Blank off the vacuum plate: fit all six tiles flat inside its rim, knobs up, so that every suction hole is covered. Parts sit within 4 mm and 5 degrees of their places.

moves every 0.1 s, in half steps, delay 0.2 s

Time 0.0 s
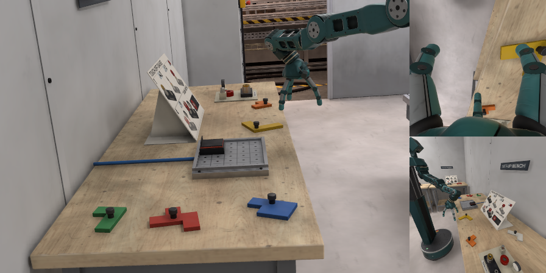C518 R581621725500600500406500533148t500416653i573542653m427542653e597549675

hold
R499500501501502501500t500506500i495497500m505497500
R496500504504504502500t500512500i490494500m510494500
R490500510508506503500t500511500i490494500m510494500
R483498517513510505500t500509500i491495500m509495500e496484498
R478498523517516509500t500506500i491495500m509495500e494468506
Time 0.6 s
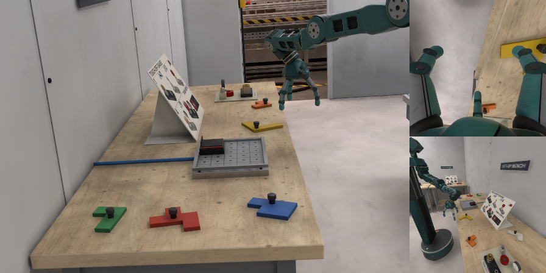C518 R581621725499600502406499535134t500425653i565538653m435538653e597550675

R475496532522522512500t500505500i491495500m509495500e496470507
R475496535522526512500t500505500i491495500m509495500e500508494
R474494530522526512500t500507500i491495500m509495500e500538494
R474494528521524513500t500508500i491495500m509495500e500540492
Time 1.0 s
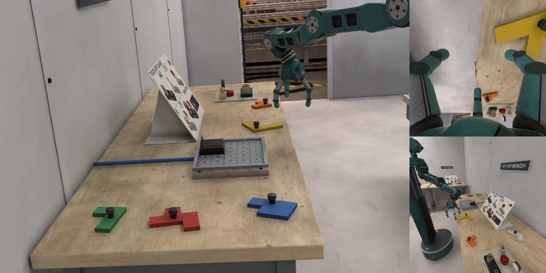C518 R575621733493598519414485549110t500434653i553531653m447531653e597547675

R472490529521526513500t500508500i490494500m510494500e502520493
R474490528519528515500t500508500i490494500m510494500
R475486526519528515500t500508500i490494500m510494500
R477484525519528515500t500508500i490494500m510494500
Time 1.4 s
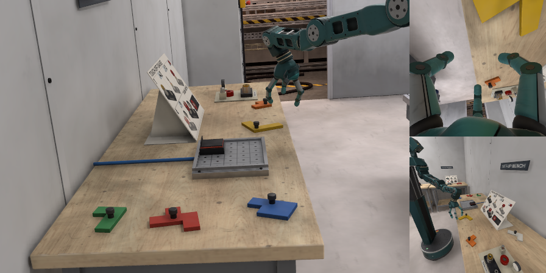C518 R570619738490594534425471560089t500442653i544525653m456525653e597552674

R478484523517530515500t500509500i489494500m511494500
R480486522515530516500t500512500i491495500m509495500
R481484521514530517500t500512500
R483486517514530517500t500513500
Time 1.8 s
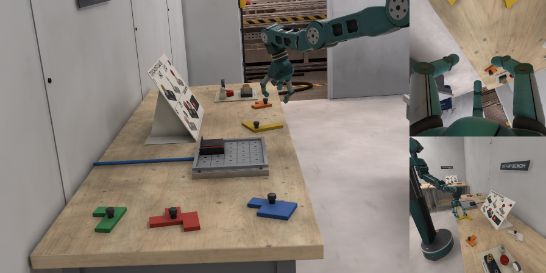C518 R565615744490587548444455569063t500453653i532518653m468518653e596554673

R485488514511532517500t500504499i494497498m506497498
R487490510509532516500t500511497i484491494m516491494
R488490508508532517500t500502500i499499500m501499500
R489492505508532517500t500509498i494496498m506496498
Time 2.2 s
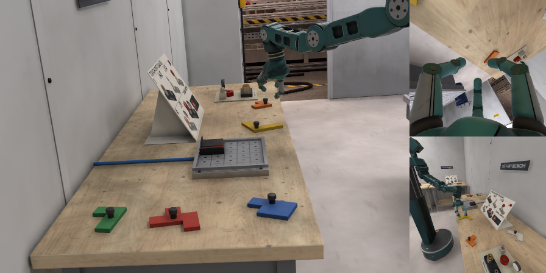C518 R561612748493580559471441576040t500466652i523513651m477513651e596556672

R490492504507532519500t500499501i508505503m492505503
R489494500504532518500
R492498497502532517500
R490498495502532517500
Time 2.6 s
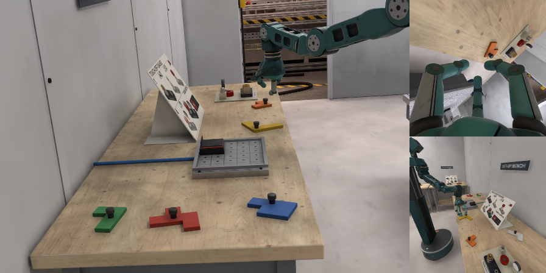C518 R559611749497577564495436577036t500471651i522513651m478513651e596559671

R490500493500532517500
R492502491497532517500
R492506488495532518500
R490508487495532518500
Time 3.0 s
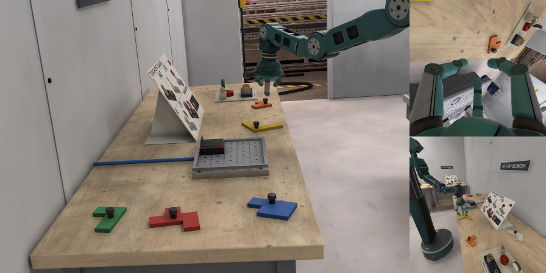C518 R557611748504577564525437574044t500469652i526515653m474515653e596562669

R491508484494532517500
R492510480491532517500
R491512476491532517500
R489514474491530517500
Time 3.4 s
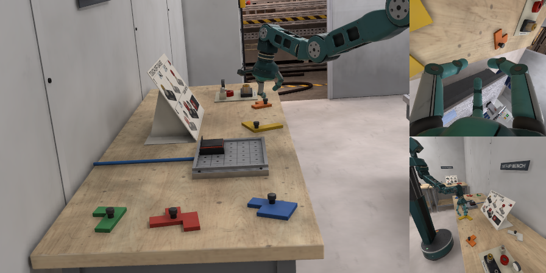C518 R556612745508580559548445568044t500469652i526515653m474515653e596564668

R491514473488530517500
R491516470485530517500
R488516467484530515500
R485518464484530515500
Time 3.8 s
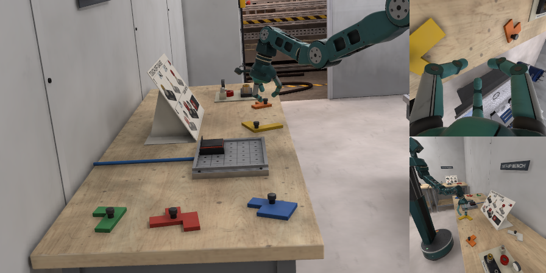C518 R554615739511586550569457558044t500469652i526515653m474515653e596568666

R485516464483530514500
R485514464483530514500
R487514463480528514500
R487514463480528514500
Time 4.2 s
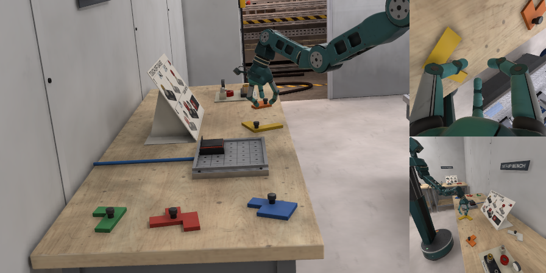C518 R550619731511593536585472545044t500469652i526515653m474515653e596571665

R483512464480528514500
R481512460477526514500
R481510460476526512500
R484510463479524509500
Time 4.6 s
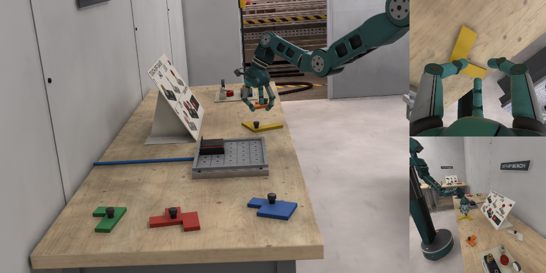C518 R546623721506598517596489526044t500469652i526515653m474515653e597575663

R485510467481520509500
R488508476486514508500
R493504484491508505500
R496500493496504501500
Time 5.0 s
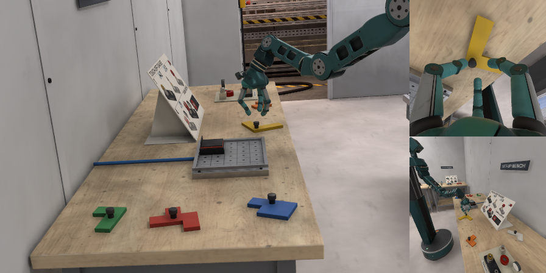C518 R543625713501600502599499512044t500469652i526515653m474515653e598577661

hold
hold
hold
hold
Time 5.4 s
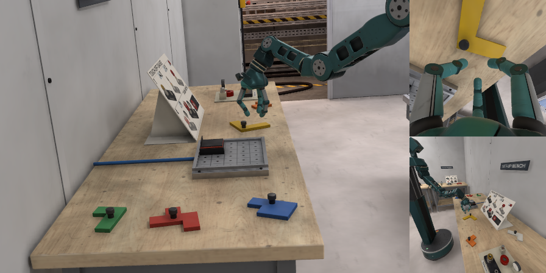C518 R542625712500600500599500510044t500469652i526515653m474515653e598577661

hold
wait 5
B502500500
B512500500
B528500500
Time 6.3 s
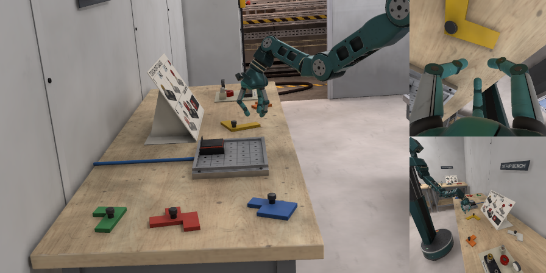C518 R542625712500600500599500510044t500469652i526515653m474515653e597577661

B541500501
B546500501
B540500501
B527500500
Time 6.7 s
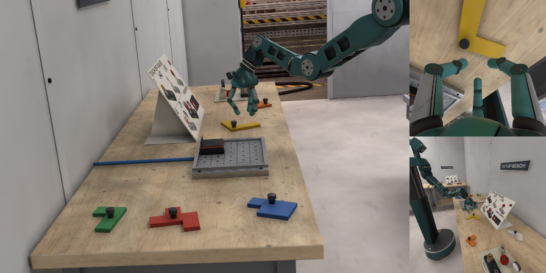C518 R527625717500600500599500510044t500469652i526515653m474515653e583577666

hold
hold
hold
hold
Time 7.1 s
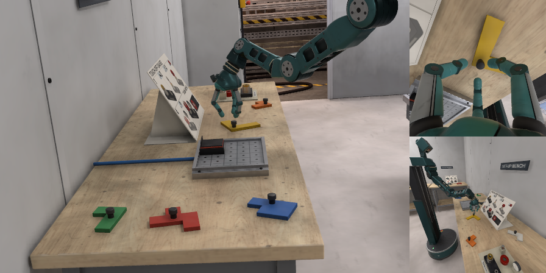C518 R519625720501600500599499510044t500469652i526515653m474515653e576577669

hold
hold
hold
hold
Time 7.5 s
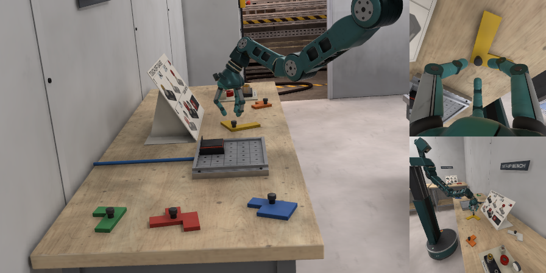C518 R520625720501600500599499510044t500469652i526515653m474515653e577577668

hold
hold
R497504500t500503500i496498500m504498500
R499508499t500504500
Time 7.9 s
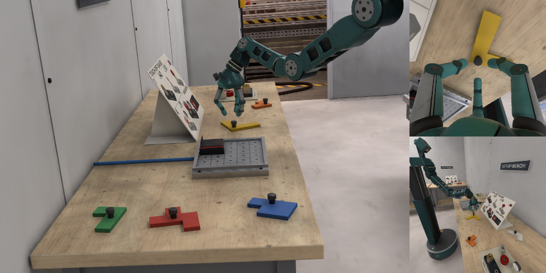C518 R521624719500600500599500510044t500469652i526515653m474515653e577577668

R503514500t500504500
R506518500t500506498i491495496m509495496
R506526497t500501500i499500500m501500500
R504530499
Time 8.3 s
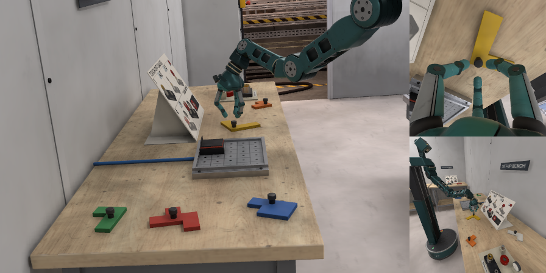C518 R521627719500600500599500510036t500473652i523513653m477513653e577578668

R504530499
R504524499
R504516499
R501508499
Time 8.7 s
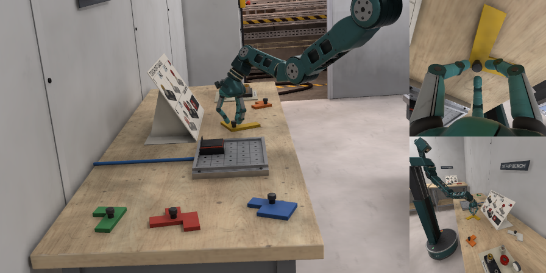C518 R522634719501600500599499510034t500474652i522513652m478513652e578580667

R500504500
hold
hold
hold
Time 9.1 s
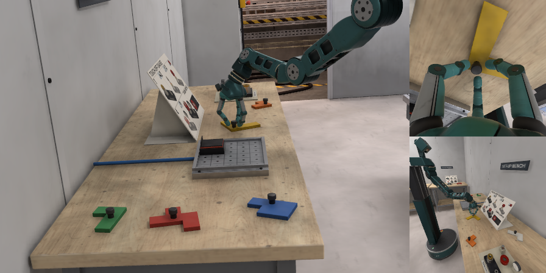C518 R522635719500600500599500510034t500474652i522513653m478513653e578580667

R496498501t500504500i496497500m504497500
R491498503
R493498501t500504500i495497500m505497500
Rt500504500i495497500m505497500
Rt500504500i495497500m505497500
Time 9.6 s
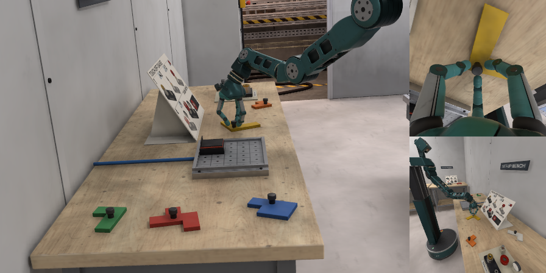C518 R522635719500600500599500510029t500477652i520511653m480511653e577579668

Rt500504501i495497500m505497500
Rt500504501i499500500m501499500
Rt500505500i500500499
Rt500510495i485491492m514492492
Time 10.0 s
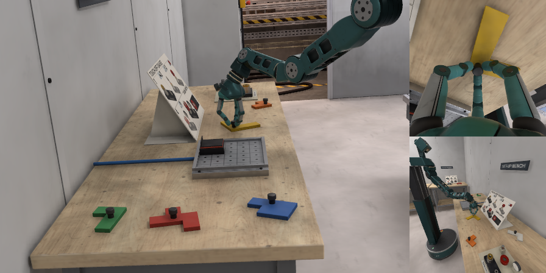C518 R521634719500600500599500510019t500481652i515509653m485509653e577579668

Rt500519488i472484481m527484481
R500500500t500526482i464479471m536480471
Ri465480472
Rt500525484
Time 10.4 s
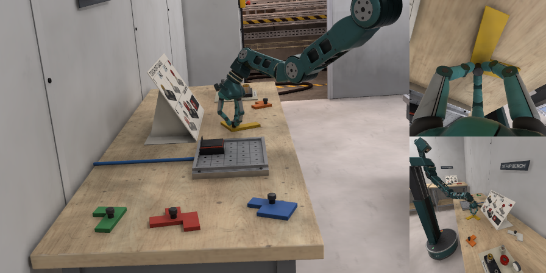C518 R521635719500600500599500510015t500485651i514508652m487508652e577579668

Rm534481473
R500496500t500524485m534481473
R500490500
R500476500
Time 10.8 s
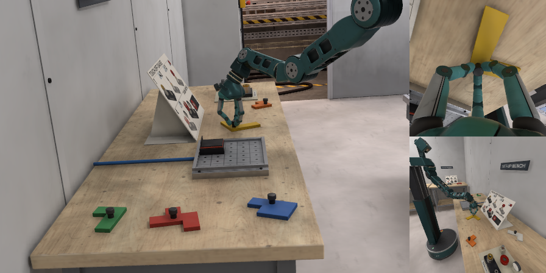C518 R521634719501600500599499510014t500485651i514508652m487508652e577579668

R501458499
R500440492
R495430477
R488434459
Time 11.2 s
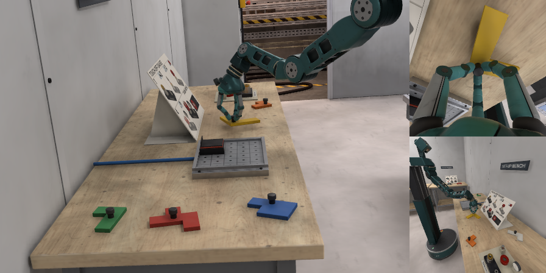C518 R521628719500600500599500510014t500485651i514508652m487508652e577579668

R486452439500498500500
R484468425i465481472m534482473
R480480417499498499500i465481472m534482473
R477488417i465481472m534482473
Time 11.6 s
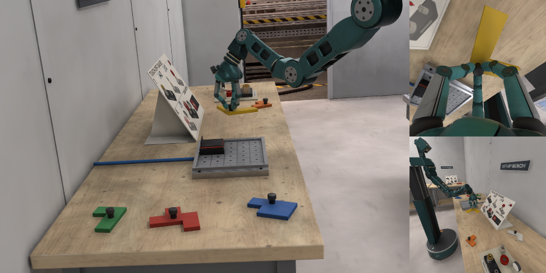C518 R518615707500600501599500511014t500485651i514508652m487508652e575583662

R477496417499498499500i465481472m534482473
R478498419i465481472m534482473
R478496419500498500500i465481472m534482473
R478496419500496500500i465481472m534482473
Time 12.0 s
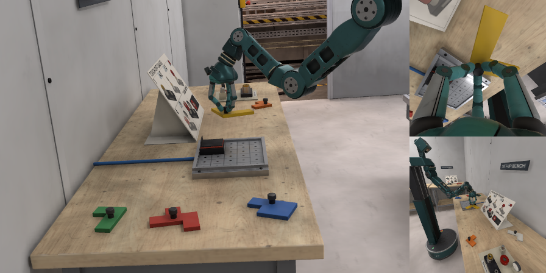C518 R513613689500600500599500512014t500485651i514508652m487508652e572589652

R477500415i465481472m534482473
R478502416i465481472m535483473
R480500415499498499500i464481472m535483473
R478498416i464481472m535483473
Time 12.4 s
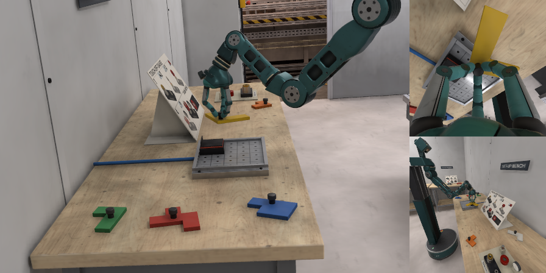C518 R509613673500600500599500514014t500485651i514508652m487508652e571592645

R475498416500498500500i464481472m535483473
R475498416500498500500i464481472m535483473
R477498417500498500500i464482472m535483473
R478498416500496500500i464482472m535483473
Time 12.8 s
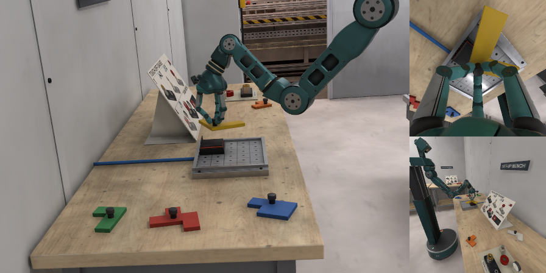C518 R503613654501600500599499516014t500485651i514508652m487508652e568595635

R482498415i464482472m535483473
R485500415i464482472m535483473
R484502413500498500500i464482472m535483473
R484502422i464482472m535483473
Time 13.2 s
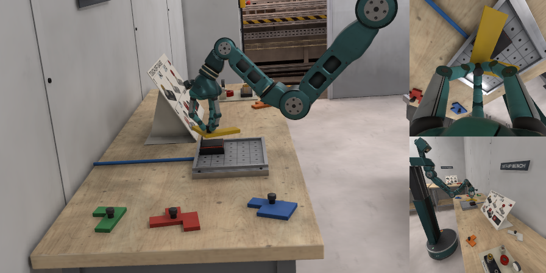C518 R498613633501600500598499517014t500485651i514508652m487508652e565596624

R485500437i464482472m535483473
R488500456499498501500i464482472m535484473
R494500470i464482472m535484473
R498500483i464482472m535484473
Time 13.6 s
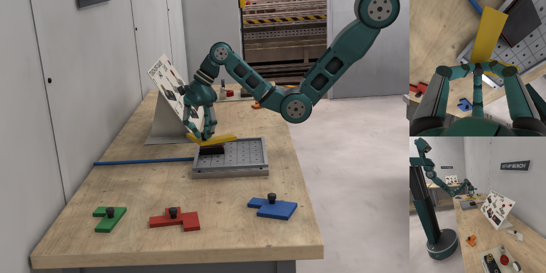C518 R495613619500600500598500519014t500485651i514508652m487508652e564596617

Ri464482472m535484473
Ri464482472m535484473
Ri464482472m535484473
Ri464482471m535484473
R501498501i464482471m535484473
R500498503i464482471m535484473
Ri464482471m535484473 B500500501
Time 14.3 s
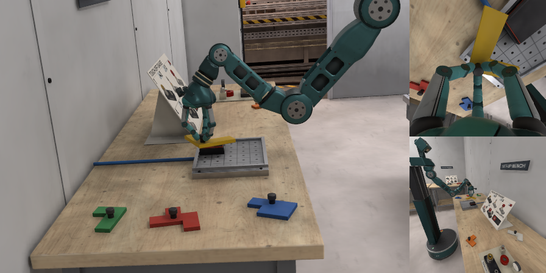C518 R494613617500600500598500519014t500485651i514508652m487508652e564596615

Ri464482471m536484473 B500500502
R501500501i464482471m536484473 B500500503
R501500504501502499500i464482471m536484473 B500500504
R501498504i463482471m536484473 B500500504
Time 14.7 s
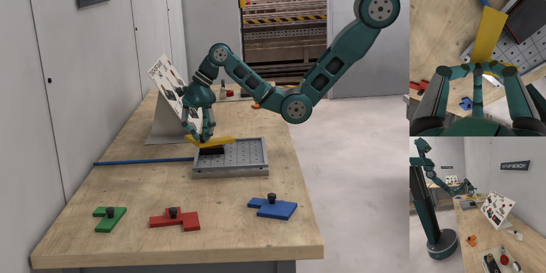C518 R494613617500600500598500519014t500485651i514508652m487508652e564596615

R501498504i463482471m536484473 B500500504
R501498507500502500500i463482471m536484473 B500500505
R501500510i463482471m536485473 B500500506
R501500510500502500500i463482471m536485473 B500500506
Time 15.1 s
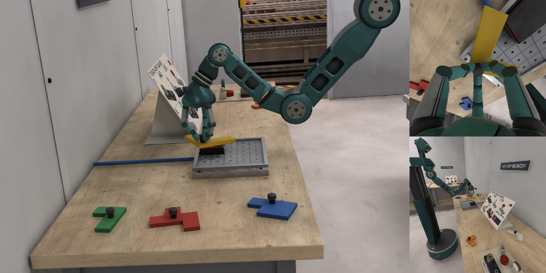C518 R494613616501600500598499519014t500485651i514508652m487508652e563596615

R501500510500502500500i463482471m536485473 B500500507
R501498513500502500500i463482471m536485473 B500500507
R501498513500502500500i463482471m536485473 B500500508
R501498516500504500500i463482471m536485473 B500500508
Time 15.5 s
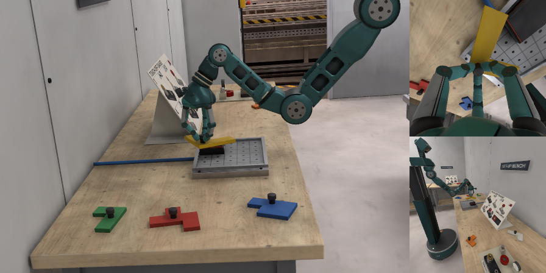C518 R494613616501600500598499520014t500485651i514508652m487508652e563596615

R502500517i463482471m536485473 B500500509
R502500517501504501500t500523486i463482471m536485473 B500500510
R501498516i463482471m536485473 B500500510
R501498518500504500500i463482470m536485472 B500500510
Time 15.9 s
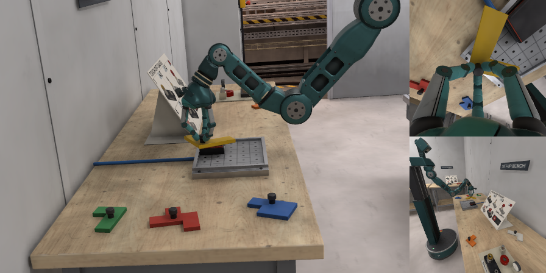C518 R494613616501600500598499520014t500485651i514508652m487508652e563596614

R502500523i463482470m536485472 B500500511
R502500523500504500500i463482471m536485473 B500500512
R502500520500504500500i463483471m536485473 B500500513
R502498523501506499500i463482471m536485473 B500500513
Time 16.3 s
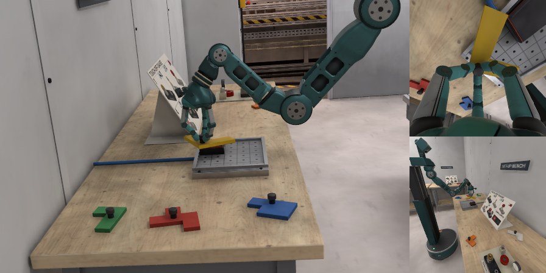C518 R494613615500600500598500520014t500485651i514508652m487508652e563596614

R502498526501506499500i463482470m536485473 B500500513
R502498526500506500500i463482470m536485472 B500500514
R502500526i463483470m536485472 B500500514
R502500528500504500500i463483471m536485473 B500500515
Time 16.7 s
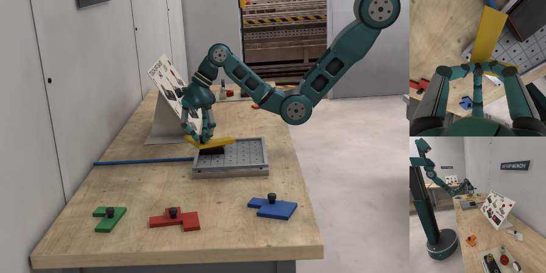C518 R494613614501600500598499520014t500485651i514508652m487508652e563596613

R503500530500506500500i463483470m536485472 B500500515
R503498530501508501500i463483470m536485472 B500500516
R503498530501506501500i463483470m536485472 B500500516
R502498531500506500500i463483470m536485472 B500500517
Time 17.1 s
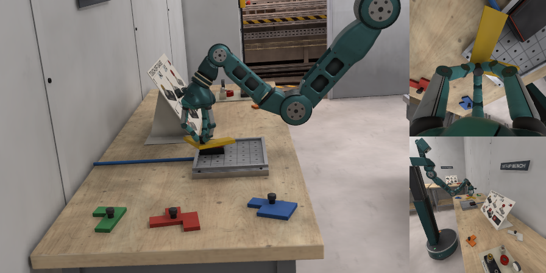C518 R494613614501600500598499521014t500485651i514508652m487508652e563596613

R502500534501506499500i463483470m536485472 B500500517
R502500534501508499500i463483470m536485472 B500500518
R503498535500508500500i463483470m536485472 B500500518
R503498535500506500500i463483470m536485472 B500500519
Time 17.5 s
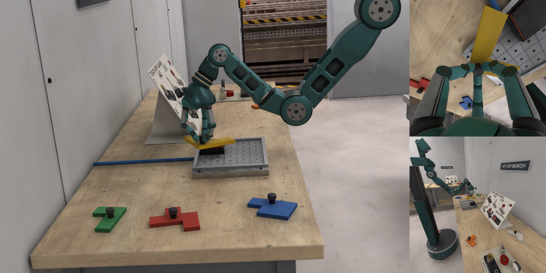C518 R494613614501600500598499521014t500485651i514508652m487508652e563596612

R505500537500506500500i463483470m536485472 B500500519
R502500537500508500500i463483470m537485472 B500500519
R503498538500508500500i463483470m537486472 B500500519
R503498538500508500500t500522486i463483470m537486472 B500500520
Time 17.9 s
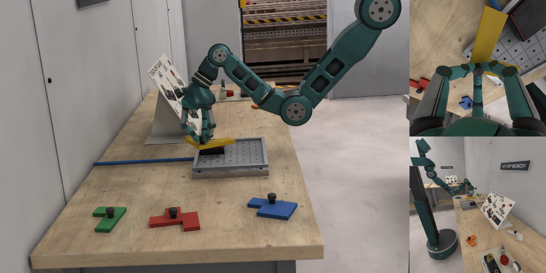C518 R494613613501600500598499522014t500485651i514508652m487508652e563596611

R503498538500508500500i463483470m537486472 B500500521
R502500540501508501500i462483470m537486472 B500500521
R503500541501508501500i462483470m537486473 B500500521
R505500543501508499500i462483470m537486472 B500500522
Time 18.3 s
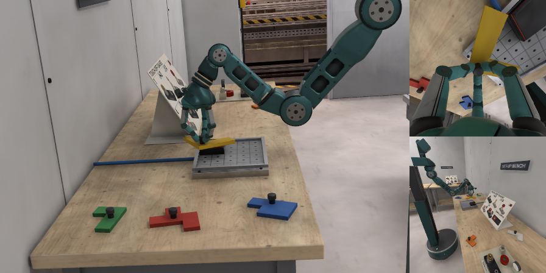C518 R494613613501600500598500521014t500485651i514508652m487508652e563596611

R505498543501508499500i463483470m537486472 B500500522
R503498544500510500500t500522487i463483470m537486472 B500500522
R503498544500510500500i462483470m537486472 B500500522
R503498544500508500500i462483470m537486472 B500500523
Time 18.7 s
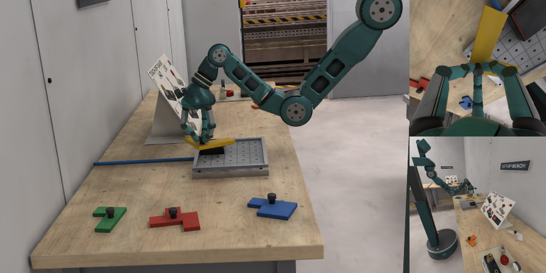C518 R494613613501600500598499522014t500485651i514508652m487508652e563596610

R504498545500508500500i462483470m537486472 B500500523
R504500545500510500500i462483470m537486472 B500500523
R503500547503510500500i462483470m537486472 B500500524
R504500548503510500500i462483470m537486472 B500500524
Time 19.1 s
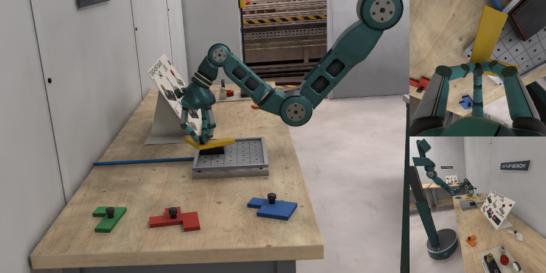C518 R494613613501600500598500522014t500485651i514508652m487508652e563596609

R503498547500510500500i462483470m537486472 B500500524
R504498548500510500500i462483470m537486472 B500500524
R504498548500510500500i462483470m537486472 B500500525
R504500548500510500500i462483470m537486472 B500500525
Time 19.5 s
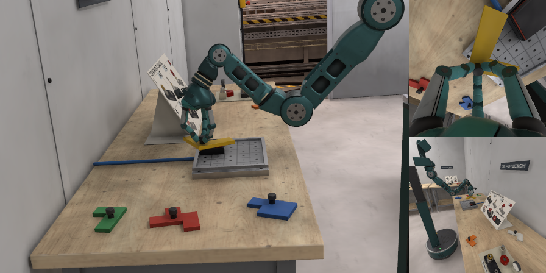C518 R494613613500600500598500522014t500485651i514508652m487508652e563596608

R503500550500510500500i462483470m537486472 B500500524
R504498551500510500500i462483470m537486472 B500500524
R504498551500510500500i462483470m537486472 B500500525
R504498548503508500500i462483470m537486472 B500500526
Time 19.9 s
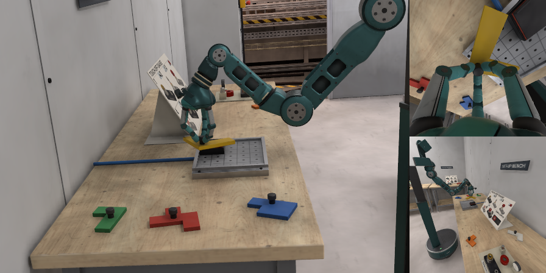C518 R494613613500600500598500521014t500485651i514508652m487508652e563595608

R504498548503508500500i462483470m537486472 B500500525
R504500551500510500500i462483470m537486472 B500500525
R504500551500512500500i462483470m537486472 B500500525
R504498551500510500500i462483470m537486472 B500500526
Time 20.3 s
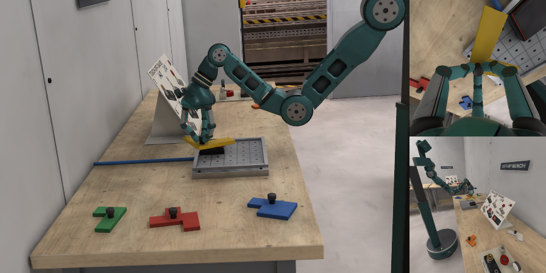C518 R494613613500600500598500522014t500485651i514508652m487508652e563595607

R504498551500510500500t501521488i462483470m537486472 B500500526
R504500551500510500500i462483470m537486472 B500500526
R504500551501510499500i462483470m537486472 B500500525
R506498552503512500500i462483470m537486472 B500500525
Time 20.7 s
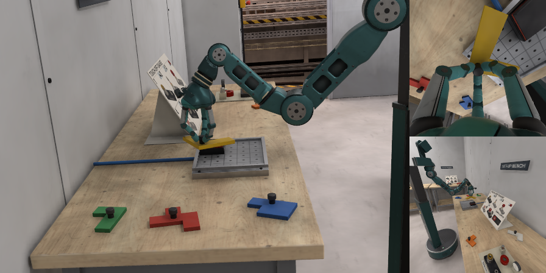C518 R494613613500600500598500522014t500485651i514508652m487508652e563594606

R506498552501512501500i462483470m537486472 B500500525
R504500551500510500500i462483470m537486472 B500500526
R504500551500510500500i462483470m537486472 B500500526
R504498551500510500500i462483470m537486472 B500500526
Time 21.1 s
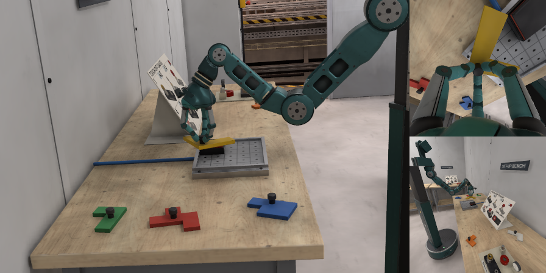C518 R494613613500600500598500521014t500485651i514508652m487508652e564594606

R504498551500510500500i462483470m537487472 B500500525
R504498551500510500500i462483470m537487472 B500500525
R504498551501510501500i462484470m537487472 B500500525
R504500551503510500500i462484470m537487472 B500500525
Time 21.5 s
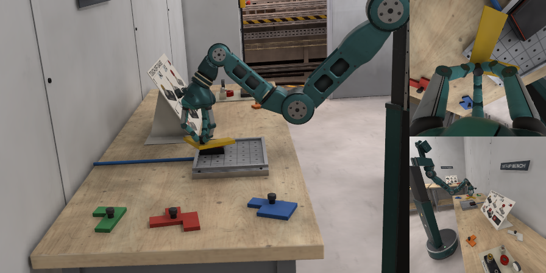C518 R494613613501600500598500521014t500485651i514508652m487508652e564593605

R504500551501510499500i462484470m537487472 B500500525
R504498551500510500500i462483469m537487472 B500500525
R506498550500510500500i462483469m537487472 B500500525
R506500550500510500500i462484470m537487472 B500500525
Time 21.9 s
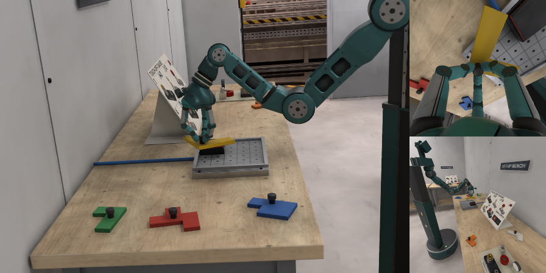C518 R494613614501600500598499521014t500485651i514508652m487508652e564593605

R504500548500510500500i462484470m538487472 B500500524
R503498550500510500500i462484469m538487472 B500500524
R503498550501510501500i462484469m538487472 B500500524
R504498548501510501500i462484469m538487472 B500500524
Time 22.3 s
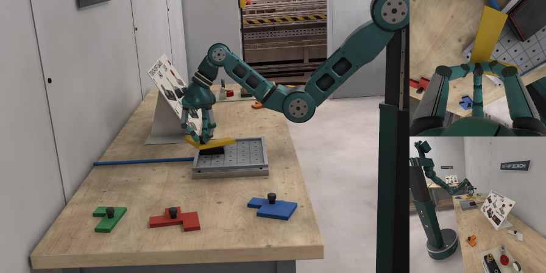C518 R494613614500600500598500521014t500485651i514508652m487508652e565592604

R506500550501510499500i462484470m538487472 B500500523
R504498548501510499500i462484470m538487472 B500500523
R503498547500510500500i462484470m538487472 B500500523
R506500547500510500500i462484470m538487472 B500500523
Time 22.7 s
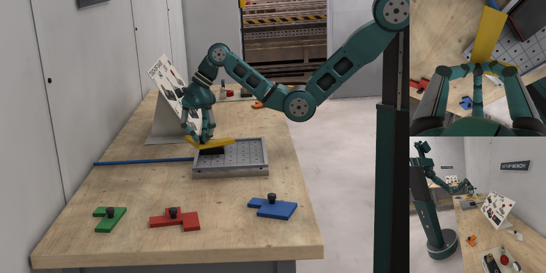C518 R494613614500600500598500521014t500485651i514508652m487508652e565591604

R506500547500508500500i462484470m538487472 B500500522
R504498545500508500500i462484470m538487472 B500500522
R504498545501510501500i462484470m538487472 B500500522
R505498543501510501500t501520489i462484470m538487472 B500500521
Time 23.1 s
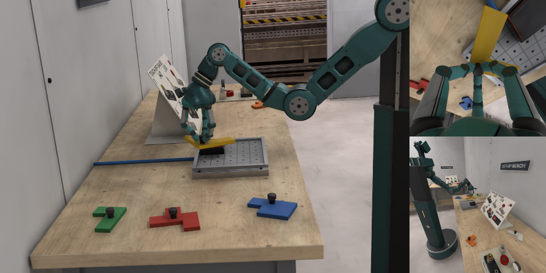C518 R494613615501600500598500521014t500485651i514508652m487508652e566590604

R505500543501510499500i462484470m538487472 B500500521
R503498544501508499500i462484470m538487472 B500500521
R505498543500508500500i462484469m538487472 B500500520
R503500541500508500500i462484469m538487472 B500500520
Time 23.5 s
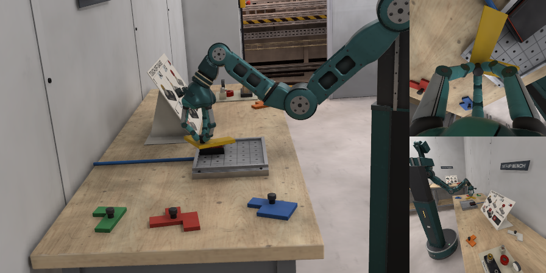C518 R494613615501600500598499520014t500485651i514508652m487508652e566590604

R505500543500508500500i462484469m538487472 B500500520
R505498540501508501500t501520488i462484469m538487472 B500500519
R506498538501508501500i462484470m538487472 B500500518
R505500540500508500500i462484470m538487472 B500500518
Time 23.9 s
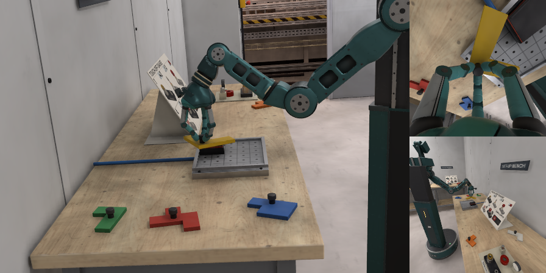C518 R494613616501600500598499520014t500485651i514508652m487508652e566588604

R503500538500508500500i462484470m538487472 B500500518
R503498535500508500500t501520489i462484469m538487472 B500500518
R503498535500506500500t501520489i462484469m538487472 B500500517
R503498535501506499500t501520489i462484470m538487472 B500500517
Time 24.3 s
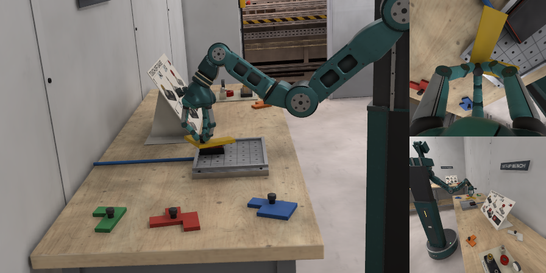C518 R494614616500600500598500519014t500485651i514508652m487508652e567588604

R505498534501508499500t501520489i462484470m538487472 B500500516
R505498534500508500500t501520489i462484469m538487472 B500500516
R503500533501506501500t501520489i462484469m538488472 B500500515
R502500531501506501500t501520489i462484469m538488472 B500500515
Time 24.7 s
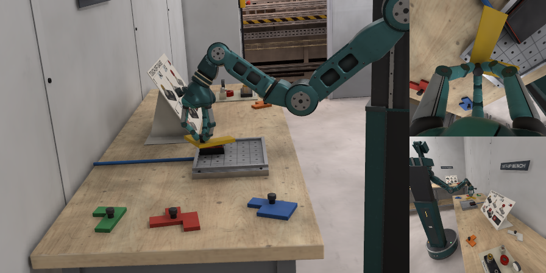C518 R494613616501600500598499519014t500485651i514508652m487508652e567587604

R505500531500506500500t501520489i462484469m538488472 B500500514
R503498530500506500500t501520489i462484469m538488472 B500500513
R503498530500506500500t501520489i462484469m538488472 B500500513
R504498527500506500500t501520489i462484469m538488472 B500500513
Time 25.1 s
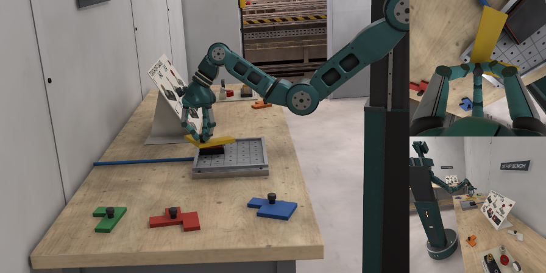C518 R495613617500600500598500519014t500485651i514508652m487508652e568586604

R504498524500506500500t501520489i462484469m538488472 B500500512
R502498526t501520489i462484469m538488472 B500500511
R502498526500504500500t501520489i462484469m538488472 B500500511
R502498523500506500500t501520489i462484469m538488472 B500500511
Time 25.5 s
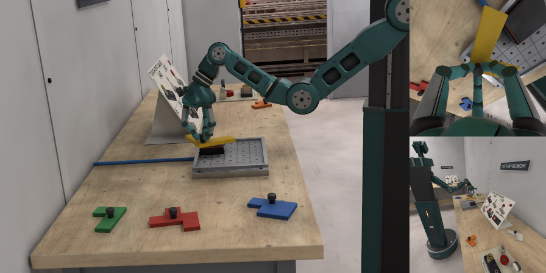C518 R495613618500600500598500518014t500485651i514508652m487508652e568586604

R504500521t501520489i462484469m538488472 B500500510
R504500521500504500500t501520489i462484469m538488472 B500500509
R502498520500504500500t501520489i462484469m538488472 B500500509
R501498518501504499500t501520489i462484469m538488472 B500500508
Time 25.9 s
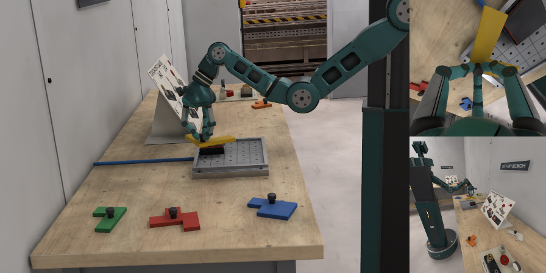C518 R495613618500600500598500518014t500485651i514508652m487508652e568585604

R502500517503504500500t501520489i462484469m538488472 B500500507
R502500517501504501500t501520489i462484469m538488472 B500500507
R504500516t501520489i462484469m538488472 B500500507
R502498514500502500500t501520489i462484469m538488472 B500500506
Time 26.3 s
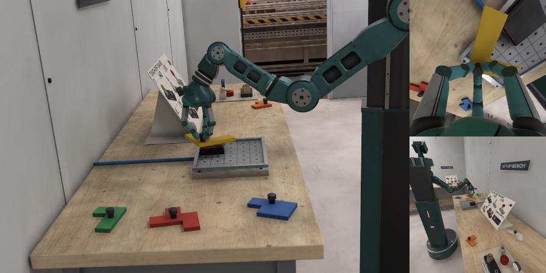C518 R495613619500600500598500517014t500485651i514508652m487508652e568585604

R503498511t501520489i462484469m538488472 B500500505
R503498511500504500500t501520489i462484469m538488472 B500500504
R503500511t501520489i462484469m538488472 B500500504
R501500510t501520489i462484469m538488472 B500500503
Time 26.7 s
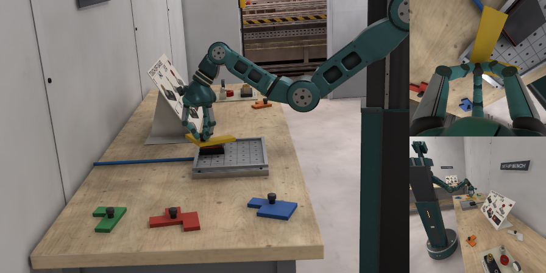C518 R495613619500600500598500518014t500485651i514508652m487508652e569585604

R501498507t501520489i461484469m538488472 B500500503
R500498506500502500500t501520489i461484469m538488472
R501498504t501520489i462484469m538488472 B500500502
R501498504t501520489i462484469m538488472
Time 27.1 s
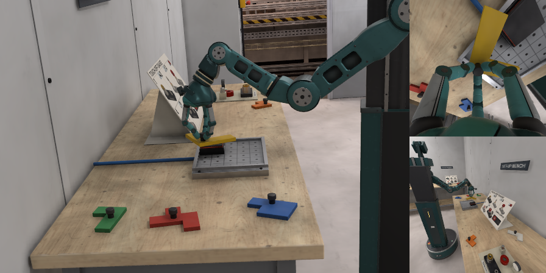C518 R495613620500600500599500517014t500485651i514508652m487508652e569584605

R500500492500498500500t501520489i462484469m538488472
R499500479500496500500t501520489i461484469m538488472
R499498482500496500500t501519489i461484469m538488472 B502500500
R502498496t501519489i462484469m538488472 B503500500
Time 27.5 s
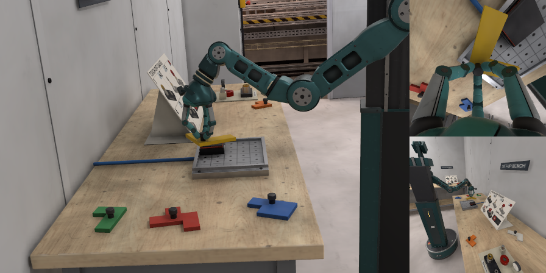C518 R495613619500600500598500518014t500485651i514508652m487508652e569585604

R503500506t501519489i462484469m538488472 B504500499
R504500510t501519489i461484469m538488472 B505500499
R504498513t501519489i461484469m538488472 B506500500
R504498513t501519489i461484469m538488472 B507500500
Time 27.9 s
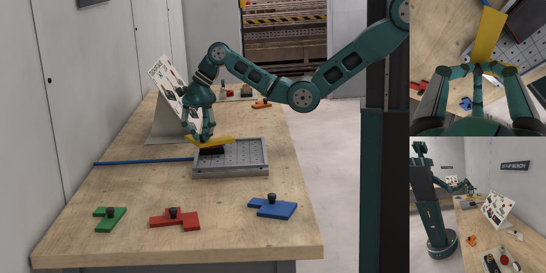C518 R495613617500600500598500519014t500485651i514508652m487508652e568585603

R504500513t501519489i461484469m538488472 B508500500
R505500514t501519489i461484469m538488472 B508500500
R507498519t501519489i461484469m538488472 B509500500
R507498521t501519489i461484469m538488472 B511500500
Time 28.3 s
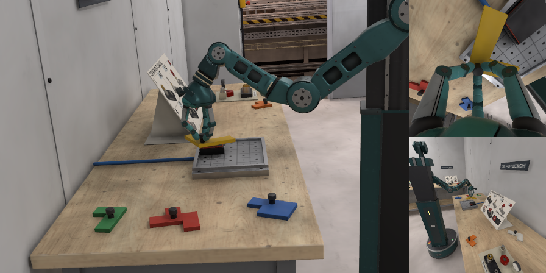C518 R495613617500600500598500519014t500484651i514508652m487508652e568585602

R505498523t501519489i461484469m538488472 B512500500
R505500523t501519489i461484469m538488472 B512500500
R506500524t501519489i461484469m538488472 B512500500
R509498527t501519489i461484469m538489472 B513500500
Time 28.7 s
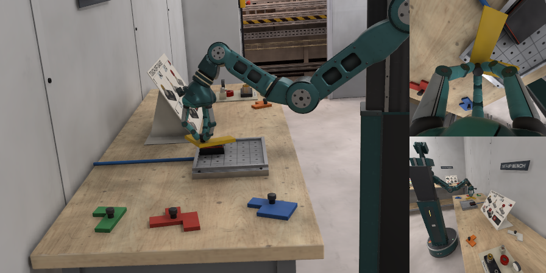C518 R495613617500600500598500519014t500484651i514508652m487508652e567584599

R509498530t501519489i461485469m538489472 B514500500
R508498528t501519489i461485469m538489472 B515500500
R508498528t501519489i461485469m538489472 B516500500
R509498530t501519489i461484469m538489472 B516500500
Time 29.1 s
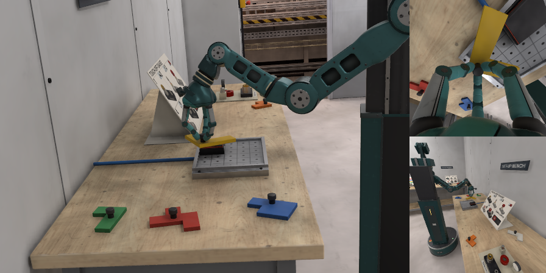C518 R495613618500600500598500519014t500484651i514508652m487508652e567584596

R509498530t501519489i461485469m538489472 B516500500
R509498533t501519489i461485469m538489472 B516500500
R509500533t501519489i461485469m538489472 B517500500
R509500533t501519490i461485469m538489472 B517500500
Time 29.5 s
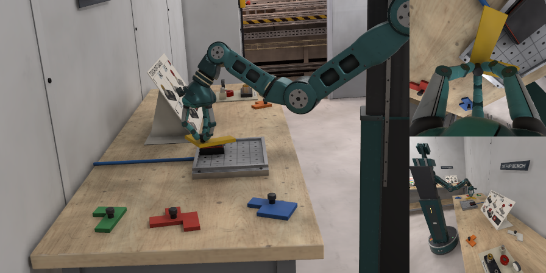C518 R495613618500600500598500519014t500484651i514508652m487508652e566583593

R509498533t501519490i461485469m538489472 B517500500
R509498533t501519489i461485469m538489472 B517500500
R510498534t501519489i461484469m538489472 B517500500
R509498533i461484469m538489472 B517500499
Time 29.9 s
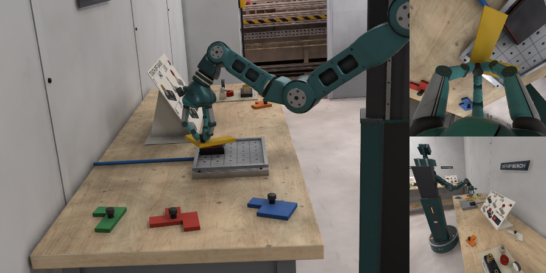C518 R495613618500600500598500519014t500484651i514508652m487508652e565581591

R510500534t501519490i461484469m538489472 B517500499
R509500533t501519490i461485469m539489472 B517500500
R509498533t501519489i461485469m539489472 B517500500
R509498530t501519489i461485469m538489472 B516500500
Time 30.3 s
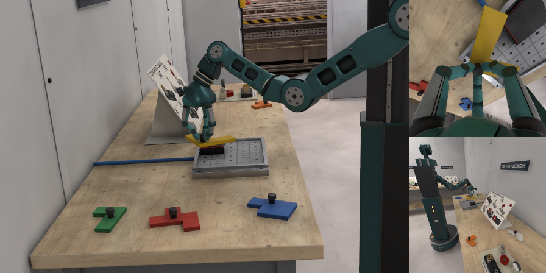C518 R495613618500600500598500519014t500484651i514508652m487508652e564580588

R509498530t501519490i461484469m538489472 B516500500
R509500530t501519490i461484469m539489472 B515500500
R508498528t501519490i461485469m539489472 B515500500
R508498528t501519489i461485469m539489472 B514500500
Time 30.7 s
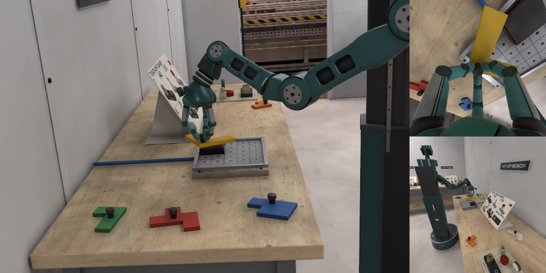C518 R495613618500600500598500519014t500484651i514508652m487508652e563577585

R508498526t501519489i461485469m538489472 B514500500
R508500526t501519489i461484468m538489472 B513500500
R506498524t501519490i461485469m539489472 B512500500
R507498521t501519489i461485469m539489472 B511500500
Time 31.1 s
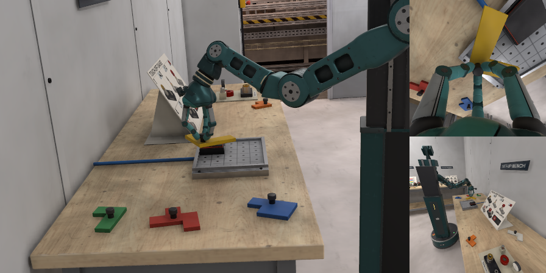C518 R495613618500600500598500519014t500484651i514508652m487508652e561575582

R507500521t501519489i461485469m539489472 B511500500
R507500519t501519490i461485469m539489472 B510500500
R505498517t501519490i461485469m539489472 B509500500
R505498514t501519490i461485469m539489472 B508500500
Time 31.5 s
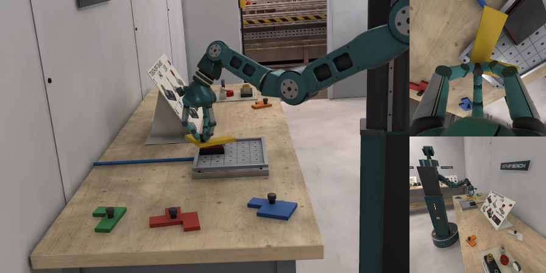C518 R495614618500600500598500519014t500484651i514508652m487508652e561572580

R504498513t501519490i461485469m539489472 B507500500
R503498511t501519489i461485468m539489472 B506500500
R504498510t501519489i461485468m539489472 B505500500
R503500509t501519489i461485468m539489472 B503500500
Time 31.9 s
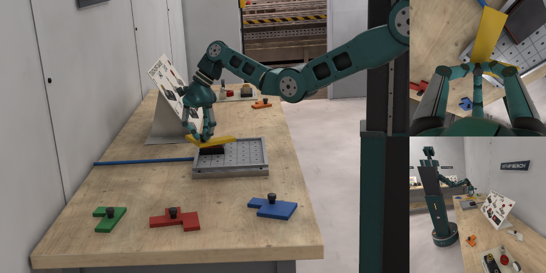C518 R495613618500600500598500519014t500484651i514508652m487508652e560571579

Rt501519489i462485469m539489472 B502500500
R501498504t501519490i462485470m539489472
R501498501t501519490i462485470m539489473 B501500500
R499498493t501519489i461485469m539489472
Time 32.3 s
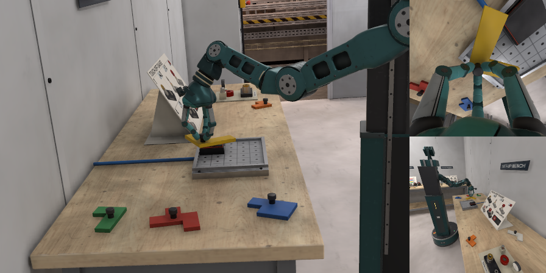C518 R495613618500600500598500519014t500484651i514508652m487508652e560570578

R497500489t501519489i461485469m539489472 B500500499
R497500491t501519489i461485469m539489472 B500500498
R499498496500498500500t501519489i462485469m539489472 B500500496
Rt501519490i462485470m539490473 B500500495
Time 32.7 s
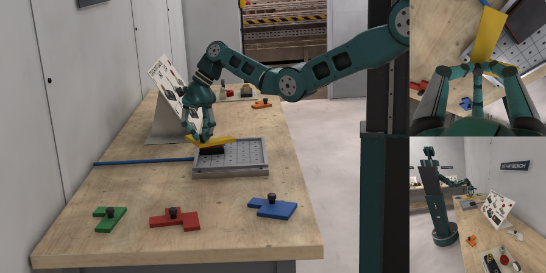C518 R494613617500600500598500518014t500484651i514508652m487508652e560571577

R497498497t501519490i462485470m539490473 B500500495
R496498493t501519489i461485469m539489472 B500500494
R496498490501498499500t501519490i461485469m539489472 B500500493
R495500489501496499500t501519489i461485469m539490472 B500500492
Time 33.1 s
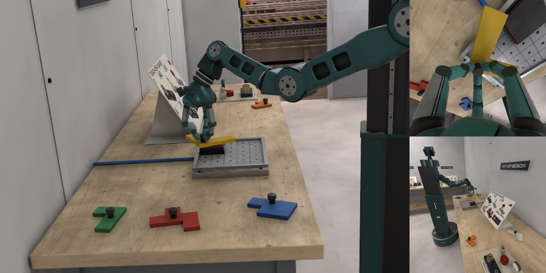C518 R495613618500600500598500518014t500484651i514508652m487508652e560570578

R493500487500496500500t501519489i462485469m539490472 B500500492
R492498486t501519489i462485469m539490472 B500500491
R493498484500498500500t501519489i461485469m539490472 B500500490
R492500483500496500500i461485469m539490472 B500500489
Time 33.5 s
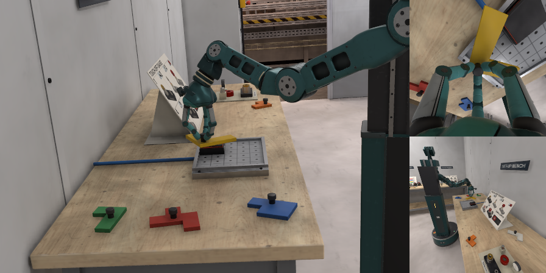C518 R495613618501600500598499518014t500484651i514508652m487508652e560571578

R491500481500496500500t501519490i462485470m539490473 B500500488
R489500480500496500500t501519490i462485470m539490473 B500500488
R489500480500494500500i461485469m539490472 B500500487
R489498477500494500500t501519490i461485469m539490472 B500500486
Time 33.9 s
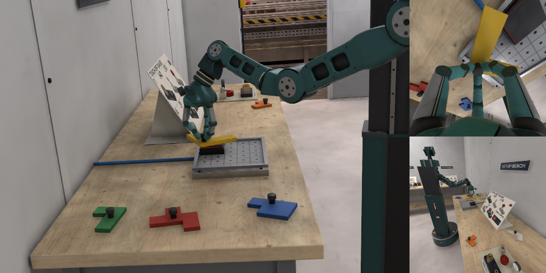C518 R496613619501600500599499517014t500484651i514508652m487508652e560571578

R488498476500494500500t501519489i461485469m539490472 B500500485
R487498474500494500500t501519489i461485469m539490472 B500500485
R487498474500494500500t501519489i461485469m539490472 B500500484
R485498473500494500500t501519489i461485469m539490472 B500500484
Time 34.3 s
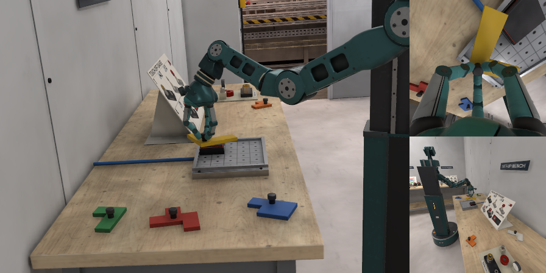C518 R496613619501600500598499517014t500484651i514508652m487508652e559572579

R484500471500494500500t501519490i462485470m539490473 B500500483
R482500470500494500500t501519490i462485470m539490473 B500500482
R484500468500494500500t501519489i461485469m539490472 B500500481
R482498467500492500500t501519490i461485469m539490472 B500500481
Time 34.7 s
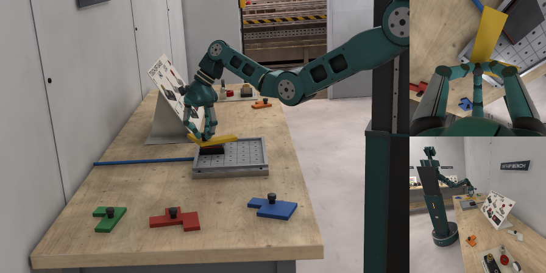C518 R496613620501600500599499517014t500484651i514508652m487508652e559573579

R482498467500492500500t501519489i461485469m539490472 B500500480
R481498466500492500500t501519490i461485470m539490473 B500500480
R483500464500492500500t501519490i461485470m539490473 B500500479
R480498464500492500500t501519489i461485469m539490472 B500500478
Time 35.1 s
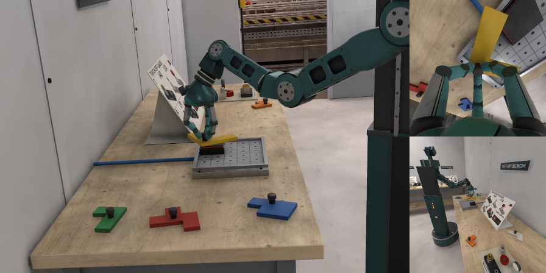C518 R496613620501600500599499517014t500484651i514508652m487508652e559575579

R478498463500492500500t501519489i461485469m539490472 B500500478
R478498460500492500500t501519489i461485469m539490472 B500500478
R480500458500490500500t501519490i461485470m539490473 B500500478
R478500460500490500500t501519490i461485470m539490473 B500500477
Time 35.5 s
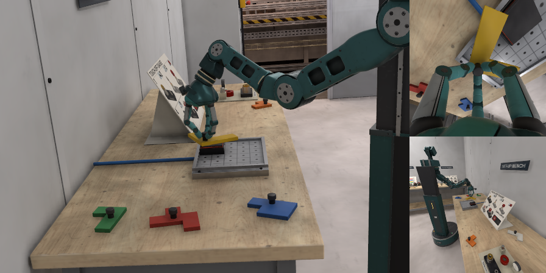C518 R496613621501600500599499516014t500484651i514508652m487508652e559576580

R478500460500492500500t501519490i461485470m539490473 B500500477
R477498458500492500500t501519489i461485469m539490472 B500500476
R477498458499490501500t501519489i461485469m539490472 B500500476
R477498458499490501500t501519489i461485469m539490472 B500500476
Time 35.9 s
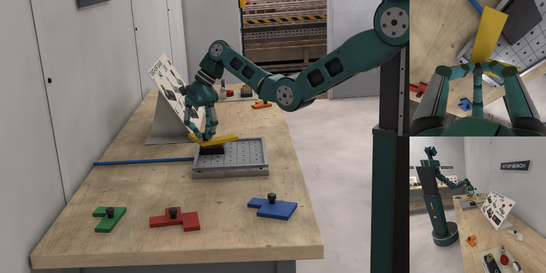C518 R497613621501600500599499516014t500484651i514508652m487508652e558578580

R477500456500490500500t501519490i461485470m539490473 B500500475
R476500454500490500500t501519490i461485470m539490473 B500500475
R476498457500490500500t501519490i461485470m539490473 B500500475
R474498455500490500500t501519489i461485469m539490472 B500500475
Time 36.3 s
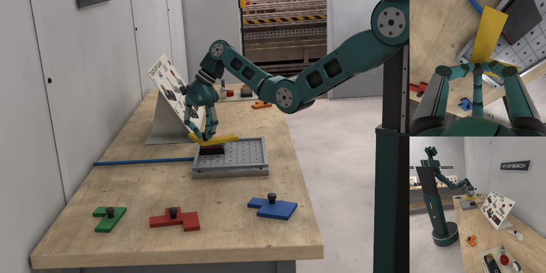C518 R497613621500600500599500516014t500484651i514508652m487508652e558579580

R476500454500490500500t501519489i461485469m539490472 B500500475
R476500454500490500500t501519489i461485469m539490472 B500500475
R476498454500490500500t501519490i461485470m539490473 B500500475
R476498454500490500500t501519490i461485470m539490473 B500500475
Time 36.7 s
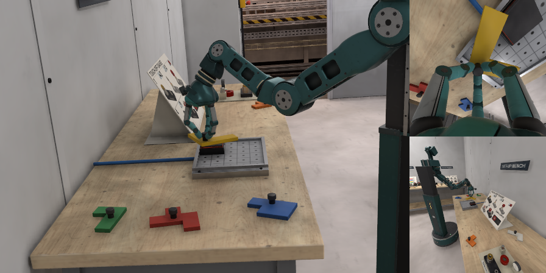C518 R496613621500600500599500516014t500484651i514508652m487508652e557581581

R476498454500490500500t501519490i461485470m539490473 B500500475
R476498454500490500500t501519489i461485469m539490472 B500500474
R476500454500490500500t501519489i461485469m539490472 B500500474
R474500455500490500500t501519489i461485469m539490472 B500500475
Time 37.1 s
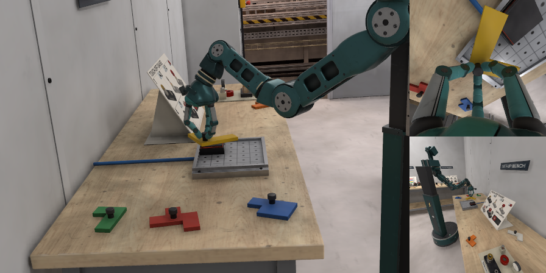C518 R496613620500600500599500516014t500484651i514508652m487508652e557582581

R474500453500490500500t501519490i461485470m539490473 B500500475
R474498453500490500500t501519490i461486470m539490473 B500500476
R476498454500488500500t501519490i461486470m539490473 B500500476
R477498456500488500500t501519489i461485469m539490472 B500500476
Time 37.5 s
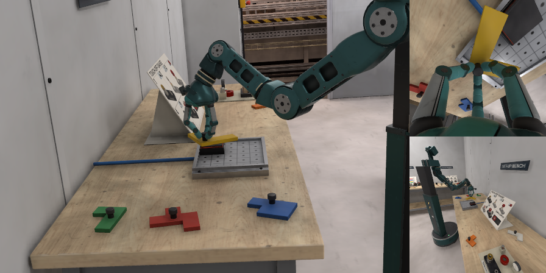C518 R496613620500600500599500516014t500484651i514508652m487508652e557583581

R477500456500490500500t501519490i461485469m539490473 B500500476
R476500457500492500500t501519489i461485469m539490472 B500500476
R476498457500492500500t501519489i461485469m539490472 B500500476
R477498456499490501500t501519489i461486469m539490472 B500500477
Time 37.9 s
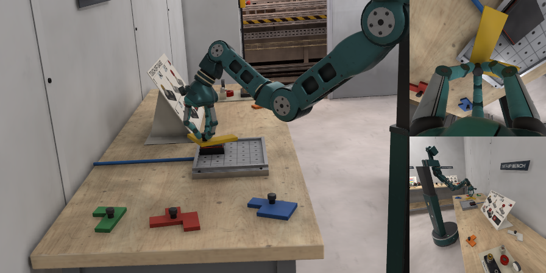C518 R496613620501600500599499517014t500484651i514508652m487508652e556584581

R477500456499490501500t501519490i461486470m539490473 B500500477
R478500457500490500500t501519490i461486470m539490473 B500500478
R478498460500490500500t501519490i461486470m539490473 B500500478
R478498460500490500500t501519489i461485469m539490472 B500500479
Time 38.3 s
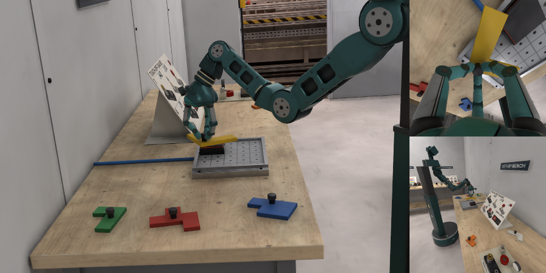C518 R496613619500600500599500517014t500484651i514508652m487508652e556585582

R478498460500492500500t501519490i461485469m539490473 B500500479
R478500460500492500500t501519489i461486469m539490472 B500500480
R480500461500492500500t501519489i461486469m539490472 B500500480
R481498463500492500500t501519489i461486469m539490472 B500500481
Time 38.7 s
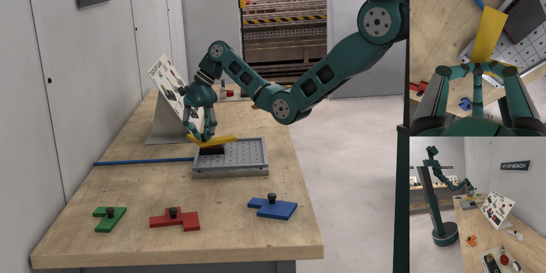C518 R496613619500600500598500518014t500484651i514508652m487508652e556586582

R481498466500492500500t501519490i461486470m539490473 B500500481
R481500466500492500500t501519490i461486470m539490473 B500500482
R483500464500492500500t501519490i461486470m539490473 B500500483
R483498464500492500500t501519489i461486469m539490472 B500500483
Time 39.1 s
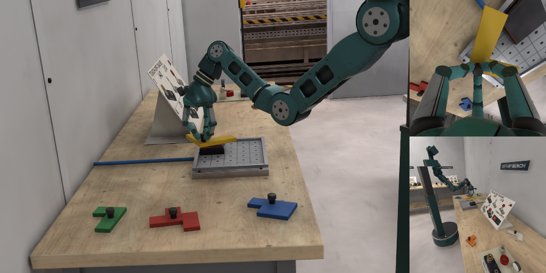C518 R495613618500600500598500518014t500484651i514508652m487508652e555587582

R484498468500492500500t501519490i461486469m539490473 B500500484
R484498471500494500500t501519490i461486469m538490473 B500500485
R484498471500494500500t501519489i461486469m538490472 B500500485
R485500470500494500500t501519489i461486469m538490472 B500500486
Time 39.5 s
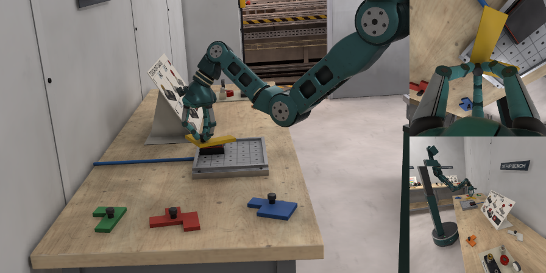C518 R495613617500600500598500519014t500484651i514508652m487508652e555588582

R487500471500494500500t501519489i461486469m538490473 B500500487
R487498474500494500500t501519489i461486469m538490473 B500500488
R488498476500494500500t501519490i461486470m538490473 B500500488
R489500477500494500500t501519490i461486470m538490473 B500500489
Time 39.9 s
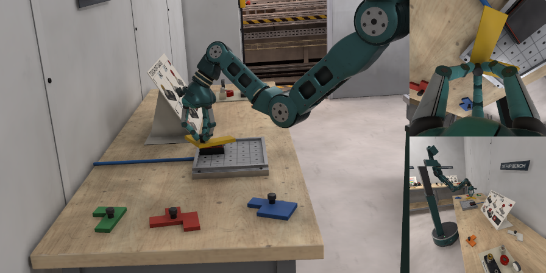C518 R494613617500600500598500519014t500484651i514508652m487508652e555588582

R488500478t501519490i461486470m538490473 B500500490
R489498480500496500500t501519489i461486469m538490473 B500500491
R491498481500496500500t501519489i461486469m538490473 B500500492
R492500483500496500500t501519489i461486469m538490473 B500500492
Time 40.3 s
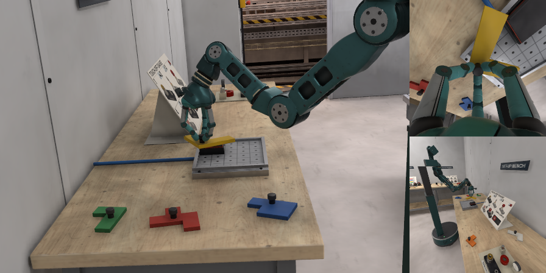C518 R494613616500600500598499519014t500484651i514508652m487508652e554589582

R493500484500496500500t501519489i461486469m538490473 B500500493
R493498487t501519490i461486470m538490473 B500500494
R493498487500498500500t501519490i461486470m538490473 B500500495
R493498487500496500500t501519489i461486469m538490473 B500500496
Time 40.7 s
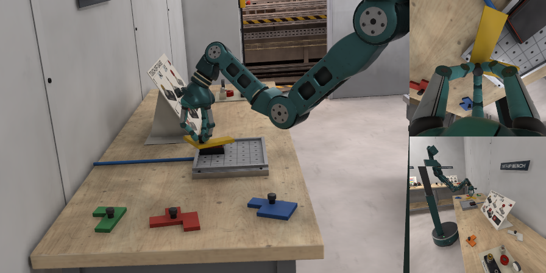C518 R494613615501600500598499520014t500484651i514508652m487508652e554589582

R495500489t501519489i461486469m538490473 B500500497
R496500493t501519489i461486469m538490473
R497498494t501519489i461486469m538490473 B500500499
R499498496500498500500t501519489i461486469m538490473
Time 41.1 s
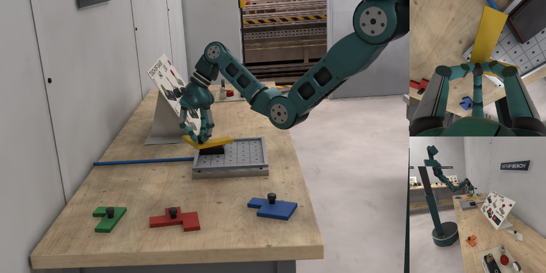C518 R493613614501600500598499521014t500484651i514508652m487508652e554589582

R499498496t501519490i461486470m538490474
R499500496t501519490i461486470m538490474
Rt501519489i461486469m538490473
Rt501519489i461486469m538490473
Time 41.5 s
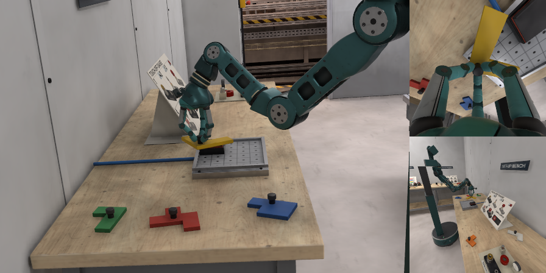C518 R493613614501600500598499522014t500484651i514508652m487508652e554589581

R500498500t501519489i461486469m538490473
Rt501519489i461486469m538490473
Rt501519490i461486470m538490474
Rt501519490i461486470m538490474
Rt501519489i461486469m538490473
Rt501519489i461486469m538490473
R500498500500502500500t501519489i461486469m538490473
R500498500500506500500t501519489i461486469m538490473
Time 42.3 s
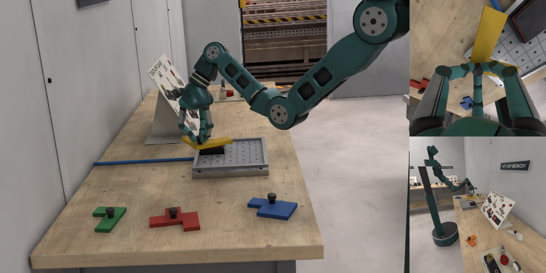C518 R493613613501600500598499522014t500484651i514508652m487508652e553589581

R501500501501512499500t501519490i461486470m538490474
R503502503501518499500t501519490i461486470m538490474
R503502503501526499500t501519489i461486469m538490473
R501502501501530499500t501519489i461486469m538490473
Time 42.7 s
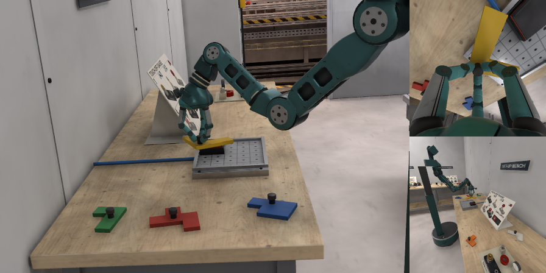C518 R493614614501600500599499513014t500484651i514508652m487508652e554590581

R501506501501530499500t501519489i461486469m538490473
R503508503501530499500t501519489i461486469m538490473
R501512504501532499500t501519490i461486470m538490474
R501520504501530499500t501519490i461486470m538490474
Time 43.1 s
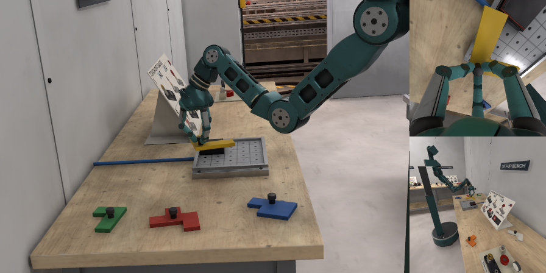C518 R493615614502600500600498493014t500484651i514508652m487508652e554591579

R501530501501522499500t501519489i461486469m538490473
R501536499501514499500t501519489i461486469m538490473
R500534500503508500500t501519489i461486469m538490473
R501526501t501519489i461486469m538490473
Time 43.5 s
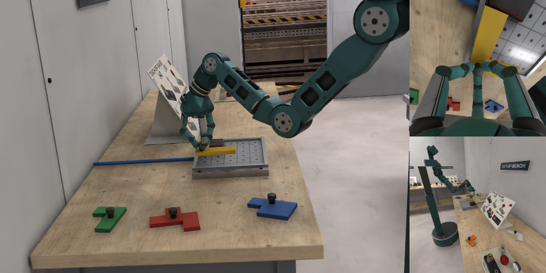C518 R493621615503600500596497473014t500484651i514508652m487508652e555594576

R501518501t501519490i461486470m538490474
R501508501500500500500t501519490i461486470m538490474
R500502500t501519489i461486469m538490473
R500500500t501519489i461486469m538490473
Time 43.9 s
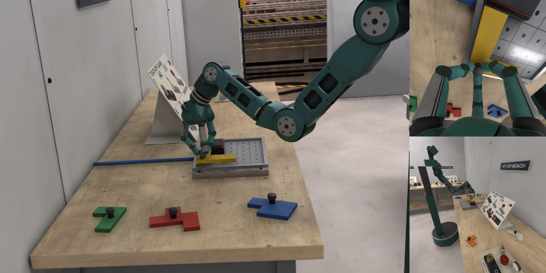C518 R493625615503600501596497472014t500484651i514508652m487508652e557596575

Rt501519489i461486469m538490473
Rt501519489i461486469m538490473
Rt501519490i461487470m538490474
Rt501519490i461487470m538490474
Rt501519489i461486469m538490473
R500502503t501519489i460486469m538490473
R501506504t501519489i461486469m538490473
R503508503t501519490i461487470m538490474
R503510500t501519490i461487470m538490474
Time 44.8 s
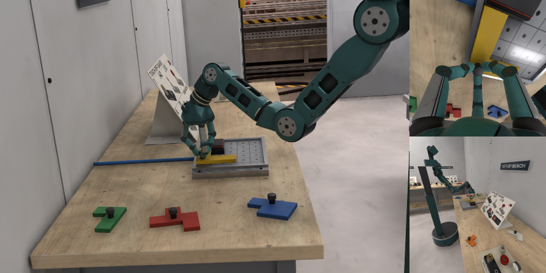C518 R493626615503600501596497472014t500484651i514508652m487508652e557596575

R500508500t501519489i461486469m538490473
R500508500t501519489i460486469m538490473
R500506500t501519489i461486469m538490473
R500506500t501519490i461487470m538490474
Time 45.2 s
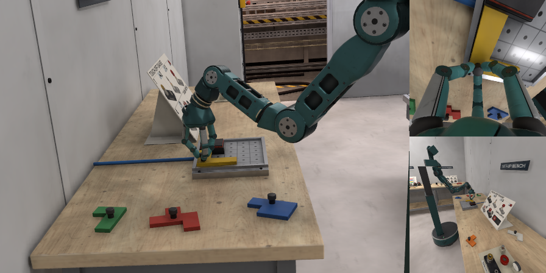C518 R494628616503600501596497472014t500484651i514508652m487508652e558596574

R500506500t501519490i461487470m538490474
R501506499t501519489i461487469m538490473
Rt501519489i460486469m538490473
Rt501519490i461487470m538490474
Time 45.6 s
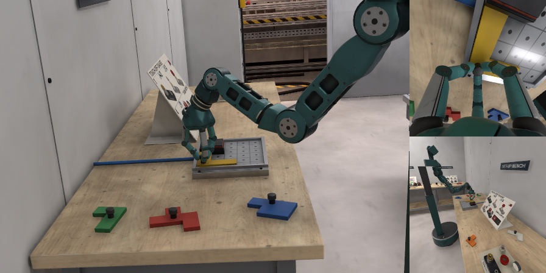C518 R494630616503600501596497472014t500484651i514508652m487508652e558597574

Rt501519490i461487471m538490474
Rt501519490i461487471m538490474
Rt501519489i461487470m538490473
Rt501519489i461487470m538490473
Rt501519489i461487470m538490474
R499502501t501519489i461487470m538490474
Rt501519490i461487471m538490474
Rt501519490i461487471m537490475
Rt501519489i461487470m537490474
Rt501519489i461487470m537490474
Rt501519489i461487470m538490474
Rt501519489i461487470m537490474
Rt501519490i461487471m537490475
R497500500t501519490i461487471m537490475
Rt501519489i461487470m537490474
R497500500t501519489i461487470m538490473
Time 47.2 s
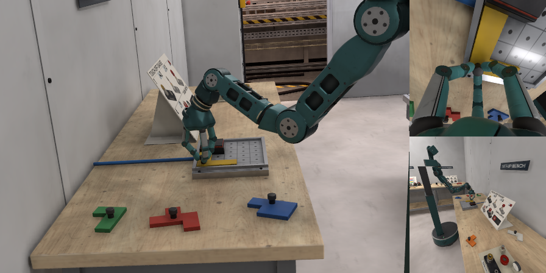C518 R494630616503600501596497472014t500484651i514508652m487508652e558597574

R497498500t501519489i461487470m538490473
Rt501519489i461487470m538490474
Rt501519489i461487470m538490474
Rt501519489i461487470m538490474
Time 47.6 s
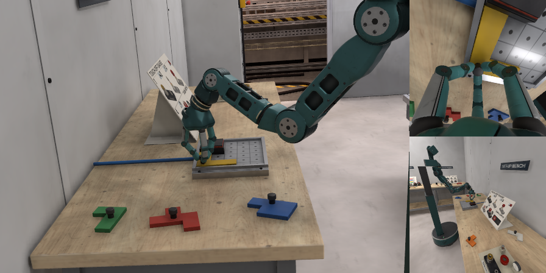C518 R493630616503600501596497472014t500484651i514508652m487508652e558596574

Rt501519489i461487470m538490474
Rt501519489i461487470m538490474
Rt501514493i470489481m528491483
Rt500504498i490497496m509498496
Rt500499500i501500500m499500500
Rt500499500
Rt500498500i501501500m499501500
R500502500t500498499i501501499m499501499
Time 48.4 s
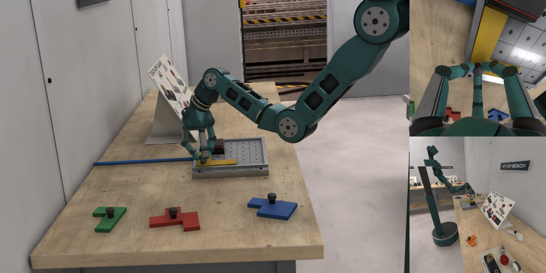C518 R493629616503600501596497472018t500483652i516509653m485509653e558596574

Rt500493500i505503499m494504499
Rt500489501i510506499m489506500
Ri509505500m491505500
hold
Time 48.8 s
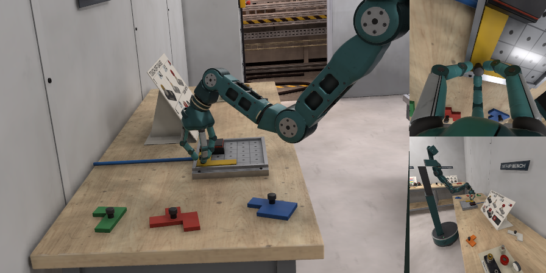C518 R493630616503600501596497472031t500476652i521512652m480512652e558596574

Ri501501500m498501500
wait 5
R500498500
R500488500e499488501
R500472500e499470501
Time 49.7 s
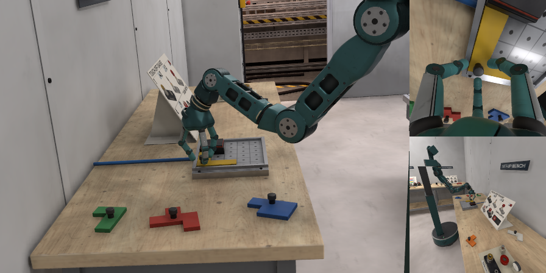C518 R493630616503600501596497472042t500471652i526515652m474515652e558596574

R500456500e499458501
R501450499e497454503
R501450499e497454503
R500458500e499456501
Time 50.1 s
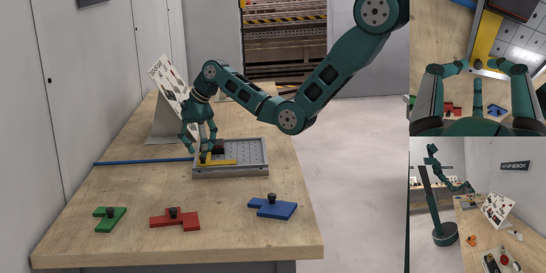C518 R493621616503600501596497472042t500471652i526515652m474515652e557588574

R500472500e501462499
hold
R500498500
hold
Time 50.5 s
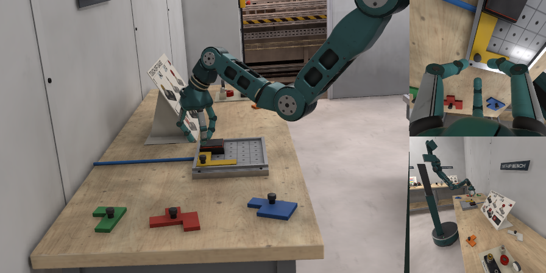C518 R493615616503600501596497472042t500471652i526515652m474515652e558581574

hold
hold
R504498493500498500500
R510498482
R521500467500496500500
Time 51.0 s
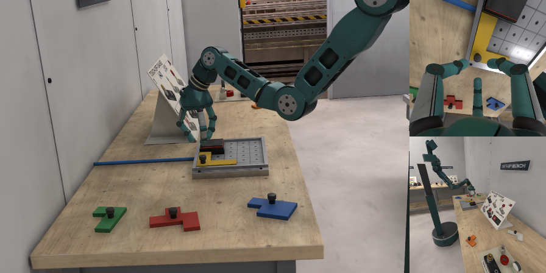C518 R493614616503600501596497472042t500471652i526515652m474515652e558582574

R530502453499492501500
R544504433499488501500
R557504421499488499500
R563502415499486499500
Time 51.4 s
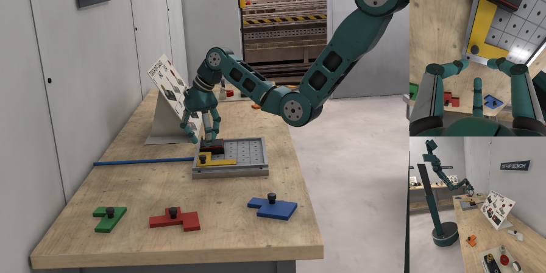C518 R498615608502600501597498476042t500471652i526515652m474515652e564588568

R563502415499486501500
R562500414499486501500
R556498414497486500500
R555498412499486499500
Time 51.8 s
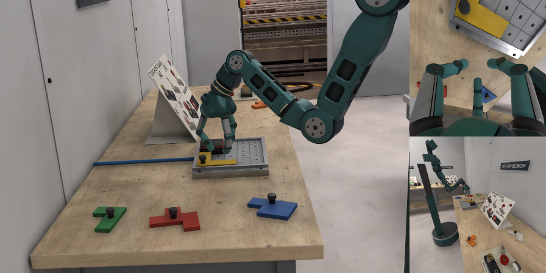C518 R510615591501600501599499485042t500471652i526515652m474515652e573594559

R555500412499488499500
R556504411497488500500
R556510414497486500500
R555518415497486500500
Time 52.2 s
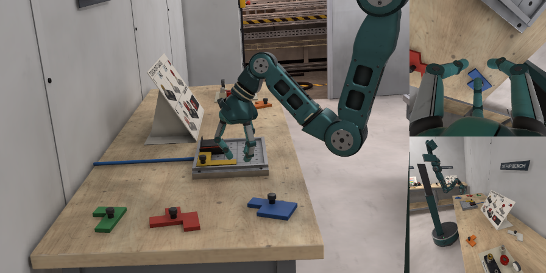C518 R524615570500600501600500496042t500471652i526515652m474515652e589600547

R550526422497488500500
R540536440497490500500
R526540461
R516534479499496499500
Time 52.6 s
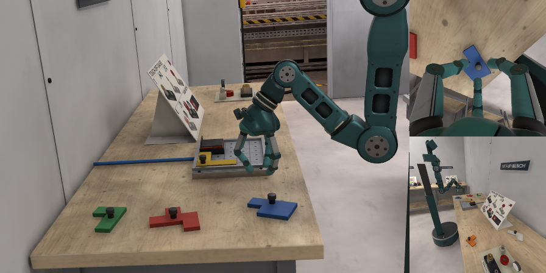C518 R535619552500600500600500506042t500471652i526515652m474515652e606601541

R506524492500498500500
R500512497
hold
hold
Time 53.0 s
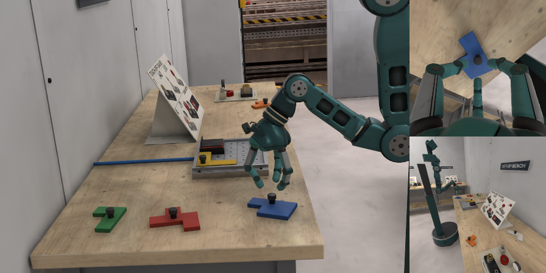C518 R538626548500600500600500509042t500471652i526515652m474515652e612601540

R500502500t500503500i498499500m502499500
R499506501t500504500i496498500m504498500
R500512503
R500516503t500506498i492495497m508496497
R500522503t500501500i499499500m501499500
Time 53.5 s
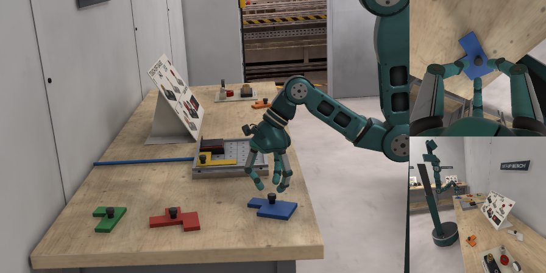C518 R538627548500600500600500509038t500473652i524514652m476514652e612601540

R500526503t500505498i494497498m506497498
R498522504t500498501i503501502m498501502
R497518503
R499512501
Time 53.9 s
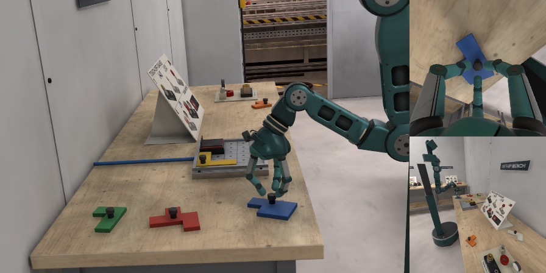C518 R538631549500600500600500509029t500477652i519511651m480511651e614600539

R500506500
R500502500
hold
hold
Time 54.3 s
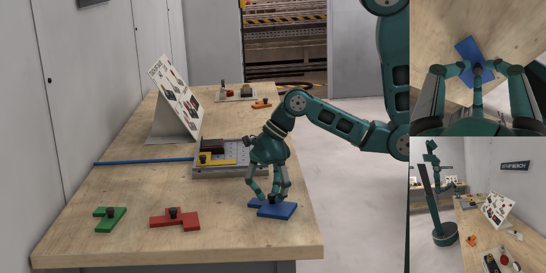C518 R537634549500600500600500508032t500475652i521512653m479512653e615600539

Rt500504500i495497500m504497500
hold
R500500500t500505500m505497500
Rt500505500i495497500m505497500
Rt500504500i495497500m505497500
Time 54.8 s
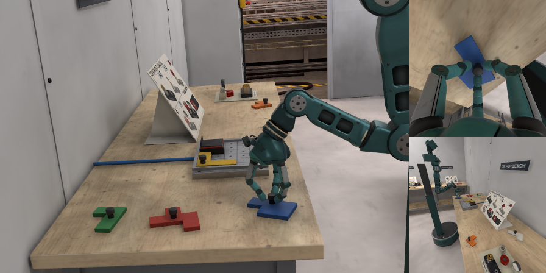C518 R537634549500600500600500509024t500479652i517510653m483510653e615600539

Rt500505500i495497500m505497500
Rt500504498i493496496m507496496
Rt500515492i480489487m520489487
Rt500524485i469482476m531482476
Rt500527483i467481472m533481472
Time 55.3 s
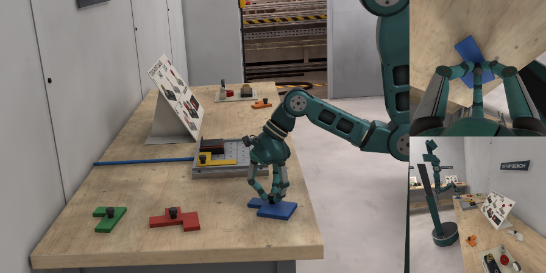C518 R537634549500600500600500509017t500483653i514508653m486508653e615600539

Rt500526484i467481473m533481473
hold
hold
hold
hold
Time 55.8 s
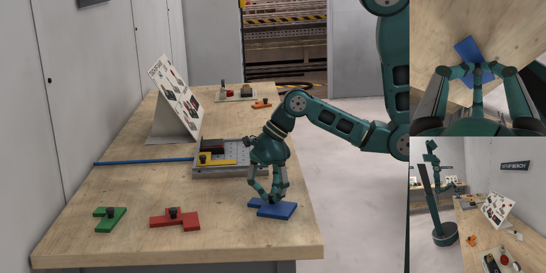C518 R537634549500600500600500509014t500484651i513508652m487508652e616600539

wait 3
R500492500
R500484500
R500470500
R498456507500498500500
R494448528500496500500
R485448551499492499500
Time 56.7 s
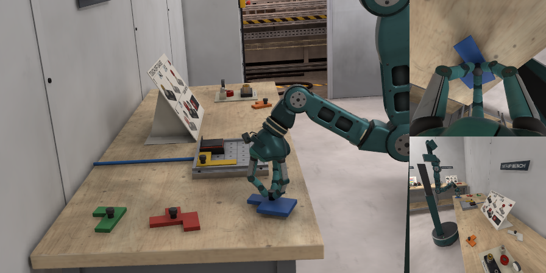C518 R537629549500600500600500509014t500484651i513508652m487508652e613600540

R485462569499490499500
R487480582500488500500
R488492586500488500500
R491496586501488499500
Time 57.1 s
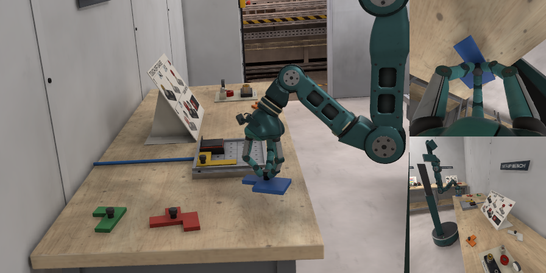C518 R535621559500600499599500514014t500484651i513508652m487508652e603601541

R491496586501488499500
R486498585500488500500
R485500583500488500500
R484502582501488499500
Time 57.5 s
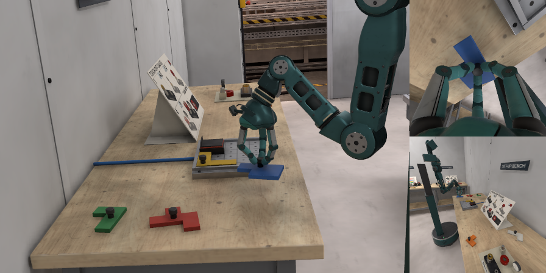C518 R533619578500600499597500523014t500484651i513508652m487508652e592600549

R482504583501488499500
R482502583501490501500
R484498582501490501500
R484496582500488500500
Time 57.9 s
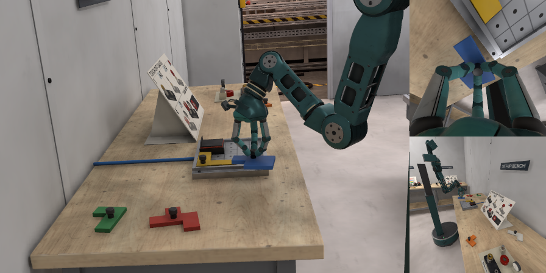C518 R530620596501600499595500532014t500484651i513508652m487508652e584597561

R484498582500488500500
R487502579501488501500
R488512563501490501500
R493518545501494499500
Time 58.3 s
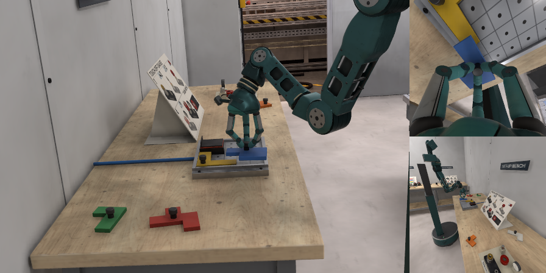C518 R526620614500600499592500540014t500484651i513508652m487508652e578591574

R495518524501496499500
R497516508
hold
R501502499
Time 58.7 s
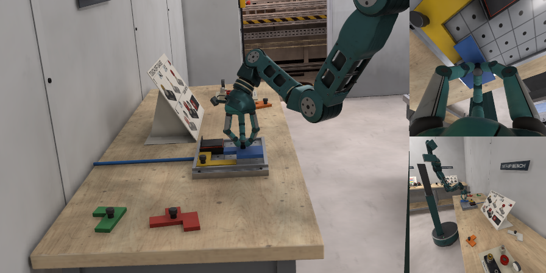C518 R524624625501600499589500545014t500484651i513508652m487508652e575586582

hold
hold
hold
hold
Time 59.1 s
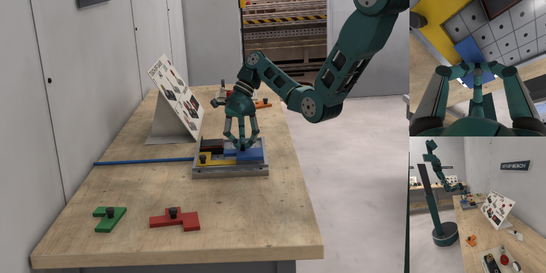C518 R524625625501600500589500545014t500484651i513508652m487508652e575587581

hold
R500502500
R500504500
R499508499499500499500
R499508499
R500508500
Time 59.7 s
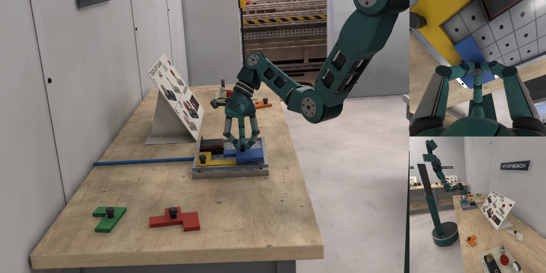C518 R524626625501600499589500545014t500484651i513508652m487508652e575587581

R500510500
R500510497
R500508497
R500506497i468482474
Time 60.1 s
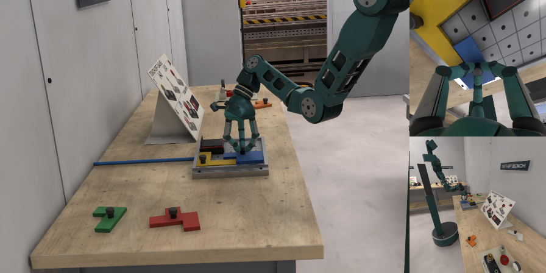C518 R524628625501600499589499545014t500484651i513508652m487508652e575587581

R502504496
R502502496
R500504497
hold
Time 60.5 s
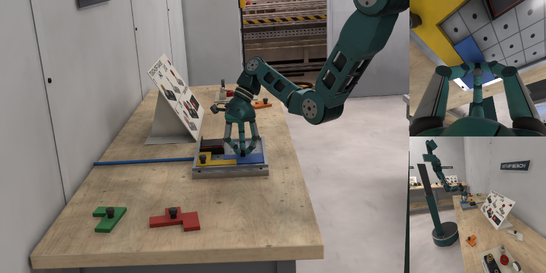C518 R524629624501600499589499545014t500484651i513508652m487508652e575587580

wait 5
R500504500t500513493i482490489m518489489
Rt500501500i499500500m501500500
Rt500499500i501500500m499500500
Rt500499500i501501500m499501500
Rt500498499i501501499m499501499
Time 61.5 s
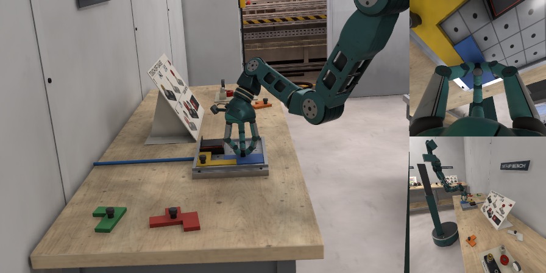C518 R524629624501600499589500545018t500483652i515509652m485509653e575587580

Rt500498500i502501500m498501500
Rt500490500i508505500m492505500
Rt500489501i510506500m490506500
Rt500493501i508504500m492504500
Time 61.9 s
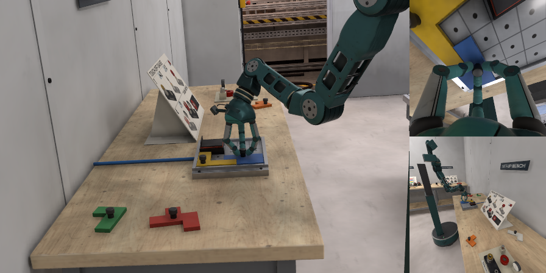C518 R524630624501600499589499545022t500481651i517510652m483510652e576588580

hold
Rm499500500
hold
Rt500499500
hold
R500494500
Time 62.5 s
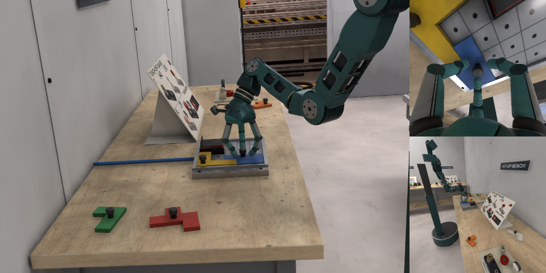C518 R524630624501600499589499545041t500472653i525515652m475515652e576588580

R501488501
R499476499
R496460493500502500500
R484454474
R467462445500504500500
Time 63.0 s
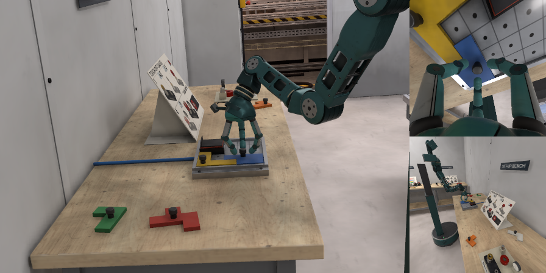C518 R524627624501600499589500545041t500471653i525515652m475515652e575587580

R458476424500506500500
R457488414500506500500
R459496410500506500500
R458498413499506501500
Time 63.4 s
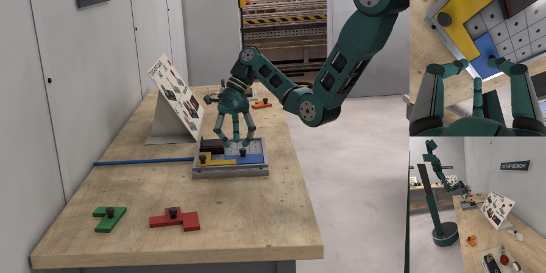C518 R517619612501600499591499542042t500471653i525515652m475515652e572589574

R460498417499506501500
R460498420500506500500
R455498418500506500500
R453498418500506500500
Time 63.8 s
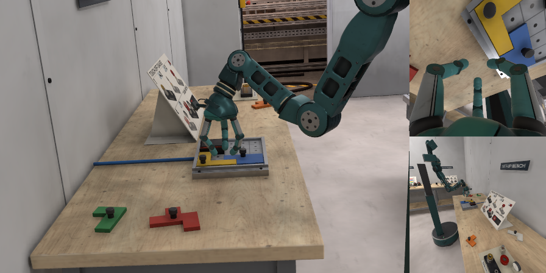C518 R509618595501600499592500538042t500471653i525515652m475515652e571591566

R453498418499506501500
R454498417499506501500
R456502415501506501500
R453504418501506501500
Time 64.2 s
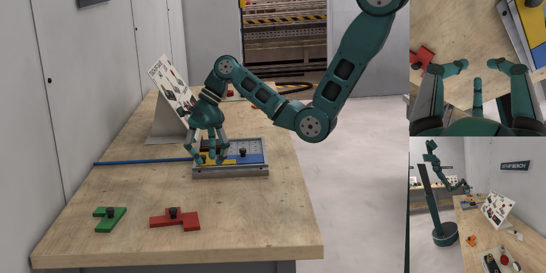C518 R499618577501600499594499534042t500471653i525515652m475515652e567592559

R453504421499506501500
R455502421499506501500
R458506421500506500500
R458514418500506500500
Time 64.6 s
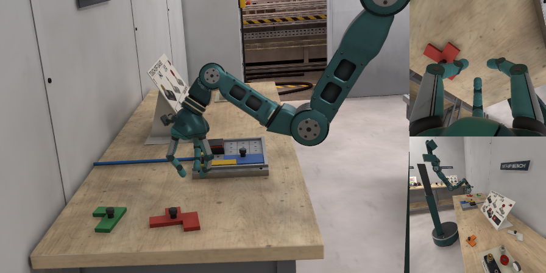C518 R488619559501600499596500530042t500471653i525515652m475515652e562591551

R462524425500506503500
R470530445500504503500
R480530467
R489522486
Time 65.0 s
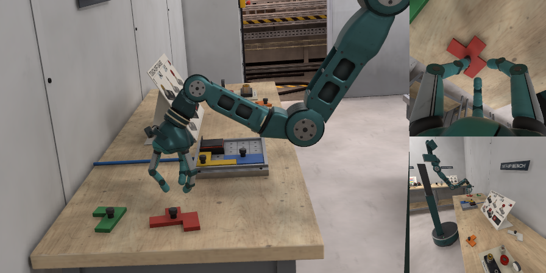C518 R479622542501600500597499525042t500471653i525515652m475515652e557588544

R496514496
hold
hold
hold
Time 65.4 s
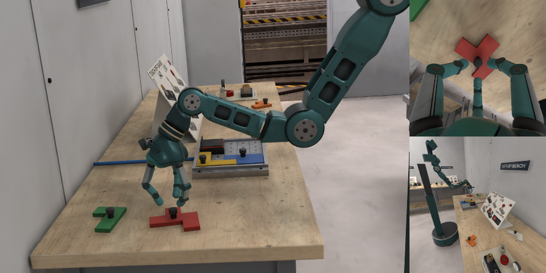C518 R476627538500600500597500524042t500471653i525515652m475515652e556588542

R500504500t500504500i496498500m504498500
R500508500t500508498i492495497m509495497
R500514503t500502500i499499500m501499500
R500520503t500504499i496498499m504498499
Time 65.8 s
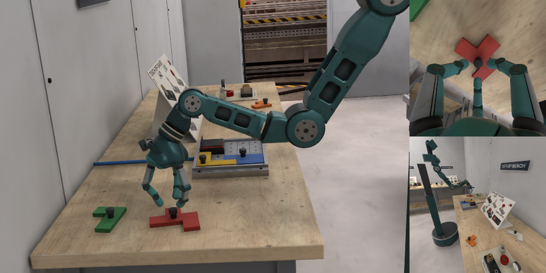C518 R476628538500600499597500524034t500474652i522513652m478513652e557588542

R499524501t500511496i488493495m512493495
R499522501t500502500i499499500m502499500
R500516503t500496502i504502502m496502502
R501512501t500492503m491505504
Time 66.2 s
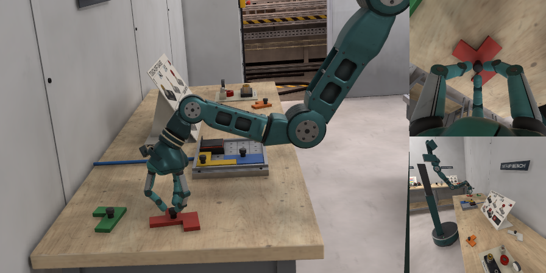C518 R476632538500600499597500524016t500483650i514508649m486508649e557589542

hold
Rm498501501
hold
hold
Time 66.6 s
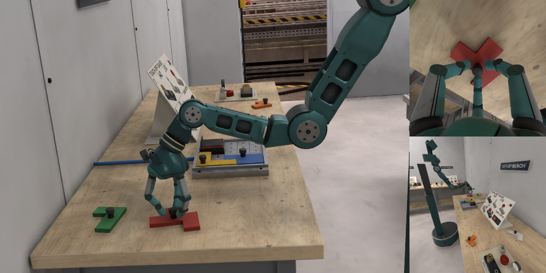C518 R476634538500600500597500524033t500475653i521512652m478513653e558589542

Rt500506500i496498501m505497500
R500500497
Rt500506500i496497500m505497500
Rt500506500i494497500m505497500
Rt500505500i494497500m505497500
Rt500506500i495497500m506497500
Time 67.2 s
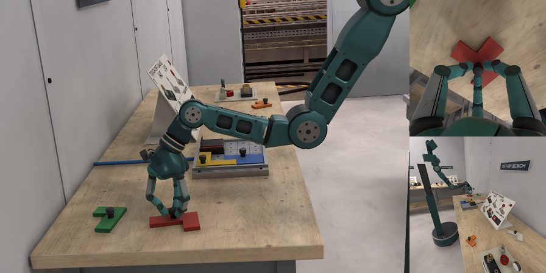C518 R476634538500600499597500524021t500482653i517510653m484509653e558589542

Rt500502499i497498499m503498499
Rt500512493i484491490m515491490
Rt500522486i472484479m527484479
R500500500t500523486i472484479m527484479
Rt500520489i474485482m525486483
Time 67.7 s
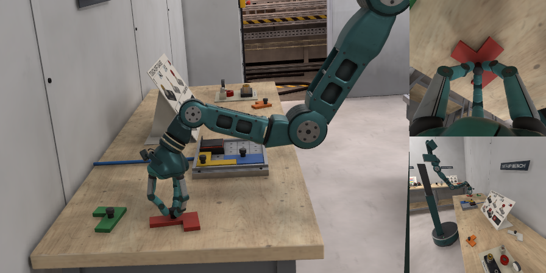C518 R476634538500600499597500524016t500484653i515508653m486508653e558589542

hold
hold
R500494500
R501486499
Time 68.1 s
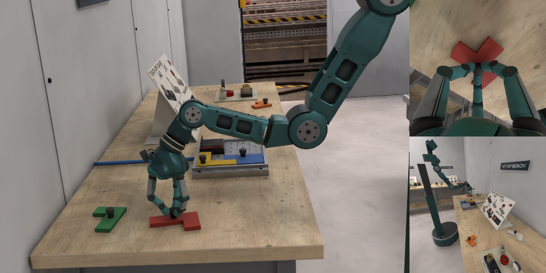C518 R476634538500600500597500524014t500485652i514508653m487508652e558589542

R500474500
R500464503
R504452510500502500500t500521489i473484481m526485482
R508444517t500524486i470482477m529483478
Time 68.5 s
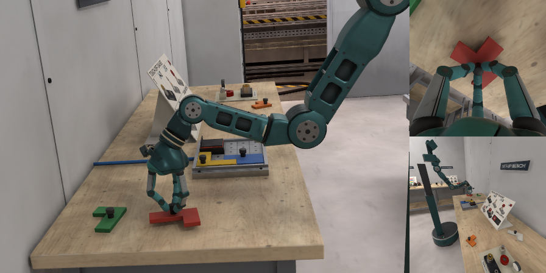C518 R476630538500600499597500524014t500485652i514508653m487508652e558589542

R515442536t500526484i467481474m531482475
R520448553501502499500t500527483i466480472m533481473
R527464566501504499500
R533480573499504499500
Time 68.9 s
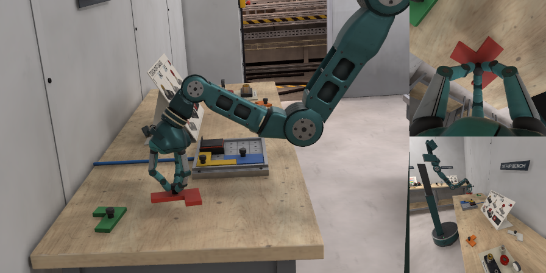C518 R478619544499600500597501523014t500485652i514508653m487508652e556588544

R538492577499504499500
R539498579
R540502577501502499500
R539502576501504499500
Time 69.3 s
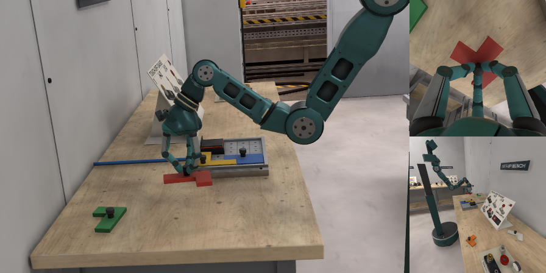C518 R486615560499600499598501520014t500485652i514508653m487508652e559589550

R536502576
R536502576500504500500
R535498574500504500500
R536496573501504499500
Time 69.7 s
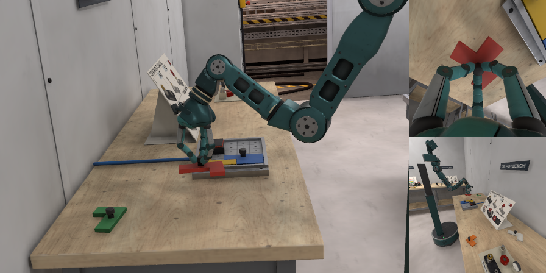C518 R495615579500600499598501518014t500485652i514508653m487508652e565591559

R535496577501504499500
R535498580500504500500
R535498580500504500500
R535498577
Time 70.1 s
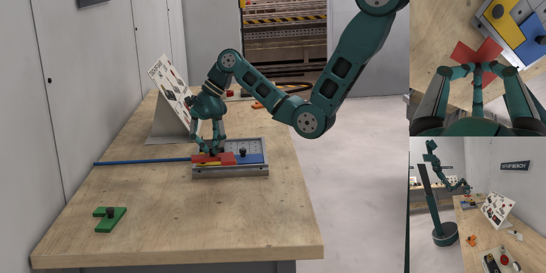C518 R503615595500600500599500515014t500485652i514508653m487508652e568590566

R535500577501504499500
R536502579
R538502577500504500500
R536500576500504500500
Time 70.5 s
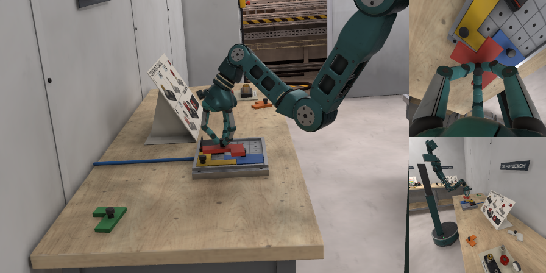C518 R510615611500600500599500512014t500485652i514508653m487508652e569589572

R536500579501504499500
R535502580501504499500
R533502579500504500500
R532504574500504500500
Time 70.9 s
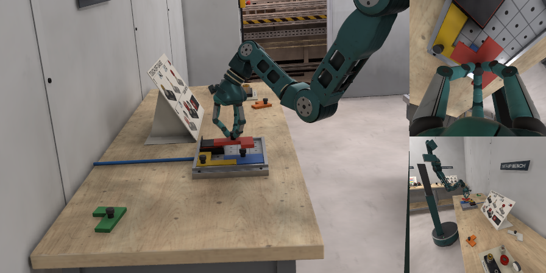C518 R519616630500600500600500509014t500485652i514508653m487508652e572585583

R530512560
R522522543
R511530523501502501500
R504532507
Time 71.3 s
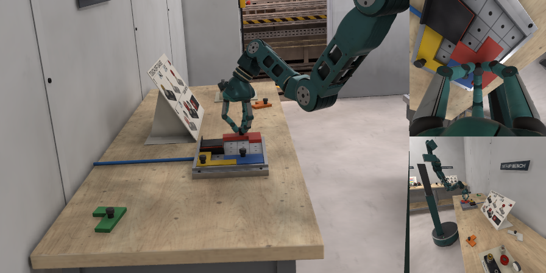C518 R525619643500600499600500508014t500485652i514508653m487508652e574580590

R500526500
R497516500501500499500
hold
hold
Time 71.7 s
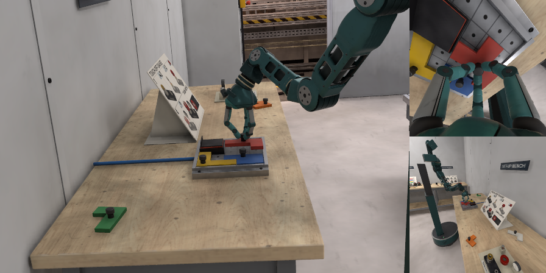C518 R526624645500600500600500507014t500485652i514508653m487508652e575581590

hold
R501500499
hold
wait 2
R499500499i466479472m533482474
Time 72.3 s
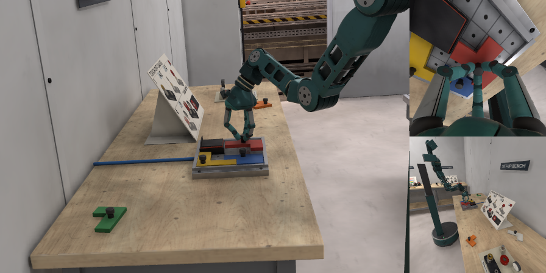C518 R526625645500600500600500507014t500485652i514508653m487508652e575581590

R496504498501502499500
R496508498
R499510501
R501510501i466479471
R500508500
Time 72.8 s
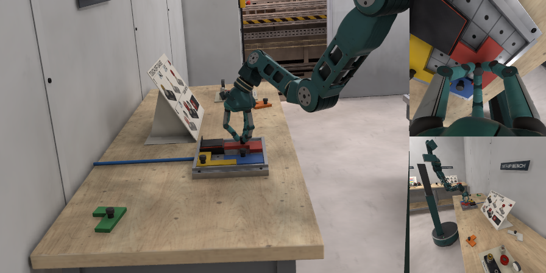C518 R525626644501600500600499506014t500485652i514508653m487508652e575581589

R501508499
R501508499
R503508500
hold
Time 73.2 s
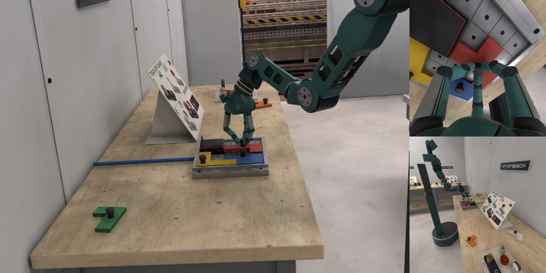C518 R525629644501600500600499506014t500485652i514508652m487508652e575582589

R501502499
R501502499
R501502499
hold
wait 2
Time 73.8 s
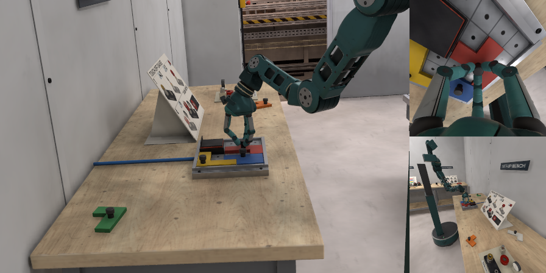C518 R525629644501600501600499506014t500485652i514508652m487508652e575582589

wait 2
R500498500
hold
Ri466479471m533482474
Ri466479471m533482474
R500500500t500517491i478486485m521488486
Rt500503499i496497498m504498498
Rt500499500i501500500m499500500
Rt500499500m499501500
Rt500498500i501501500m499501500
Rt500498499i501501499m499501499
Rt500492499i506503499m493504499
Rt500489500i509505500m489506500
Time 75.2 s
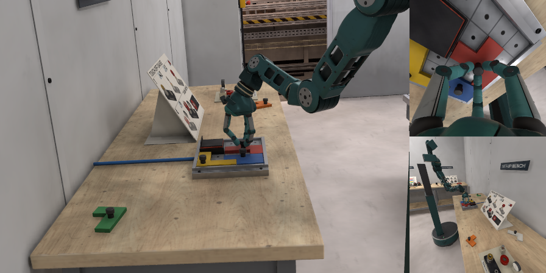C518 R525629645501600501600499506020t500482652i517510653m484509653e575582589

Rm491505500
hold
Ri501501500m499501500
hold
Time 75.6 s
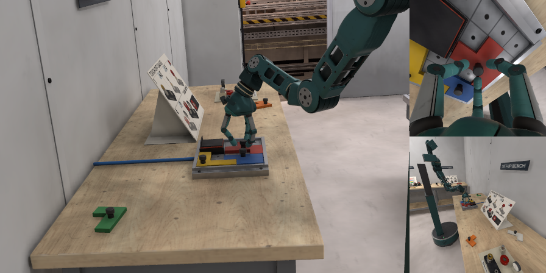C518 R525629645501600501600499506040t500472652i524514653m475514652e575582589

R501496499
R501490499
R501480499
R499462499
R488450487
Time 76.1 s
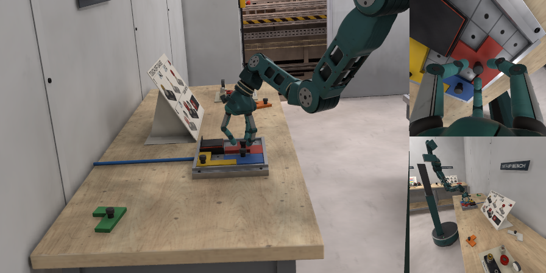C518 R526627644501600501600499506041t500471652i525514653m475515652e575582589

R466448464
R448458442
R438470429500498500500
R437478425500496500500
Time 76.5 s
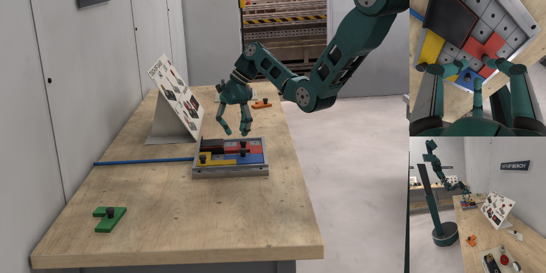C518 R521617639501600501600499506041t500471652i525514653m475515652e573581588

R438480426
R440480430
R440480430499498501500
R438480429499496501500
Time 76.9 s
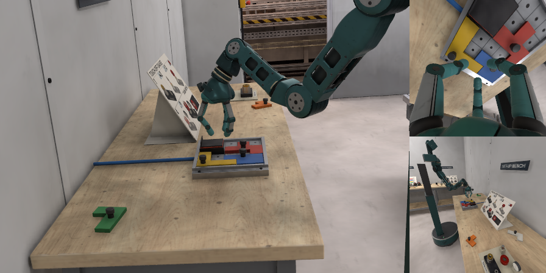C518 R507613623501600501600499508041t500471652i525514653m475515652e566582581

R438482426
R437482425500498500500
R438482426500498500500
R438482429
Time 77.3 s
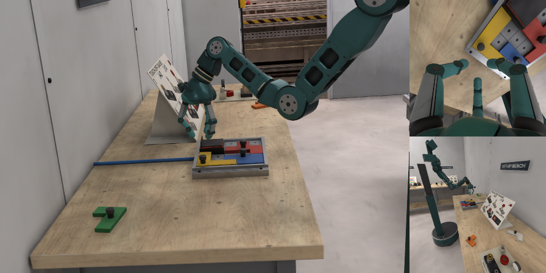C518 R493608608501600501600499509041t500471652i525514653m475515652e559581575

R437480430499496501500
R434480430
R433482429
R433484426500498500500
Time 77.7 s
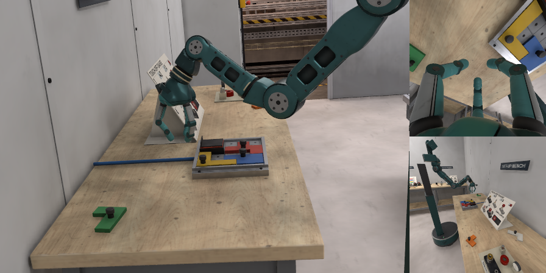C518 R477604590501600500599499512041t500471652i525514653m475515652e547577567

R434484425500496500500
R437482425
R435480426500498503500
R435478429500498503500
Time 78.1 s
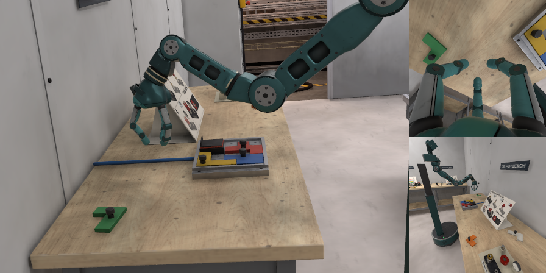C518 R464601576501600500599499514041t500471652i525514653m475515652e540571562

R435476429499498501500
R435476432499498501500
R437480433
R444482438501496501500
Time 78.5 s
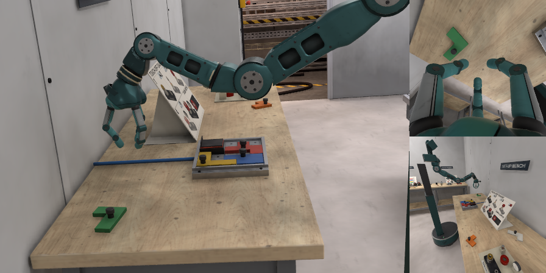C518 R450596561501600500599499515041t500471652i525514653m475515652e530561554

R452484446
R461488459
R475492471
R486496483
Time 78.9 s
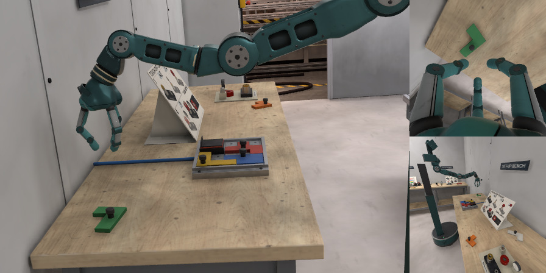C518 R437592547501600500599499517041t500471652i525514653m475515652e520541546

hold
R497500500499500501500
hold
hold
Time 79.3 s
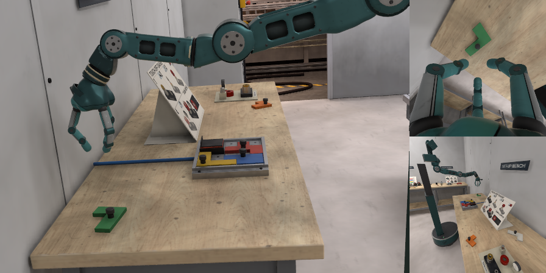C518 R436592545500600500599500517041t500471652i525514653m475515652e519536545

R500502500
R500510500e503514500
R500522500e501528501
R501536501e501540501
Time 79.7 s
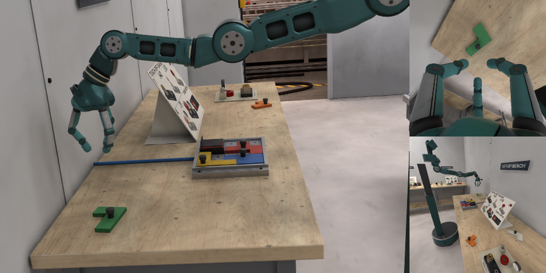C518 R435592545500600500599500517041t500471652i525514653m475515652e519536545

R500544500e500544500
R500554500e500546500
R500554500e500546500
R500550500e500546500
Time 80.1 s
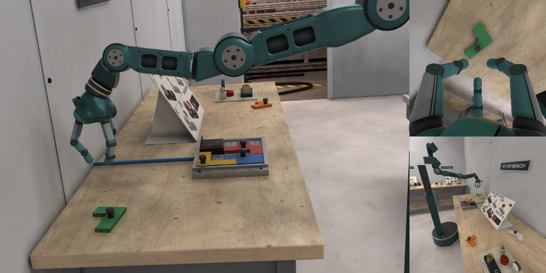C518 R436603545500600500599500517041t500471652i525514653m475515652e519547545

R500544500e500546500
R500544500e500546500
R500544500e500546500
R500546500e500546500
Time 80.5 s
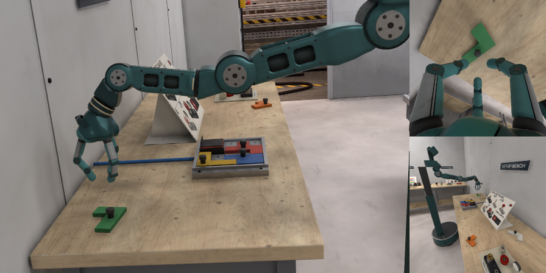C518 R436612545500600500599500517041t500471652i525514653m475515652e519554545

R499542499e500544500
R500544500e500544500
R500544500e500544500
R500540500e500546500
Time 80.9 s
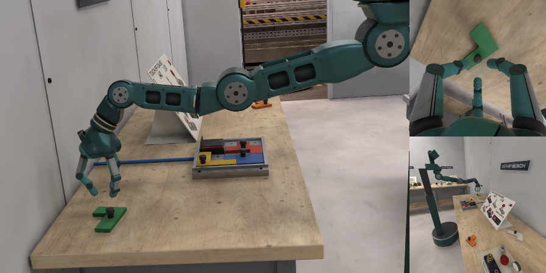C518 R436622545500600500599500517041t500471652i525514653m475515652e519564545

R500526500e500540500
R500514500
hold
hold
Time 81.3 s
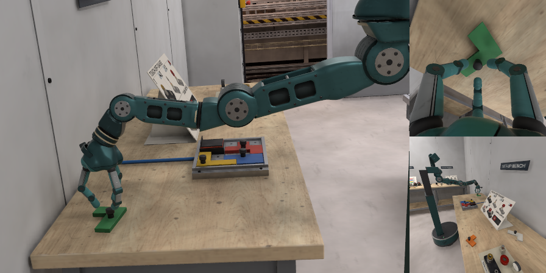C518 R436629545500600500599500517041t500471652i525514653m475515652e519574545

hold
hold
Ri499499499
R501502499t500502500m501499500
R501506499t500507498i490494496m509495497
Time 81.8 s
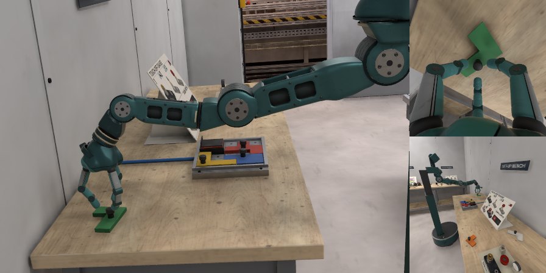C518 R436629545500600500599500517041t500471652i525514653m475515652e519574545

R503510497t500502500i499499500m501499500
R503514497t500503499i497498499m504498499
R501518499t500512496i487492494m514492494
R501518499t500502500i498499500m502499500
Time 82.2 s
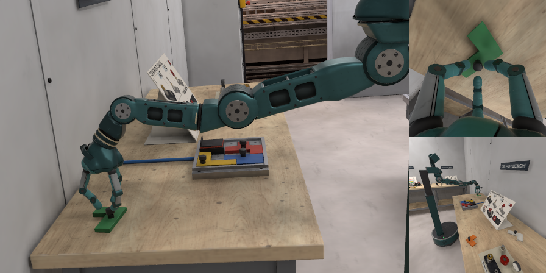C518 R436631545500600500599500517031t500475652i520512651m479512651e519576545

R501514499t500507497i490494496m510494496
R501510499t500492503i509505504m491505504
R500506500t500493503i510506505
Rt500492503i512507505m490506504
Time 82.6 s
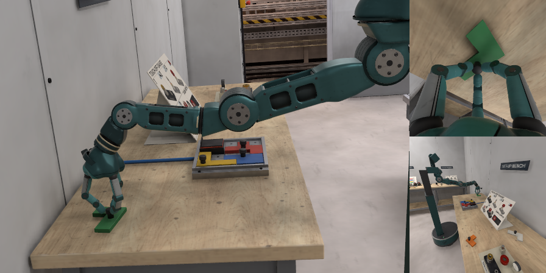C518 R436634544500600500599500517019t500480650i515508649m485508649e520577545

Rt500498501i504502502m496502502
Rt500501500i499499499
Rt500504500i495497499m503498500
R500500500t500506500i494496499m506497500
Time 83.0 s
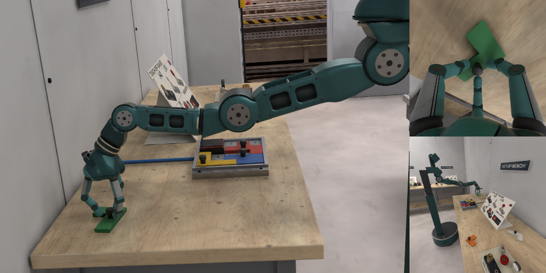C518 R436635544500600500599500517037t500473653i524514654m477513653e520577545

Rt500506500
Rt500506500i495497500m505497500
Rt500506500i495497500m506497500
Rt500506500m506497500
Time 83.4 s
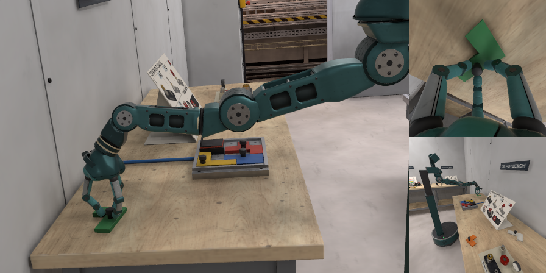C518 R436635544500600500599500517024t500480653i518510653m482510653e520577545

R500500500t500501499i499499499m506497499
Rt500507496i492495495m509495495
Rt500517491i479488487m521488486
Rt500522488i474485482m525485481
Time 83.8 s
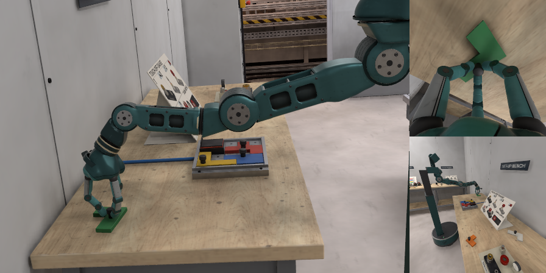C518 R436634544500600500599500517018t500483654i516509653m485509654e519576545

Rm525486483
Rt500520489i475485484
Rm524486483
R500498500t500521489i474485483m525486482
R500490500t500521488i473484482m526485481e500492500
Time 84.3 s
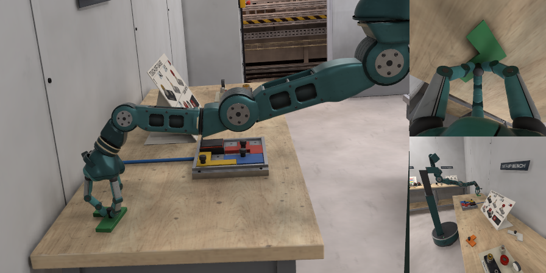C518 R436635544500600500599500517015t500485652i515509652m487508652e519577545

R500474500t500522488i473484481e500478500
R500458500t500522487i472483480m527485480e500466500
R501450499t500523487m528484480e500462500
R501454499t500525485i469482477m530483476e500462500
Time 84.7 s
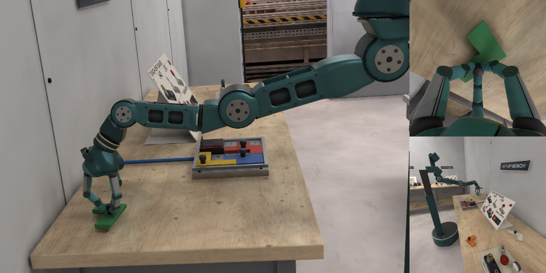C518 R436631544500600500599500517015t500485652i515508652m487508652e519574545

R500462500t500526483i468481474m532482474e500462500
R500464500t500527483i467480474m533482473e500464500
R500464500e500464500
R500464500e500464500
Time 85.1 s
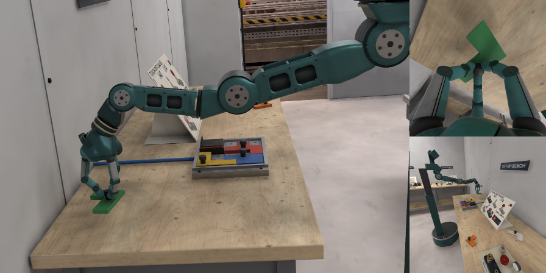C518 R436621544500600500599500517014t500485652i515508652m487507652e519566545

R500470500e500466500
R500484500e500472500
Re503486500
hold
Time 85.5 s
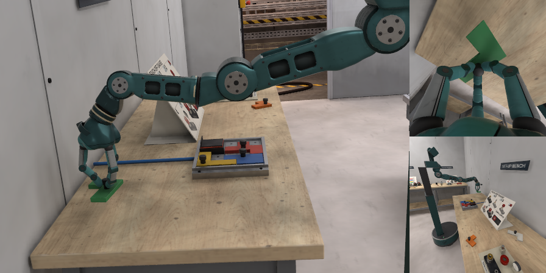C518 R436615544500600500599500517014t500485652i515508652m487507652e519558545

hold
hold
R507496499500498500500
R517496495500496500500
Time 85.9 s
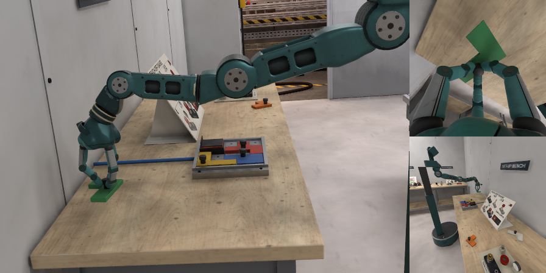C518 R436615544500600500599500517014t500485652i515508652m487507652e519557545

R533498491500492500500
R547498486500486500500
R563500479500482500500
R574500471500480500500
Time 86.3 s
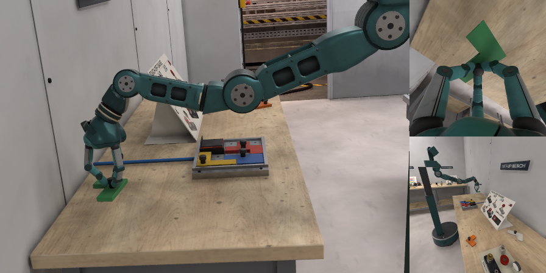C518 R442614542500600500597500523014t500485652i515508652m487507652e525570544

R581502470501478499500
R584502470500478497500
R584502473500478497500
R581502475500476497500
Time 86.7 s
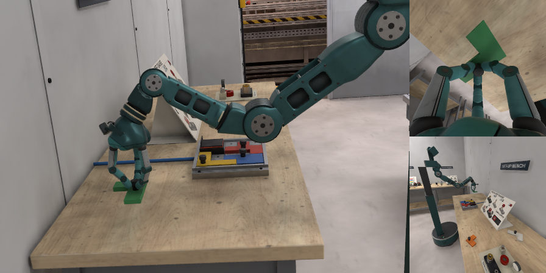C518 R457614537499600500593501536014t500485652i515508652m487507652e532584543

R578500475500476497500i467480473m533482473
R579498472499478499500
R580498468499478499500
R582500467500476497500
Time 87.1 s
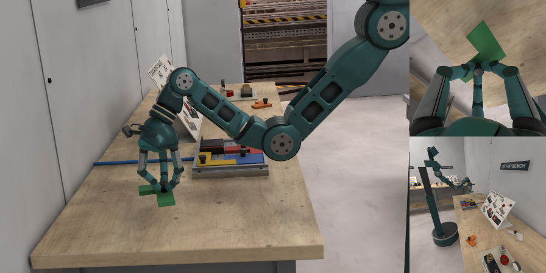C518 R475615531499600500586501552014t500485652i515508652m487507652e543595541

R583502468500478497500
R581502472500478497500i467480473m533482473
R573502478500480497500i467480473m533482473
R557502482500484497500i467480473m533483473
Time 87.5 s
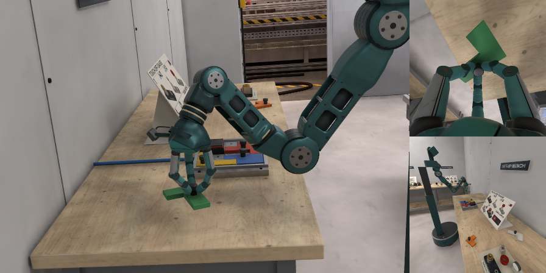C518 R493615524499600500576501565014t500485652i515508652m487507652e552603539

R537500487500490497500i467480473m533483473
R519500491499494499500i467479473m533483473
R506500494i467479473m533483473
Ri467479473m533483473
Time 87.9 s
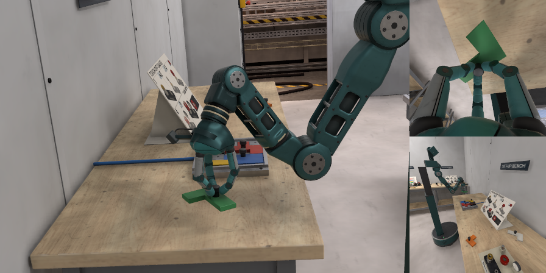C518 R504615521500600500569500573014t500485652i515508652m487507652e559607538

Ri467479473m533483473
Ri467479473m533483473
R500498500i467479473m533483473
Ri467479473m533483473
R500498497i467479473m533483473
Ri467479473m533483473 B500500499
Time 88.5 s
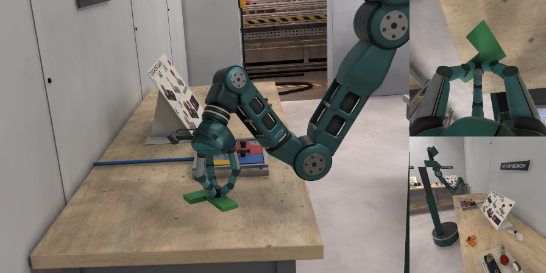C518 R504615520500600499568500573014t500485652i515508652m487507652e559607538

R500500500t501526484i467479473m533483473 B500500498
R500500500t501526484i467479473m533483473 B500500497
R501500499t501526484i467479473m533483473 B500500496
R502500496t501526483i467479473m533483473 B500500496
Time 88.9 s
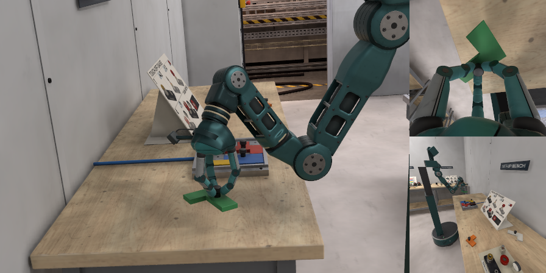C518 R504615521500600499569500573014t500485652i515508652m487507652e559607538

R500498494500498500500t501526483i467479473m533483473 B499500496
R500498494t501526484i467479473m533483473 B499500495
R502498493500498500500t501526484i467479473m533483473 B500500494
R503500492500498500500t501526484i467479473m533483473 B500500494
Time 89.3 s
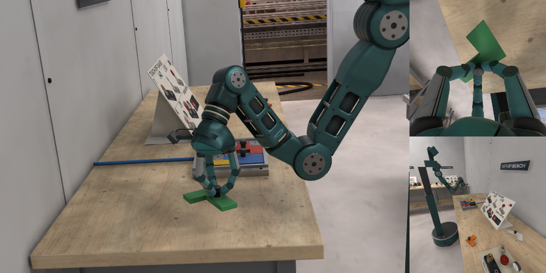C518 R504615521500600499569500573014t500485652i515508652m487507652e559607538

R500500492500498500500t501526484i467479473m533483473 B500500494
R502500490500498500500t501526484i467479473m533483473 B499500494
R502498490500498500500t501526484i467479473m533483473 B499500493
R502498490500496500500t501526484i467479473m533483474 B499500492
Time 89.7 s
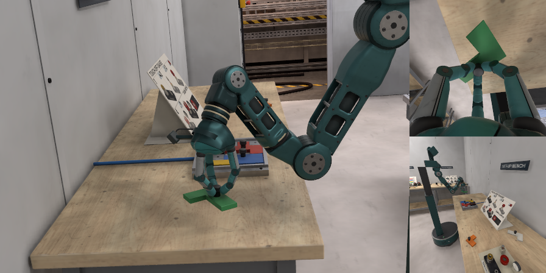C518 R504615521500600499569500572014t500485652i515508652m487507652e559607539

R502500487t501526484i467479473m533483474 B500500491
R500500486500498500500t501526484i467479473m533483474 B500500491
R500500486500496500500t501526484i467479473m533483474 B500500491
R503500486t501526484i467479473m533483474 B499500490
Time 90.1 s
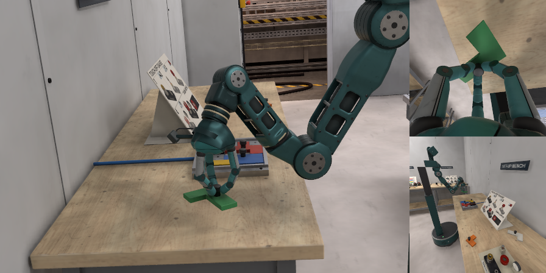C518 R503615522500600499570500572014t500485652i515508652m487507652e559607539

R505498485500496500500t501526484i467479473m533483474 B499500490
R503498483500496500500t501526484i467479472m533484473 B499500489
R502498482500496500500t501526484i467479472m533484473 B499500489
R500500483500496500500t501526484i467479472m533484474 B499500488
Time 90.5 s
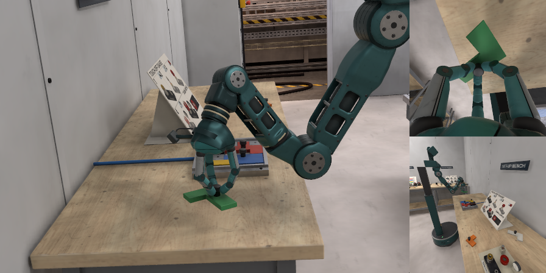C518 R504615522500600500569500572014t500485652i515508652m487507652e559607539

R502500482500496500500t501526484i467479472m533484474 B499500488
R503500480500496500500t501526484i467479472m533484474 B499500487
R503500480500494500500t501526484i467479472m533484474 B499500487
R503498480500494500500t501526484i467478472m533484474 B500500486
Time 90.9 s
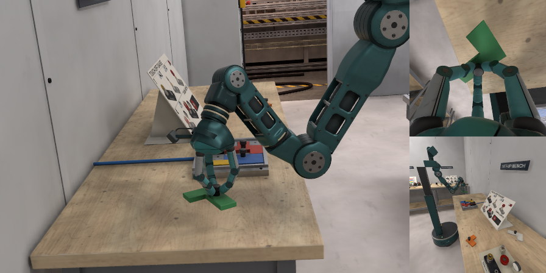C518 R503615523500600500570500571014t500485652i515508652m487507652e559607540

R503498480500494500500t501526484i467478472m533484474 B500500486
R503500477t501526484i467478472m533484474 B499500486
R503500475500494500500t501526484i467478472m533484474 B498500485
R505498476500494500500t501526484i467478472m533484474 B499500484
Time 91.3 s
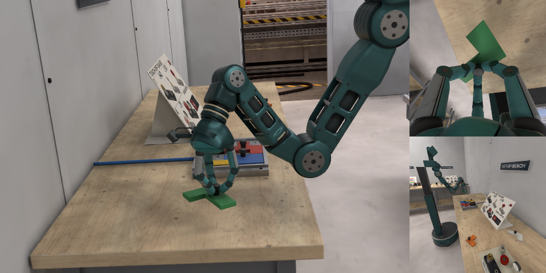C518 R503615523500600500570500572014t500485652i515508652m487507652e559607541

R505498476499494501500t501526484i467478472m533484474 B499500484
R502500476499494501500t501526484i467478472m533484474 B499500484
R502500473500494500500t501526484i467478472m533484474 B499500483
R504500472500494500500t501526484i467478472m533484474 B499500483
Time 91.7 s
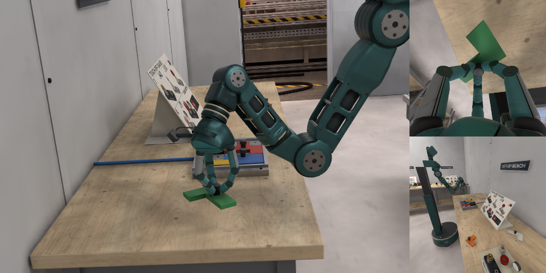C518 R503615523500600499570501571014t500485652i515508652m487507652e560607541

R504500472500494500500t501526484i467478471m533484474 B499500483
R505498470500492500500t501526484i467478471m533484474 B499500482
R504498472500492500500t501526484i466478471m533484474 B499500481
R504500472500492500500t501526484i467478472m533484474 B498500481
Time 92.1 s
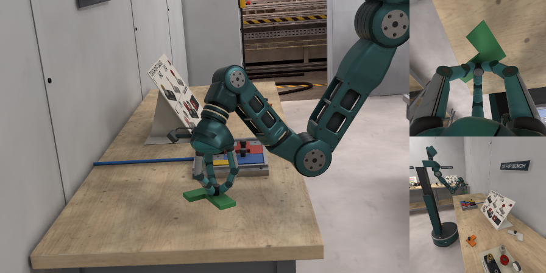C518 R503615524500600500570500571014t500485652i515508652m487507652e559606542

R505500470500494500500t501526484i467478472m533484474 B498500481
R505498468500492500500t501526484i467478472m533484474 B499500481
R505498468499492501500t501526484i467478472m533484474 B499500481
R502498468499492501500t501526484i467478472m533484474 B499500480
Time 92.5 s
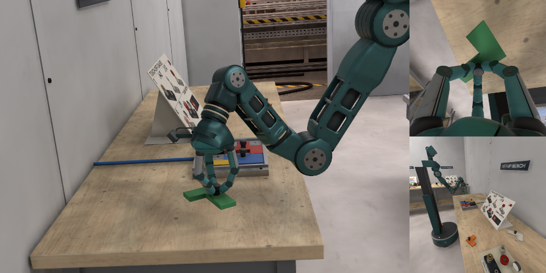C518 R503615524500600500571500571014t500485652i515508652m487507652e560606542

R504500469500492500500t501526484i467478472m533484475 B499500479
R504500469500492500500t501526484i467478472m533484475 B498500479
R505500468500492500500t501526484i467478472m533484475 B498500479
R505498465500492500500t501526485i467478472m533484475 B499500479
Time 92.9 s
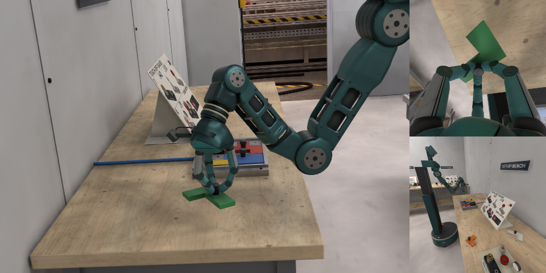C518 R503615524500600500570500571014t500485652i515508652m487507652e560606543

R507498463500492500500t501526485i467478472m533484475 B499500478
R505500465500492500500t501526484i467478471m533484474 B498500478
R505500465500492500500t501526484i466478471m533485475 B498500478
R505498462500490500500t501526484i466478471m533485475 B499500478
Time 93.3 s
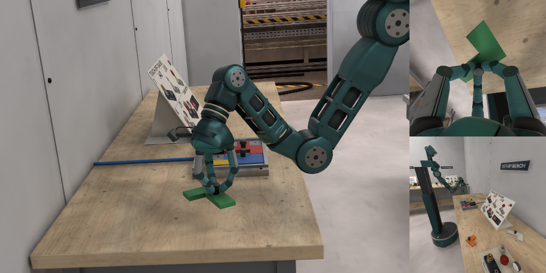C518 R503615524500600500571500571014t500485652i515508652m487507652e560605544

R505498462499490501500t501526484i467478472m533485475 B499500477
R504500463499492501500t501526484i467478472m533485475 B498500477
R505500465500492500500t501526484i467478471m533485475 B498500477
R505498462500490500500t501526484i466478471m533485475 B498500477
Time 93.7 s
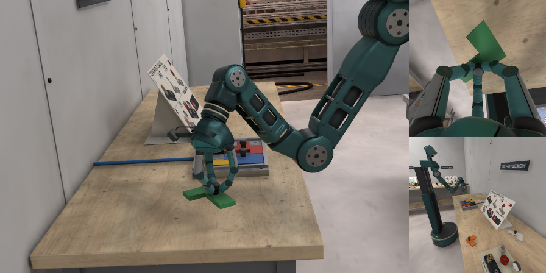C518 R503615525500600500571501571014t500485652i515508652m487507652e561605544

R505498462500490500500t501526484i467478471m533485475 B499500476
R505500462500490500500t501526484i467478471m532485475 B499500476
R505500462499492499500t501526484i467478471m532485475 B498500476
R504500460499492499500t501526484i467478471m532485475 B498500476
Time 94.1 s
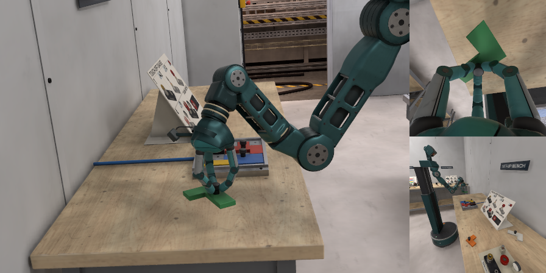C518 R503615525500600500571500571014t500485652i514508652m487507652e561604545

R505498459500490500500t501526484i467478471m532485475 B498500475
R507498458500490500500t501526484i467478471m532485475 B498500475
R507498461499490501500t501526484i467478472m532485475 B499500476
R505500459499490501500t501526484i467478472m532485476 B499500475
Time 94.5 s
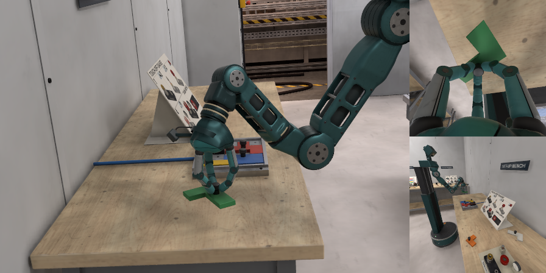C518 R503615525500600500571500570014t500485652i514508652m487507652e562604545

R505500459500490500500t501526484i467478471m532485475 B498500475
R505500459500490500500t501526484i467478471m532485475 B498500475
R507498458500490500500t501526484i467478471m532485475 B498500475
R507498458500490500500t501526484i467478472m532485476 B498500475
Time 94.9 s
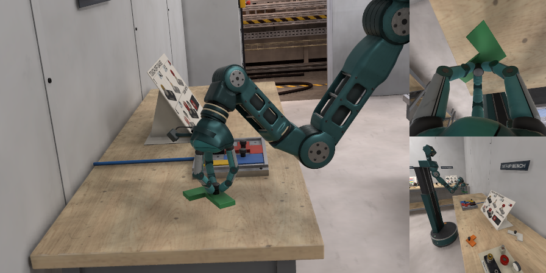C518 R503615525500600500571500570014t500485652i514508652m487507652e562603546

R505498459500490500500t501526484i467478472m532485476 B498500474
R505500459500490500500t502526484i467478472m532485476 B499500474
R505500459499490501500t502526484i467478471m532485475 B499500474
R504500458499490501500t502526484i467478471m532485476 B498500475
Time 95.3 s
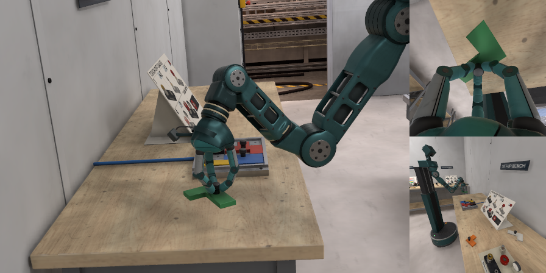C518 R503615525500600500571500570014t500485652i514508652m487507652e563602546

R505498456500490500500t502526484i467478472m532485476 B498500475
R508498456500490500500t502526484i467478472m532485476 B498500474
R507500458500490500500t502526484i467478472m532485476 B498500474
R505500459500490500500t502526484i467478471m532485476 B498500474
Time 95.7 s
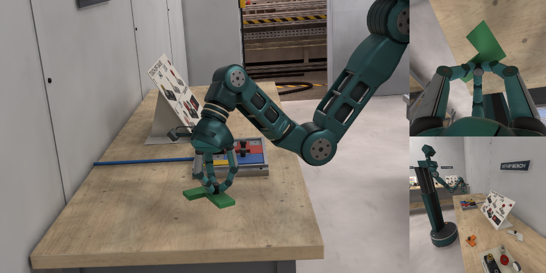C518 R503615525500600500571500570014t500485652i514508652m487507652e564602547

R507498458500488500500t502526484i467477471m532485476 B499500475
R505498456500488500500t502526484i467478471m532485476 B499500475
R505500456499490501500t502526484i467478472m532485476 B498500474
R507500458497490500500t502526484i467478472m532485476 B498500474
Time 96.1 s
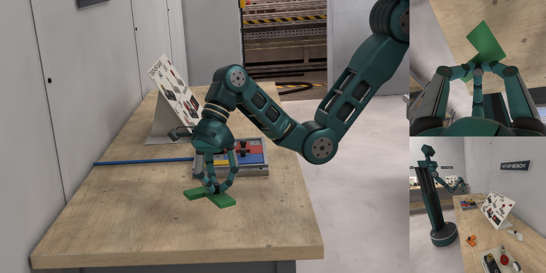C518 R503615525500600500571500571014t500485652i514508652m487507652e564601547

R507498458499490499500t502526484i467477471m532485476 B498500474
R507498458500490500500t502526484i467477471m532485476 B498500475
R507500458500490500500t502526484i467477472m532485476 B498500475
R505500456500490500500t502526484i467478472m532485476 B499500475
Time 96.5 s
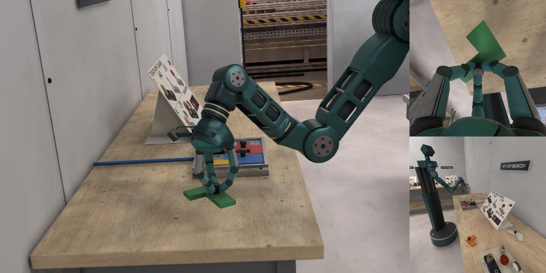C518 R503615525500600500571500571014t500485652i514508652m487507652e565600547

R504498458500490500500t502526484i467477472m532485476 B499500475
R505498459500490500500t502526484i467477471m532485476 B498500475
R505498459499490501500t502526484i467477471m532486476 B498500475
R507500458499490501500t502526484i467477472m532486476 B498500475
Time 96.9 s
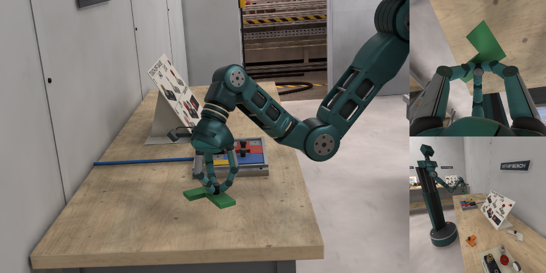C518 R503615525500600500571500571014t500485652i514508652m487507652e565599547

R507500458500490500500t502526484i467477472m532486476 B498500475
R505498459500490500500t502526484i467477471m532486476 B498500476
R505498459500490500500t502526484i467477471m532486476 B499500476
R507500461500490500500t502526484i467477472m532486477 B499500476
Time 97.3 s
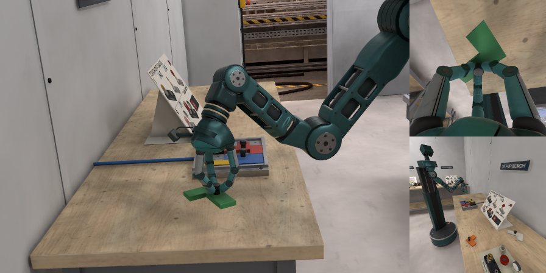C518 R503615525500600500571500571014t500485652i514508652m487507652e566599547

R507500461500490500500t502526484i467477472m532486477 B498500476
R507498461500490500500t502526484i467477472m532486477 B498500476
R505498459500490500500t502526484i467477471m532486476 B498500476
R504498460499490501500t502526484i467477471m532486476 B499500477
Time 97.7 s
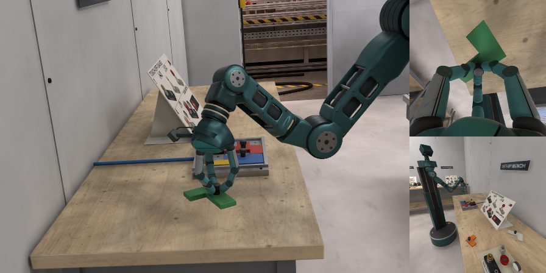C518 R503615525500600500571500571014t500485652i514508652m487507652e567598547

R505500462499492501500t502526484i467477472m532486477 B499500477
R507500461500492500500t502526484i467477472m532486477 B498500477
R507500461500490500500t502526484i467477472m532486477 B498500477
R507498461500490500500t502526484i467477472m532486477 B499500478
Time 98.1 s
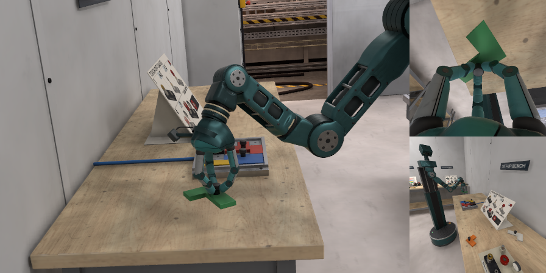C518 R503615524500600500571500571014t500485652i514508652m487507652e568597547

R505498462500492500500t502526484i467477472m532486477 B499500478
R505498465500492500500t502526484i467477472m532486477 B498500478
R505500465500490500500t502526484i467477472m532486477 B498500479
R505500462500490500500t502526484i467477472m532486477 B499500479
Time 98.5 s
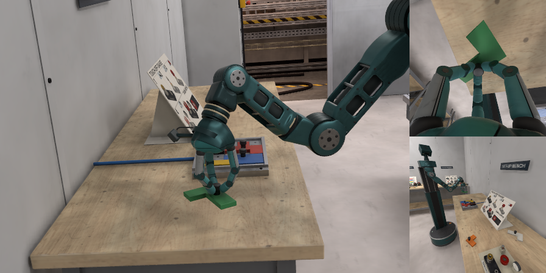C518 R504615524500600500571500571014t500485652i514508652m487507652e569596547

R505498462500492500500t502526484i467477471m532486477 B499500479
R504498466499492501500t502526484i467477471m532486477 B498500479
R505500468499492501500t502526484i467477472m531486477 B498500480
R507500466500492500500t502526484i467477472m531486477 B499500481
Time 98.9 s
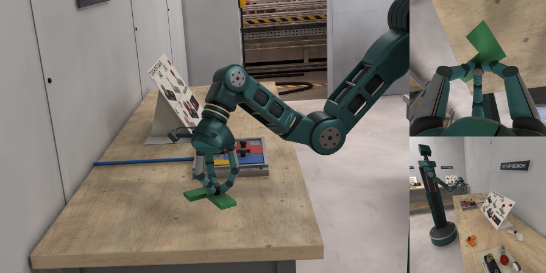C518 R503615524500600500570500571014t500485652i514508652m487507652e569595547

R505498465500492500500t502526484i467477472m531486477 B499500481
R505498468500492500500t502526484i467477471m531486477 B499500481
R505500470500492500500t502526484i467477471m531486477 B499500481
R505500468500492500500t502526484i467477472m531486477 B499500481
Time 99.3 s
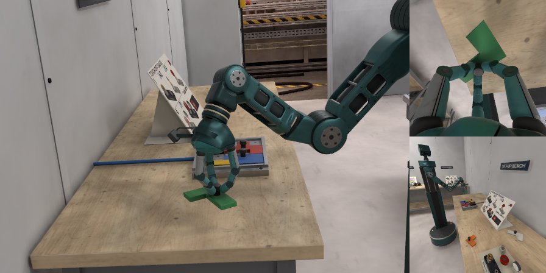C518 R504615523500600500570500571014t500485652i514508652m487508652e570595547

R505498468500492500500t502526484i467477472m531486477 B498500482
R505498468500492500500t502526484i467477471m531486477 B498500483
R505498470500492500500t502526484i467477471m531486477 B499500483
R505498470499494501500t502526484i467477471m531486477 B499500483
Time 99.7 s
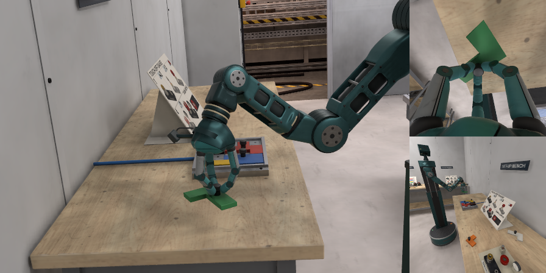C518 R504615523500600500570500572014t500485652i514508652m487508652e570594546

R505500473499494501500t502526484i467477472m531486477 B499500483
R505500473500494500500t502526484i467477472m531486477 B499500484
R504498472500494500500t502526483i467477471m531486477 B499500485
R504498472500494500500t502526484i467477471m531486477 B499500485
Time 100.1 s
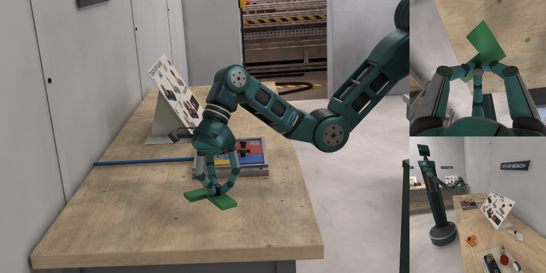C518 R504615523500600500570500572014t500485652i514508652m487508652e571593546

R505500473500494500500t502526484i467477472m531486478 B499500485
R503500475500494500500t502526484i468477472m531486477 B499500486
R505500476500494500500t502526484i468477472m531486477 B499500487
R505498476500494500500t502526484i467477471m531486477 B499500487
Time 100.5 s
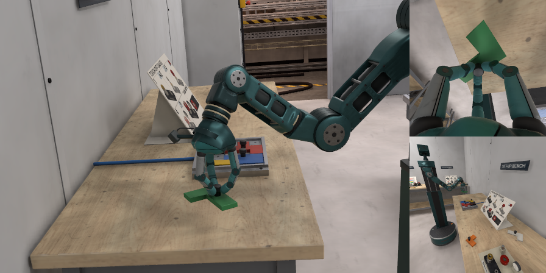C518 R504615522500600500570500572014t500485652i514508652m487508652e571593545

R503498477500494500500t502526484i467477471m531487477 B499500487
R502498479500494500500t502526484i467477472m531487478 B499500487
R503500480500494500500t502526484i468477472m531487478 B499500488
R505500479500494500500t502526484i467477471m531487477 B500500489
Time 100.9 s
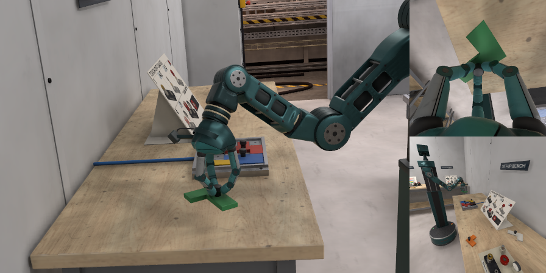C518 R504615522500600500569500572014t500485652i514508652m487508652e571592545

R503498477t502526484i467477471m531487477 B500500489
R502498482499496501500t502526484i467477471m531487477 B499500490
R503500483499496501500t502526484i467477472m531487478 B499500490
R505500482500496500500t502526484i468477472m531487478 B499500491
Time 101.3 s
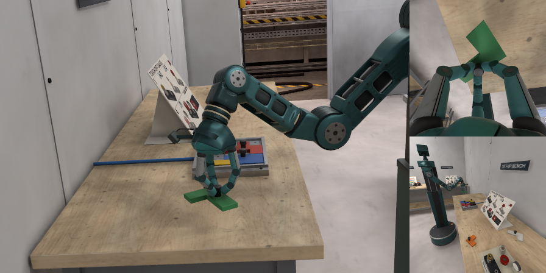C518 R504615521500600500569500572014t500485652i514508652m487508652e572592545

R503498483500496500500t502526484i467477471m531487477 B499500491
R502498484500496500500t502526484i467477471m531487477 B500500492
R502500484500496500500t502526484i467477471m531487477 B500500492
R502500487500496500500t502526484i468477472m531487478 B499500493
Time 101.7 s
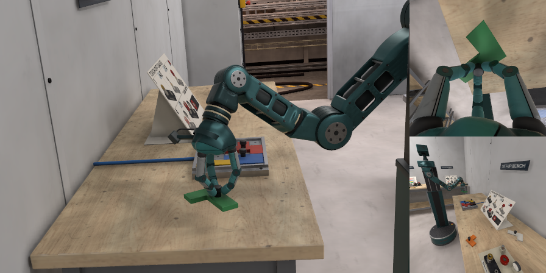C518 R504615521500600500569500573014t500485652i514508652m487508652e572592544

R503498489t502526484i468477472m531487478 B499500493
R503498486500498500500t502526484i467477471m531487477 B500500493
R502500487500496500500t502526484i467477471m531487478 B500500494
R502500490t502526484i467477471m531487478 B500500495
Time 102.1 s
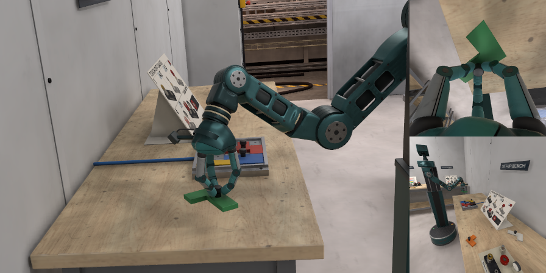C518 R504615520500600500569500573014t500485652i514508652m487508652e572591544

R502498490500498500500t502526484i468477472m531487478 B500500496
R502498490500498500500t502526484i468477472m531487478 B499500496
R503500492t502526484i467477471m531487478 B499500496
R502500493500498500500t502526484i467477471m531487478 B500500497
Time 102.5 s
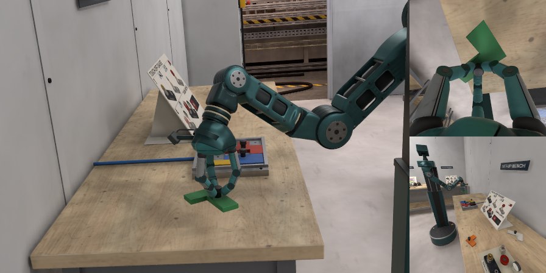C518 R504615520500600500568500573014t500485652i514508652m487508652e572591544

R500498494t502526484i467477471m531487478 B500500498
R500498497t502526484i467477472m531487478 B500500498
R500498497t502526484i468477472m531487478
R502500496500498500500t502526484i467477471m531487478
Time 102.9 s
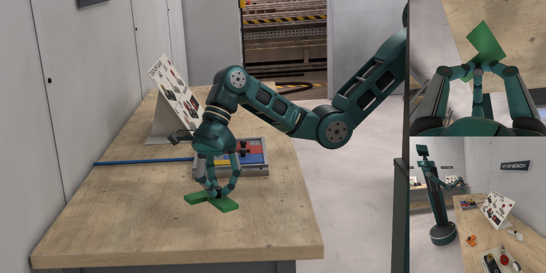C518 R504615519500600500568500573014t500485652i514508652m487508652e572591543

R502500496t502526484i467477471m531487478
Rt502526484i467477471m531487478
R501498499t502526484i468477471m531487478
R501498499t502526484i468477471m531487478
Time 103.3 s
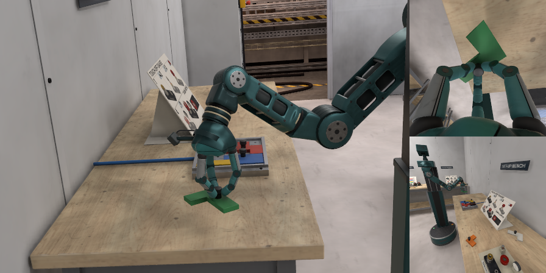C518 R504615519500600500567500574014t500485652i514508652m487508652e572591543

Rt502526484i467477471m531487478
Rt502526484i468477472m531487478
Rt502526484i468477472m531487478
Rt502526484i468477472m531487478
Rt502526484i468477472m531487478
Rt502526484i468477472m531487478
Rt502526484i468477472m531487478
Rt502526484i468477472m531487478 B504500500
Rt502526484i468477472m531487478 B512500500
Rt502526484i468477472m531487478 B520500500
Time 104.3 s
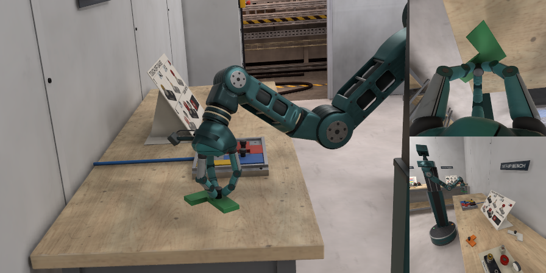C518 R504615519500600500567500574014t500485652i514508652m487508652e572591544

Rt502526484i468477472m531487478 B528500500
Rt502526484i468477472m531487478 B536500500
Rt502526484i468477472m531488478 B543500500
Rt502526484i468477472m531488478 B549500501
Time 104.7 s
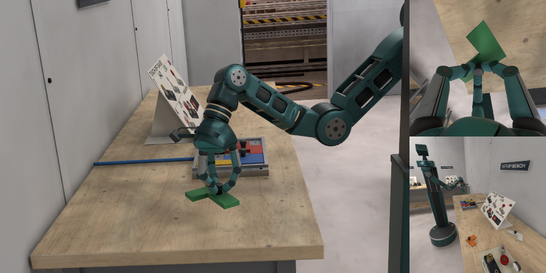C518 R505615526500600500567500574014t500485652i514508652m487508652e573591551

Rt502526484i468477471m531488478 B555500501
Rt502526484i468477471m531488478 B560500500
Rt502526484i468477472m531488478 B564500500
Rt502526484i468477472m531488478 B567500500
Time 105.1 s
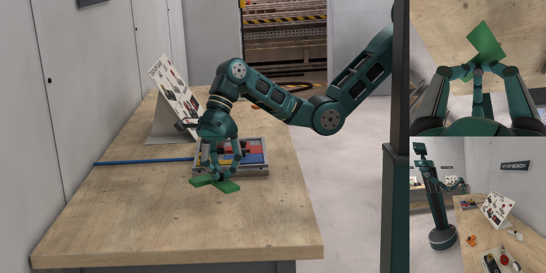C518 R507615550500600500567500574014t500485652i514508652m487508652e575591579

Rt502526484i468477472m531488478 B569500500
Rt502526484i468477472m531488478 B571500500
Rt502526484i468477472m531488478 B571500500
Rt502526484i468477472m531488478 B570500500
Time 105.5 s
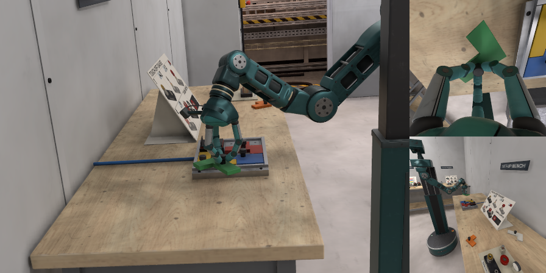C518 R509615580500600500567500574014t500485652i514508652m487508652e577591609

Rt502526484i468477471m531488478 B567500500
Rt502526484i468477471m531488478 B564500501
Rt502526484i468477472m531488478 B561500501
Rt502526484i468477472m531488478 B557500500
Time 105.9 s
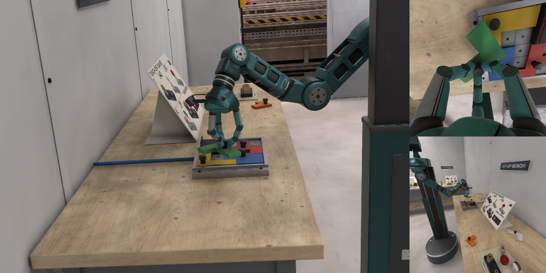C518 R511615611500600499567500574014t500485652i514508652m487508652e579591638

Rt502526484i468477472m531488478 B550500500
Rt502526484i468477471m531488478 B543500500
Rt502526484i468476471m531488478 B537500500
Rt502526484i468477472m531488478 B530500500
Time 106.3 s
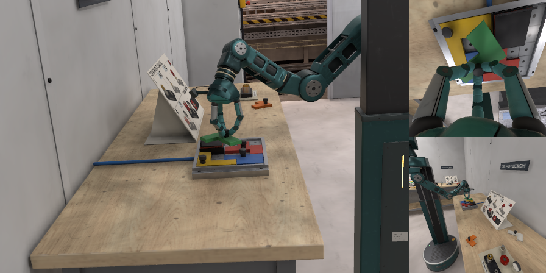C518 R513615634500600499567500574014t500485652i514508652m487508652e580591660

Rt502526484i468477472m531488478 B522500500
Rt502526484i468477472m531488478 B513500500
Rt502526485i468476472m531488479
Rt502526485i468476472m531488479
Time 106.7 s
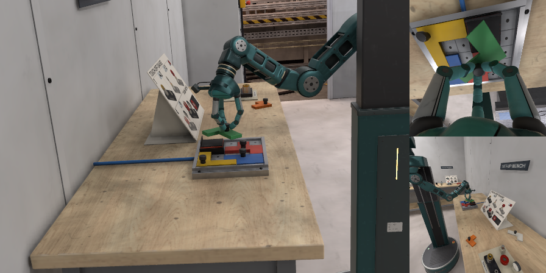C518 R513615646500600499567500574014t500485652i514508652m487508652e581591671

Rt502526484i468476472m531488479
Rt502526484i468476472m531488479
Rt502526484i468476472m531488479
Rt502526484i468476472m531488479
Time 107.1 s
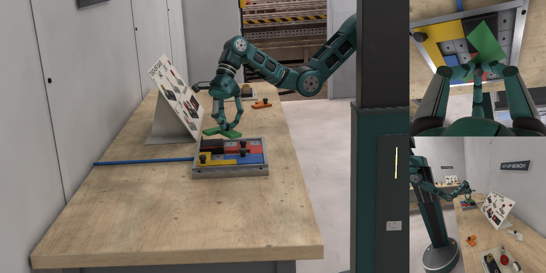C518 R513615646500600500567500574014t500485652i514508652m487508652e581591671

Rt502526484i468476472m531488479
Rt502526484i468476472m531488479
Rt502526484i468476472m531488479
Rt502526484i468476472m531488479
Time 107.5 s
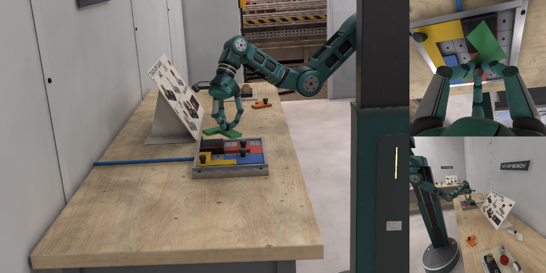C518 R513615646500600500567500574014t500485652i514508652m487508652e581591671

Rt502526484i468476472m531488479
R500500500500496500500t502526484i468476472m530488479
R500500497500492500500t502526484i468476472m530488479
R500500494500486500500t502526484i468476472m530488479
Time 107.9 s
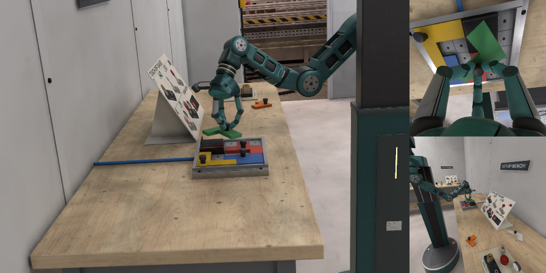C518 R513615646500600500567500574014t500485652i514508652m487508652e581591671

R502500490500478500500t502526484i468476472m530488479
R503500489500470500500t502526484i468476472m530488479
R502502487500466500500t502526484i468476472m530488479
R502504487499464501500t502526484i468476472m530488479
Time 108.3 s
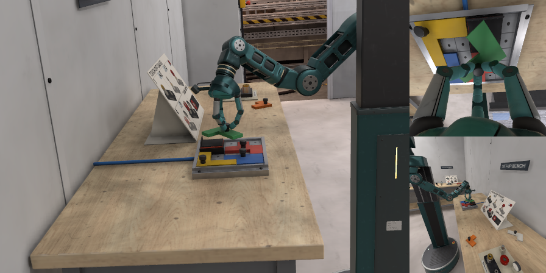C518 R513615645500600500559500581014t500485652i514508652m487508652e580590671

R503502486499462501500t502526484i468476472m530488479
R503502486500462500500t502526484i468476472m530488479
R502502484500462500500t502526484i468476472m530488479
R502504484500462500500t502526484i468476472m530488479
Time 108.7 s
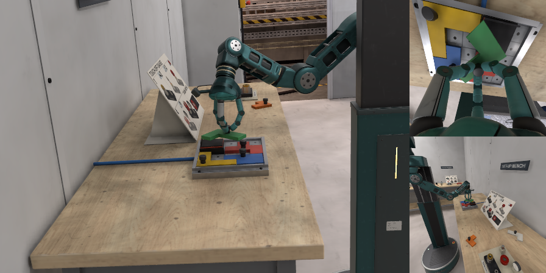C518 R514616642500600500535501594014t500485652i514508652m487508652e578587670

R502504484500462500500t502526484i468476472m530488479
R503504486500464500500t502526484i468476472m530489479
R503504486499466501500t502526484i468476471m530489479
R505506487500466500500t502526484i468476471m530489479
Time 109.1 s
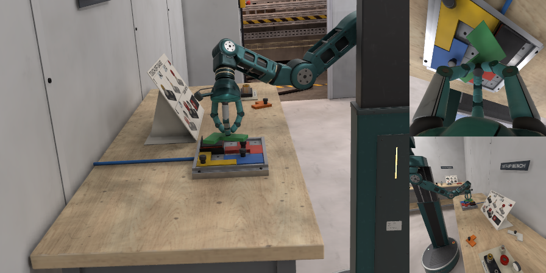C518 R514617638500600500503500600014t500485652i514508652m487508652e575583669

R503504489501470501500t502526484i468476471m530489479
R503504492501476501500t502526484i468476472m530489479
R503508494500480500500t502526484i468476472m530489479
R502512496500486500500t502526484i468476471m530489479
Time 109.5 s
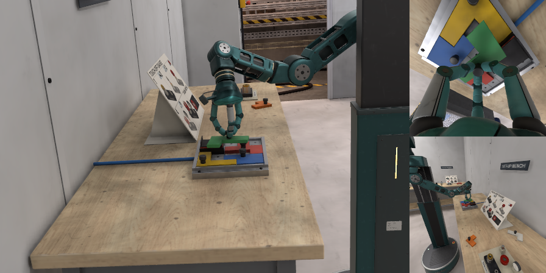C518 R515618635499600500479500598014t500485652i514508652m487508652e573580667

R500518497500492500500t502526484i468476471m530489479
R501524499t502526484i468476471m530489479
R504524499t502526484i468476472m530489479
R503520500t502526484i468476472m530489479
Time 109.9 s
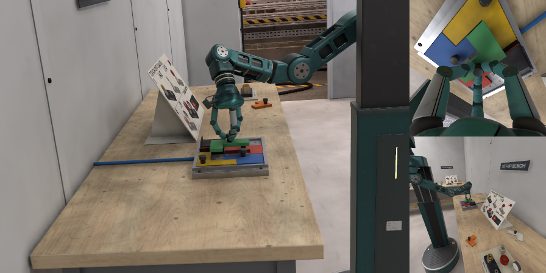C518 R515622635499600500470500595014t500485652i514508652m487508652e573579666

R500512500t502526484i468476471m530489479
R500506500t503526484i468476471m530489479
Rt503526484i468476471m530489479
Rt503526484i468476472m530489479
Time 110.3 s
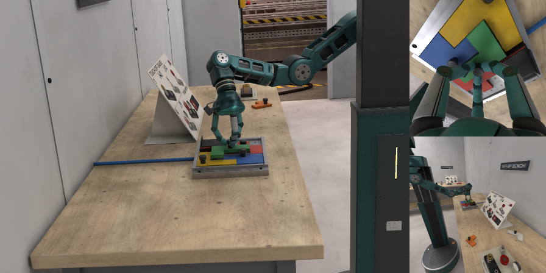C518 R515626634499600500470500596014t500485652i514508652m487508652e574580666

Rt503526484i468476472m530489479
Rt503526484i468476471m530489479
Rt503526484i468476471m530489479
Rt503526484i468476471m530489479
Rt503526484i468476472m530489479
Rt503526484i468476472m530489479
Rt503526484i468476472m530489480
Rt503526484i468476471m530489479
R499498501t503526484i468476471m530489479
R497500503497500500500t503526484i468476472m530489480
R497502503t503526484i468476472m530489480
R499504501t503526484i468476472m530489480
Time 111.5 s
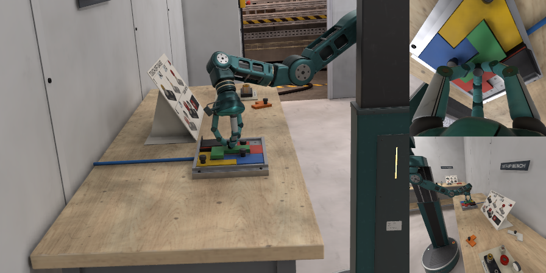C518 R515626635499600499470500596014t500485652i514508652m487508652e574580667

R499506501t503526484i468476472m530489480
R501506501t503526484i468476472m530489480
R501506501t503526484i468476472m530489480
R501508501t503526484i468476472m530489480
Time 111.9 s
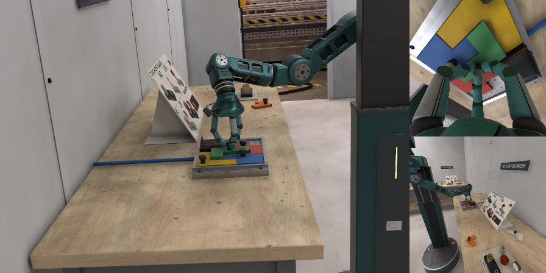C518 R515627635499600499470501596014t500485652i514508652m487508652e573580667

R501508501t503526484i468476472m530489480
R501508499t503526484i468476472m530489480
R499508499t503526484i468476472m530489480
R499508499t503526484i468476472m530489480
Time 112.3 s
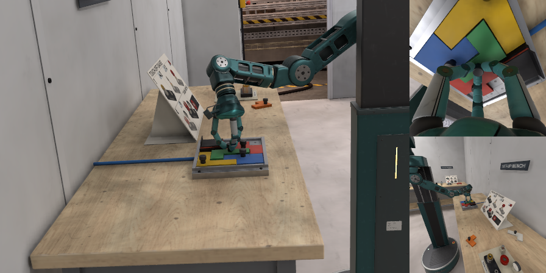C518 R515629635499600499470501596014t500485652i514508652m487508652e574581667

Rt503526484i468476472m530489480
Rt503526484i468476472m530489480
Rt503526484i468476472m530489480
Rt503526484i468476472m530489480
Rt503526484i468476472m530489480
Rt503526484i468476472m530489480
Rt503526484i468476472m530489480
Rt503526484i468476472m530489480
Rt502520489i474482481m523490486
Rt501507497i491493495m509497496
Rt500499500i501500500m499500500
Rt500499500
Rt500498500i501501500m499501500
Rt500498500i501501500m498501500
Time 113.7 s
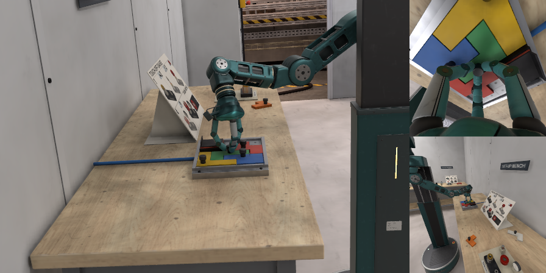C518 R515630635499600499470501596018t500483652i516509652m485508653e574581667

Rt500495500i504502500m495503500
Rt500495500i505503500m495503500
Ri503502500
Ri501500500m499501500
hold
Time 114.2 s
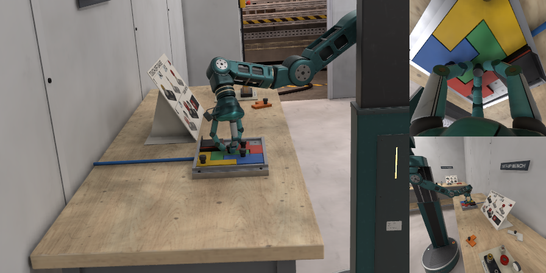C518 R515630635499600499470501596029t500478652i520512652m481511653e574581667

R500492500
R500482500
R500466500
R500454506
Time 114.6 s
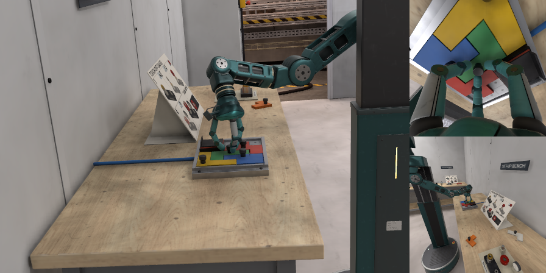C518 R515628635499600499470501596030t500477652i520512652m480512653e574580667

R499440520500510500500
R499438537500520500500
R497454549499528499500
R496476559500532497500
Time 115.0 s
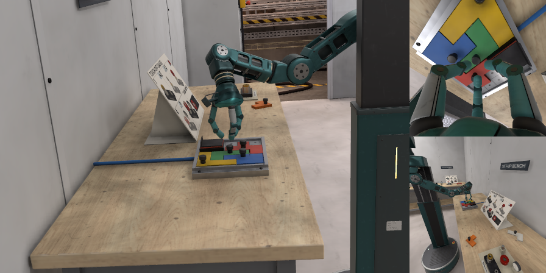C518 R515618638499600499475501597030t500477652i520512652m480512653e573579668

R496492562501534499500
R494500561501536499500
R494502561500536500500
R496502562500534500500
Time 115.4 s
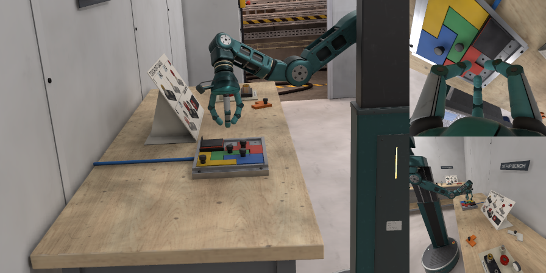C518 R514613650499600499499501600030t500477652i520512652m480512653e574582675

R493500562500534500500
R490498559501536499500
R490498559501536499500
R490500559500536500500
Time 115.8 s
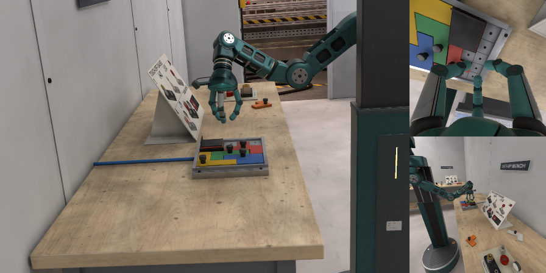C518 R512613664500600499526501597030t500477652i520512652m480512653e576586682

R494502561500534500500
R497502564501534501500
R497500564501534501500
R497500564501536499500
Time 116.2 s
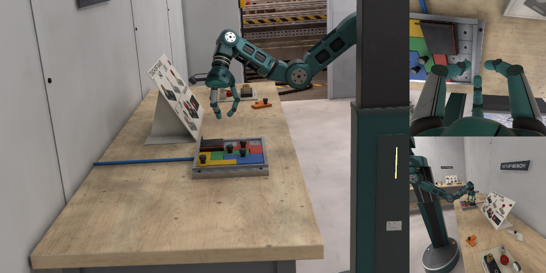C518 R511614679499600499554501584030t500477652i520512652m480512653e578588689

R497500561501536499500
R496500559500534500500
R497500558500534500500
R499498557500534500500
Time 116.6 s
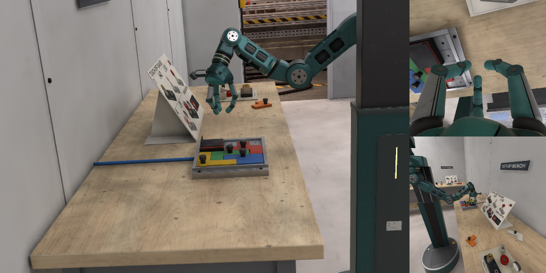C518 R510614692500600499574501567030t500477652i520512652m480512653e579589695

R497498549503530500500
R496500537503522500500
R497500525500514500500
R497500517500510500500
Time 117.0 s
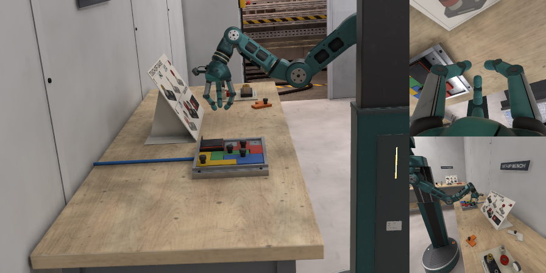C518 R510613703500600500587500549030t500477652i520512652m480512653e580589698

hold
R500500503
hold
hold
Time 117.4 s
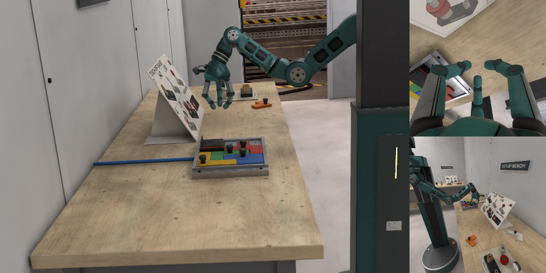C518 R509613706500600500589500545030t500477652i520512652m480512653e580589699

hold
B505500500
B512500500
B521500500
B530500500
B539500501
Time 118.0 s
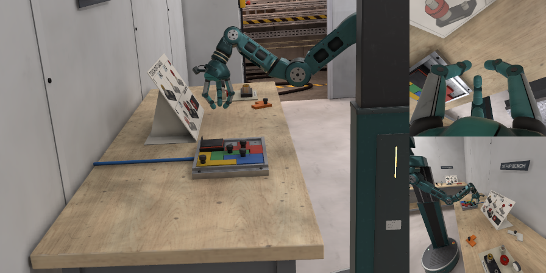C518 R509613708500600500589500545030t500477652i520512652m480512653e581589704

B546500501
B552500501
B557500501
B562500501
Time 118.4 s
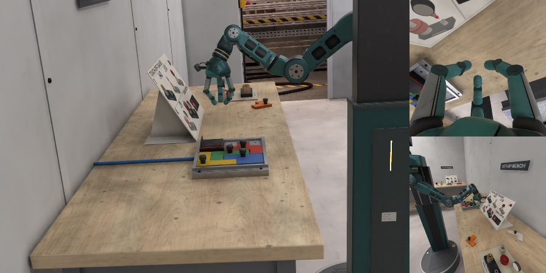C518 R510613723500600500589500545030t500477652i520512652m480512653e581589718

B566500501
B568500501
B570500501
B570500501
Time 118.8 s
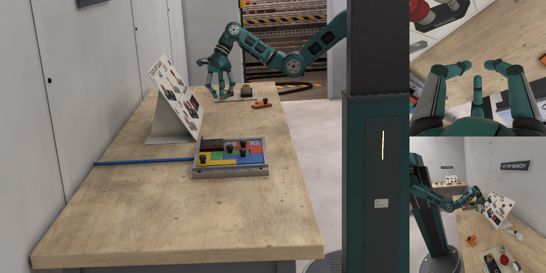C518 R512613753500600500589500546030t500477652i520512652m480512653e584589751

B569500501
B565500500
B562500500
B558500501
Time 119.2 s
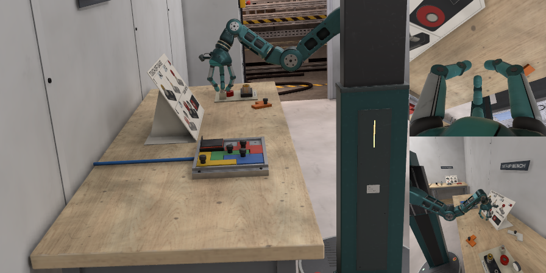C518 R514613780500600500589500546030t500477652i520512652m480512653e585589774

B553500501
B546500501
B539500500
B531500500
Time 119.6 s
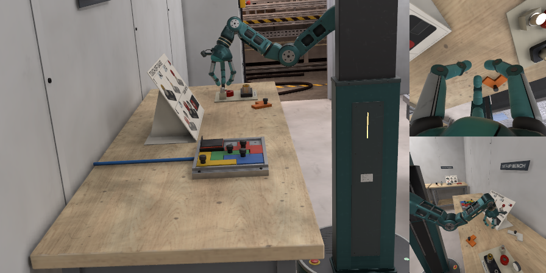C518 R515613805500600500589500546030t500477652i520512652m480512653e587589800

B522500500
B513500500
R500498494
hold
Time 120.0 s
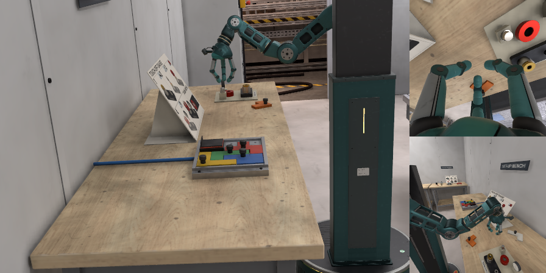C518 R516614820500600499589500546030t500477652i520512652m480512653e587589815

hold
hold
hold
hold
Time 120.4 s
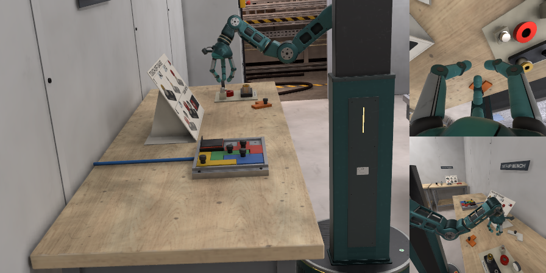C518 R516613820500600500589500546030t500477652i520512652m480512653e587589815

hold
R500500500 B500500501
R501500501 B500500502
B501500503
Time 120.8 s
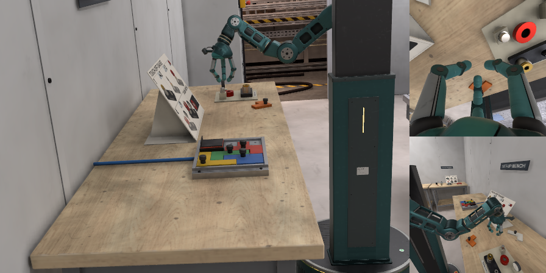C518 R516613820500600500589500546030t500477652i520512652m480512653e587589815

B501500504
R501500504500502500500 B501500505
R503500506 B501500506
R504500504500502500500 B501500507
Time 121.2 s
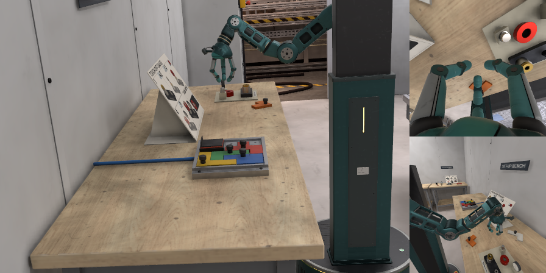C518 R516613820500600500588500547030t500477652i520512652m480512653e587589815

R503500506500502500500 B501500508
R503500509500502500500 B501500509
R504500510500504500500 B502500509
R505500511 B502500510
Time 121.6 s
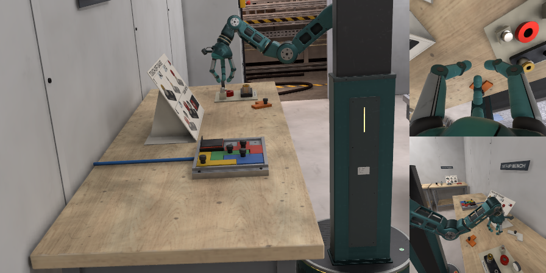C518 R516613819500600500588500547030t500477652i520512652m480512653e587589814

R507500516500504500500 B502500511
R507498516500504500500 B502500512
R507500516500504500500 B502500512
R505500517500504500500 B502500513
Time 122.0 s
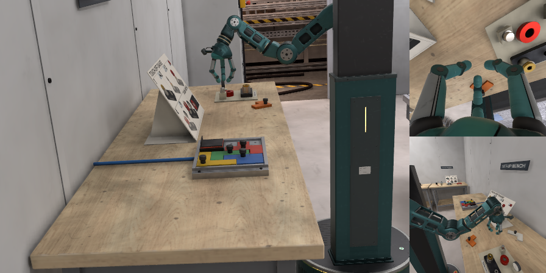C518 R516613818500600500588500547030t500477652i520512652m480512653e587590815

R505500517500504500500 B502500514
R507498519500506500500 B503500515
R508500520500506500500 B503500516
R508500523500506500500 B503500516
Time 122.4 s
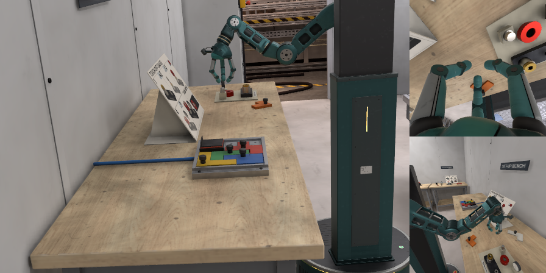C518 R515613817500600500588500548030t500477652i520512652m480512653e586590815

R508500523500506500500 B503500517
R509500524500506500500 B503500518
R509500524500506500500 B503500519
R509500527500508500500 B503500519
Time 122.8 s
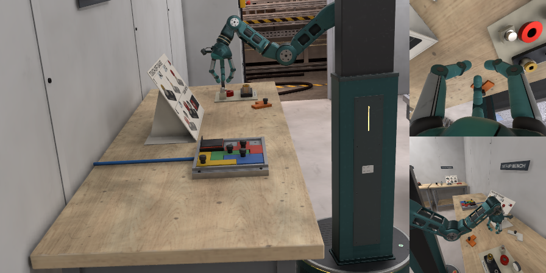C518 R515613817500600499587500548030t500477652i520512652m480512653e586591815

R511500529501508499500 B503500519
R511500529501508499500 B503500520
R509500530500508500500 B504500521
R509500530500508500500 B504500521
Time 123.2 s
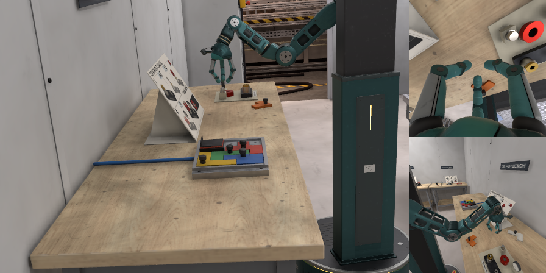C518 R515613816500600500587500549030t500477652i520512652m480512653e585592815

R510500531500508500500 B504500521
R512500533500508500500 B504500522
R512498533500508500500 B504500523
R512500533500508500500 B504500523
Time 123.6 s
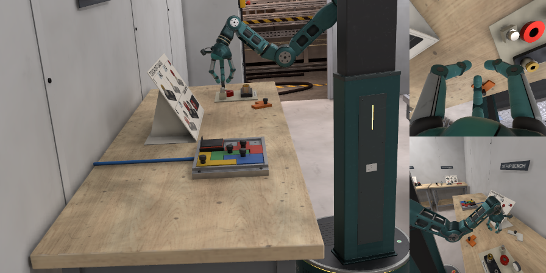C518 R515613816500600500587500549030t500477652i520512652m480512653e584593816

R512500533500508500500 B504500523
R512500533500510500500 B504500524
R512500536500510500500 B504500524
R512500536501510499500 B504500524
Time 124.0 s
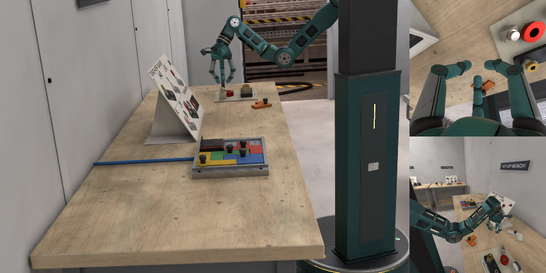C518 R515613815500600499587500550030t500477652i520512652m480512653e583594816

R512500539501510499500 B504500525
R513500537500508500500 B504500525
R513500537500508500500 B505500525
R513500537500510500500 B505500525
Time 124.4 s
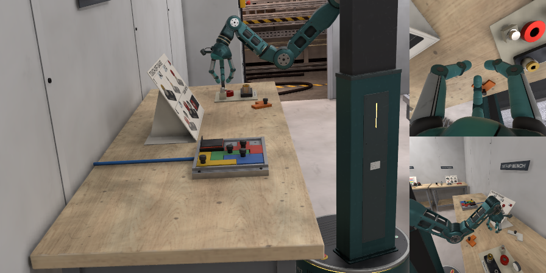C518 R515613815500600500587500549030t500477652i520512652m480512653e583596817

R512500539500510500500 B504500525
R512500539500510500500 B504500525
R513498537500510500500 B504500525
R515500539500510500500 B505500525
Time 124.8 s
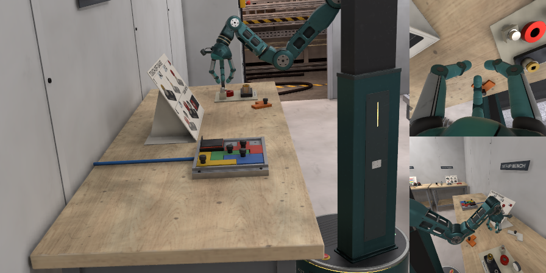C518 R515613815500600499587500550030t500477652i520512652m480512653e582597817

R513500540501510499500 B505500525
R512500539501510499500 B504500526
R512500539500510500500 B504500525
R513500537500510500500 B504500525
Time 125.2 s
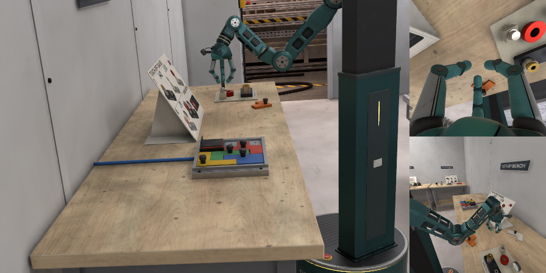C518 R515613815500600500587500550030t500477652i520512652m480512653e581598818

R513500537500510500500 B504500525
R513500540500510500500 B504500525
R513500540500510500500 B505500524
R512500539500510500500 B505500524
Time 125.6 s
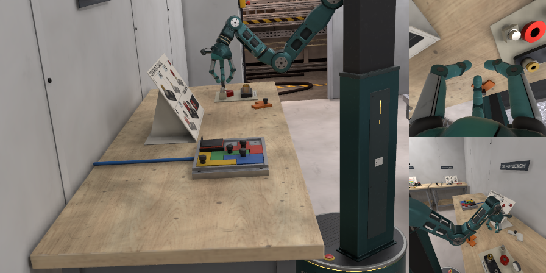C518 R515613815500600499587500550030t500477652i520512652m480512653e580599818

R512500539501510499500 B504500524
R512500536501510499500 B504500523
R512500536500510500500 B504500523
R512500536500508500500 B504500523
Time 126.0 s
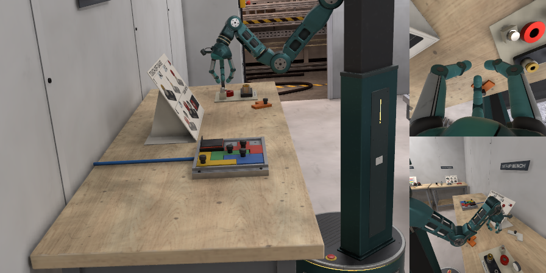C518 R515613816500600500587500550030t500477652i520512652m480512653e579600818

R512500536500508500500 B504500522
R512500536500510500500 B504500521
R512500536500510500500 B504500521
R510500534500508500500 B503500521
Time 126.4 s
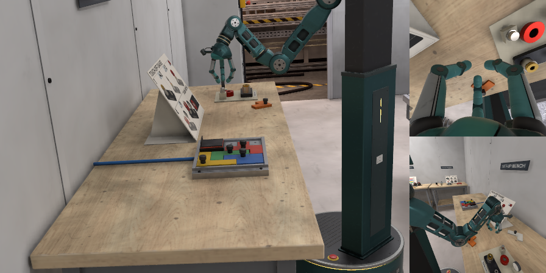C518 R515613816500600499587500550030t500477652i520512652m480512653e578601819

R509500530501508499500 B503500521
R510500531501508499500 B503500520
R510500531500508500500 B504500519
R510500531500508500500 B503500518
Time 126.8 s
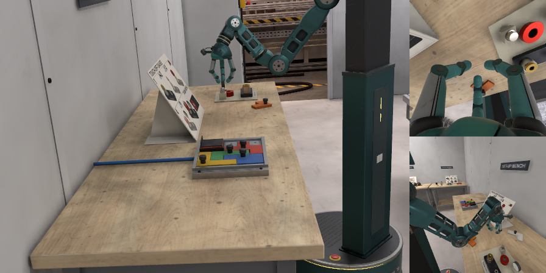C518 R515613816500600500587500549030t500477652i520512652m480512653e577602819

R509500530500508500500 B503500518
R509500530500508500500 B503500517
R509500527500508500500 B503500516
R508500526500506500500 B503500516
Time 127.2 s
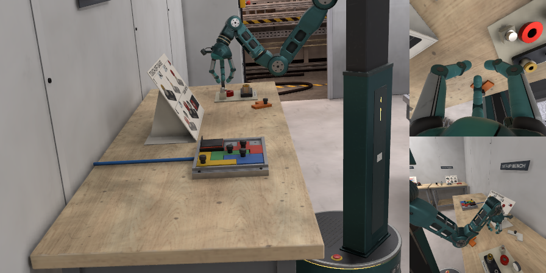C518 R515613817500600499587500549030t500477652i520512652m480512653e577603819

R508498526500506500500 B503500515
R508498526500506500500 B502500514
R508500523501506499500 B502500513
R508500520503506500500 B502500513
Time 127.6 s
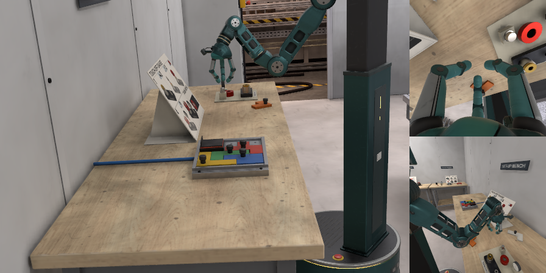C518 R515613818500600499588500548030t500477652i520512652m480512653e576603820

R507500521501506501500 B502500512
R505500520500504500500 B502500511
R505500520499504499500 B502500510
R507500519500504500500 B502500509
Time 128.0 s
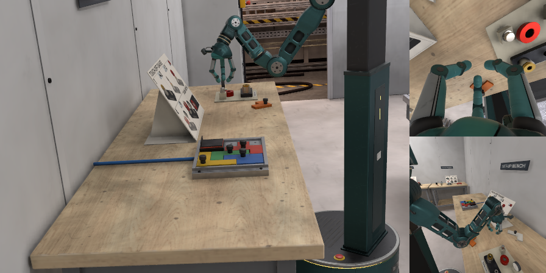C518 R516613818500600500588500548030t500477652i520512652m480512653e576604820

R505500514500504500500 B502500508
R504500513500504500500 B501500508
R502500514500504500500 B501500507
R504500513 B501500506
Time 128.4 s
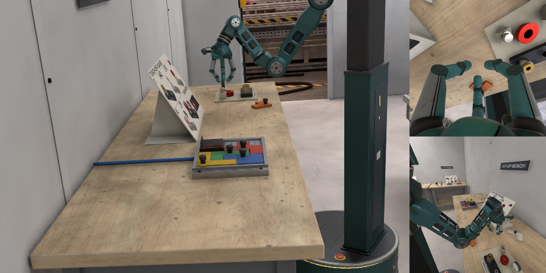C518 R516613819500600500588500548030t500477652i520512652m480512653e575604820

R504500510500502500500 B501500504
R503500511500504500500 B501500504
R503500509
R501500504 B500500502
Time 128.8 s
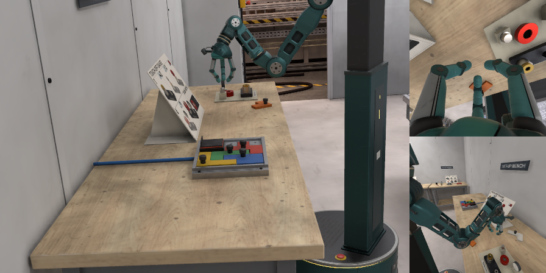C518 R516613819500600499588500547030t500477652i520512652m480512653e575604821

R501500504
R501498504
R500498503500502500500
R500500503
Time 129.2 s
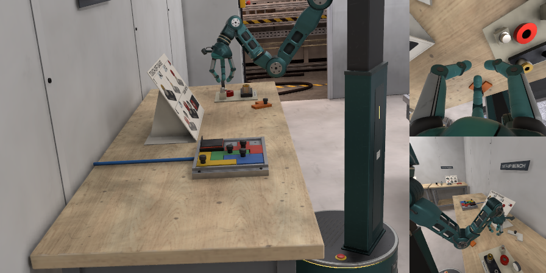C518 R516613820500600499588500547030t500477652i520512652m480512653e575605821

hold
hold
hold
R493500498t500495500i504502500m496503500
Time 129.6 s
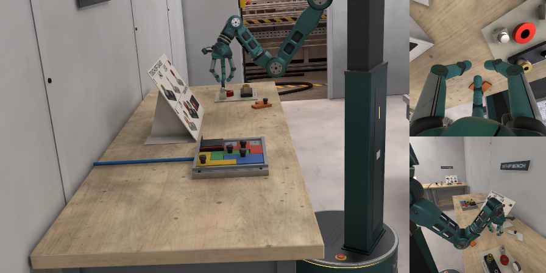C518 R516613821500600499589500546030t500477652i520512652m480512653e575605821

R483500500500498500500t500494500i505503500m495503500
R469500499500496500500
R453502500500492500500
R436500500500490500500
R422496499500490500500
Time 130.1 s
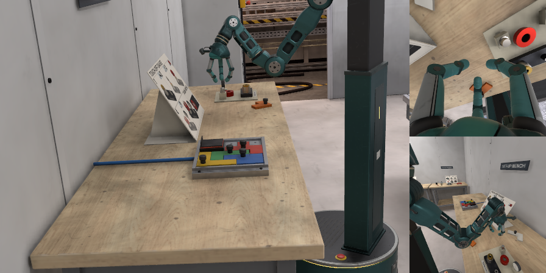C518 R512613821500600499588500547039t500472652i524514652m476514653e573603821

R415494498501488501500
R414496499500488503500
R414500499500488503500
R415502498500488503500
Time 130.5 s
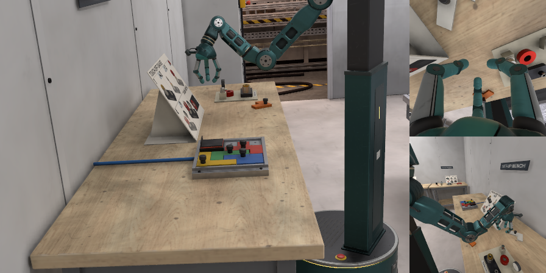C518 R496613821501600500584499554041t500471652i525515652m475514653e563595822

R415502498500488503500
R418500498500490503500
R428498500501490501500
R442498500501492501500
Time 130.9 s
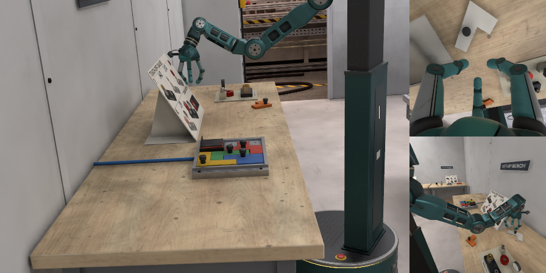C518 R478613820501600500579500562041t500471652i525515652m475514653e551581823

R462496500500496503500
R479498501500498503500
R489498503500498503500
hold
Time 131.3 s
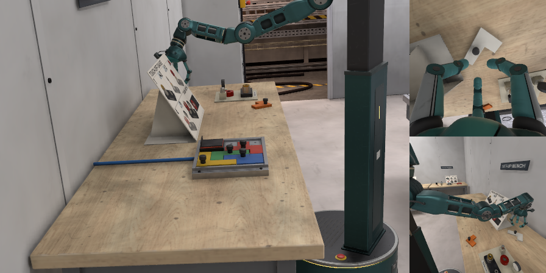C518 R465613820501600500575499566041t500471652i525515652m475514653e543564823

hold
hold
R500506500
R500518500e500518500
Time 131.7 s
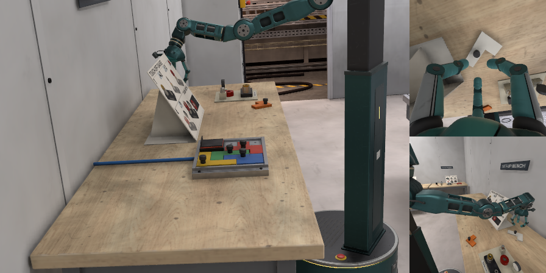C518 R464613820500600500574500567041t500471652i525515652m475514653e542562823

R501534499e500538500
R500546500e500546500
R499550501e500544500
R500550500e500544500
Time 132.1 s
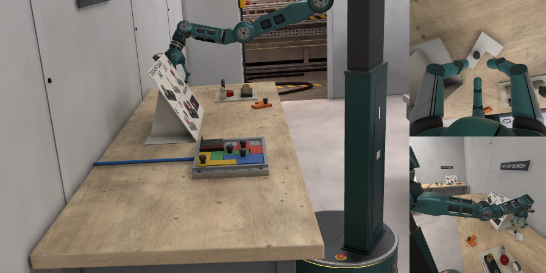C518 R464617820500600500575500567041t500471652i525515652m475514653e542566823

R500542500e500542500
R500526500e500538500
R500508500
hold
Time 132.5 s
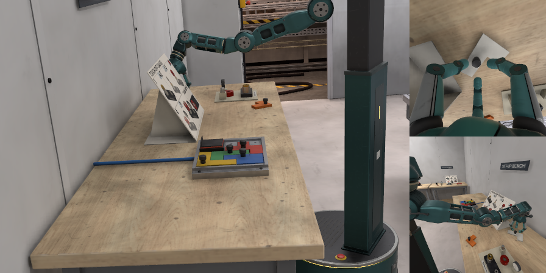C518 R464628820500600500575500567041t500471652i525515652m475514653e542576823

hold
hold
hold
R500504500t500504500i497498500m503498500
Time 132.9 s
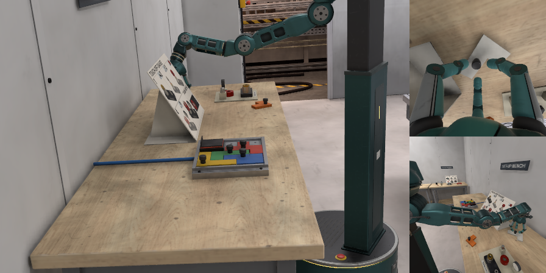C518 R464629820500600500575500567041t500471652i525515652m475514653e542578823

R500508500t500504499i495497499m505497498
R501512499t500513495i484491493m517490492
R501516499t500501500i499500500m501499500
R500518497t500507498i492495497m508495497
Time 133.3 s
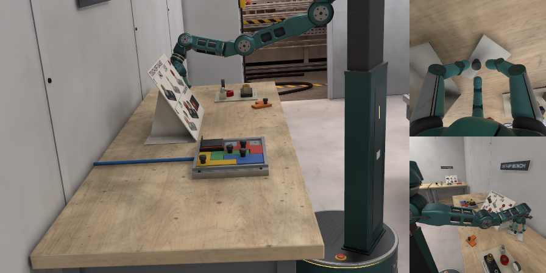C518 R464630820500600500575500567033t500475652i522513652m478512652e542578823

R497520497t500495503i506504504m493504504
R497514497
R499506499t500495502
R500502500
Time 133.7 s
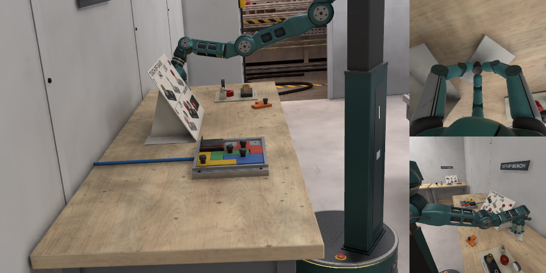C518 R464634820500600500574500567024t500479651i517510651m483510651e542579823

R500502500
hold
hold
Rt500503500i497498500m502499500
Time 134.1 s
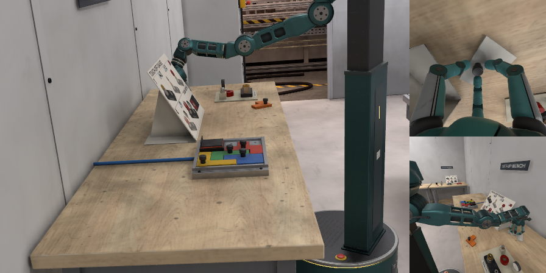C518 R463635820500600500575500567032t500475653i521512653m479512652e542578823

Rt500505500i495497500m504498500
Rt500505500
Rt500505500i495497500m504498500
Rt500505500i495497500m504498500
Rt500505500i495497500m504498500
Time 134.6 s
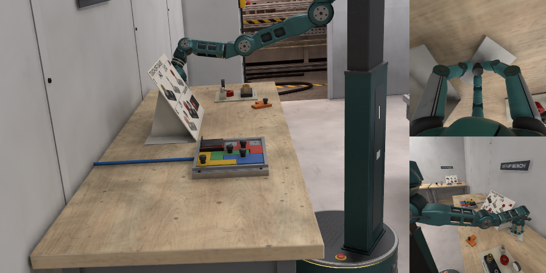C518 R463634820500600500575500567023t500480653i517510653m482510652e542578823

Rt500500499i500500499m504497500
Rt500506497i492495496m506496497
Rt500517491i479488486m519489488
Rt500522489i473484482m524486483
hold
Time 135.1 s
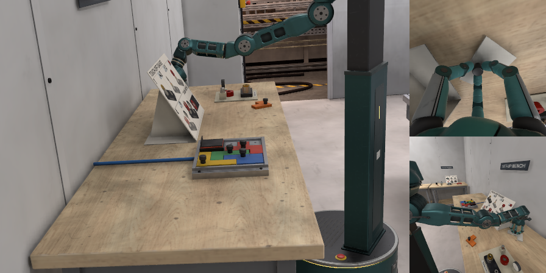C518 R463634820500600500575500567017t500483652i515508653m486508653e542578823

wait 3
R500496500
R500484500e500484500
R500470500e500468500
R500456500e500458500
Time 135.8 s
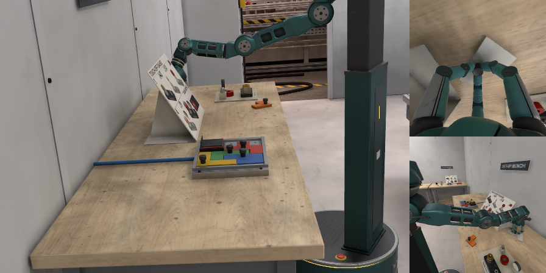C518 R463634820500600500575500567015t500484652i514508652m486508652e542577823

R503446500t500521489i473484481m525486483e500458500
R500444500t500523486i470482477m528484479e500456500
R500458500t500525485i469481476m529483478e500458500
R500460500t500526484i467481474m530483476e500460500
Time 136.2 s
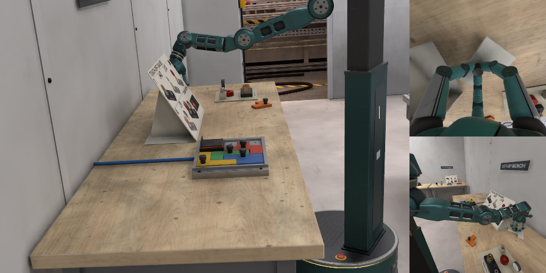C518 R463624820500600500574500567015t500484652i514508652m486508652e542568823

R500460500t500527483i466480472m532482474e500460500
R500460500e500460500
R500460500m531482475e500460500
R501462501e500462500
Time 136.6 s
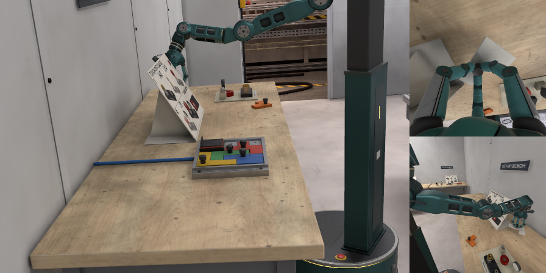C518 R463615820500600500575500567014t500485652i514508652m487508651e542559823

R501466501e500462500
R500478500e500468500
Re500482500
hold
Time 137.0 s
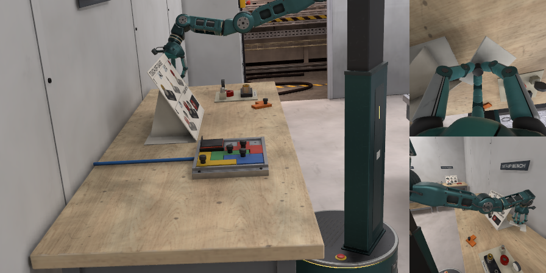C518 R463608820500600500575500567014t500485652i514508652m487508651e542553823

hold
R500498500
hold
R501498501
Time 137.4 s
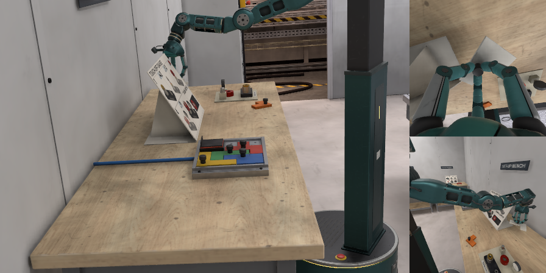C518 R463607820500600500575500567014t500485652i514508652m487508651e542551823

R501496507501494501500
R500494517506488503500
R501488527510480505500
R502484534514472506500
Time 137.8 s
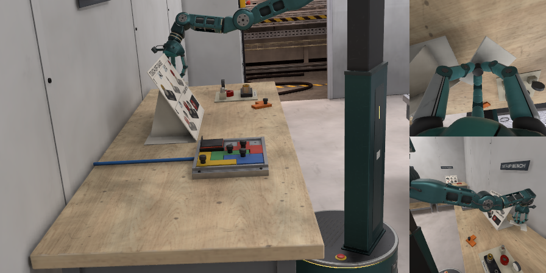C518 R463607821499600502571500570014t500485652i514508652m487508651e542550824

R502484534515468507500
R503486533515468507500
R506488533515468505500
R505488531515468505500
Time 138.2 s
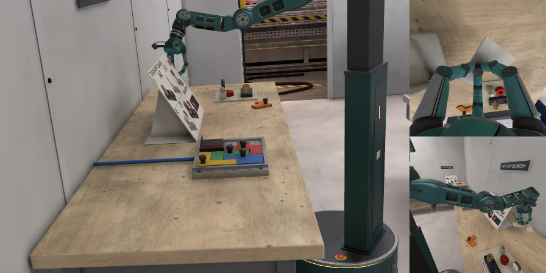C518 R463604828493599510557495582014t500485652i514508652m487508651e542551825

R502490528515468505500
R502492528515468505500
R502492528515468505500
R504494524515470505500
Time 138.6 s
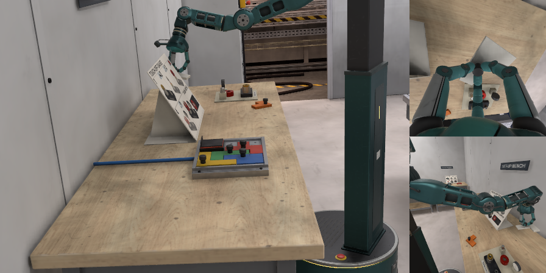C518 R464601836484597520532486593014t500485652i514508652m487508651e543552828

R504496521517470503500
R504500518516468502500
R504502518516468502500
R502502517516468502500t501526484i466479473m532483475
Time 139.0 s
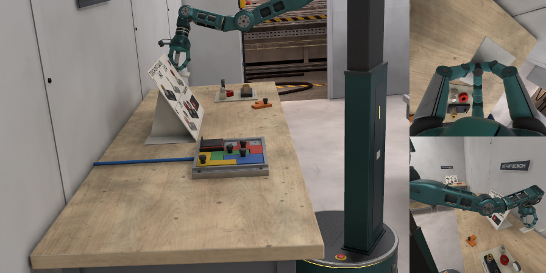C518 R464601840477594527513476596014t500485652i514508652m487508651e544553829

R501502516516468502500i466479473m532483475
R502502514516468502500t501526484i467479473m532483475
R501502513517468500500i467479472m532483475
R500502511517468500500t501526484i467479472m532483475
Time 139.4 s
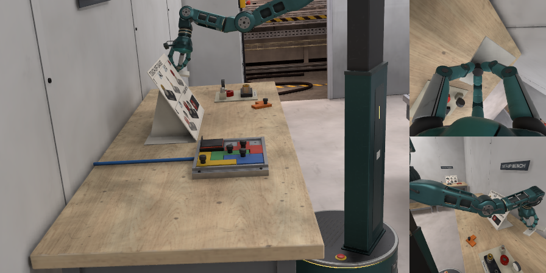C518 R464601844468590530490465593014t500485652i514508652m487508651e544554829

R501504510516470502500t501526484i467479472m532483475
R503506509514474500500t501526484i467479472m532483475
R503502506510482499500t501526484i467479472m532483475
R503500503506490500500t501526484i467479472m532483475
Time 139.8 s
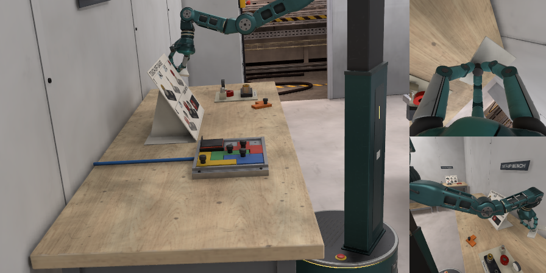C518 R464602847460585533467453582014t500485652i514508652m487508651e545557829

R501500501t501526484i467479472m532483475
R500500500500498500500t501526484i467479472m532483475
Rt501526484i467479472m532483475
Rt501526484i467479472m532483475
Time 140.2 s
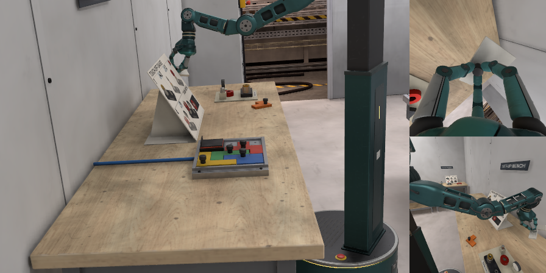C518 R465602847458585533463451579014t500485652i514508652m487508651e546558829

Rt501526484i467479472m532483475
R501500501503494500500t501526484i467479472m532483475
R501502501507486502500t501526484i467479472m532483475
R501504501510478502500t501526484i467479472m532483475
R501504504514470500500t501526484i467479472m532483475
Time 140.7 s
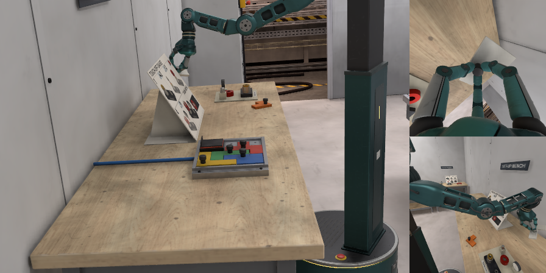C518 R465603848458585532462451578014t500485652i514508652m487508651e546557829

R501504504516466499500t501526484i467479472m532483475
R501506504516466499500t501526484i467479472m532483475
R500504503517466500500t501526484i467479472m532483475
R499502501517466500500t501526484i467479472m532484475
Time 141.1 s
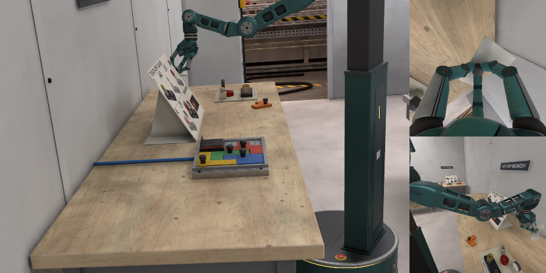C518 R465604848450581530445443561014t500485652i514508652m487508651e547561828

R499502499516466499500t501526484i467479472m532484475
R500502500516466499500t501526484i467479472m532484475
R500500500516466499500t501526484i467479472m532484475
R501498499516466499500t501526484i467479472m532484475
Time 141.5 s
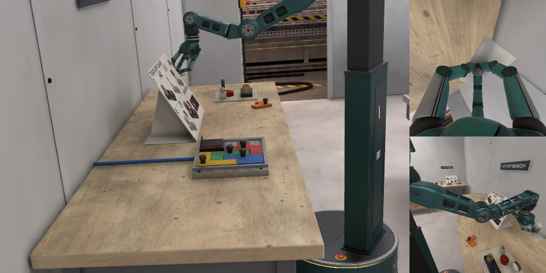C518 R464604848442578525432437537014t500485652i514508652m487508651e548563827

R500496497516466499500t501526484i467479472m532484475
R500498497516466499500t501526484i467479472m532484475
R502496496516466499500t501526484i467479472m532484475
R504496496516466499500t501526484i467479472m532484475
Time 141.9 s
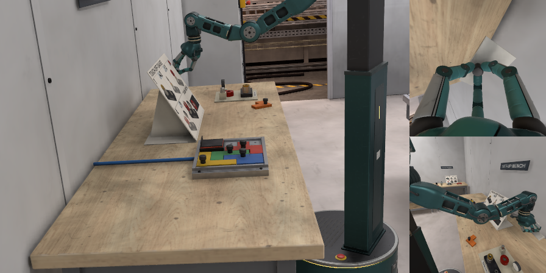C518 R464604848438576519425435514014t500485652i514508652m487508651e549565827

R503494497516466499500t501526484i467479472m532484475
R503496497514466498500t501526484i467479472m532484475
R504494496516466496500t501526484i467478472m532484475
R507494496517466498500t501526484i467478472m532484475
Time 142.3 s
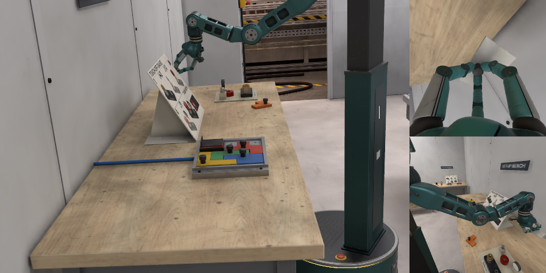C518 R464603847435575511424436486014t500485652i514508652m487508651e551568826

R509492495517466498500t501526484i467478472m532484475
R509492495516468496500t501526484i467478472m532484475
R509492495516468496500t501526484i467478471m532484475
R510494493517466495500t501526484i467478471m532484475
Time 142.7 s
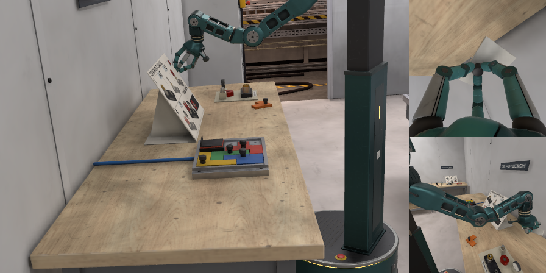C518 R466602846435576503430441459014t500485652i514508652m487508651e552570825

R511494495517466495500t501526484i467478471m532484475
R513494496517468495500t501526484i467478471m532484475
R514494495517468495500t501526484i467478471m532484475
R517494495517468492500t501526484i466478471m532484475
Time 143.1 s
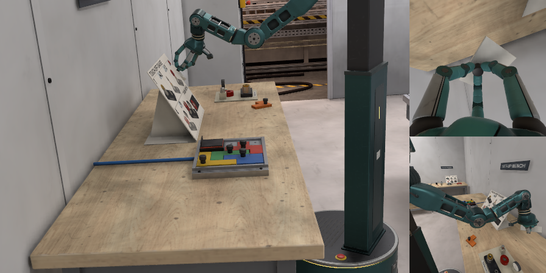C518 R468601844438579496443452434014t500485652i514508652m487508651e554573824

R521494496517468492500t501526484i466478471m532484475
R524496494517468492500t501526484i466478471m532484475
R526498492519468491500t501526484i466478471m532484475
R527498491517470489500t501526484i466478471m532484475
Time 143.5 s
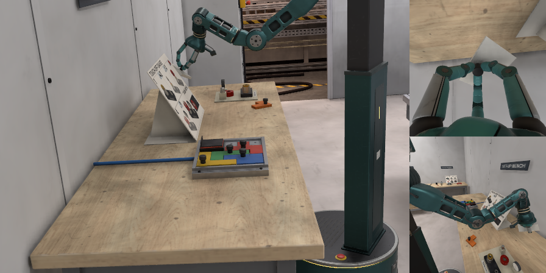C518 R472600843444582492457463418014t500485652i514508652m487508651e555574823

R529500487517470489500t501526484i466478471m532484475
R530500485517470489500t501526484i466478471m532484475
R533502485517470486500t501526484i466478471m532484475
R536502485516470485500t501526484i466478471m532484475
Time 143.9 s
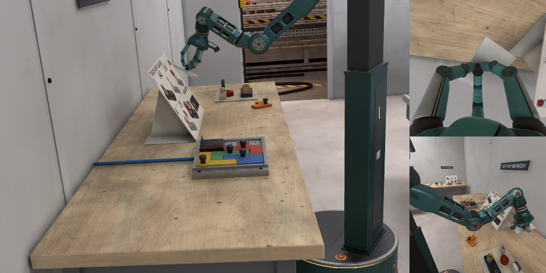C518 R478600841453588491476477406014t500485652i514508652m487508651e558578821

R539506483515470486500t501526484i466478471m532484475
R543512481513470485500t501526484i466478471m532484475
R550514477515472483500t501526484i466478471m532484475
R553514472513472482500t501526484i466478470m532484475
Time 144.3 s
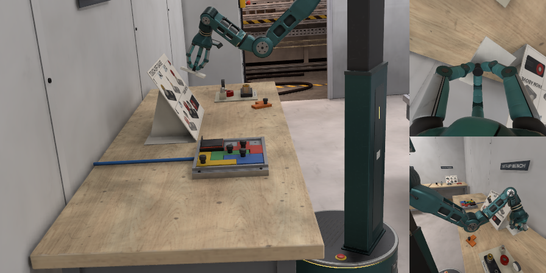C518 R486601837464593493497491400014t500485652i514508652m487508651e561582818

R557516470510472482500t501526484i466478470m532484475
R562518469509472480500t501526484i466478470m532484475
R563522465508472479500t501526484i466478470m532484475
R563522465508474479500t501526484i466478470m532484475
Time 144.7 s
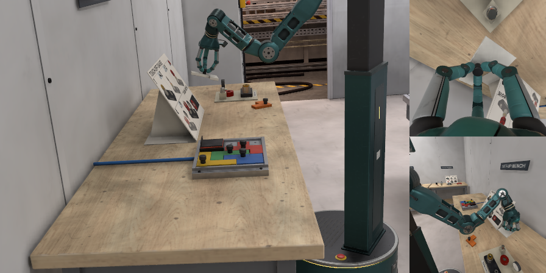C518 R498604832478597496518500402014t500485652i514508652m487508651e567587815

R566522468506476480500t501526484i466478470m532484475
R562520472505478482500t501526484i466478470m532484475
R546516481503484486500t501526484i466478470m532484475
R527510491502492493500t501526484i466478470m532484475
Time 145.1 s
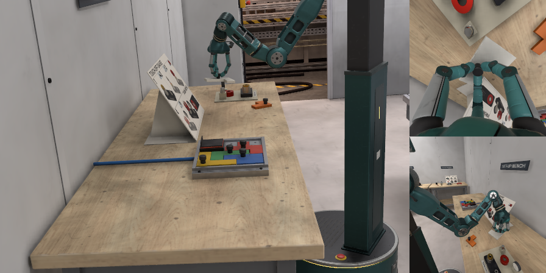C518 R514610824495600499539501408014t500485652i514508652m487508651e576594810

R511504497500496497500t501526484i466478470m532484475
Rt501526484i466478470m532484475
Rt501526484i466478470m532485475
Rt501526484i466478470m532485476
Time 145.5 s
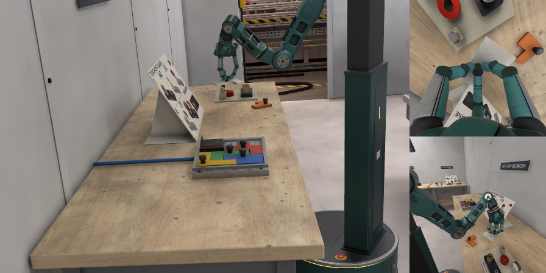C518 R519612822499600500545500411014t500485652i514508652m487508651e579596809

Rt501526484i466478470m532485476
Rt501526484i466478470m532485476
R500500497t501526484i466478470m532485476 B500500499
Rt501526484i466478470m532485476 B500500497
R499500499t501526484i466478470m532485476 B499500496
R499498499500498500500t501526484i466478470m532485476 B499500495
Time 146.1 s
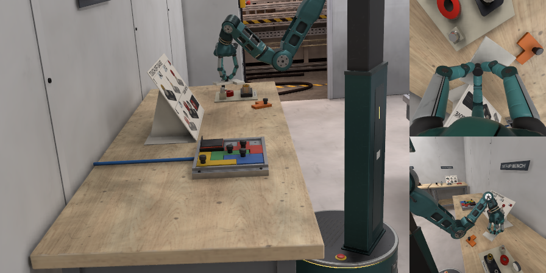C518 R519612822500600500545500411014t500485652i514508652m487508651e578596809

R499498496t501526484i466478470m532485476 B499500494
R499498493500498500500t501526484i466478470m532485476 B500500493
R497500491t501526484i466477470m532485476 B499500493
R496500490500498500500t501526484i466477470m532485476 B499500492
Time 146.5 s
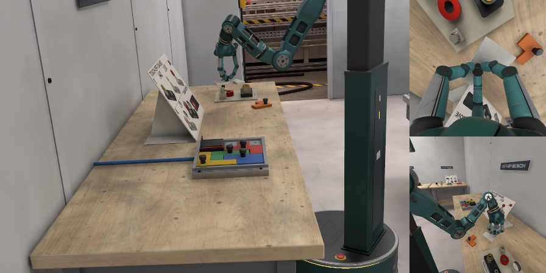C518 R520612823500600500544500410014t500485652i514508652m487508651e579595810

R496500490500496500500t501526484i466477470m532485476 B499500491
R496498487t501526484i466478470m532485476 B499500490
R496500487500496500500t501526484i466477470m532485476 B499500489
R495500486500496500500t501526484i466477470m532485476 B499500488
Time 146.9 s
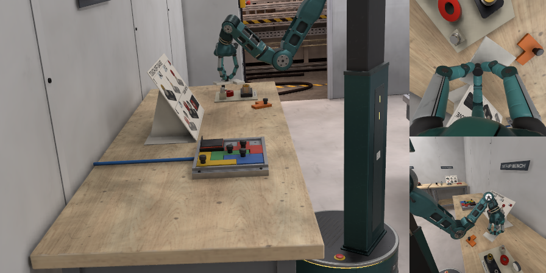C518 R519612823500600500544500410014t500485652i514508652m487508651e579595810

R493500484500496500500t501526484i466477470m532485476 B499500488
R495498483500496500500t501526484i466477470m531485476 B498500487
R495498480500494500500t501526484i466477470m531485476 B498500486
R495498480500494500500t501526484i466477470m531485476 B498500485
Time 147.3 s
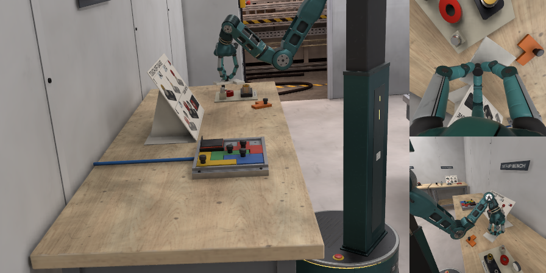C518 R519612824500600500543500410014t500485652i514508652m487508651e579595811

R493498479500494500500t501526484i466477470m531485476 B498500485
R491500479500494500500t501526484i466477470m531485476 B498500484
R492500477500494500500t501526484i466477470m531485476 B498500483
R494500476500494500500t501526484i466477470m531485476 B498500482
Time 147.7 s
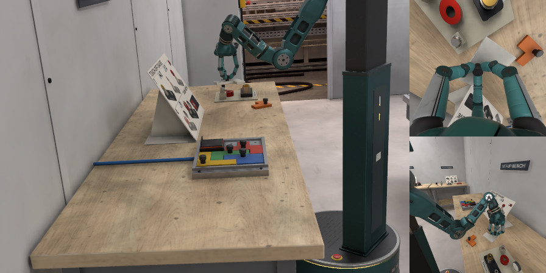C518 R520611824500600500543500410014t500485652i514508652m487508651e580594811

R492498474499494501500t501526484i466477470m531485476 B498500482
R491498473499494501500t501526484i466477470m531485476 B498500481
R491500473499492499500t501526484i466477470m531485476 B498500480
R492500472499492499500t501526484i466477470m531485476 B498500480
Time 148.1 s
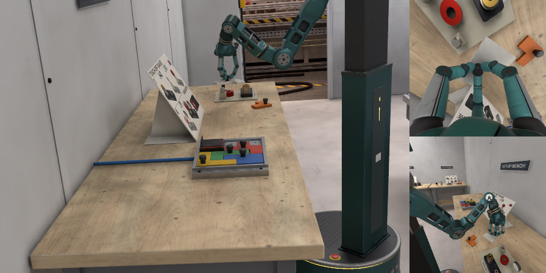C518 R520612825500600500543500409014t500485652i514508652m487508651e580594811

R491500470500492500500t501526484i466477470m531485476 B497500480
R490498469500492500500t501526485i466477470m531485477 B497500479
R491498467500492500500t501526485i466477470m531485477 B498500478
R491498467500492500500t501526485i466477470m531485477 B498500477
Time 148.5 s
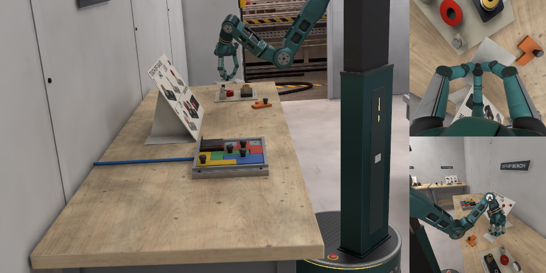C518 R520612825500600500542500409014t500485652i514508652m487508651e581593811

R490500469500492500500t501526484i466477470m531485477 B497500477
R490500469500490500500t501526484i466477470m531485477 B497500477
R490500466500490500500t501526484i466477469m531485476 B497500477
R490498463499490501500t501526484i466477469m531485476 B497500476
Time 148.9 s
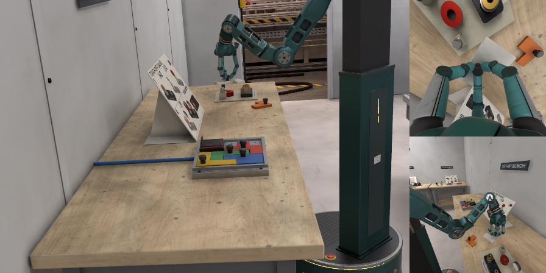C518 R520612826500600500542500409014t500485652i514508652m487508651e581592812

R490498463499492501500t501526484i466477470m531485477 B497500476
R488498464500492500500t501526484i466477470m531485477 B497500476
R488500464500490500500t501526484i466477470m531485477 B497500476
R488500461500490500500t501526484i466477470m531485477 B498500475
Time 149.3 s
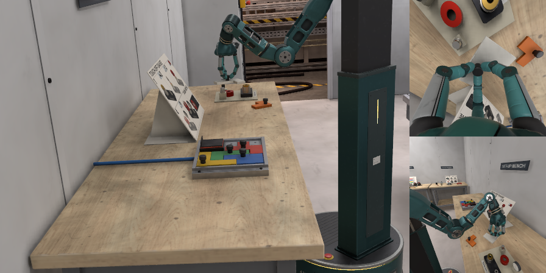C518 R520612826500600500542500409014t500485652i514508652m487508651e582591812

R490500463500490500500t501526484i466477470m531485477 B498500475
R488498464500490500500t501526484i466477470m531486477 B497500475
R488498461500490500500t501526484i466477470m531486477 B497500475
R490498460500490500500t501526484i466477470m531486477 B497500475
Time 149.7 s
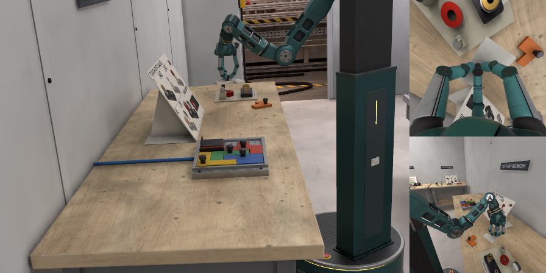C518 R520612826500600500542500409014t500485652i514508652m487508651e583590812

R488500461499490501500t501526484i466477470m531486477 B497500475
R487500463499490501500t502526484i466477470m531486477 B497500475
R488498461500490500500t502526484i466477470m531486477 B497500475
R488498461500490500500t502526484i466477470m531486477 B497500475
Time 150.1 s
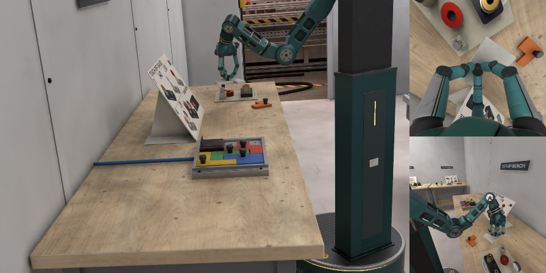C518 R520612826500600500542500409014t500485652i514508652m487508651e583589811

R488500461500490500500t502526484i466477470m531486477 B497500475
R488500461500490500500t502526484i466477470m531486477 B497500475
R488500461500490500500t502526484i466477470m531486477 B497500475
R488498461499490501500t502526484i466477470m531486477 B497500475
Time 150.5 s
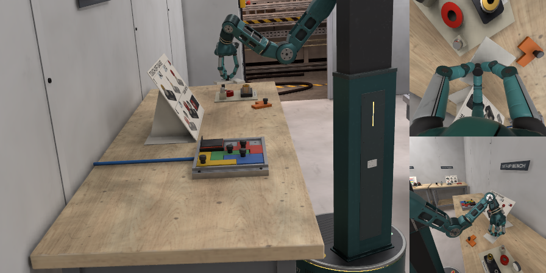C518 R520612826500600500542500409014t500485652i514508652m487508651e584588811

R488498461499490501500t502526484i466477470m531486477 B497500476
R488500461499490499500t502526484i466477470m531486477 B497500476
R488500461499490499500t502526484i466477470m531486477 B497500476
R490498463500490500500t502526484i466477469m531486477 B497500477
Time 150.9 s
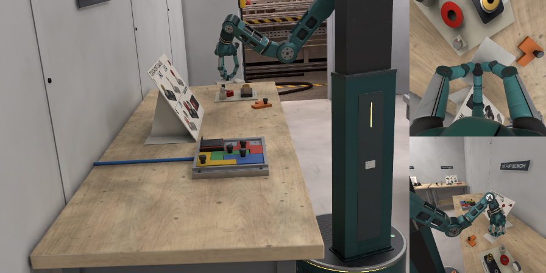C518 R520612826500600500542500409014t500485652i514508652m487508651e584587811

R490498463500490500500t502526484i466477469m531486477 B497500477
R490500463500490500500t502526484i466477470m531486477 B498500478
R490500466500490500500t502526484i466477470m531486477 B498500478
R490498466500492500500t502526484i466477470m531486477 B498500479
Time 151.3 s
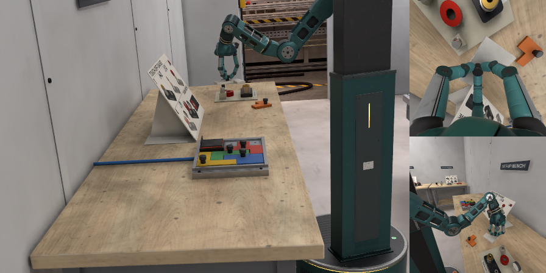C518 R520612825500600500542500409014t500485652i513508652m487508651e585587810

R490498466500492500500t502526484i466477469m531486477 B497500479
R490500466500492500500t502526485i466477470m531486478 B497500479
R491500467500492500500t502526484i466477470m531486478 B498500480
R491498467499492501500t502526484i466477470m531486478 B498500481
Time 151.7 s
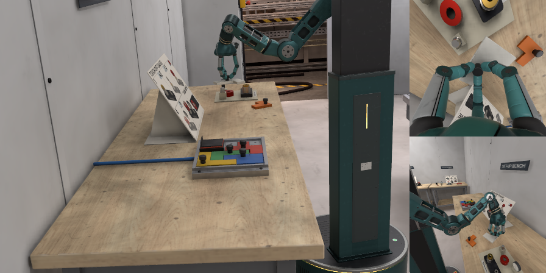C518 R520612825500600500542500409014t500485652i513508652m487508651e585586809

R491498470499492501500t502526484i466477469m531486477 B498500481
R491500470500492500500t502526484i466477469m531486477 B498500482
R492500472500492500500t502526484i466477470m531486478 B498500483
R492498472500492500500t502526484i467477470m531486478 B498500483
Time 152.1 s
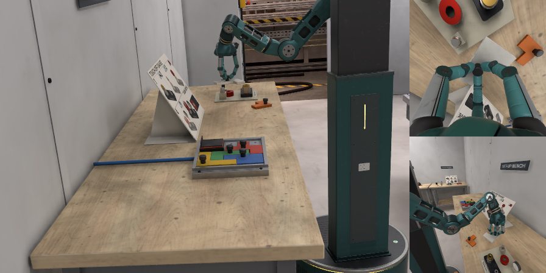C518 R520612825500600500543500410014t500485652i513508652m487508651e586585809

R492498472500492500500t502526484i466477470m531486478 B498500483
R494498473500492500500t502526484i466477469m531486477 B498500485
R492500474500494500500t502526484i466477469m531486477 B498500486
R494500476500494500500t502526484i466477470m531486478 B498500486
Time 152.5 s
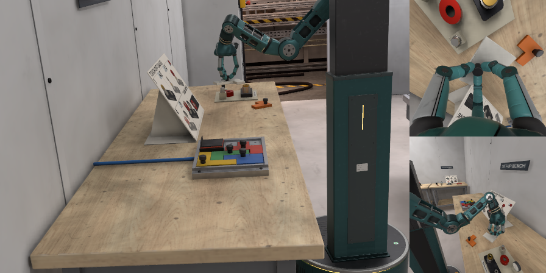C518 R520612824500600500543500410014t500485652i514508652m487508651e586584808

R495500477500494500500t502526484i467477470m531486478 B498500487
R493498479500494500500t502526484i466477470m530486478 B499500488
R493498479500494500500t502526484i466477469m530486478 B499500489
R495500480t502526484i466477469m530486478 B499500490
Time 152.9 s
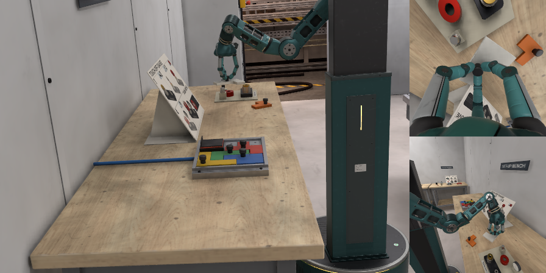C518 R520612823500600500544500410014t500485652i514508652m487508651e586583807

R496500482499496501500t502526484i466477470m530486478 B499500490
R496498484500496500500t502526484i467477470m530486478 B499500491
R495498486500496500500t502526484i466477470m530486478 B499500492
R495498486500496500500t502526484i466477469m530486478 B499500493
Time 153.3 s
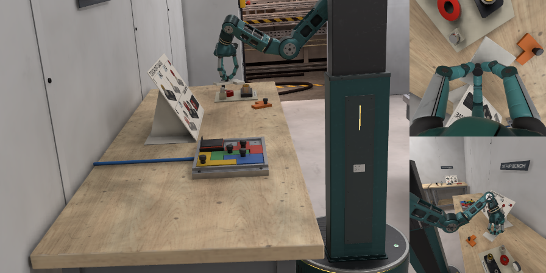C518 R519612822500600500544500410014t500485652i513508652m486508651e587583807

R498500486500496500500t502526484i466476469m530486478 B499500494
R497500489t502526484i466477470m530486478 B499500495
R499498490500498500500t502526484i467477470m530486478 B500500496
R497498491t502526484i467477470m530486478 B500500497
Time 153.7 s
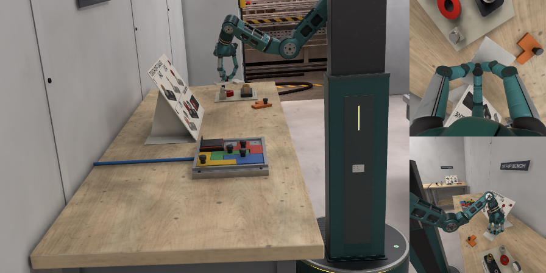C518 R519612821500600500545500411014t500485652i513508652m486508651e587583806

R499500493500498500500t502526484i466476469m530486478 B500500498
R499500496t502526484i466476469m530486478
R500498494t502526484i466476469m530486478
R499498496t502526484i467477470m530486478
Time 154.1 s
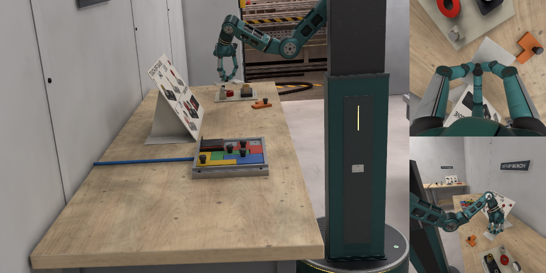C518 R519612821500600500545500411014t500485652i513508652m486508651e587582806

R500500497500498500500t502526484i467477470m530486478
Rt502526484i466476469m530486478
Rt502526484i466476469m530487478
R500498500t502526484i467476469m530487478
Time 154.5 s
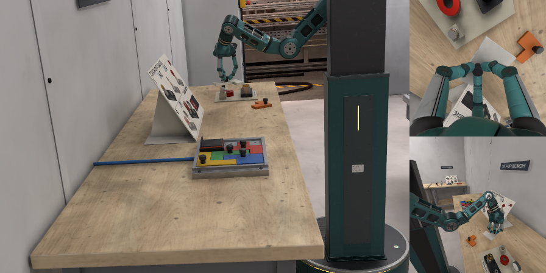C518 R519612820500600500546500411014t500485652i514508652m487508651e586582806

Rt502526484i467477470m530487478
Rt502526484i467476469m530487478
Rt502526484i467476470m530487478
Rt502526484i467476470m530487478
Rt502526484i467476470m530487478 B499500500
Rt502526484i467476470m530487478 B495500500
Rt502526484i467476470m530487478 B487500500
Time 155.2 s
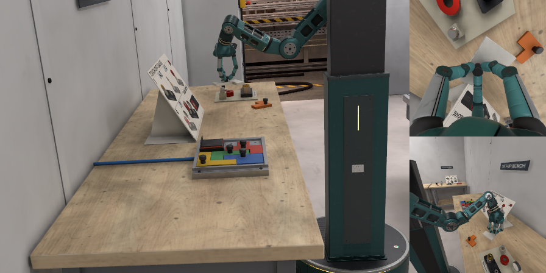C518 R519612820500600500546500411014t500485652i513508652m486508651e586582805

Rt502526484i467476470m530487478 B479500500
Rt502526484i467476470m530487478 B470500499
Rt502526484i467476470m530487479 B463500499
Rt502526484i467476470m530487479 B456500499
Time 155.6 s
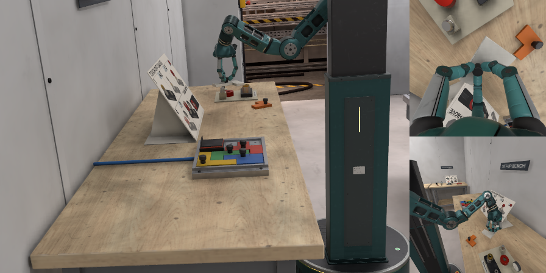C518 R518612814500600500546500411014t500485652i513508652m486508651e586582800

Rt502526484i467476470m530487479 B450500499
Rt502526484i467476469m530487478 B445500499
Rt502526485i467476470m530487479 B440500499
Rt502526484i467476470m530487479 B436500499
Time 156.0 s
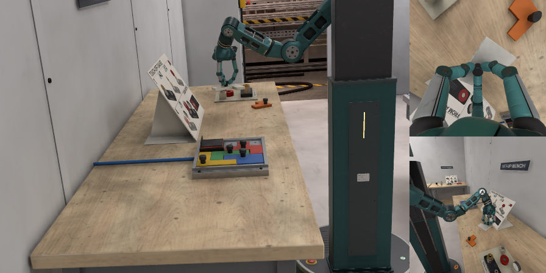C518 R517612791500600500546500411014t500485652i513508652m486508651e585582776

Rt502526484i467476470m530487479 B433500500
Rt502526484i467476470m530487479 B431500500
Rt502526484i467476470m530487479 B429500499
Rt502526484i467476470m530487479 B429500499
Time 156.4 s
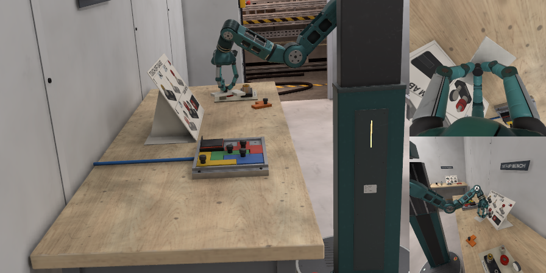C518 R516612762500600500546500411014t500485652i513508652m486508651e584582747

Rt502526484i467476470m530487479 B431500499
Rt502526484i467476470m530487479 B432500500
Rt502526484i467476470m530487479 B435500500
Rt502526484i467476470m530487479 B439500500
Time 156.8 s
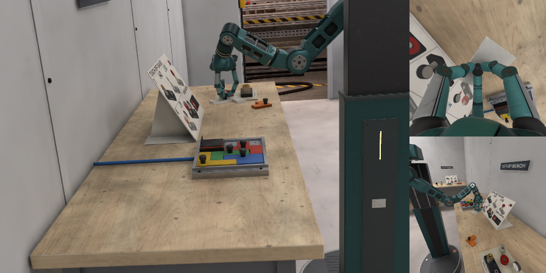C518 R515612731500600500546500411014t500485652i513508652m486508651e582582716

Rt502526484i467476470m530487479 B444500499
Rt502526484i467476470m530487479 B450500499
Rt502526484i467476470m530487479 B455500499
Rt502526484i467476470m530487479 B462500500
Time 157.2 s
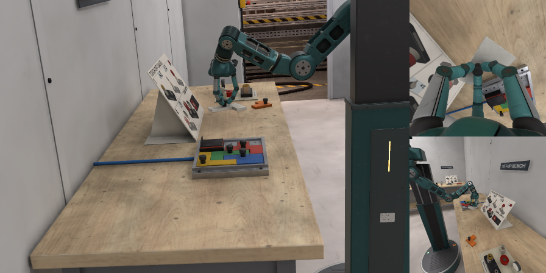C518 R513612706500600500546500411014t500485652i513508652m486508651e581582692

Rt502526484i467476470m530487479 B469500500
Rt502526484i467476470m530487479 B477500500
Rt502526484i467476470m530487479 B485500500
Rt502526484i467476470m530487479 B493500500
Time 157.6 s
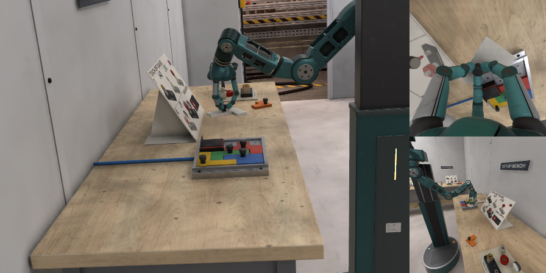C518 R513612692500600500546500411014t500485652i513508652m486508651e580582677

Rt502526484i467476470m530487479
Rt502526484i467476470m530487479
Rt502526484i467476470m530487479
Rt502526484i467476470m530487479
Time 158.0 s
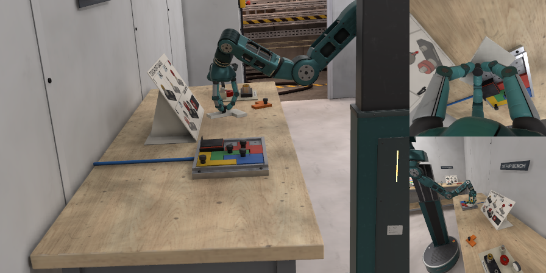C518 R513612691500600500546500411014t500485652i513508652m486508651e580582676

Rt502526484i467476470m530487479
Rt502526484i467476470m530487479
Rt502526484i467476470m530487479
Rt502526484i467476470m530487479
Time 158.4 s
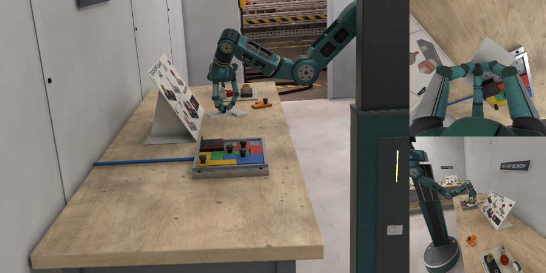C518 R513612691500600500546500411014t500485652i513508652m486508651e580582676

Rt502526484i467476470m530487479
Rt502526484i467476470m530487479
R500500494500504500500t502526484i467476470m530487479
R499500490500508500500t502526484i467476470m530487479
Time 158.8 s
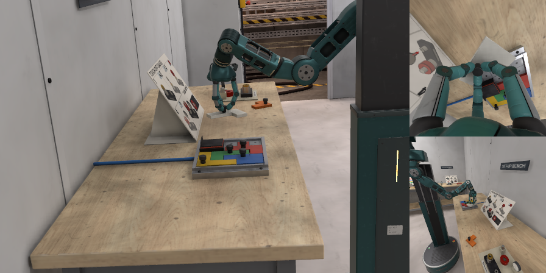C518 R513612691500600500546500411014t500485652i513508652m486508651e580582676

R498502483501514499500t502526484i467476470m530487479
R495504474501522499500t502526484i467476470m530487479
R491508464501528499500t502526484i467476470m530487479
R488512456500532497500t502526484i467476470m530487479
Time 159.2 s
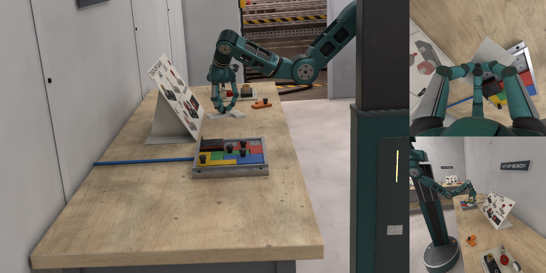C518 R512612687501600500536500407014t500485652i513508652m486508651e579581673

R491518450500534497500t502526484i467476470m530487479
R490520449501534499500t502526484i467476470m530487479
R490518452501530499500t502526484i467476470m530487479
R489516453499524499500t502526484i467476470m530487479
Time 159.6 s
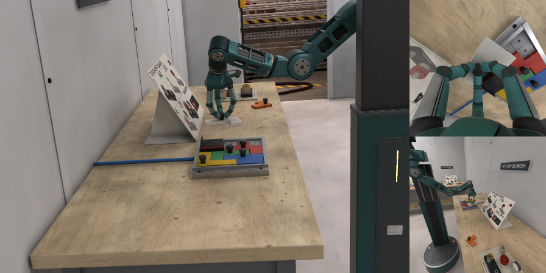C518 R510616677502600501511501401014t500485652i513508652m486508651e574574667

R491518462500516500500t502526484i467476470m530487479
R497520470500508500500t502526484i467476470m530487479
R499524482500504500500t502526484i467476470m530487479
R499524490t502526484i467476470m530487479
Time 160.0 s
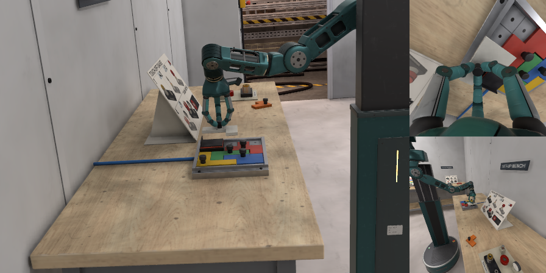C518 R508620669503600501499501400014t500485652i513508652m486508651e571569664

R502520496t502526484i467476470m529487479
R501514499t502526484i467476470m529488479
R500508500t502526484i467476469m529488479
Rt502526484i467476469m529488479
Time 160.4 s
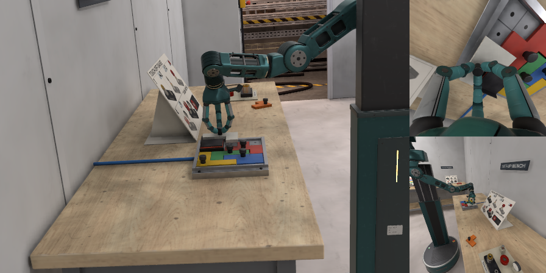C518 R508625667503600501498501400014t500485652i513508652m486508651e570568662

Rt502526484i467476469m530487479
Rt502526484i467476470m530487480
Rt502526484i467476470m530488479
Rt502526484i467476470m530488479
Rt502526484i467476470m530488480
Rt502526484i467476470m530488480
Rt502526484i467476470m530488480
Rt502526484i467476470m530488480
Rt502526484i467476470m530488480
R500500497t502526484i467476470m530488480
R496502493t502526484i467476470m529488480
R496502493t502526484i467476470m529488480
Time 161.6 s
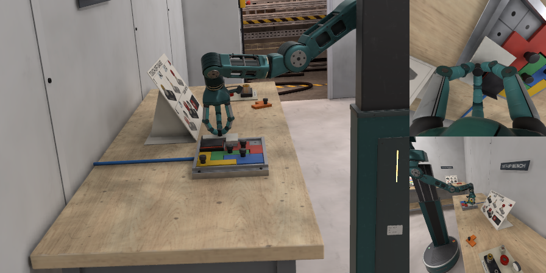C518 R508625667503600501498501400014t500485652i513508652m486508651e570568662

R497504494t502526484i467476470m529488480
R499506496t502526484i467476470m529488480
R499504499t502526484i467476470m529488480
R500504500t502526484i467476470m529488480
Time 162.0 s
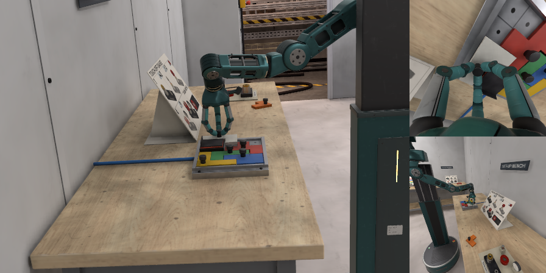C518 R507626666503600501498501400014t500485652i513508652m486508651e569567661

R501504499t502526484i467476470m529488480
R501504499t502526484i467476470m529488480
R501506499t502526484i467476470m529488480
R500506500t502526484i467476470m529488480
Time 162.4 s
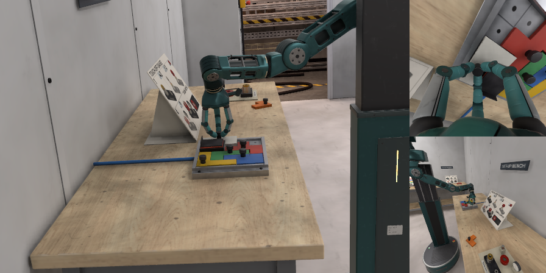C518 R507627666503600501498501400014t500485652i513508652m486508651e569566661

R497506500t502526484i467476469m529488479
Rt502526484i467476470m529488480
R497502500t502526484i467476470m529488480
R500502500t502526484i467476470m529488480
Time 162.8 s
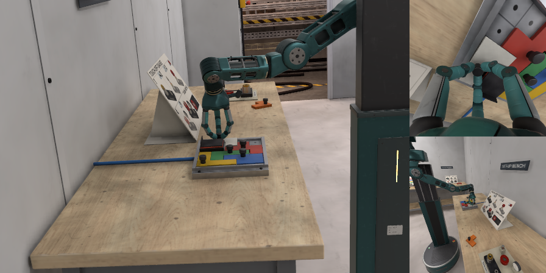C518 R507629665503600501498501400014t500485652i513508652m486508651e569566661

R500502500t502526484i467476470m529488480
Rt502526484i467476470m529488480
R500502500t502526484i467476470m529488480
Rt502526484i467476470m529488480
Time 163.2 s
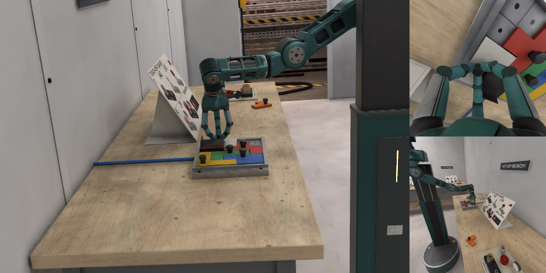C518 R506630665503600501498501400014t500485652i513508652m486508651e568565661

Rt502526484i468476471m529488480
Rt502526484i467476470m529488480
Rt502526484i467476470m529488480
Rt502526484i468476470m529488480
Rt502526484i468476471m529488480
Rt502523487i471480476m525489484
Rt501510495i487490492m512495494
Rt500499500i500500501m500500501
Rt500499500i501500500m499500500
Rt500499500i501501500m499501500
Rt500499499i501501499m498501499
Rt500497499i502501499m497501499
Ri502501499
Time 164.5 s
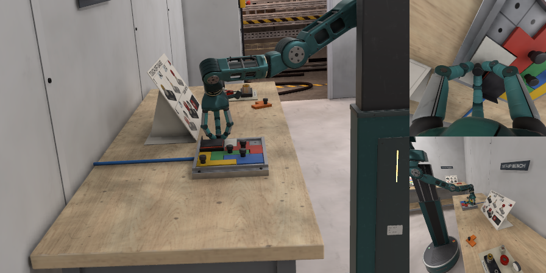C518 R506630665503600501498501400019t500482652i516509653m484509652e568565661

Rt500498500m499501500
R501492501t500499501i502501501
R501482501t500499501i502501501m499500501
R503468503
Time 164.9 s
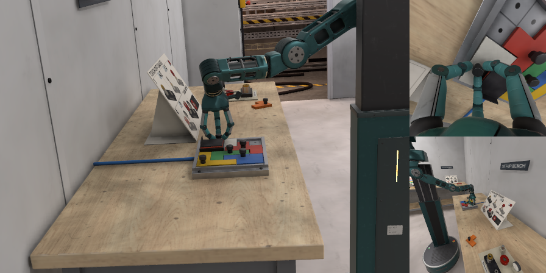C518 R506630665503600501498501400024t500479651i518510652m482510651e569565661

R504454507
R512458533500502500500
R524468563500506500500
R532482583500508500500
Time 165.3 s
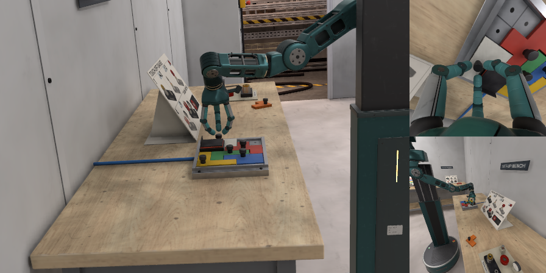C518 R507622667502600501498501400026t500479652i519511653m481511652e570569663

R534490591500506500500
R536496593500506500500
R536498593501508499500
R536498593501508499500
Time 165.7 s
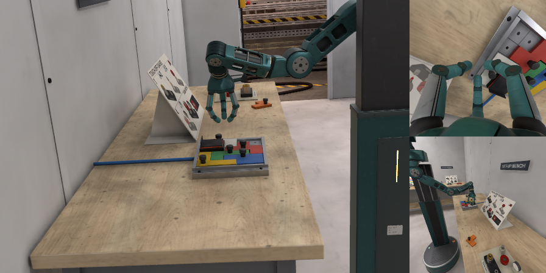C518 R514618685502600500493500400026t500478652i519511653m481511652e576578673

R534500591500506500500
R534500591500506500500
R534498594500508500500
R532498591501508501500
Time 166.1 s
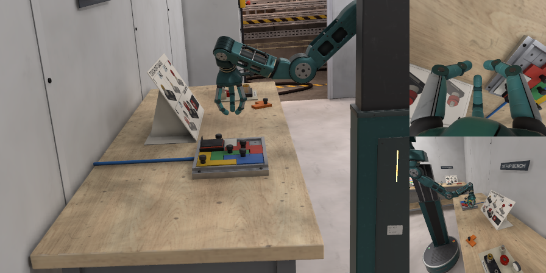C518 R521618702502600500488500401026t500478652i519511653m481511652e580582681

R530500587501506501500
R533500587500506500500
R536500590500508500500
R536500590501508501500
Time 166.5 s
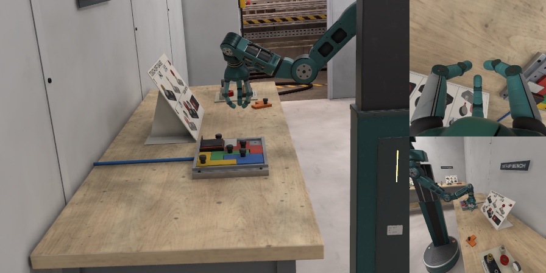C518 R528618722501600500483500402026t500478652i519511653m481511652e584584690

R534500589503506500500
R536500587501506499500
R536500590500508500500
R536500590501508501500
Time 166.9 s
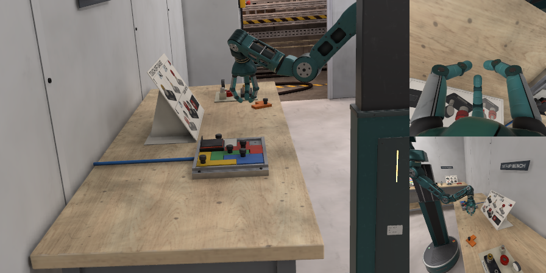C518 R536618742501600500477500403026t500478652i519511653m481511652e587585700

R536502590501508501500
R536500590501506501500
R536496590501506501500
R535500586501508501500
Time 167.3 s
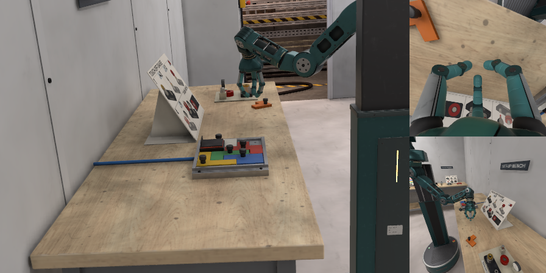C518 R545618764501600500471500404027t500478652i519511653m481511652e591581713

R535504583501508501500
R536508584501506501500
R536512584500506500500
R529518572500506500500
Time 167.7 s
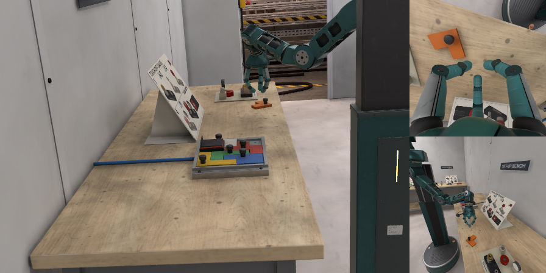C518 R553619783500600500466500406027t500478652i519511653m481511652e594576723

R520524553501504501500
R510524531
R505518514503502500500
R500512503
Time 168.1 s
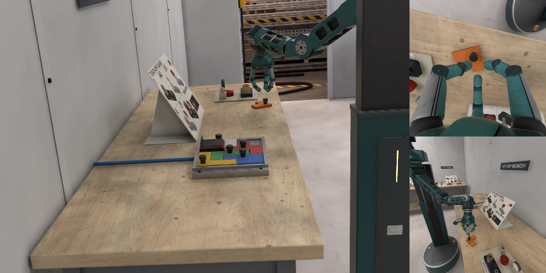C518 R559623797500600499463499407027t500478652i519511653m481511652e595569731

hold
R500500500
hold
Rt500498500i501501500m498501500
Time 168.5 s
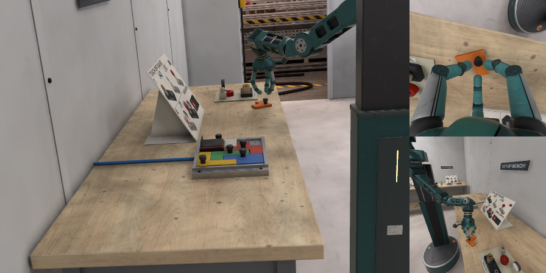C518 R559625798500600500462500407027t500478652i519511653m481511652e595569731

R500502500t500496500i503502500m497502500
R500506500t500497500
R497510500
R499514499
R499522499
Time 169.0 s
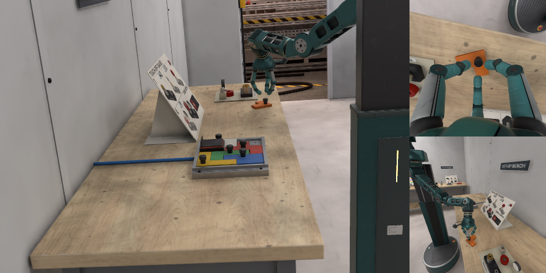C518 R559626798500600500462500407032t500475652i521512653m479512652e595569731

R497530497
R497528497
R499522499
R500514500
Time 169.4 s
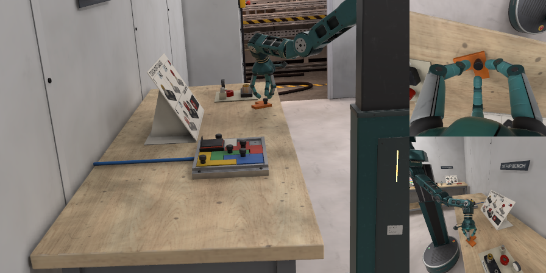C518 R559631798500600500462500407033t500475652i522513653m478512652e594569731

R499508501
R500504500
hold
hold
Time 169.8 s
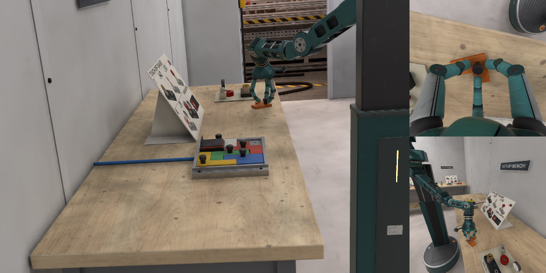C518 R558634798500600500462500407033t500475652i522513653m478512652e594568731

hold
R501500501t500504500i495497500m503498500
R504500502t500505500m504498500
Rt500505500i495497500
Rt500505500i495497499m504498500
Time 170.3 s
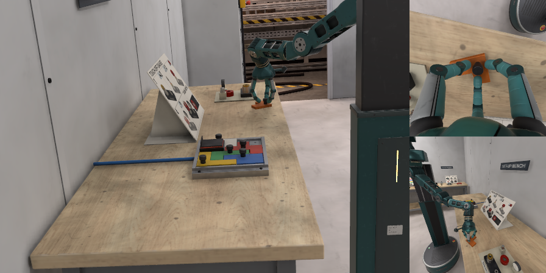C518 R558635798500600500462500407030t500477652i520512653m480512652e594568731

Rt500505500i495497499m504498500
Rt500505500i495497500m504498500
Rt500499500i500500499m504498500
Rt500502499i498499499m501499499
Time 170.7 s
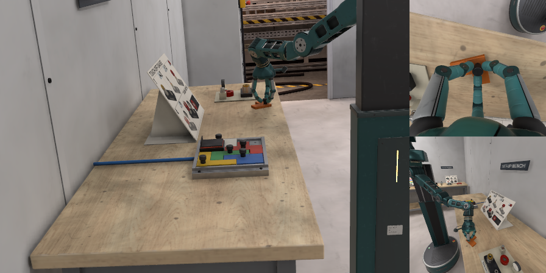C518 R559634798500600500462500407019t500483653i515509653m484509653e594569731

R500500500t500513494i485491491m514492492
Rt500521489i475485484m523487485
Rt500521489i474485483m524486484
Rt500520489
hold
R500494500i476486484
R500486500
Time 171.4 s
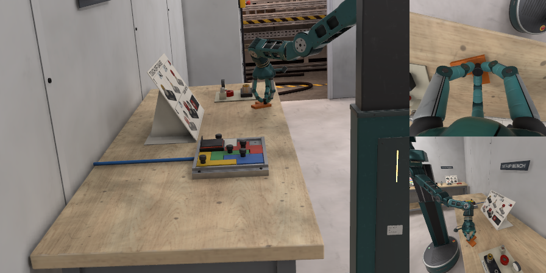C518 R559635798500600500462500407015t500484652i514508652m486508652e594569731

R500472497
R500458492500498500500
R494450476500494500500t500521488i474485482m524486483
R488452459500490500500t500524486i471483479m527484480
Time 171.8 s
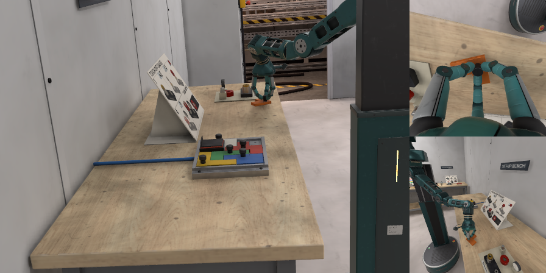C518 R559629797500600500463500407015t500484652i514508652m486508652e595571730

R485464437500484500500t500526484i469481476m530483477
R482478423499480499500t500527483i468481474m531482475
R482490415499480499500i468481474
R481496413499480501500i468481474
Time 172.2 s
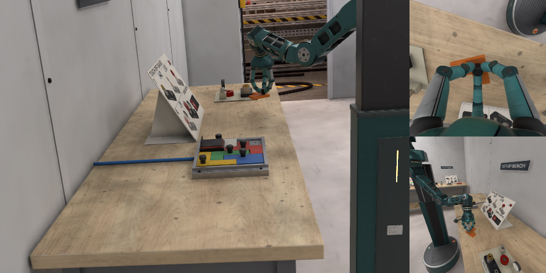C518 R556621787500600501471501404014t500485652i514508652m486508651e596577724

R481500413499478501500
R480500415499478499500
R481500413499480499500
R485498412499480499500
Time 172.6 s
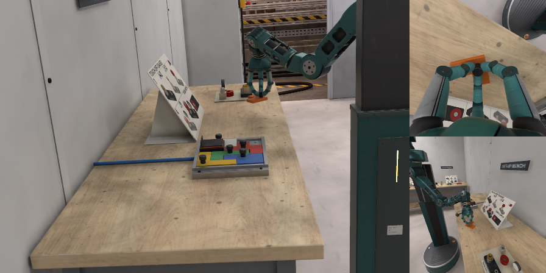C518 R551620766500600501489501401014t500485652i514508652m486508651e597588710

R484498413500478500500
R481500413499478501500
R480502412497480500500
R481502410499480499500
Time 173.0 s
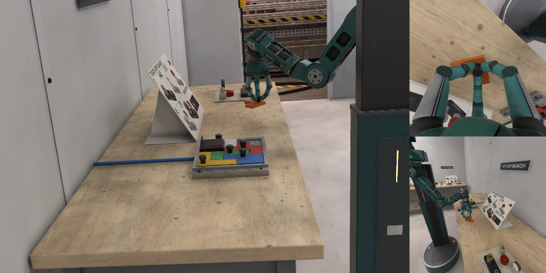C518 R547620746499600501505501400014t500485652i514508652m486508651e599593700

R487500413500478500500
R491500415499478501500
R491500412497478500500
R490500411499478499500
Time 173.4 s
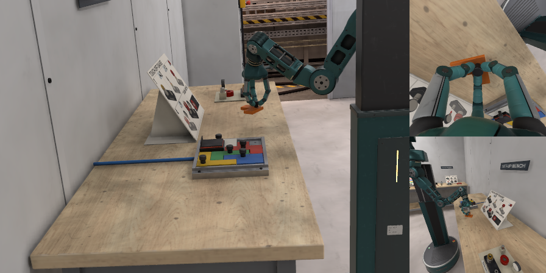C518 R544620730500600501519501402014t500485652i514508652m486508651e600596693

R490500411499480499500
R490500411500480500500
R491500412499478501500
R492502416497478500500
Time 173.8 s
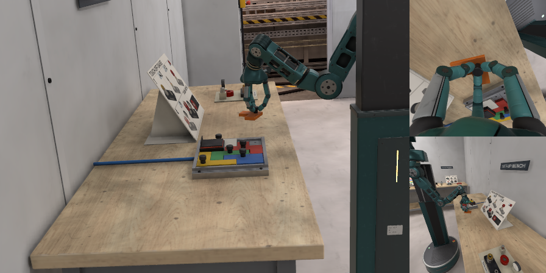C518 R541620707500600501536501407014t500485652i514508652m486508651e603598682

R492500416499478499500
R492498416500478500500
R492496414499478501500
R494496415497480500500
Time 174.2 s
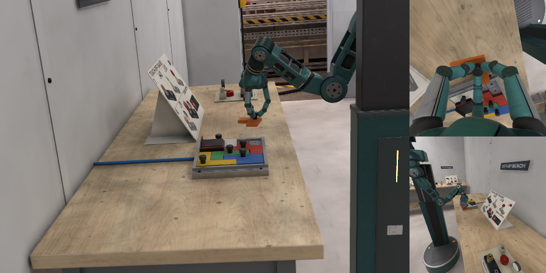C518 R539620689500600501552501414014t500485652i514508652m486508651e604599675

R495498419499480499500
R496502426500482500500i468480474
R496510440499486501500i468480474
R497516456499490501500i468480474
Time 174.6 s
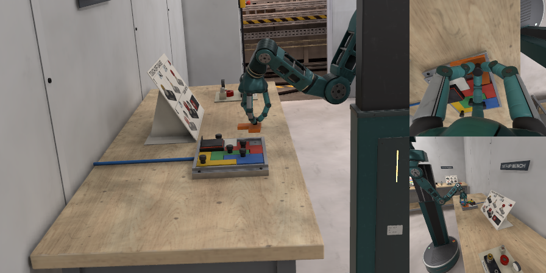C518 R538620671500600501564500423014t500485652i514508652m486508651e603598669

R499518476i468480474
R499514493500498500500i468480474
R500508500i468480474
Ri468480474
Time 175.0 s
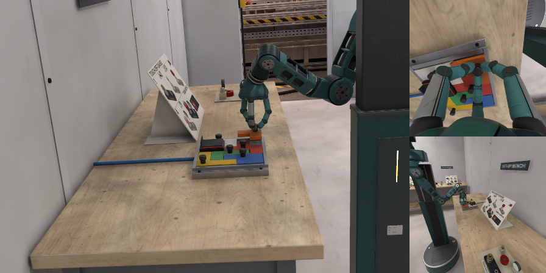C518 R537624665500600500567500426014t500485652i514508652m486508651e605599667

Ri468480474
Ri468480474
Ri468480474
Ri468480474
Ri468480474
Ri468480474
Ri468480474
Ri468480474
Ri468480474
R500502497i468480474
R499506496i468480474
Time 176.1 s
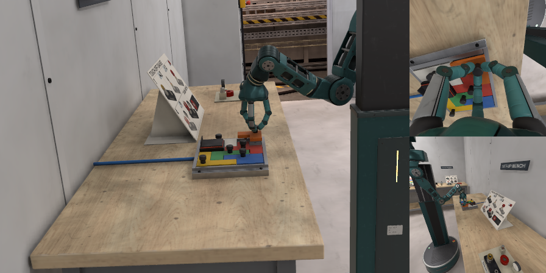C518 R537624665500600500568500426014t500485652i514508652m486508651e605599667

R499510496i468480474
R500510497i468480474
R500508497i468480474
R500506497i468480474
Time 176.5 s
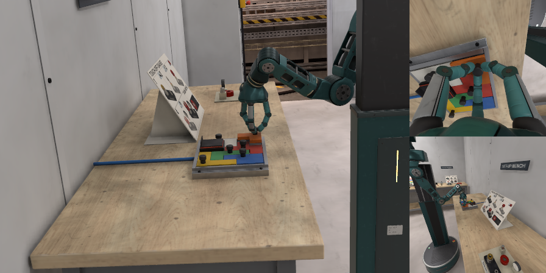C518 R537626664500600500568500426014t500485652i514508652m486508651e605599667

R497504497i468479474
R494504497i468479474
R496504498i468479474
R499504501i468479474m531482476
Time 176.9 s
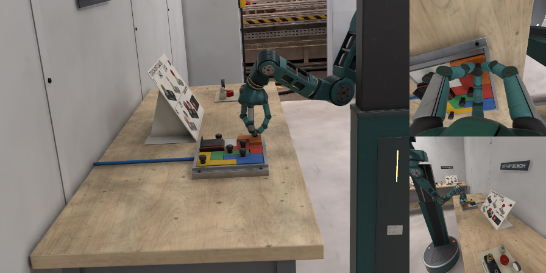C518 R537627664500600500567500426014t500485652i514508652m486508651e606599667

R500506503i469479474
R500508500i469479474
R500508500i469479474
R500508500i469479474
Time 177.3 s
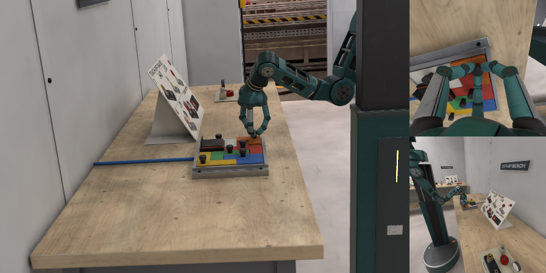C518 R536629664500600500568500426014t500485652i514508652m486508651e606599667

R500506500i469479474
Ri469479474
Ri469479474
Ri469479474
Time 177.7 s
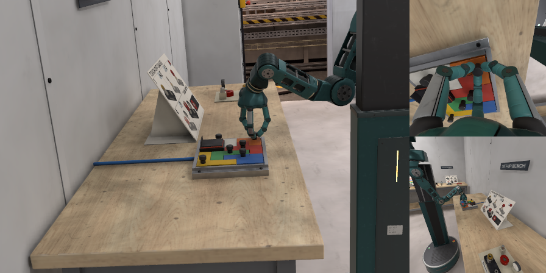C518 R536630664500600500568500426014t500485652i514508652m486508651e606599667

Ri469479474
Ri469479474
Ri469479474
Ri469479474
R500500500i469479474
Ri469479474
Ri469479474
Ri469479474
Rt500524486i472481478m527484480
Rt500510495i487491493m512493493
R500502500t500499500i500500501m500500501
Rt500499500i501500500m499500500
Rt500499500i501501500m499501500
R501504501t500499499i501501499m499501499
Rt500496499i504502499m497502499
Rt500489500i510506500m490506500
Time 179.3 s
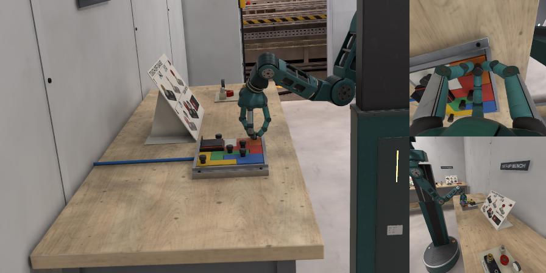C518 R536630664500600500568500426020t500482652i516509652m484509652e606600667

Rt500484500i513508500m484509500
Rt500482501i516509501m483510501
Rt500483500i516509500m484509500
Rt500483500i516509500m485509500
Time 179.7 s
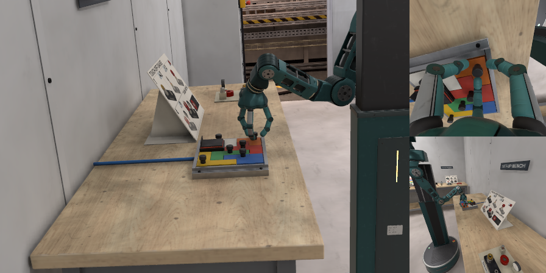C518 R536630664500600500568500426044t500469652i526515652m473516652e606600667

Rt500483500i516509500m484509500
Rt500482500i516509500m484509500
Rt500482500i517510500m484509500
Rt500483500i517510500m484509500
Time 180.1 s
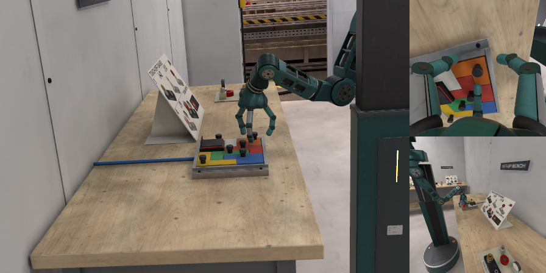C518 R536630664500600500568500426094t500444652i547527653m452528652e606600667

Rt500482500i516509500m484509500
Rt500485500i515509499m485509500
Rt500491501
Rt500494500
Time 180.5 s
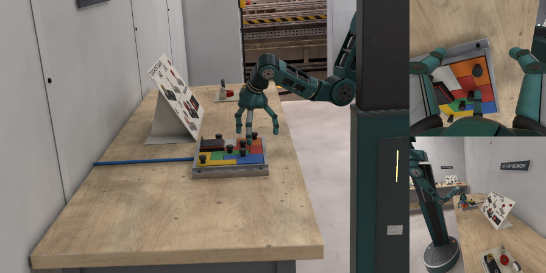C518 R536630664500600500568500426134t500424653i565538653m435538653e606600667

Rt500496499
Rt500498499
hold
hold
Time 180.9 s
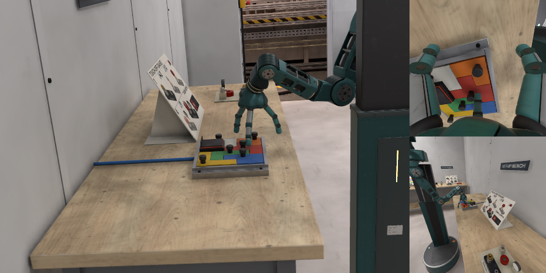C518 R536630664500600500568500426148t500416652i573542652m427542652e606600667

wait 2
R499498499
hold
R500498500
R501500501
R501500501
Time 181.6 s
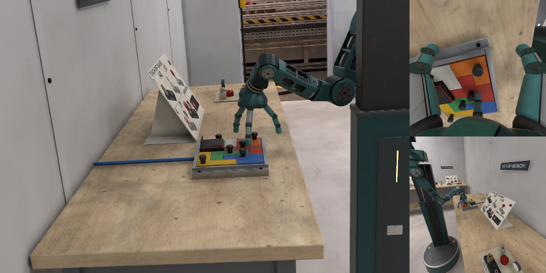C518 R536630664500600500568500426148t500415652i573542652m427542652e606599667

R501496501
R500488500
R500472500
R503456503
R504446518500498500500
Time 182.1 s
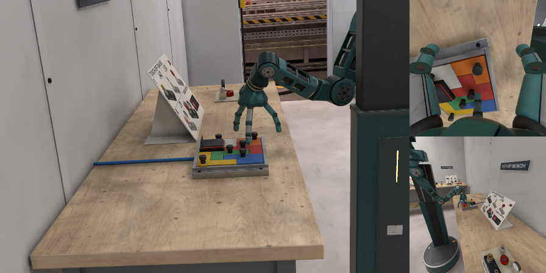C518 R536627664500600500567500426148t500415652i573542652m427542652e605599667

R503440538500496500500
R507446557499496499500
R511458572499496499500
R511470581500496500500
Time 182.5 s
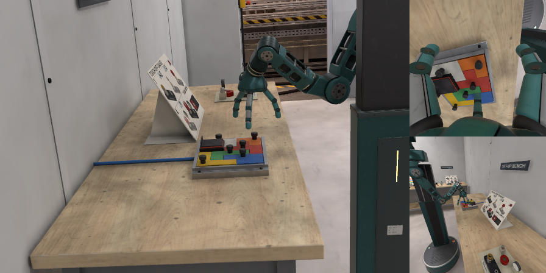C518 R537615671499600500569500428148t500415652i573542652m427542652e601597669

R511474581501494499500
R508476578501494499500
R506476577501496501500
R506474579501496501500
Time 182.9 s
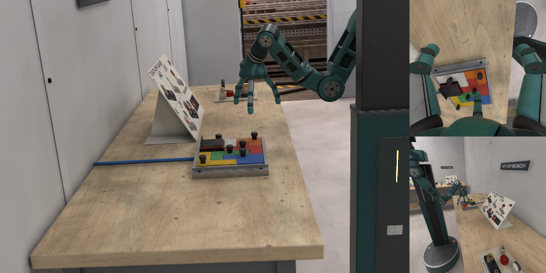C518 R540609687500600500572500430148t500415652i573542652m427542652e600597675

R509474582500494500500
R509478571
R507482557501496499500
R506488538
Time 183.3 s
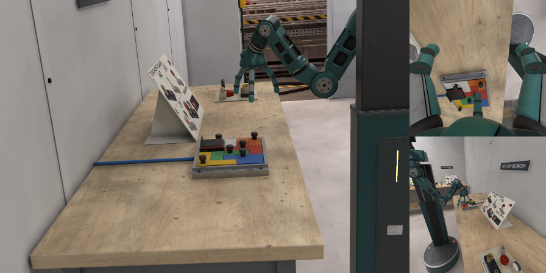C518 R542603706499600499574500433148t500415652i573542652m427542652e598595685

R504492521
R501496510
hold
hold
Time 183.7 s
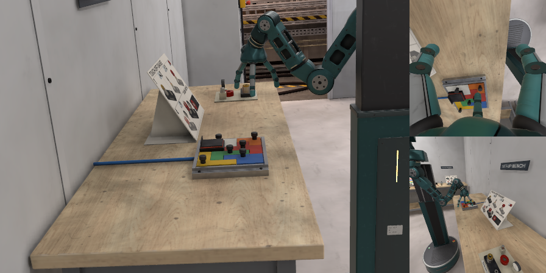C518 R542601711500600500575500434148t500415652i573542652m427542652e597594689

hold
hold
hold
hold
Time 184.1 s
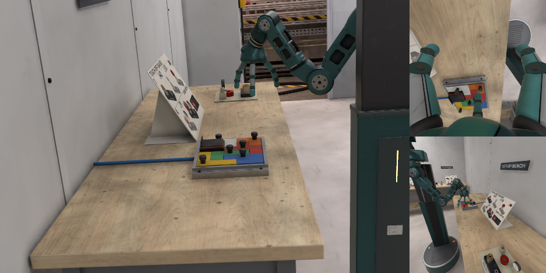C518 R542601712500600500575500434148t500415652i573542652m427542652e597594689

hold
hold
hold
hold
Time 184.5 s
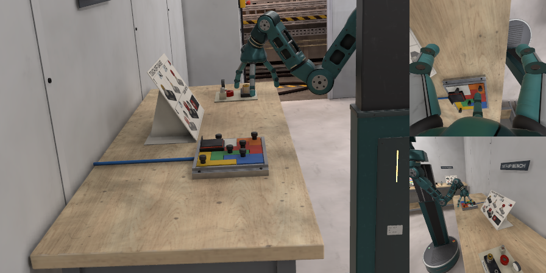C518 R542601712500600500575500434148t500415652i573542652m427542652e597594689

done
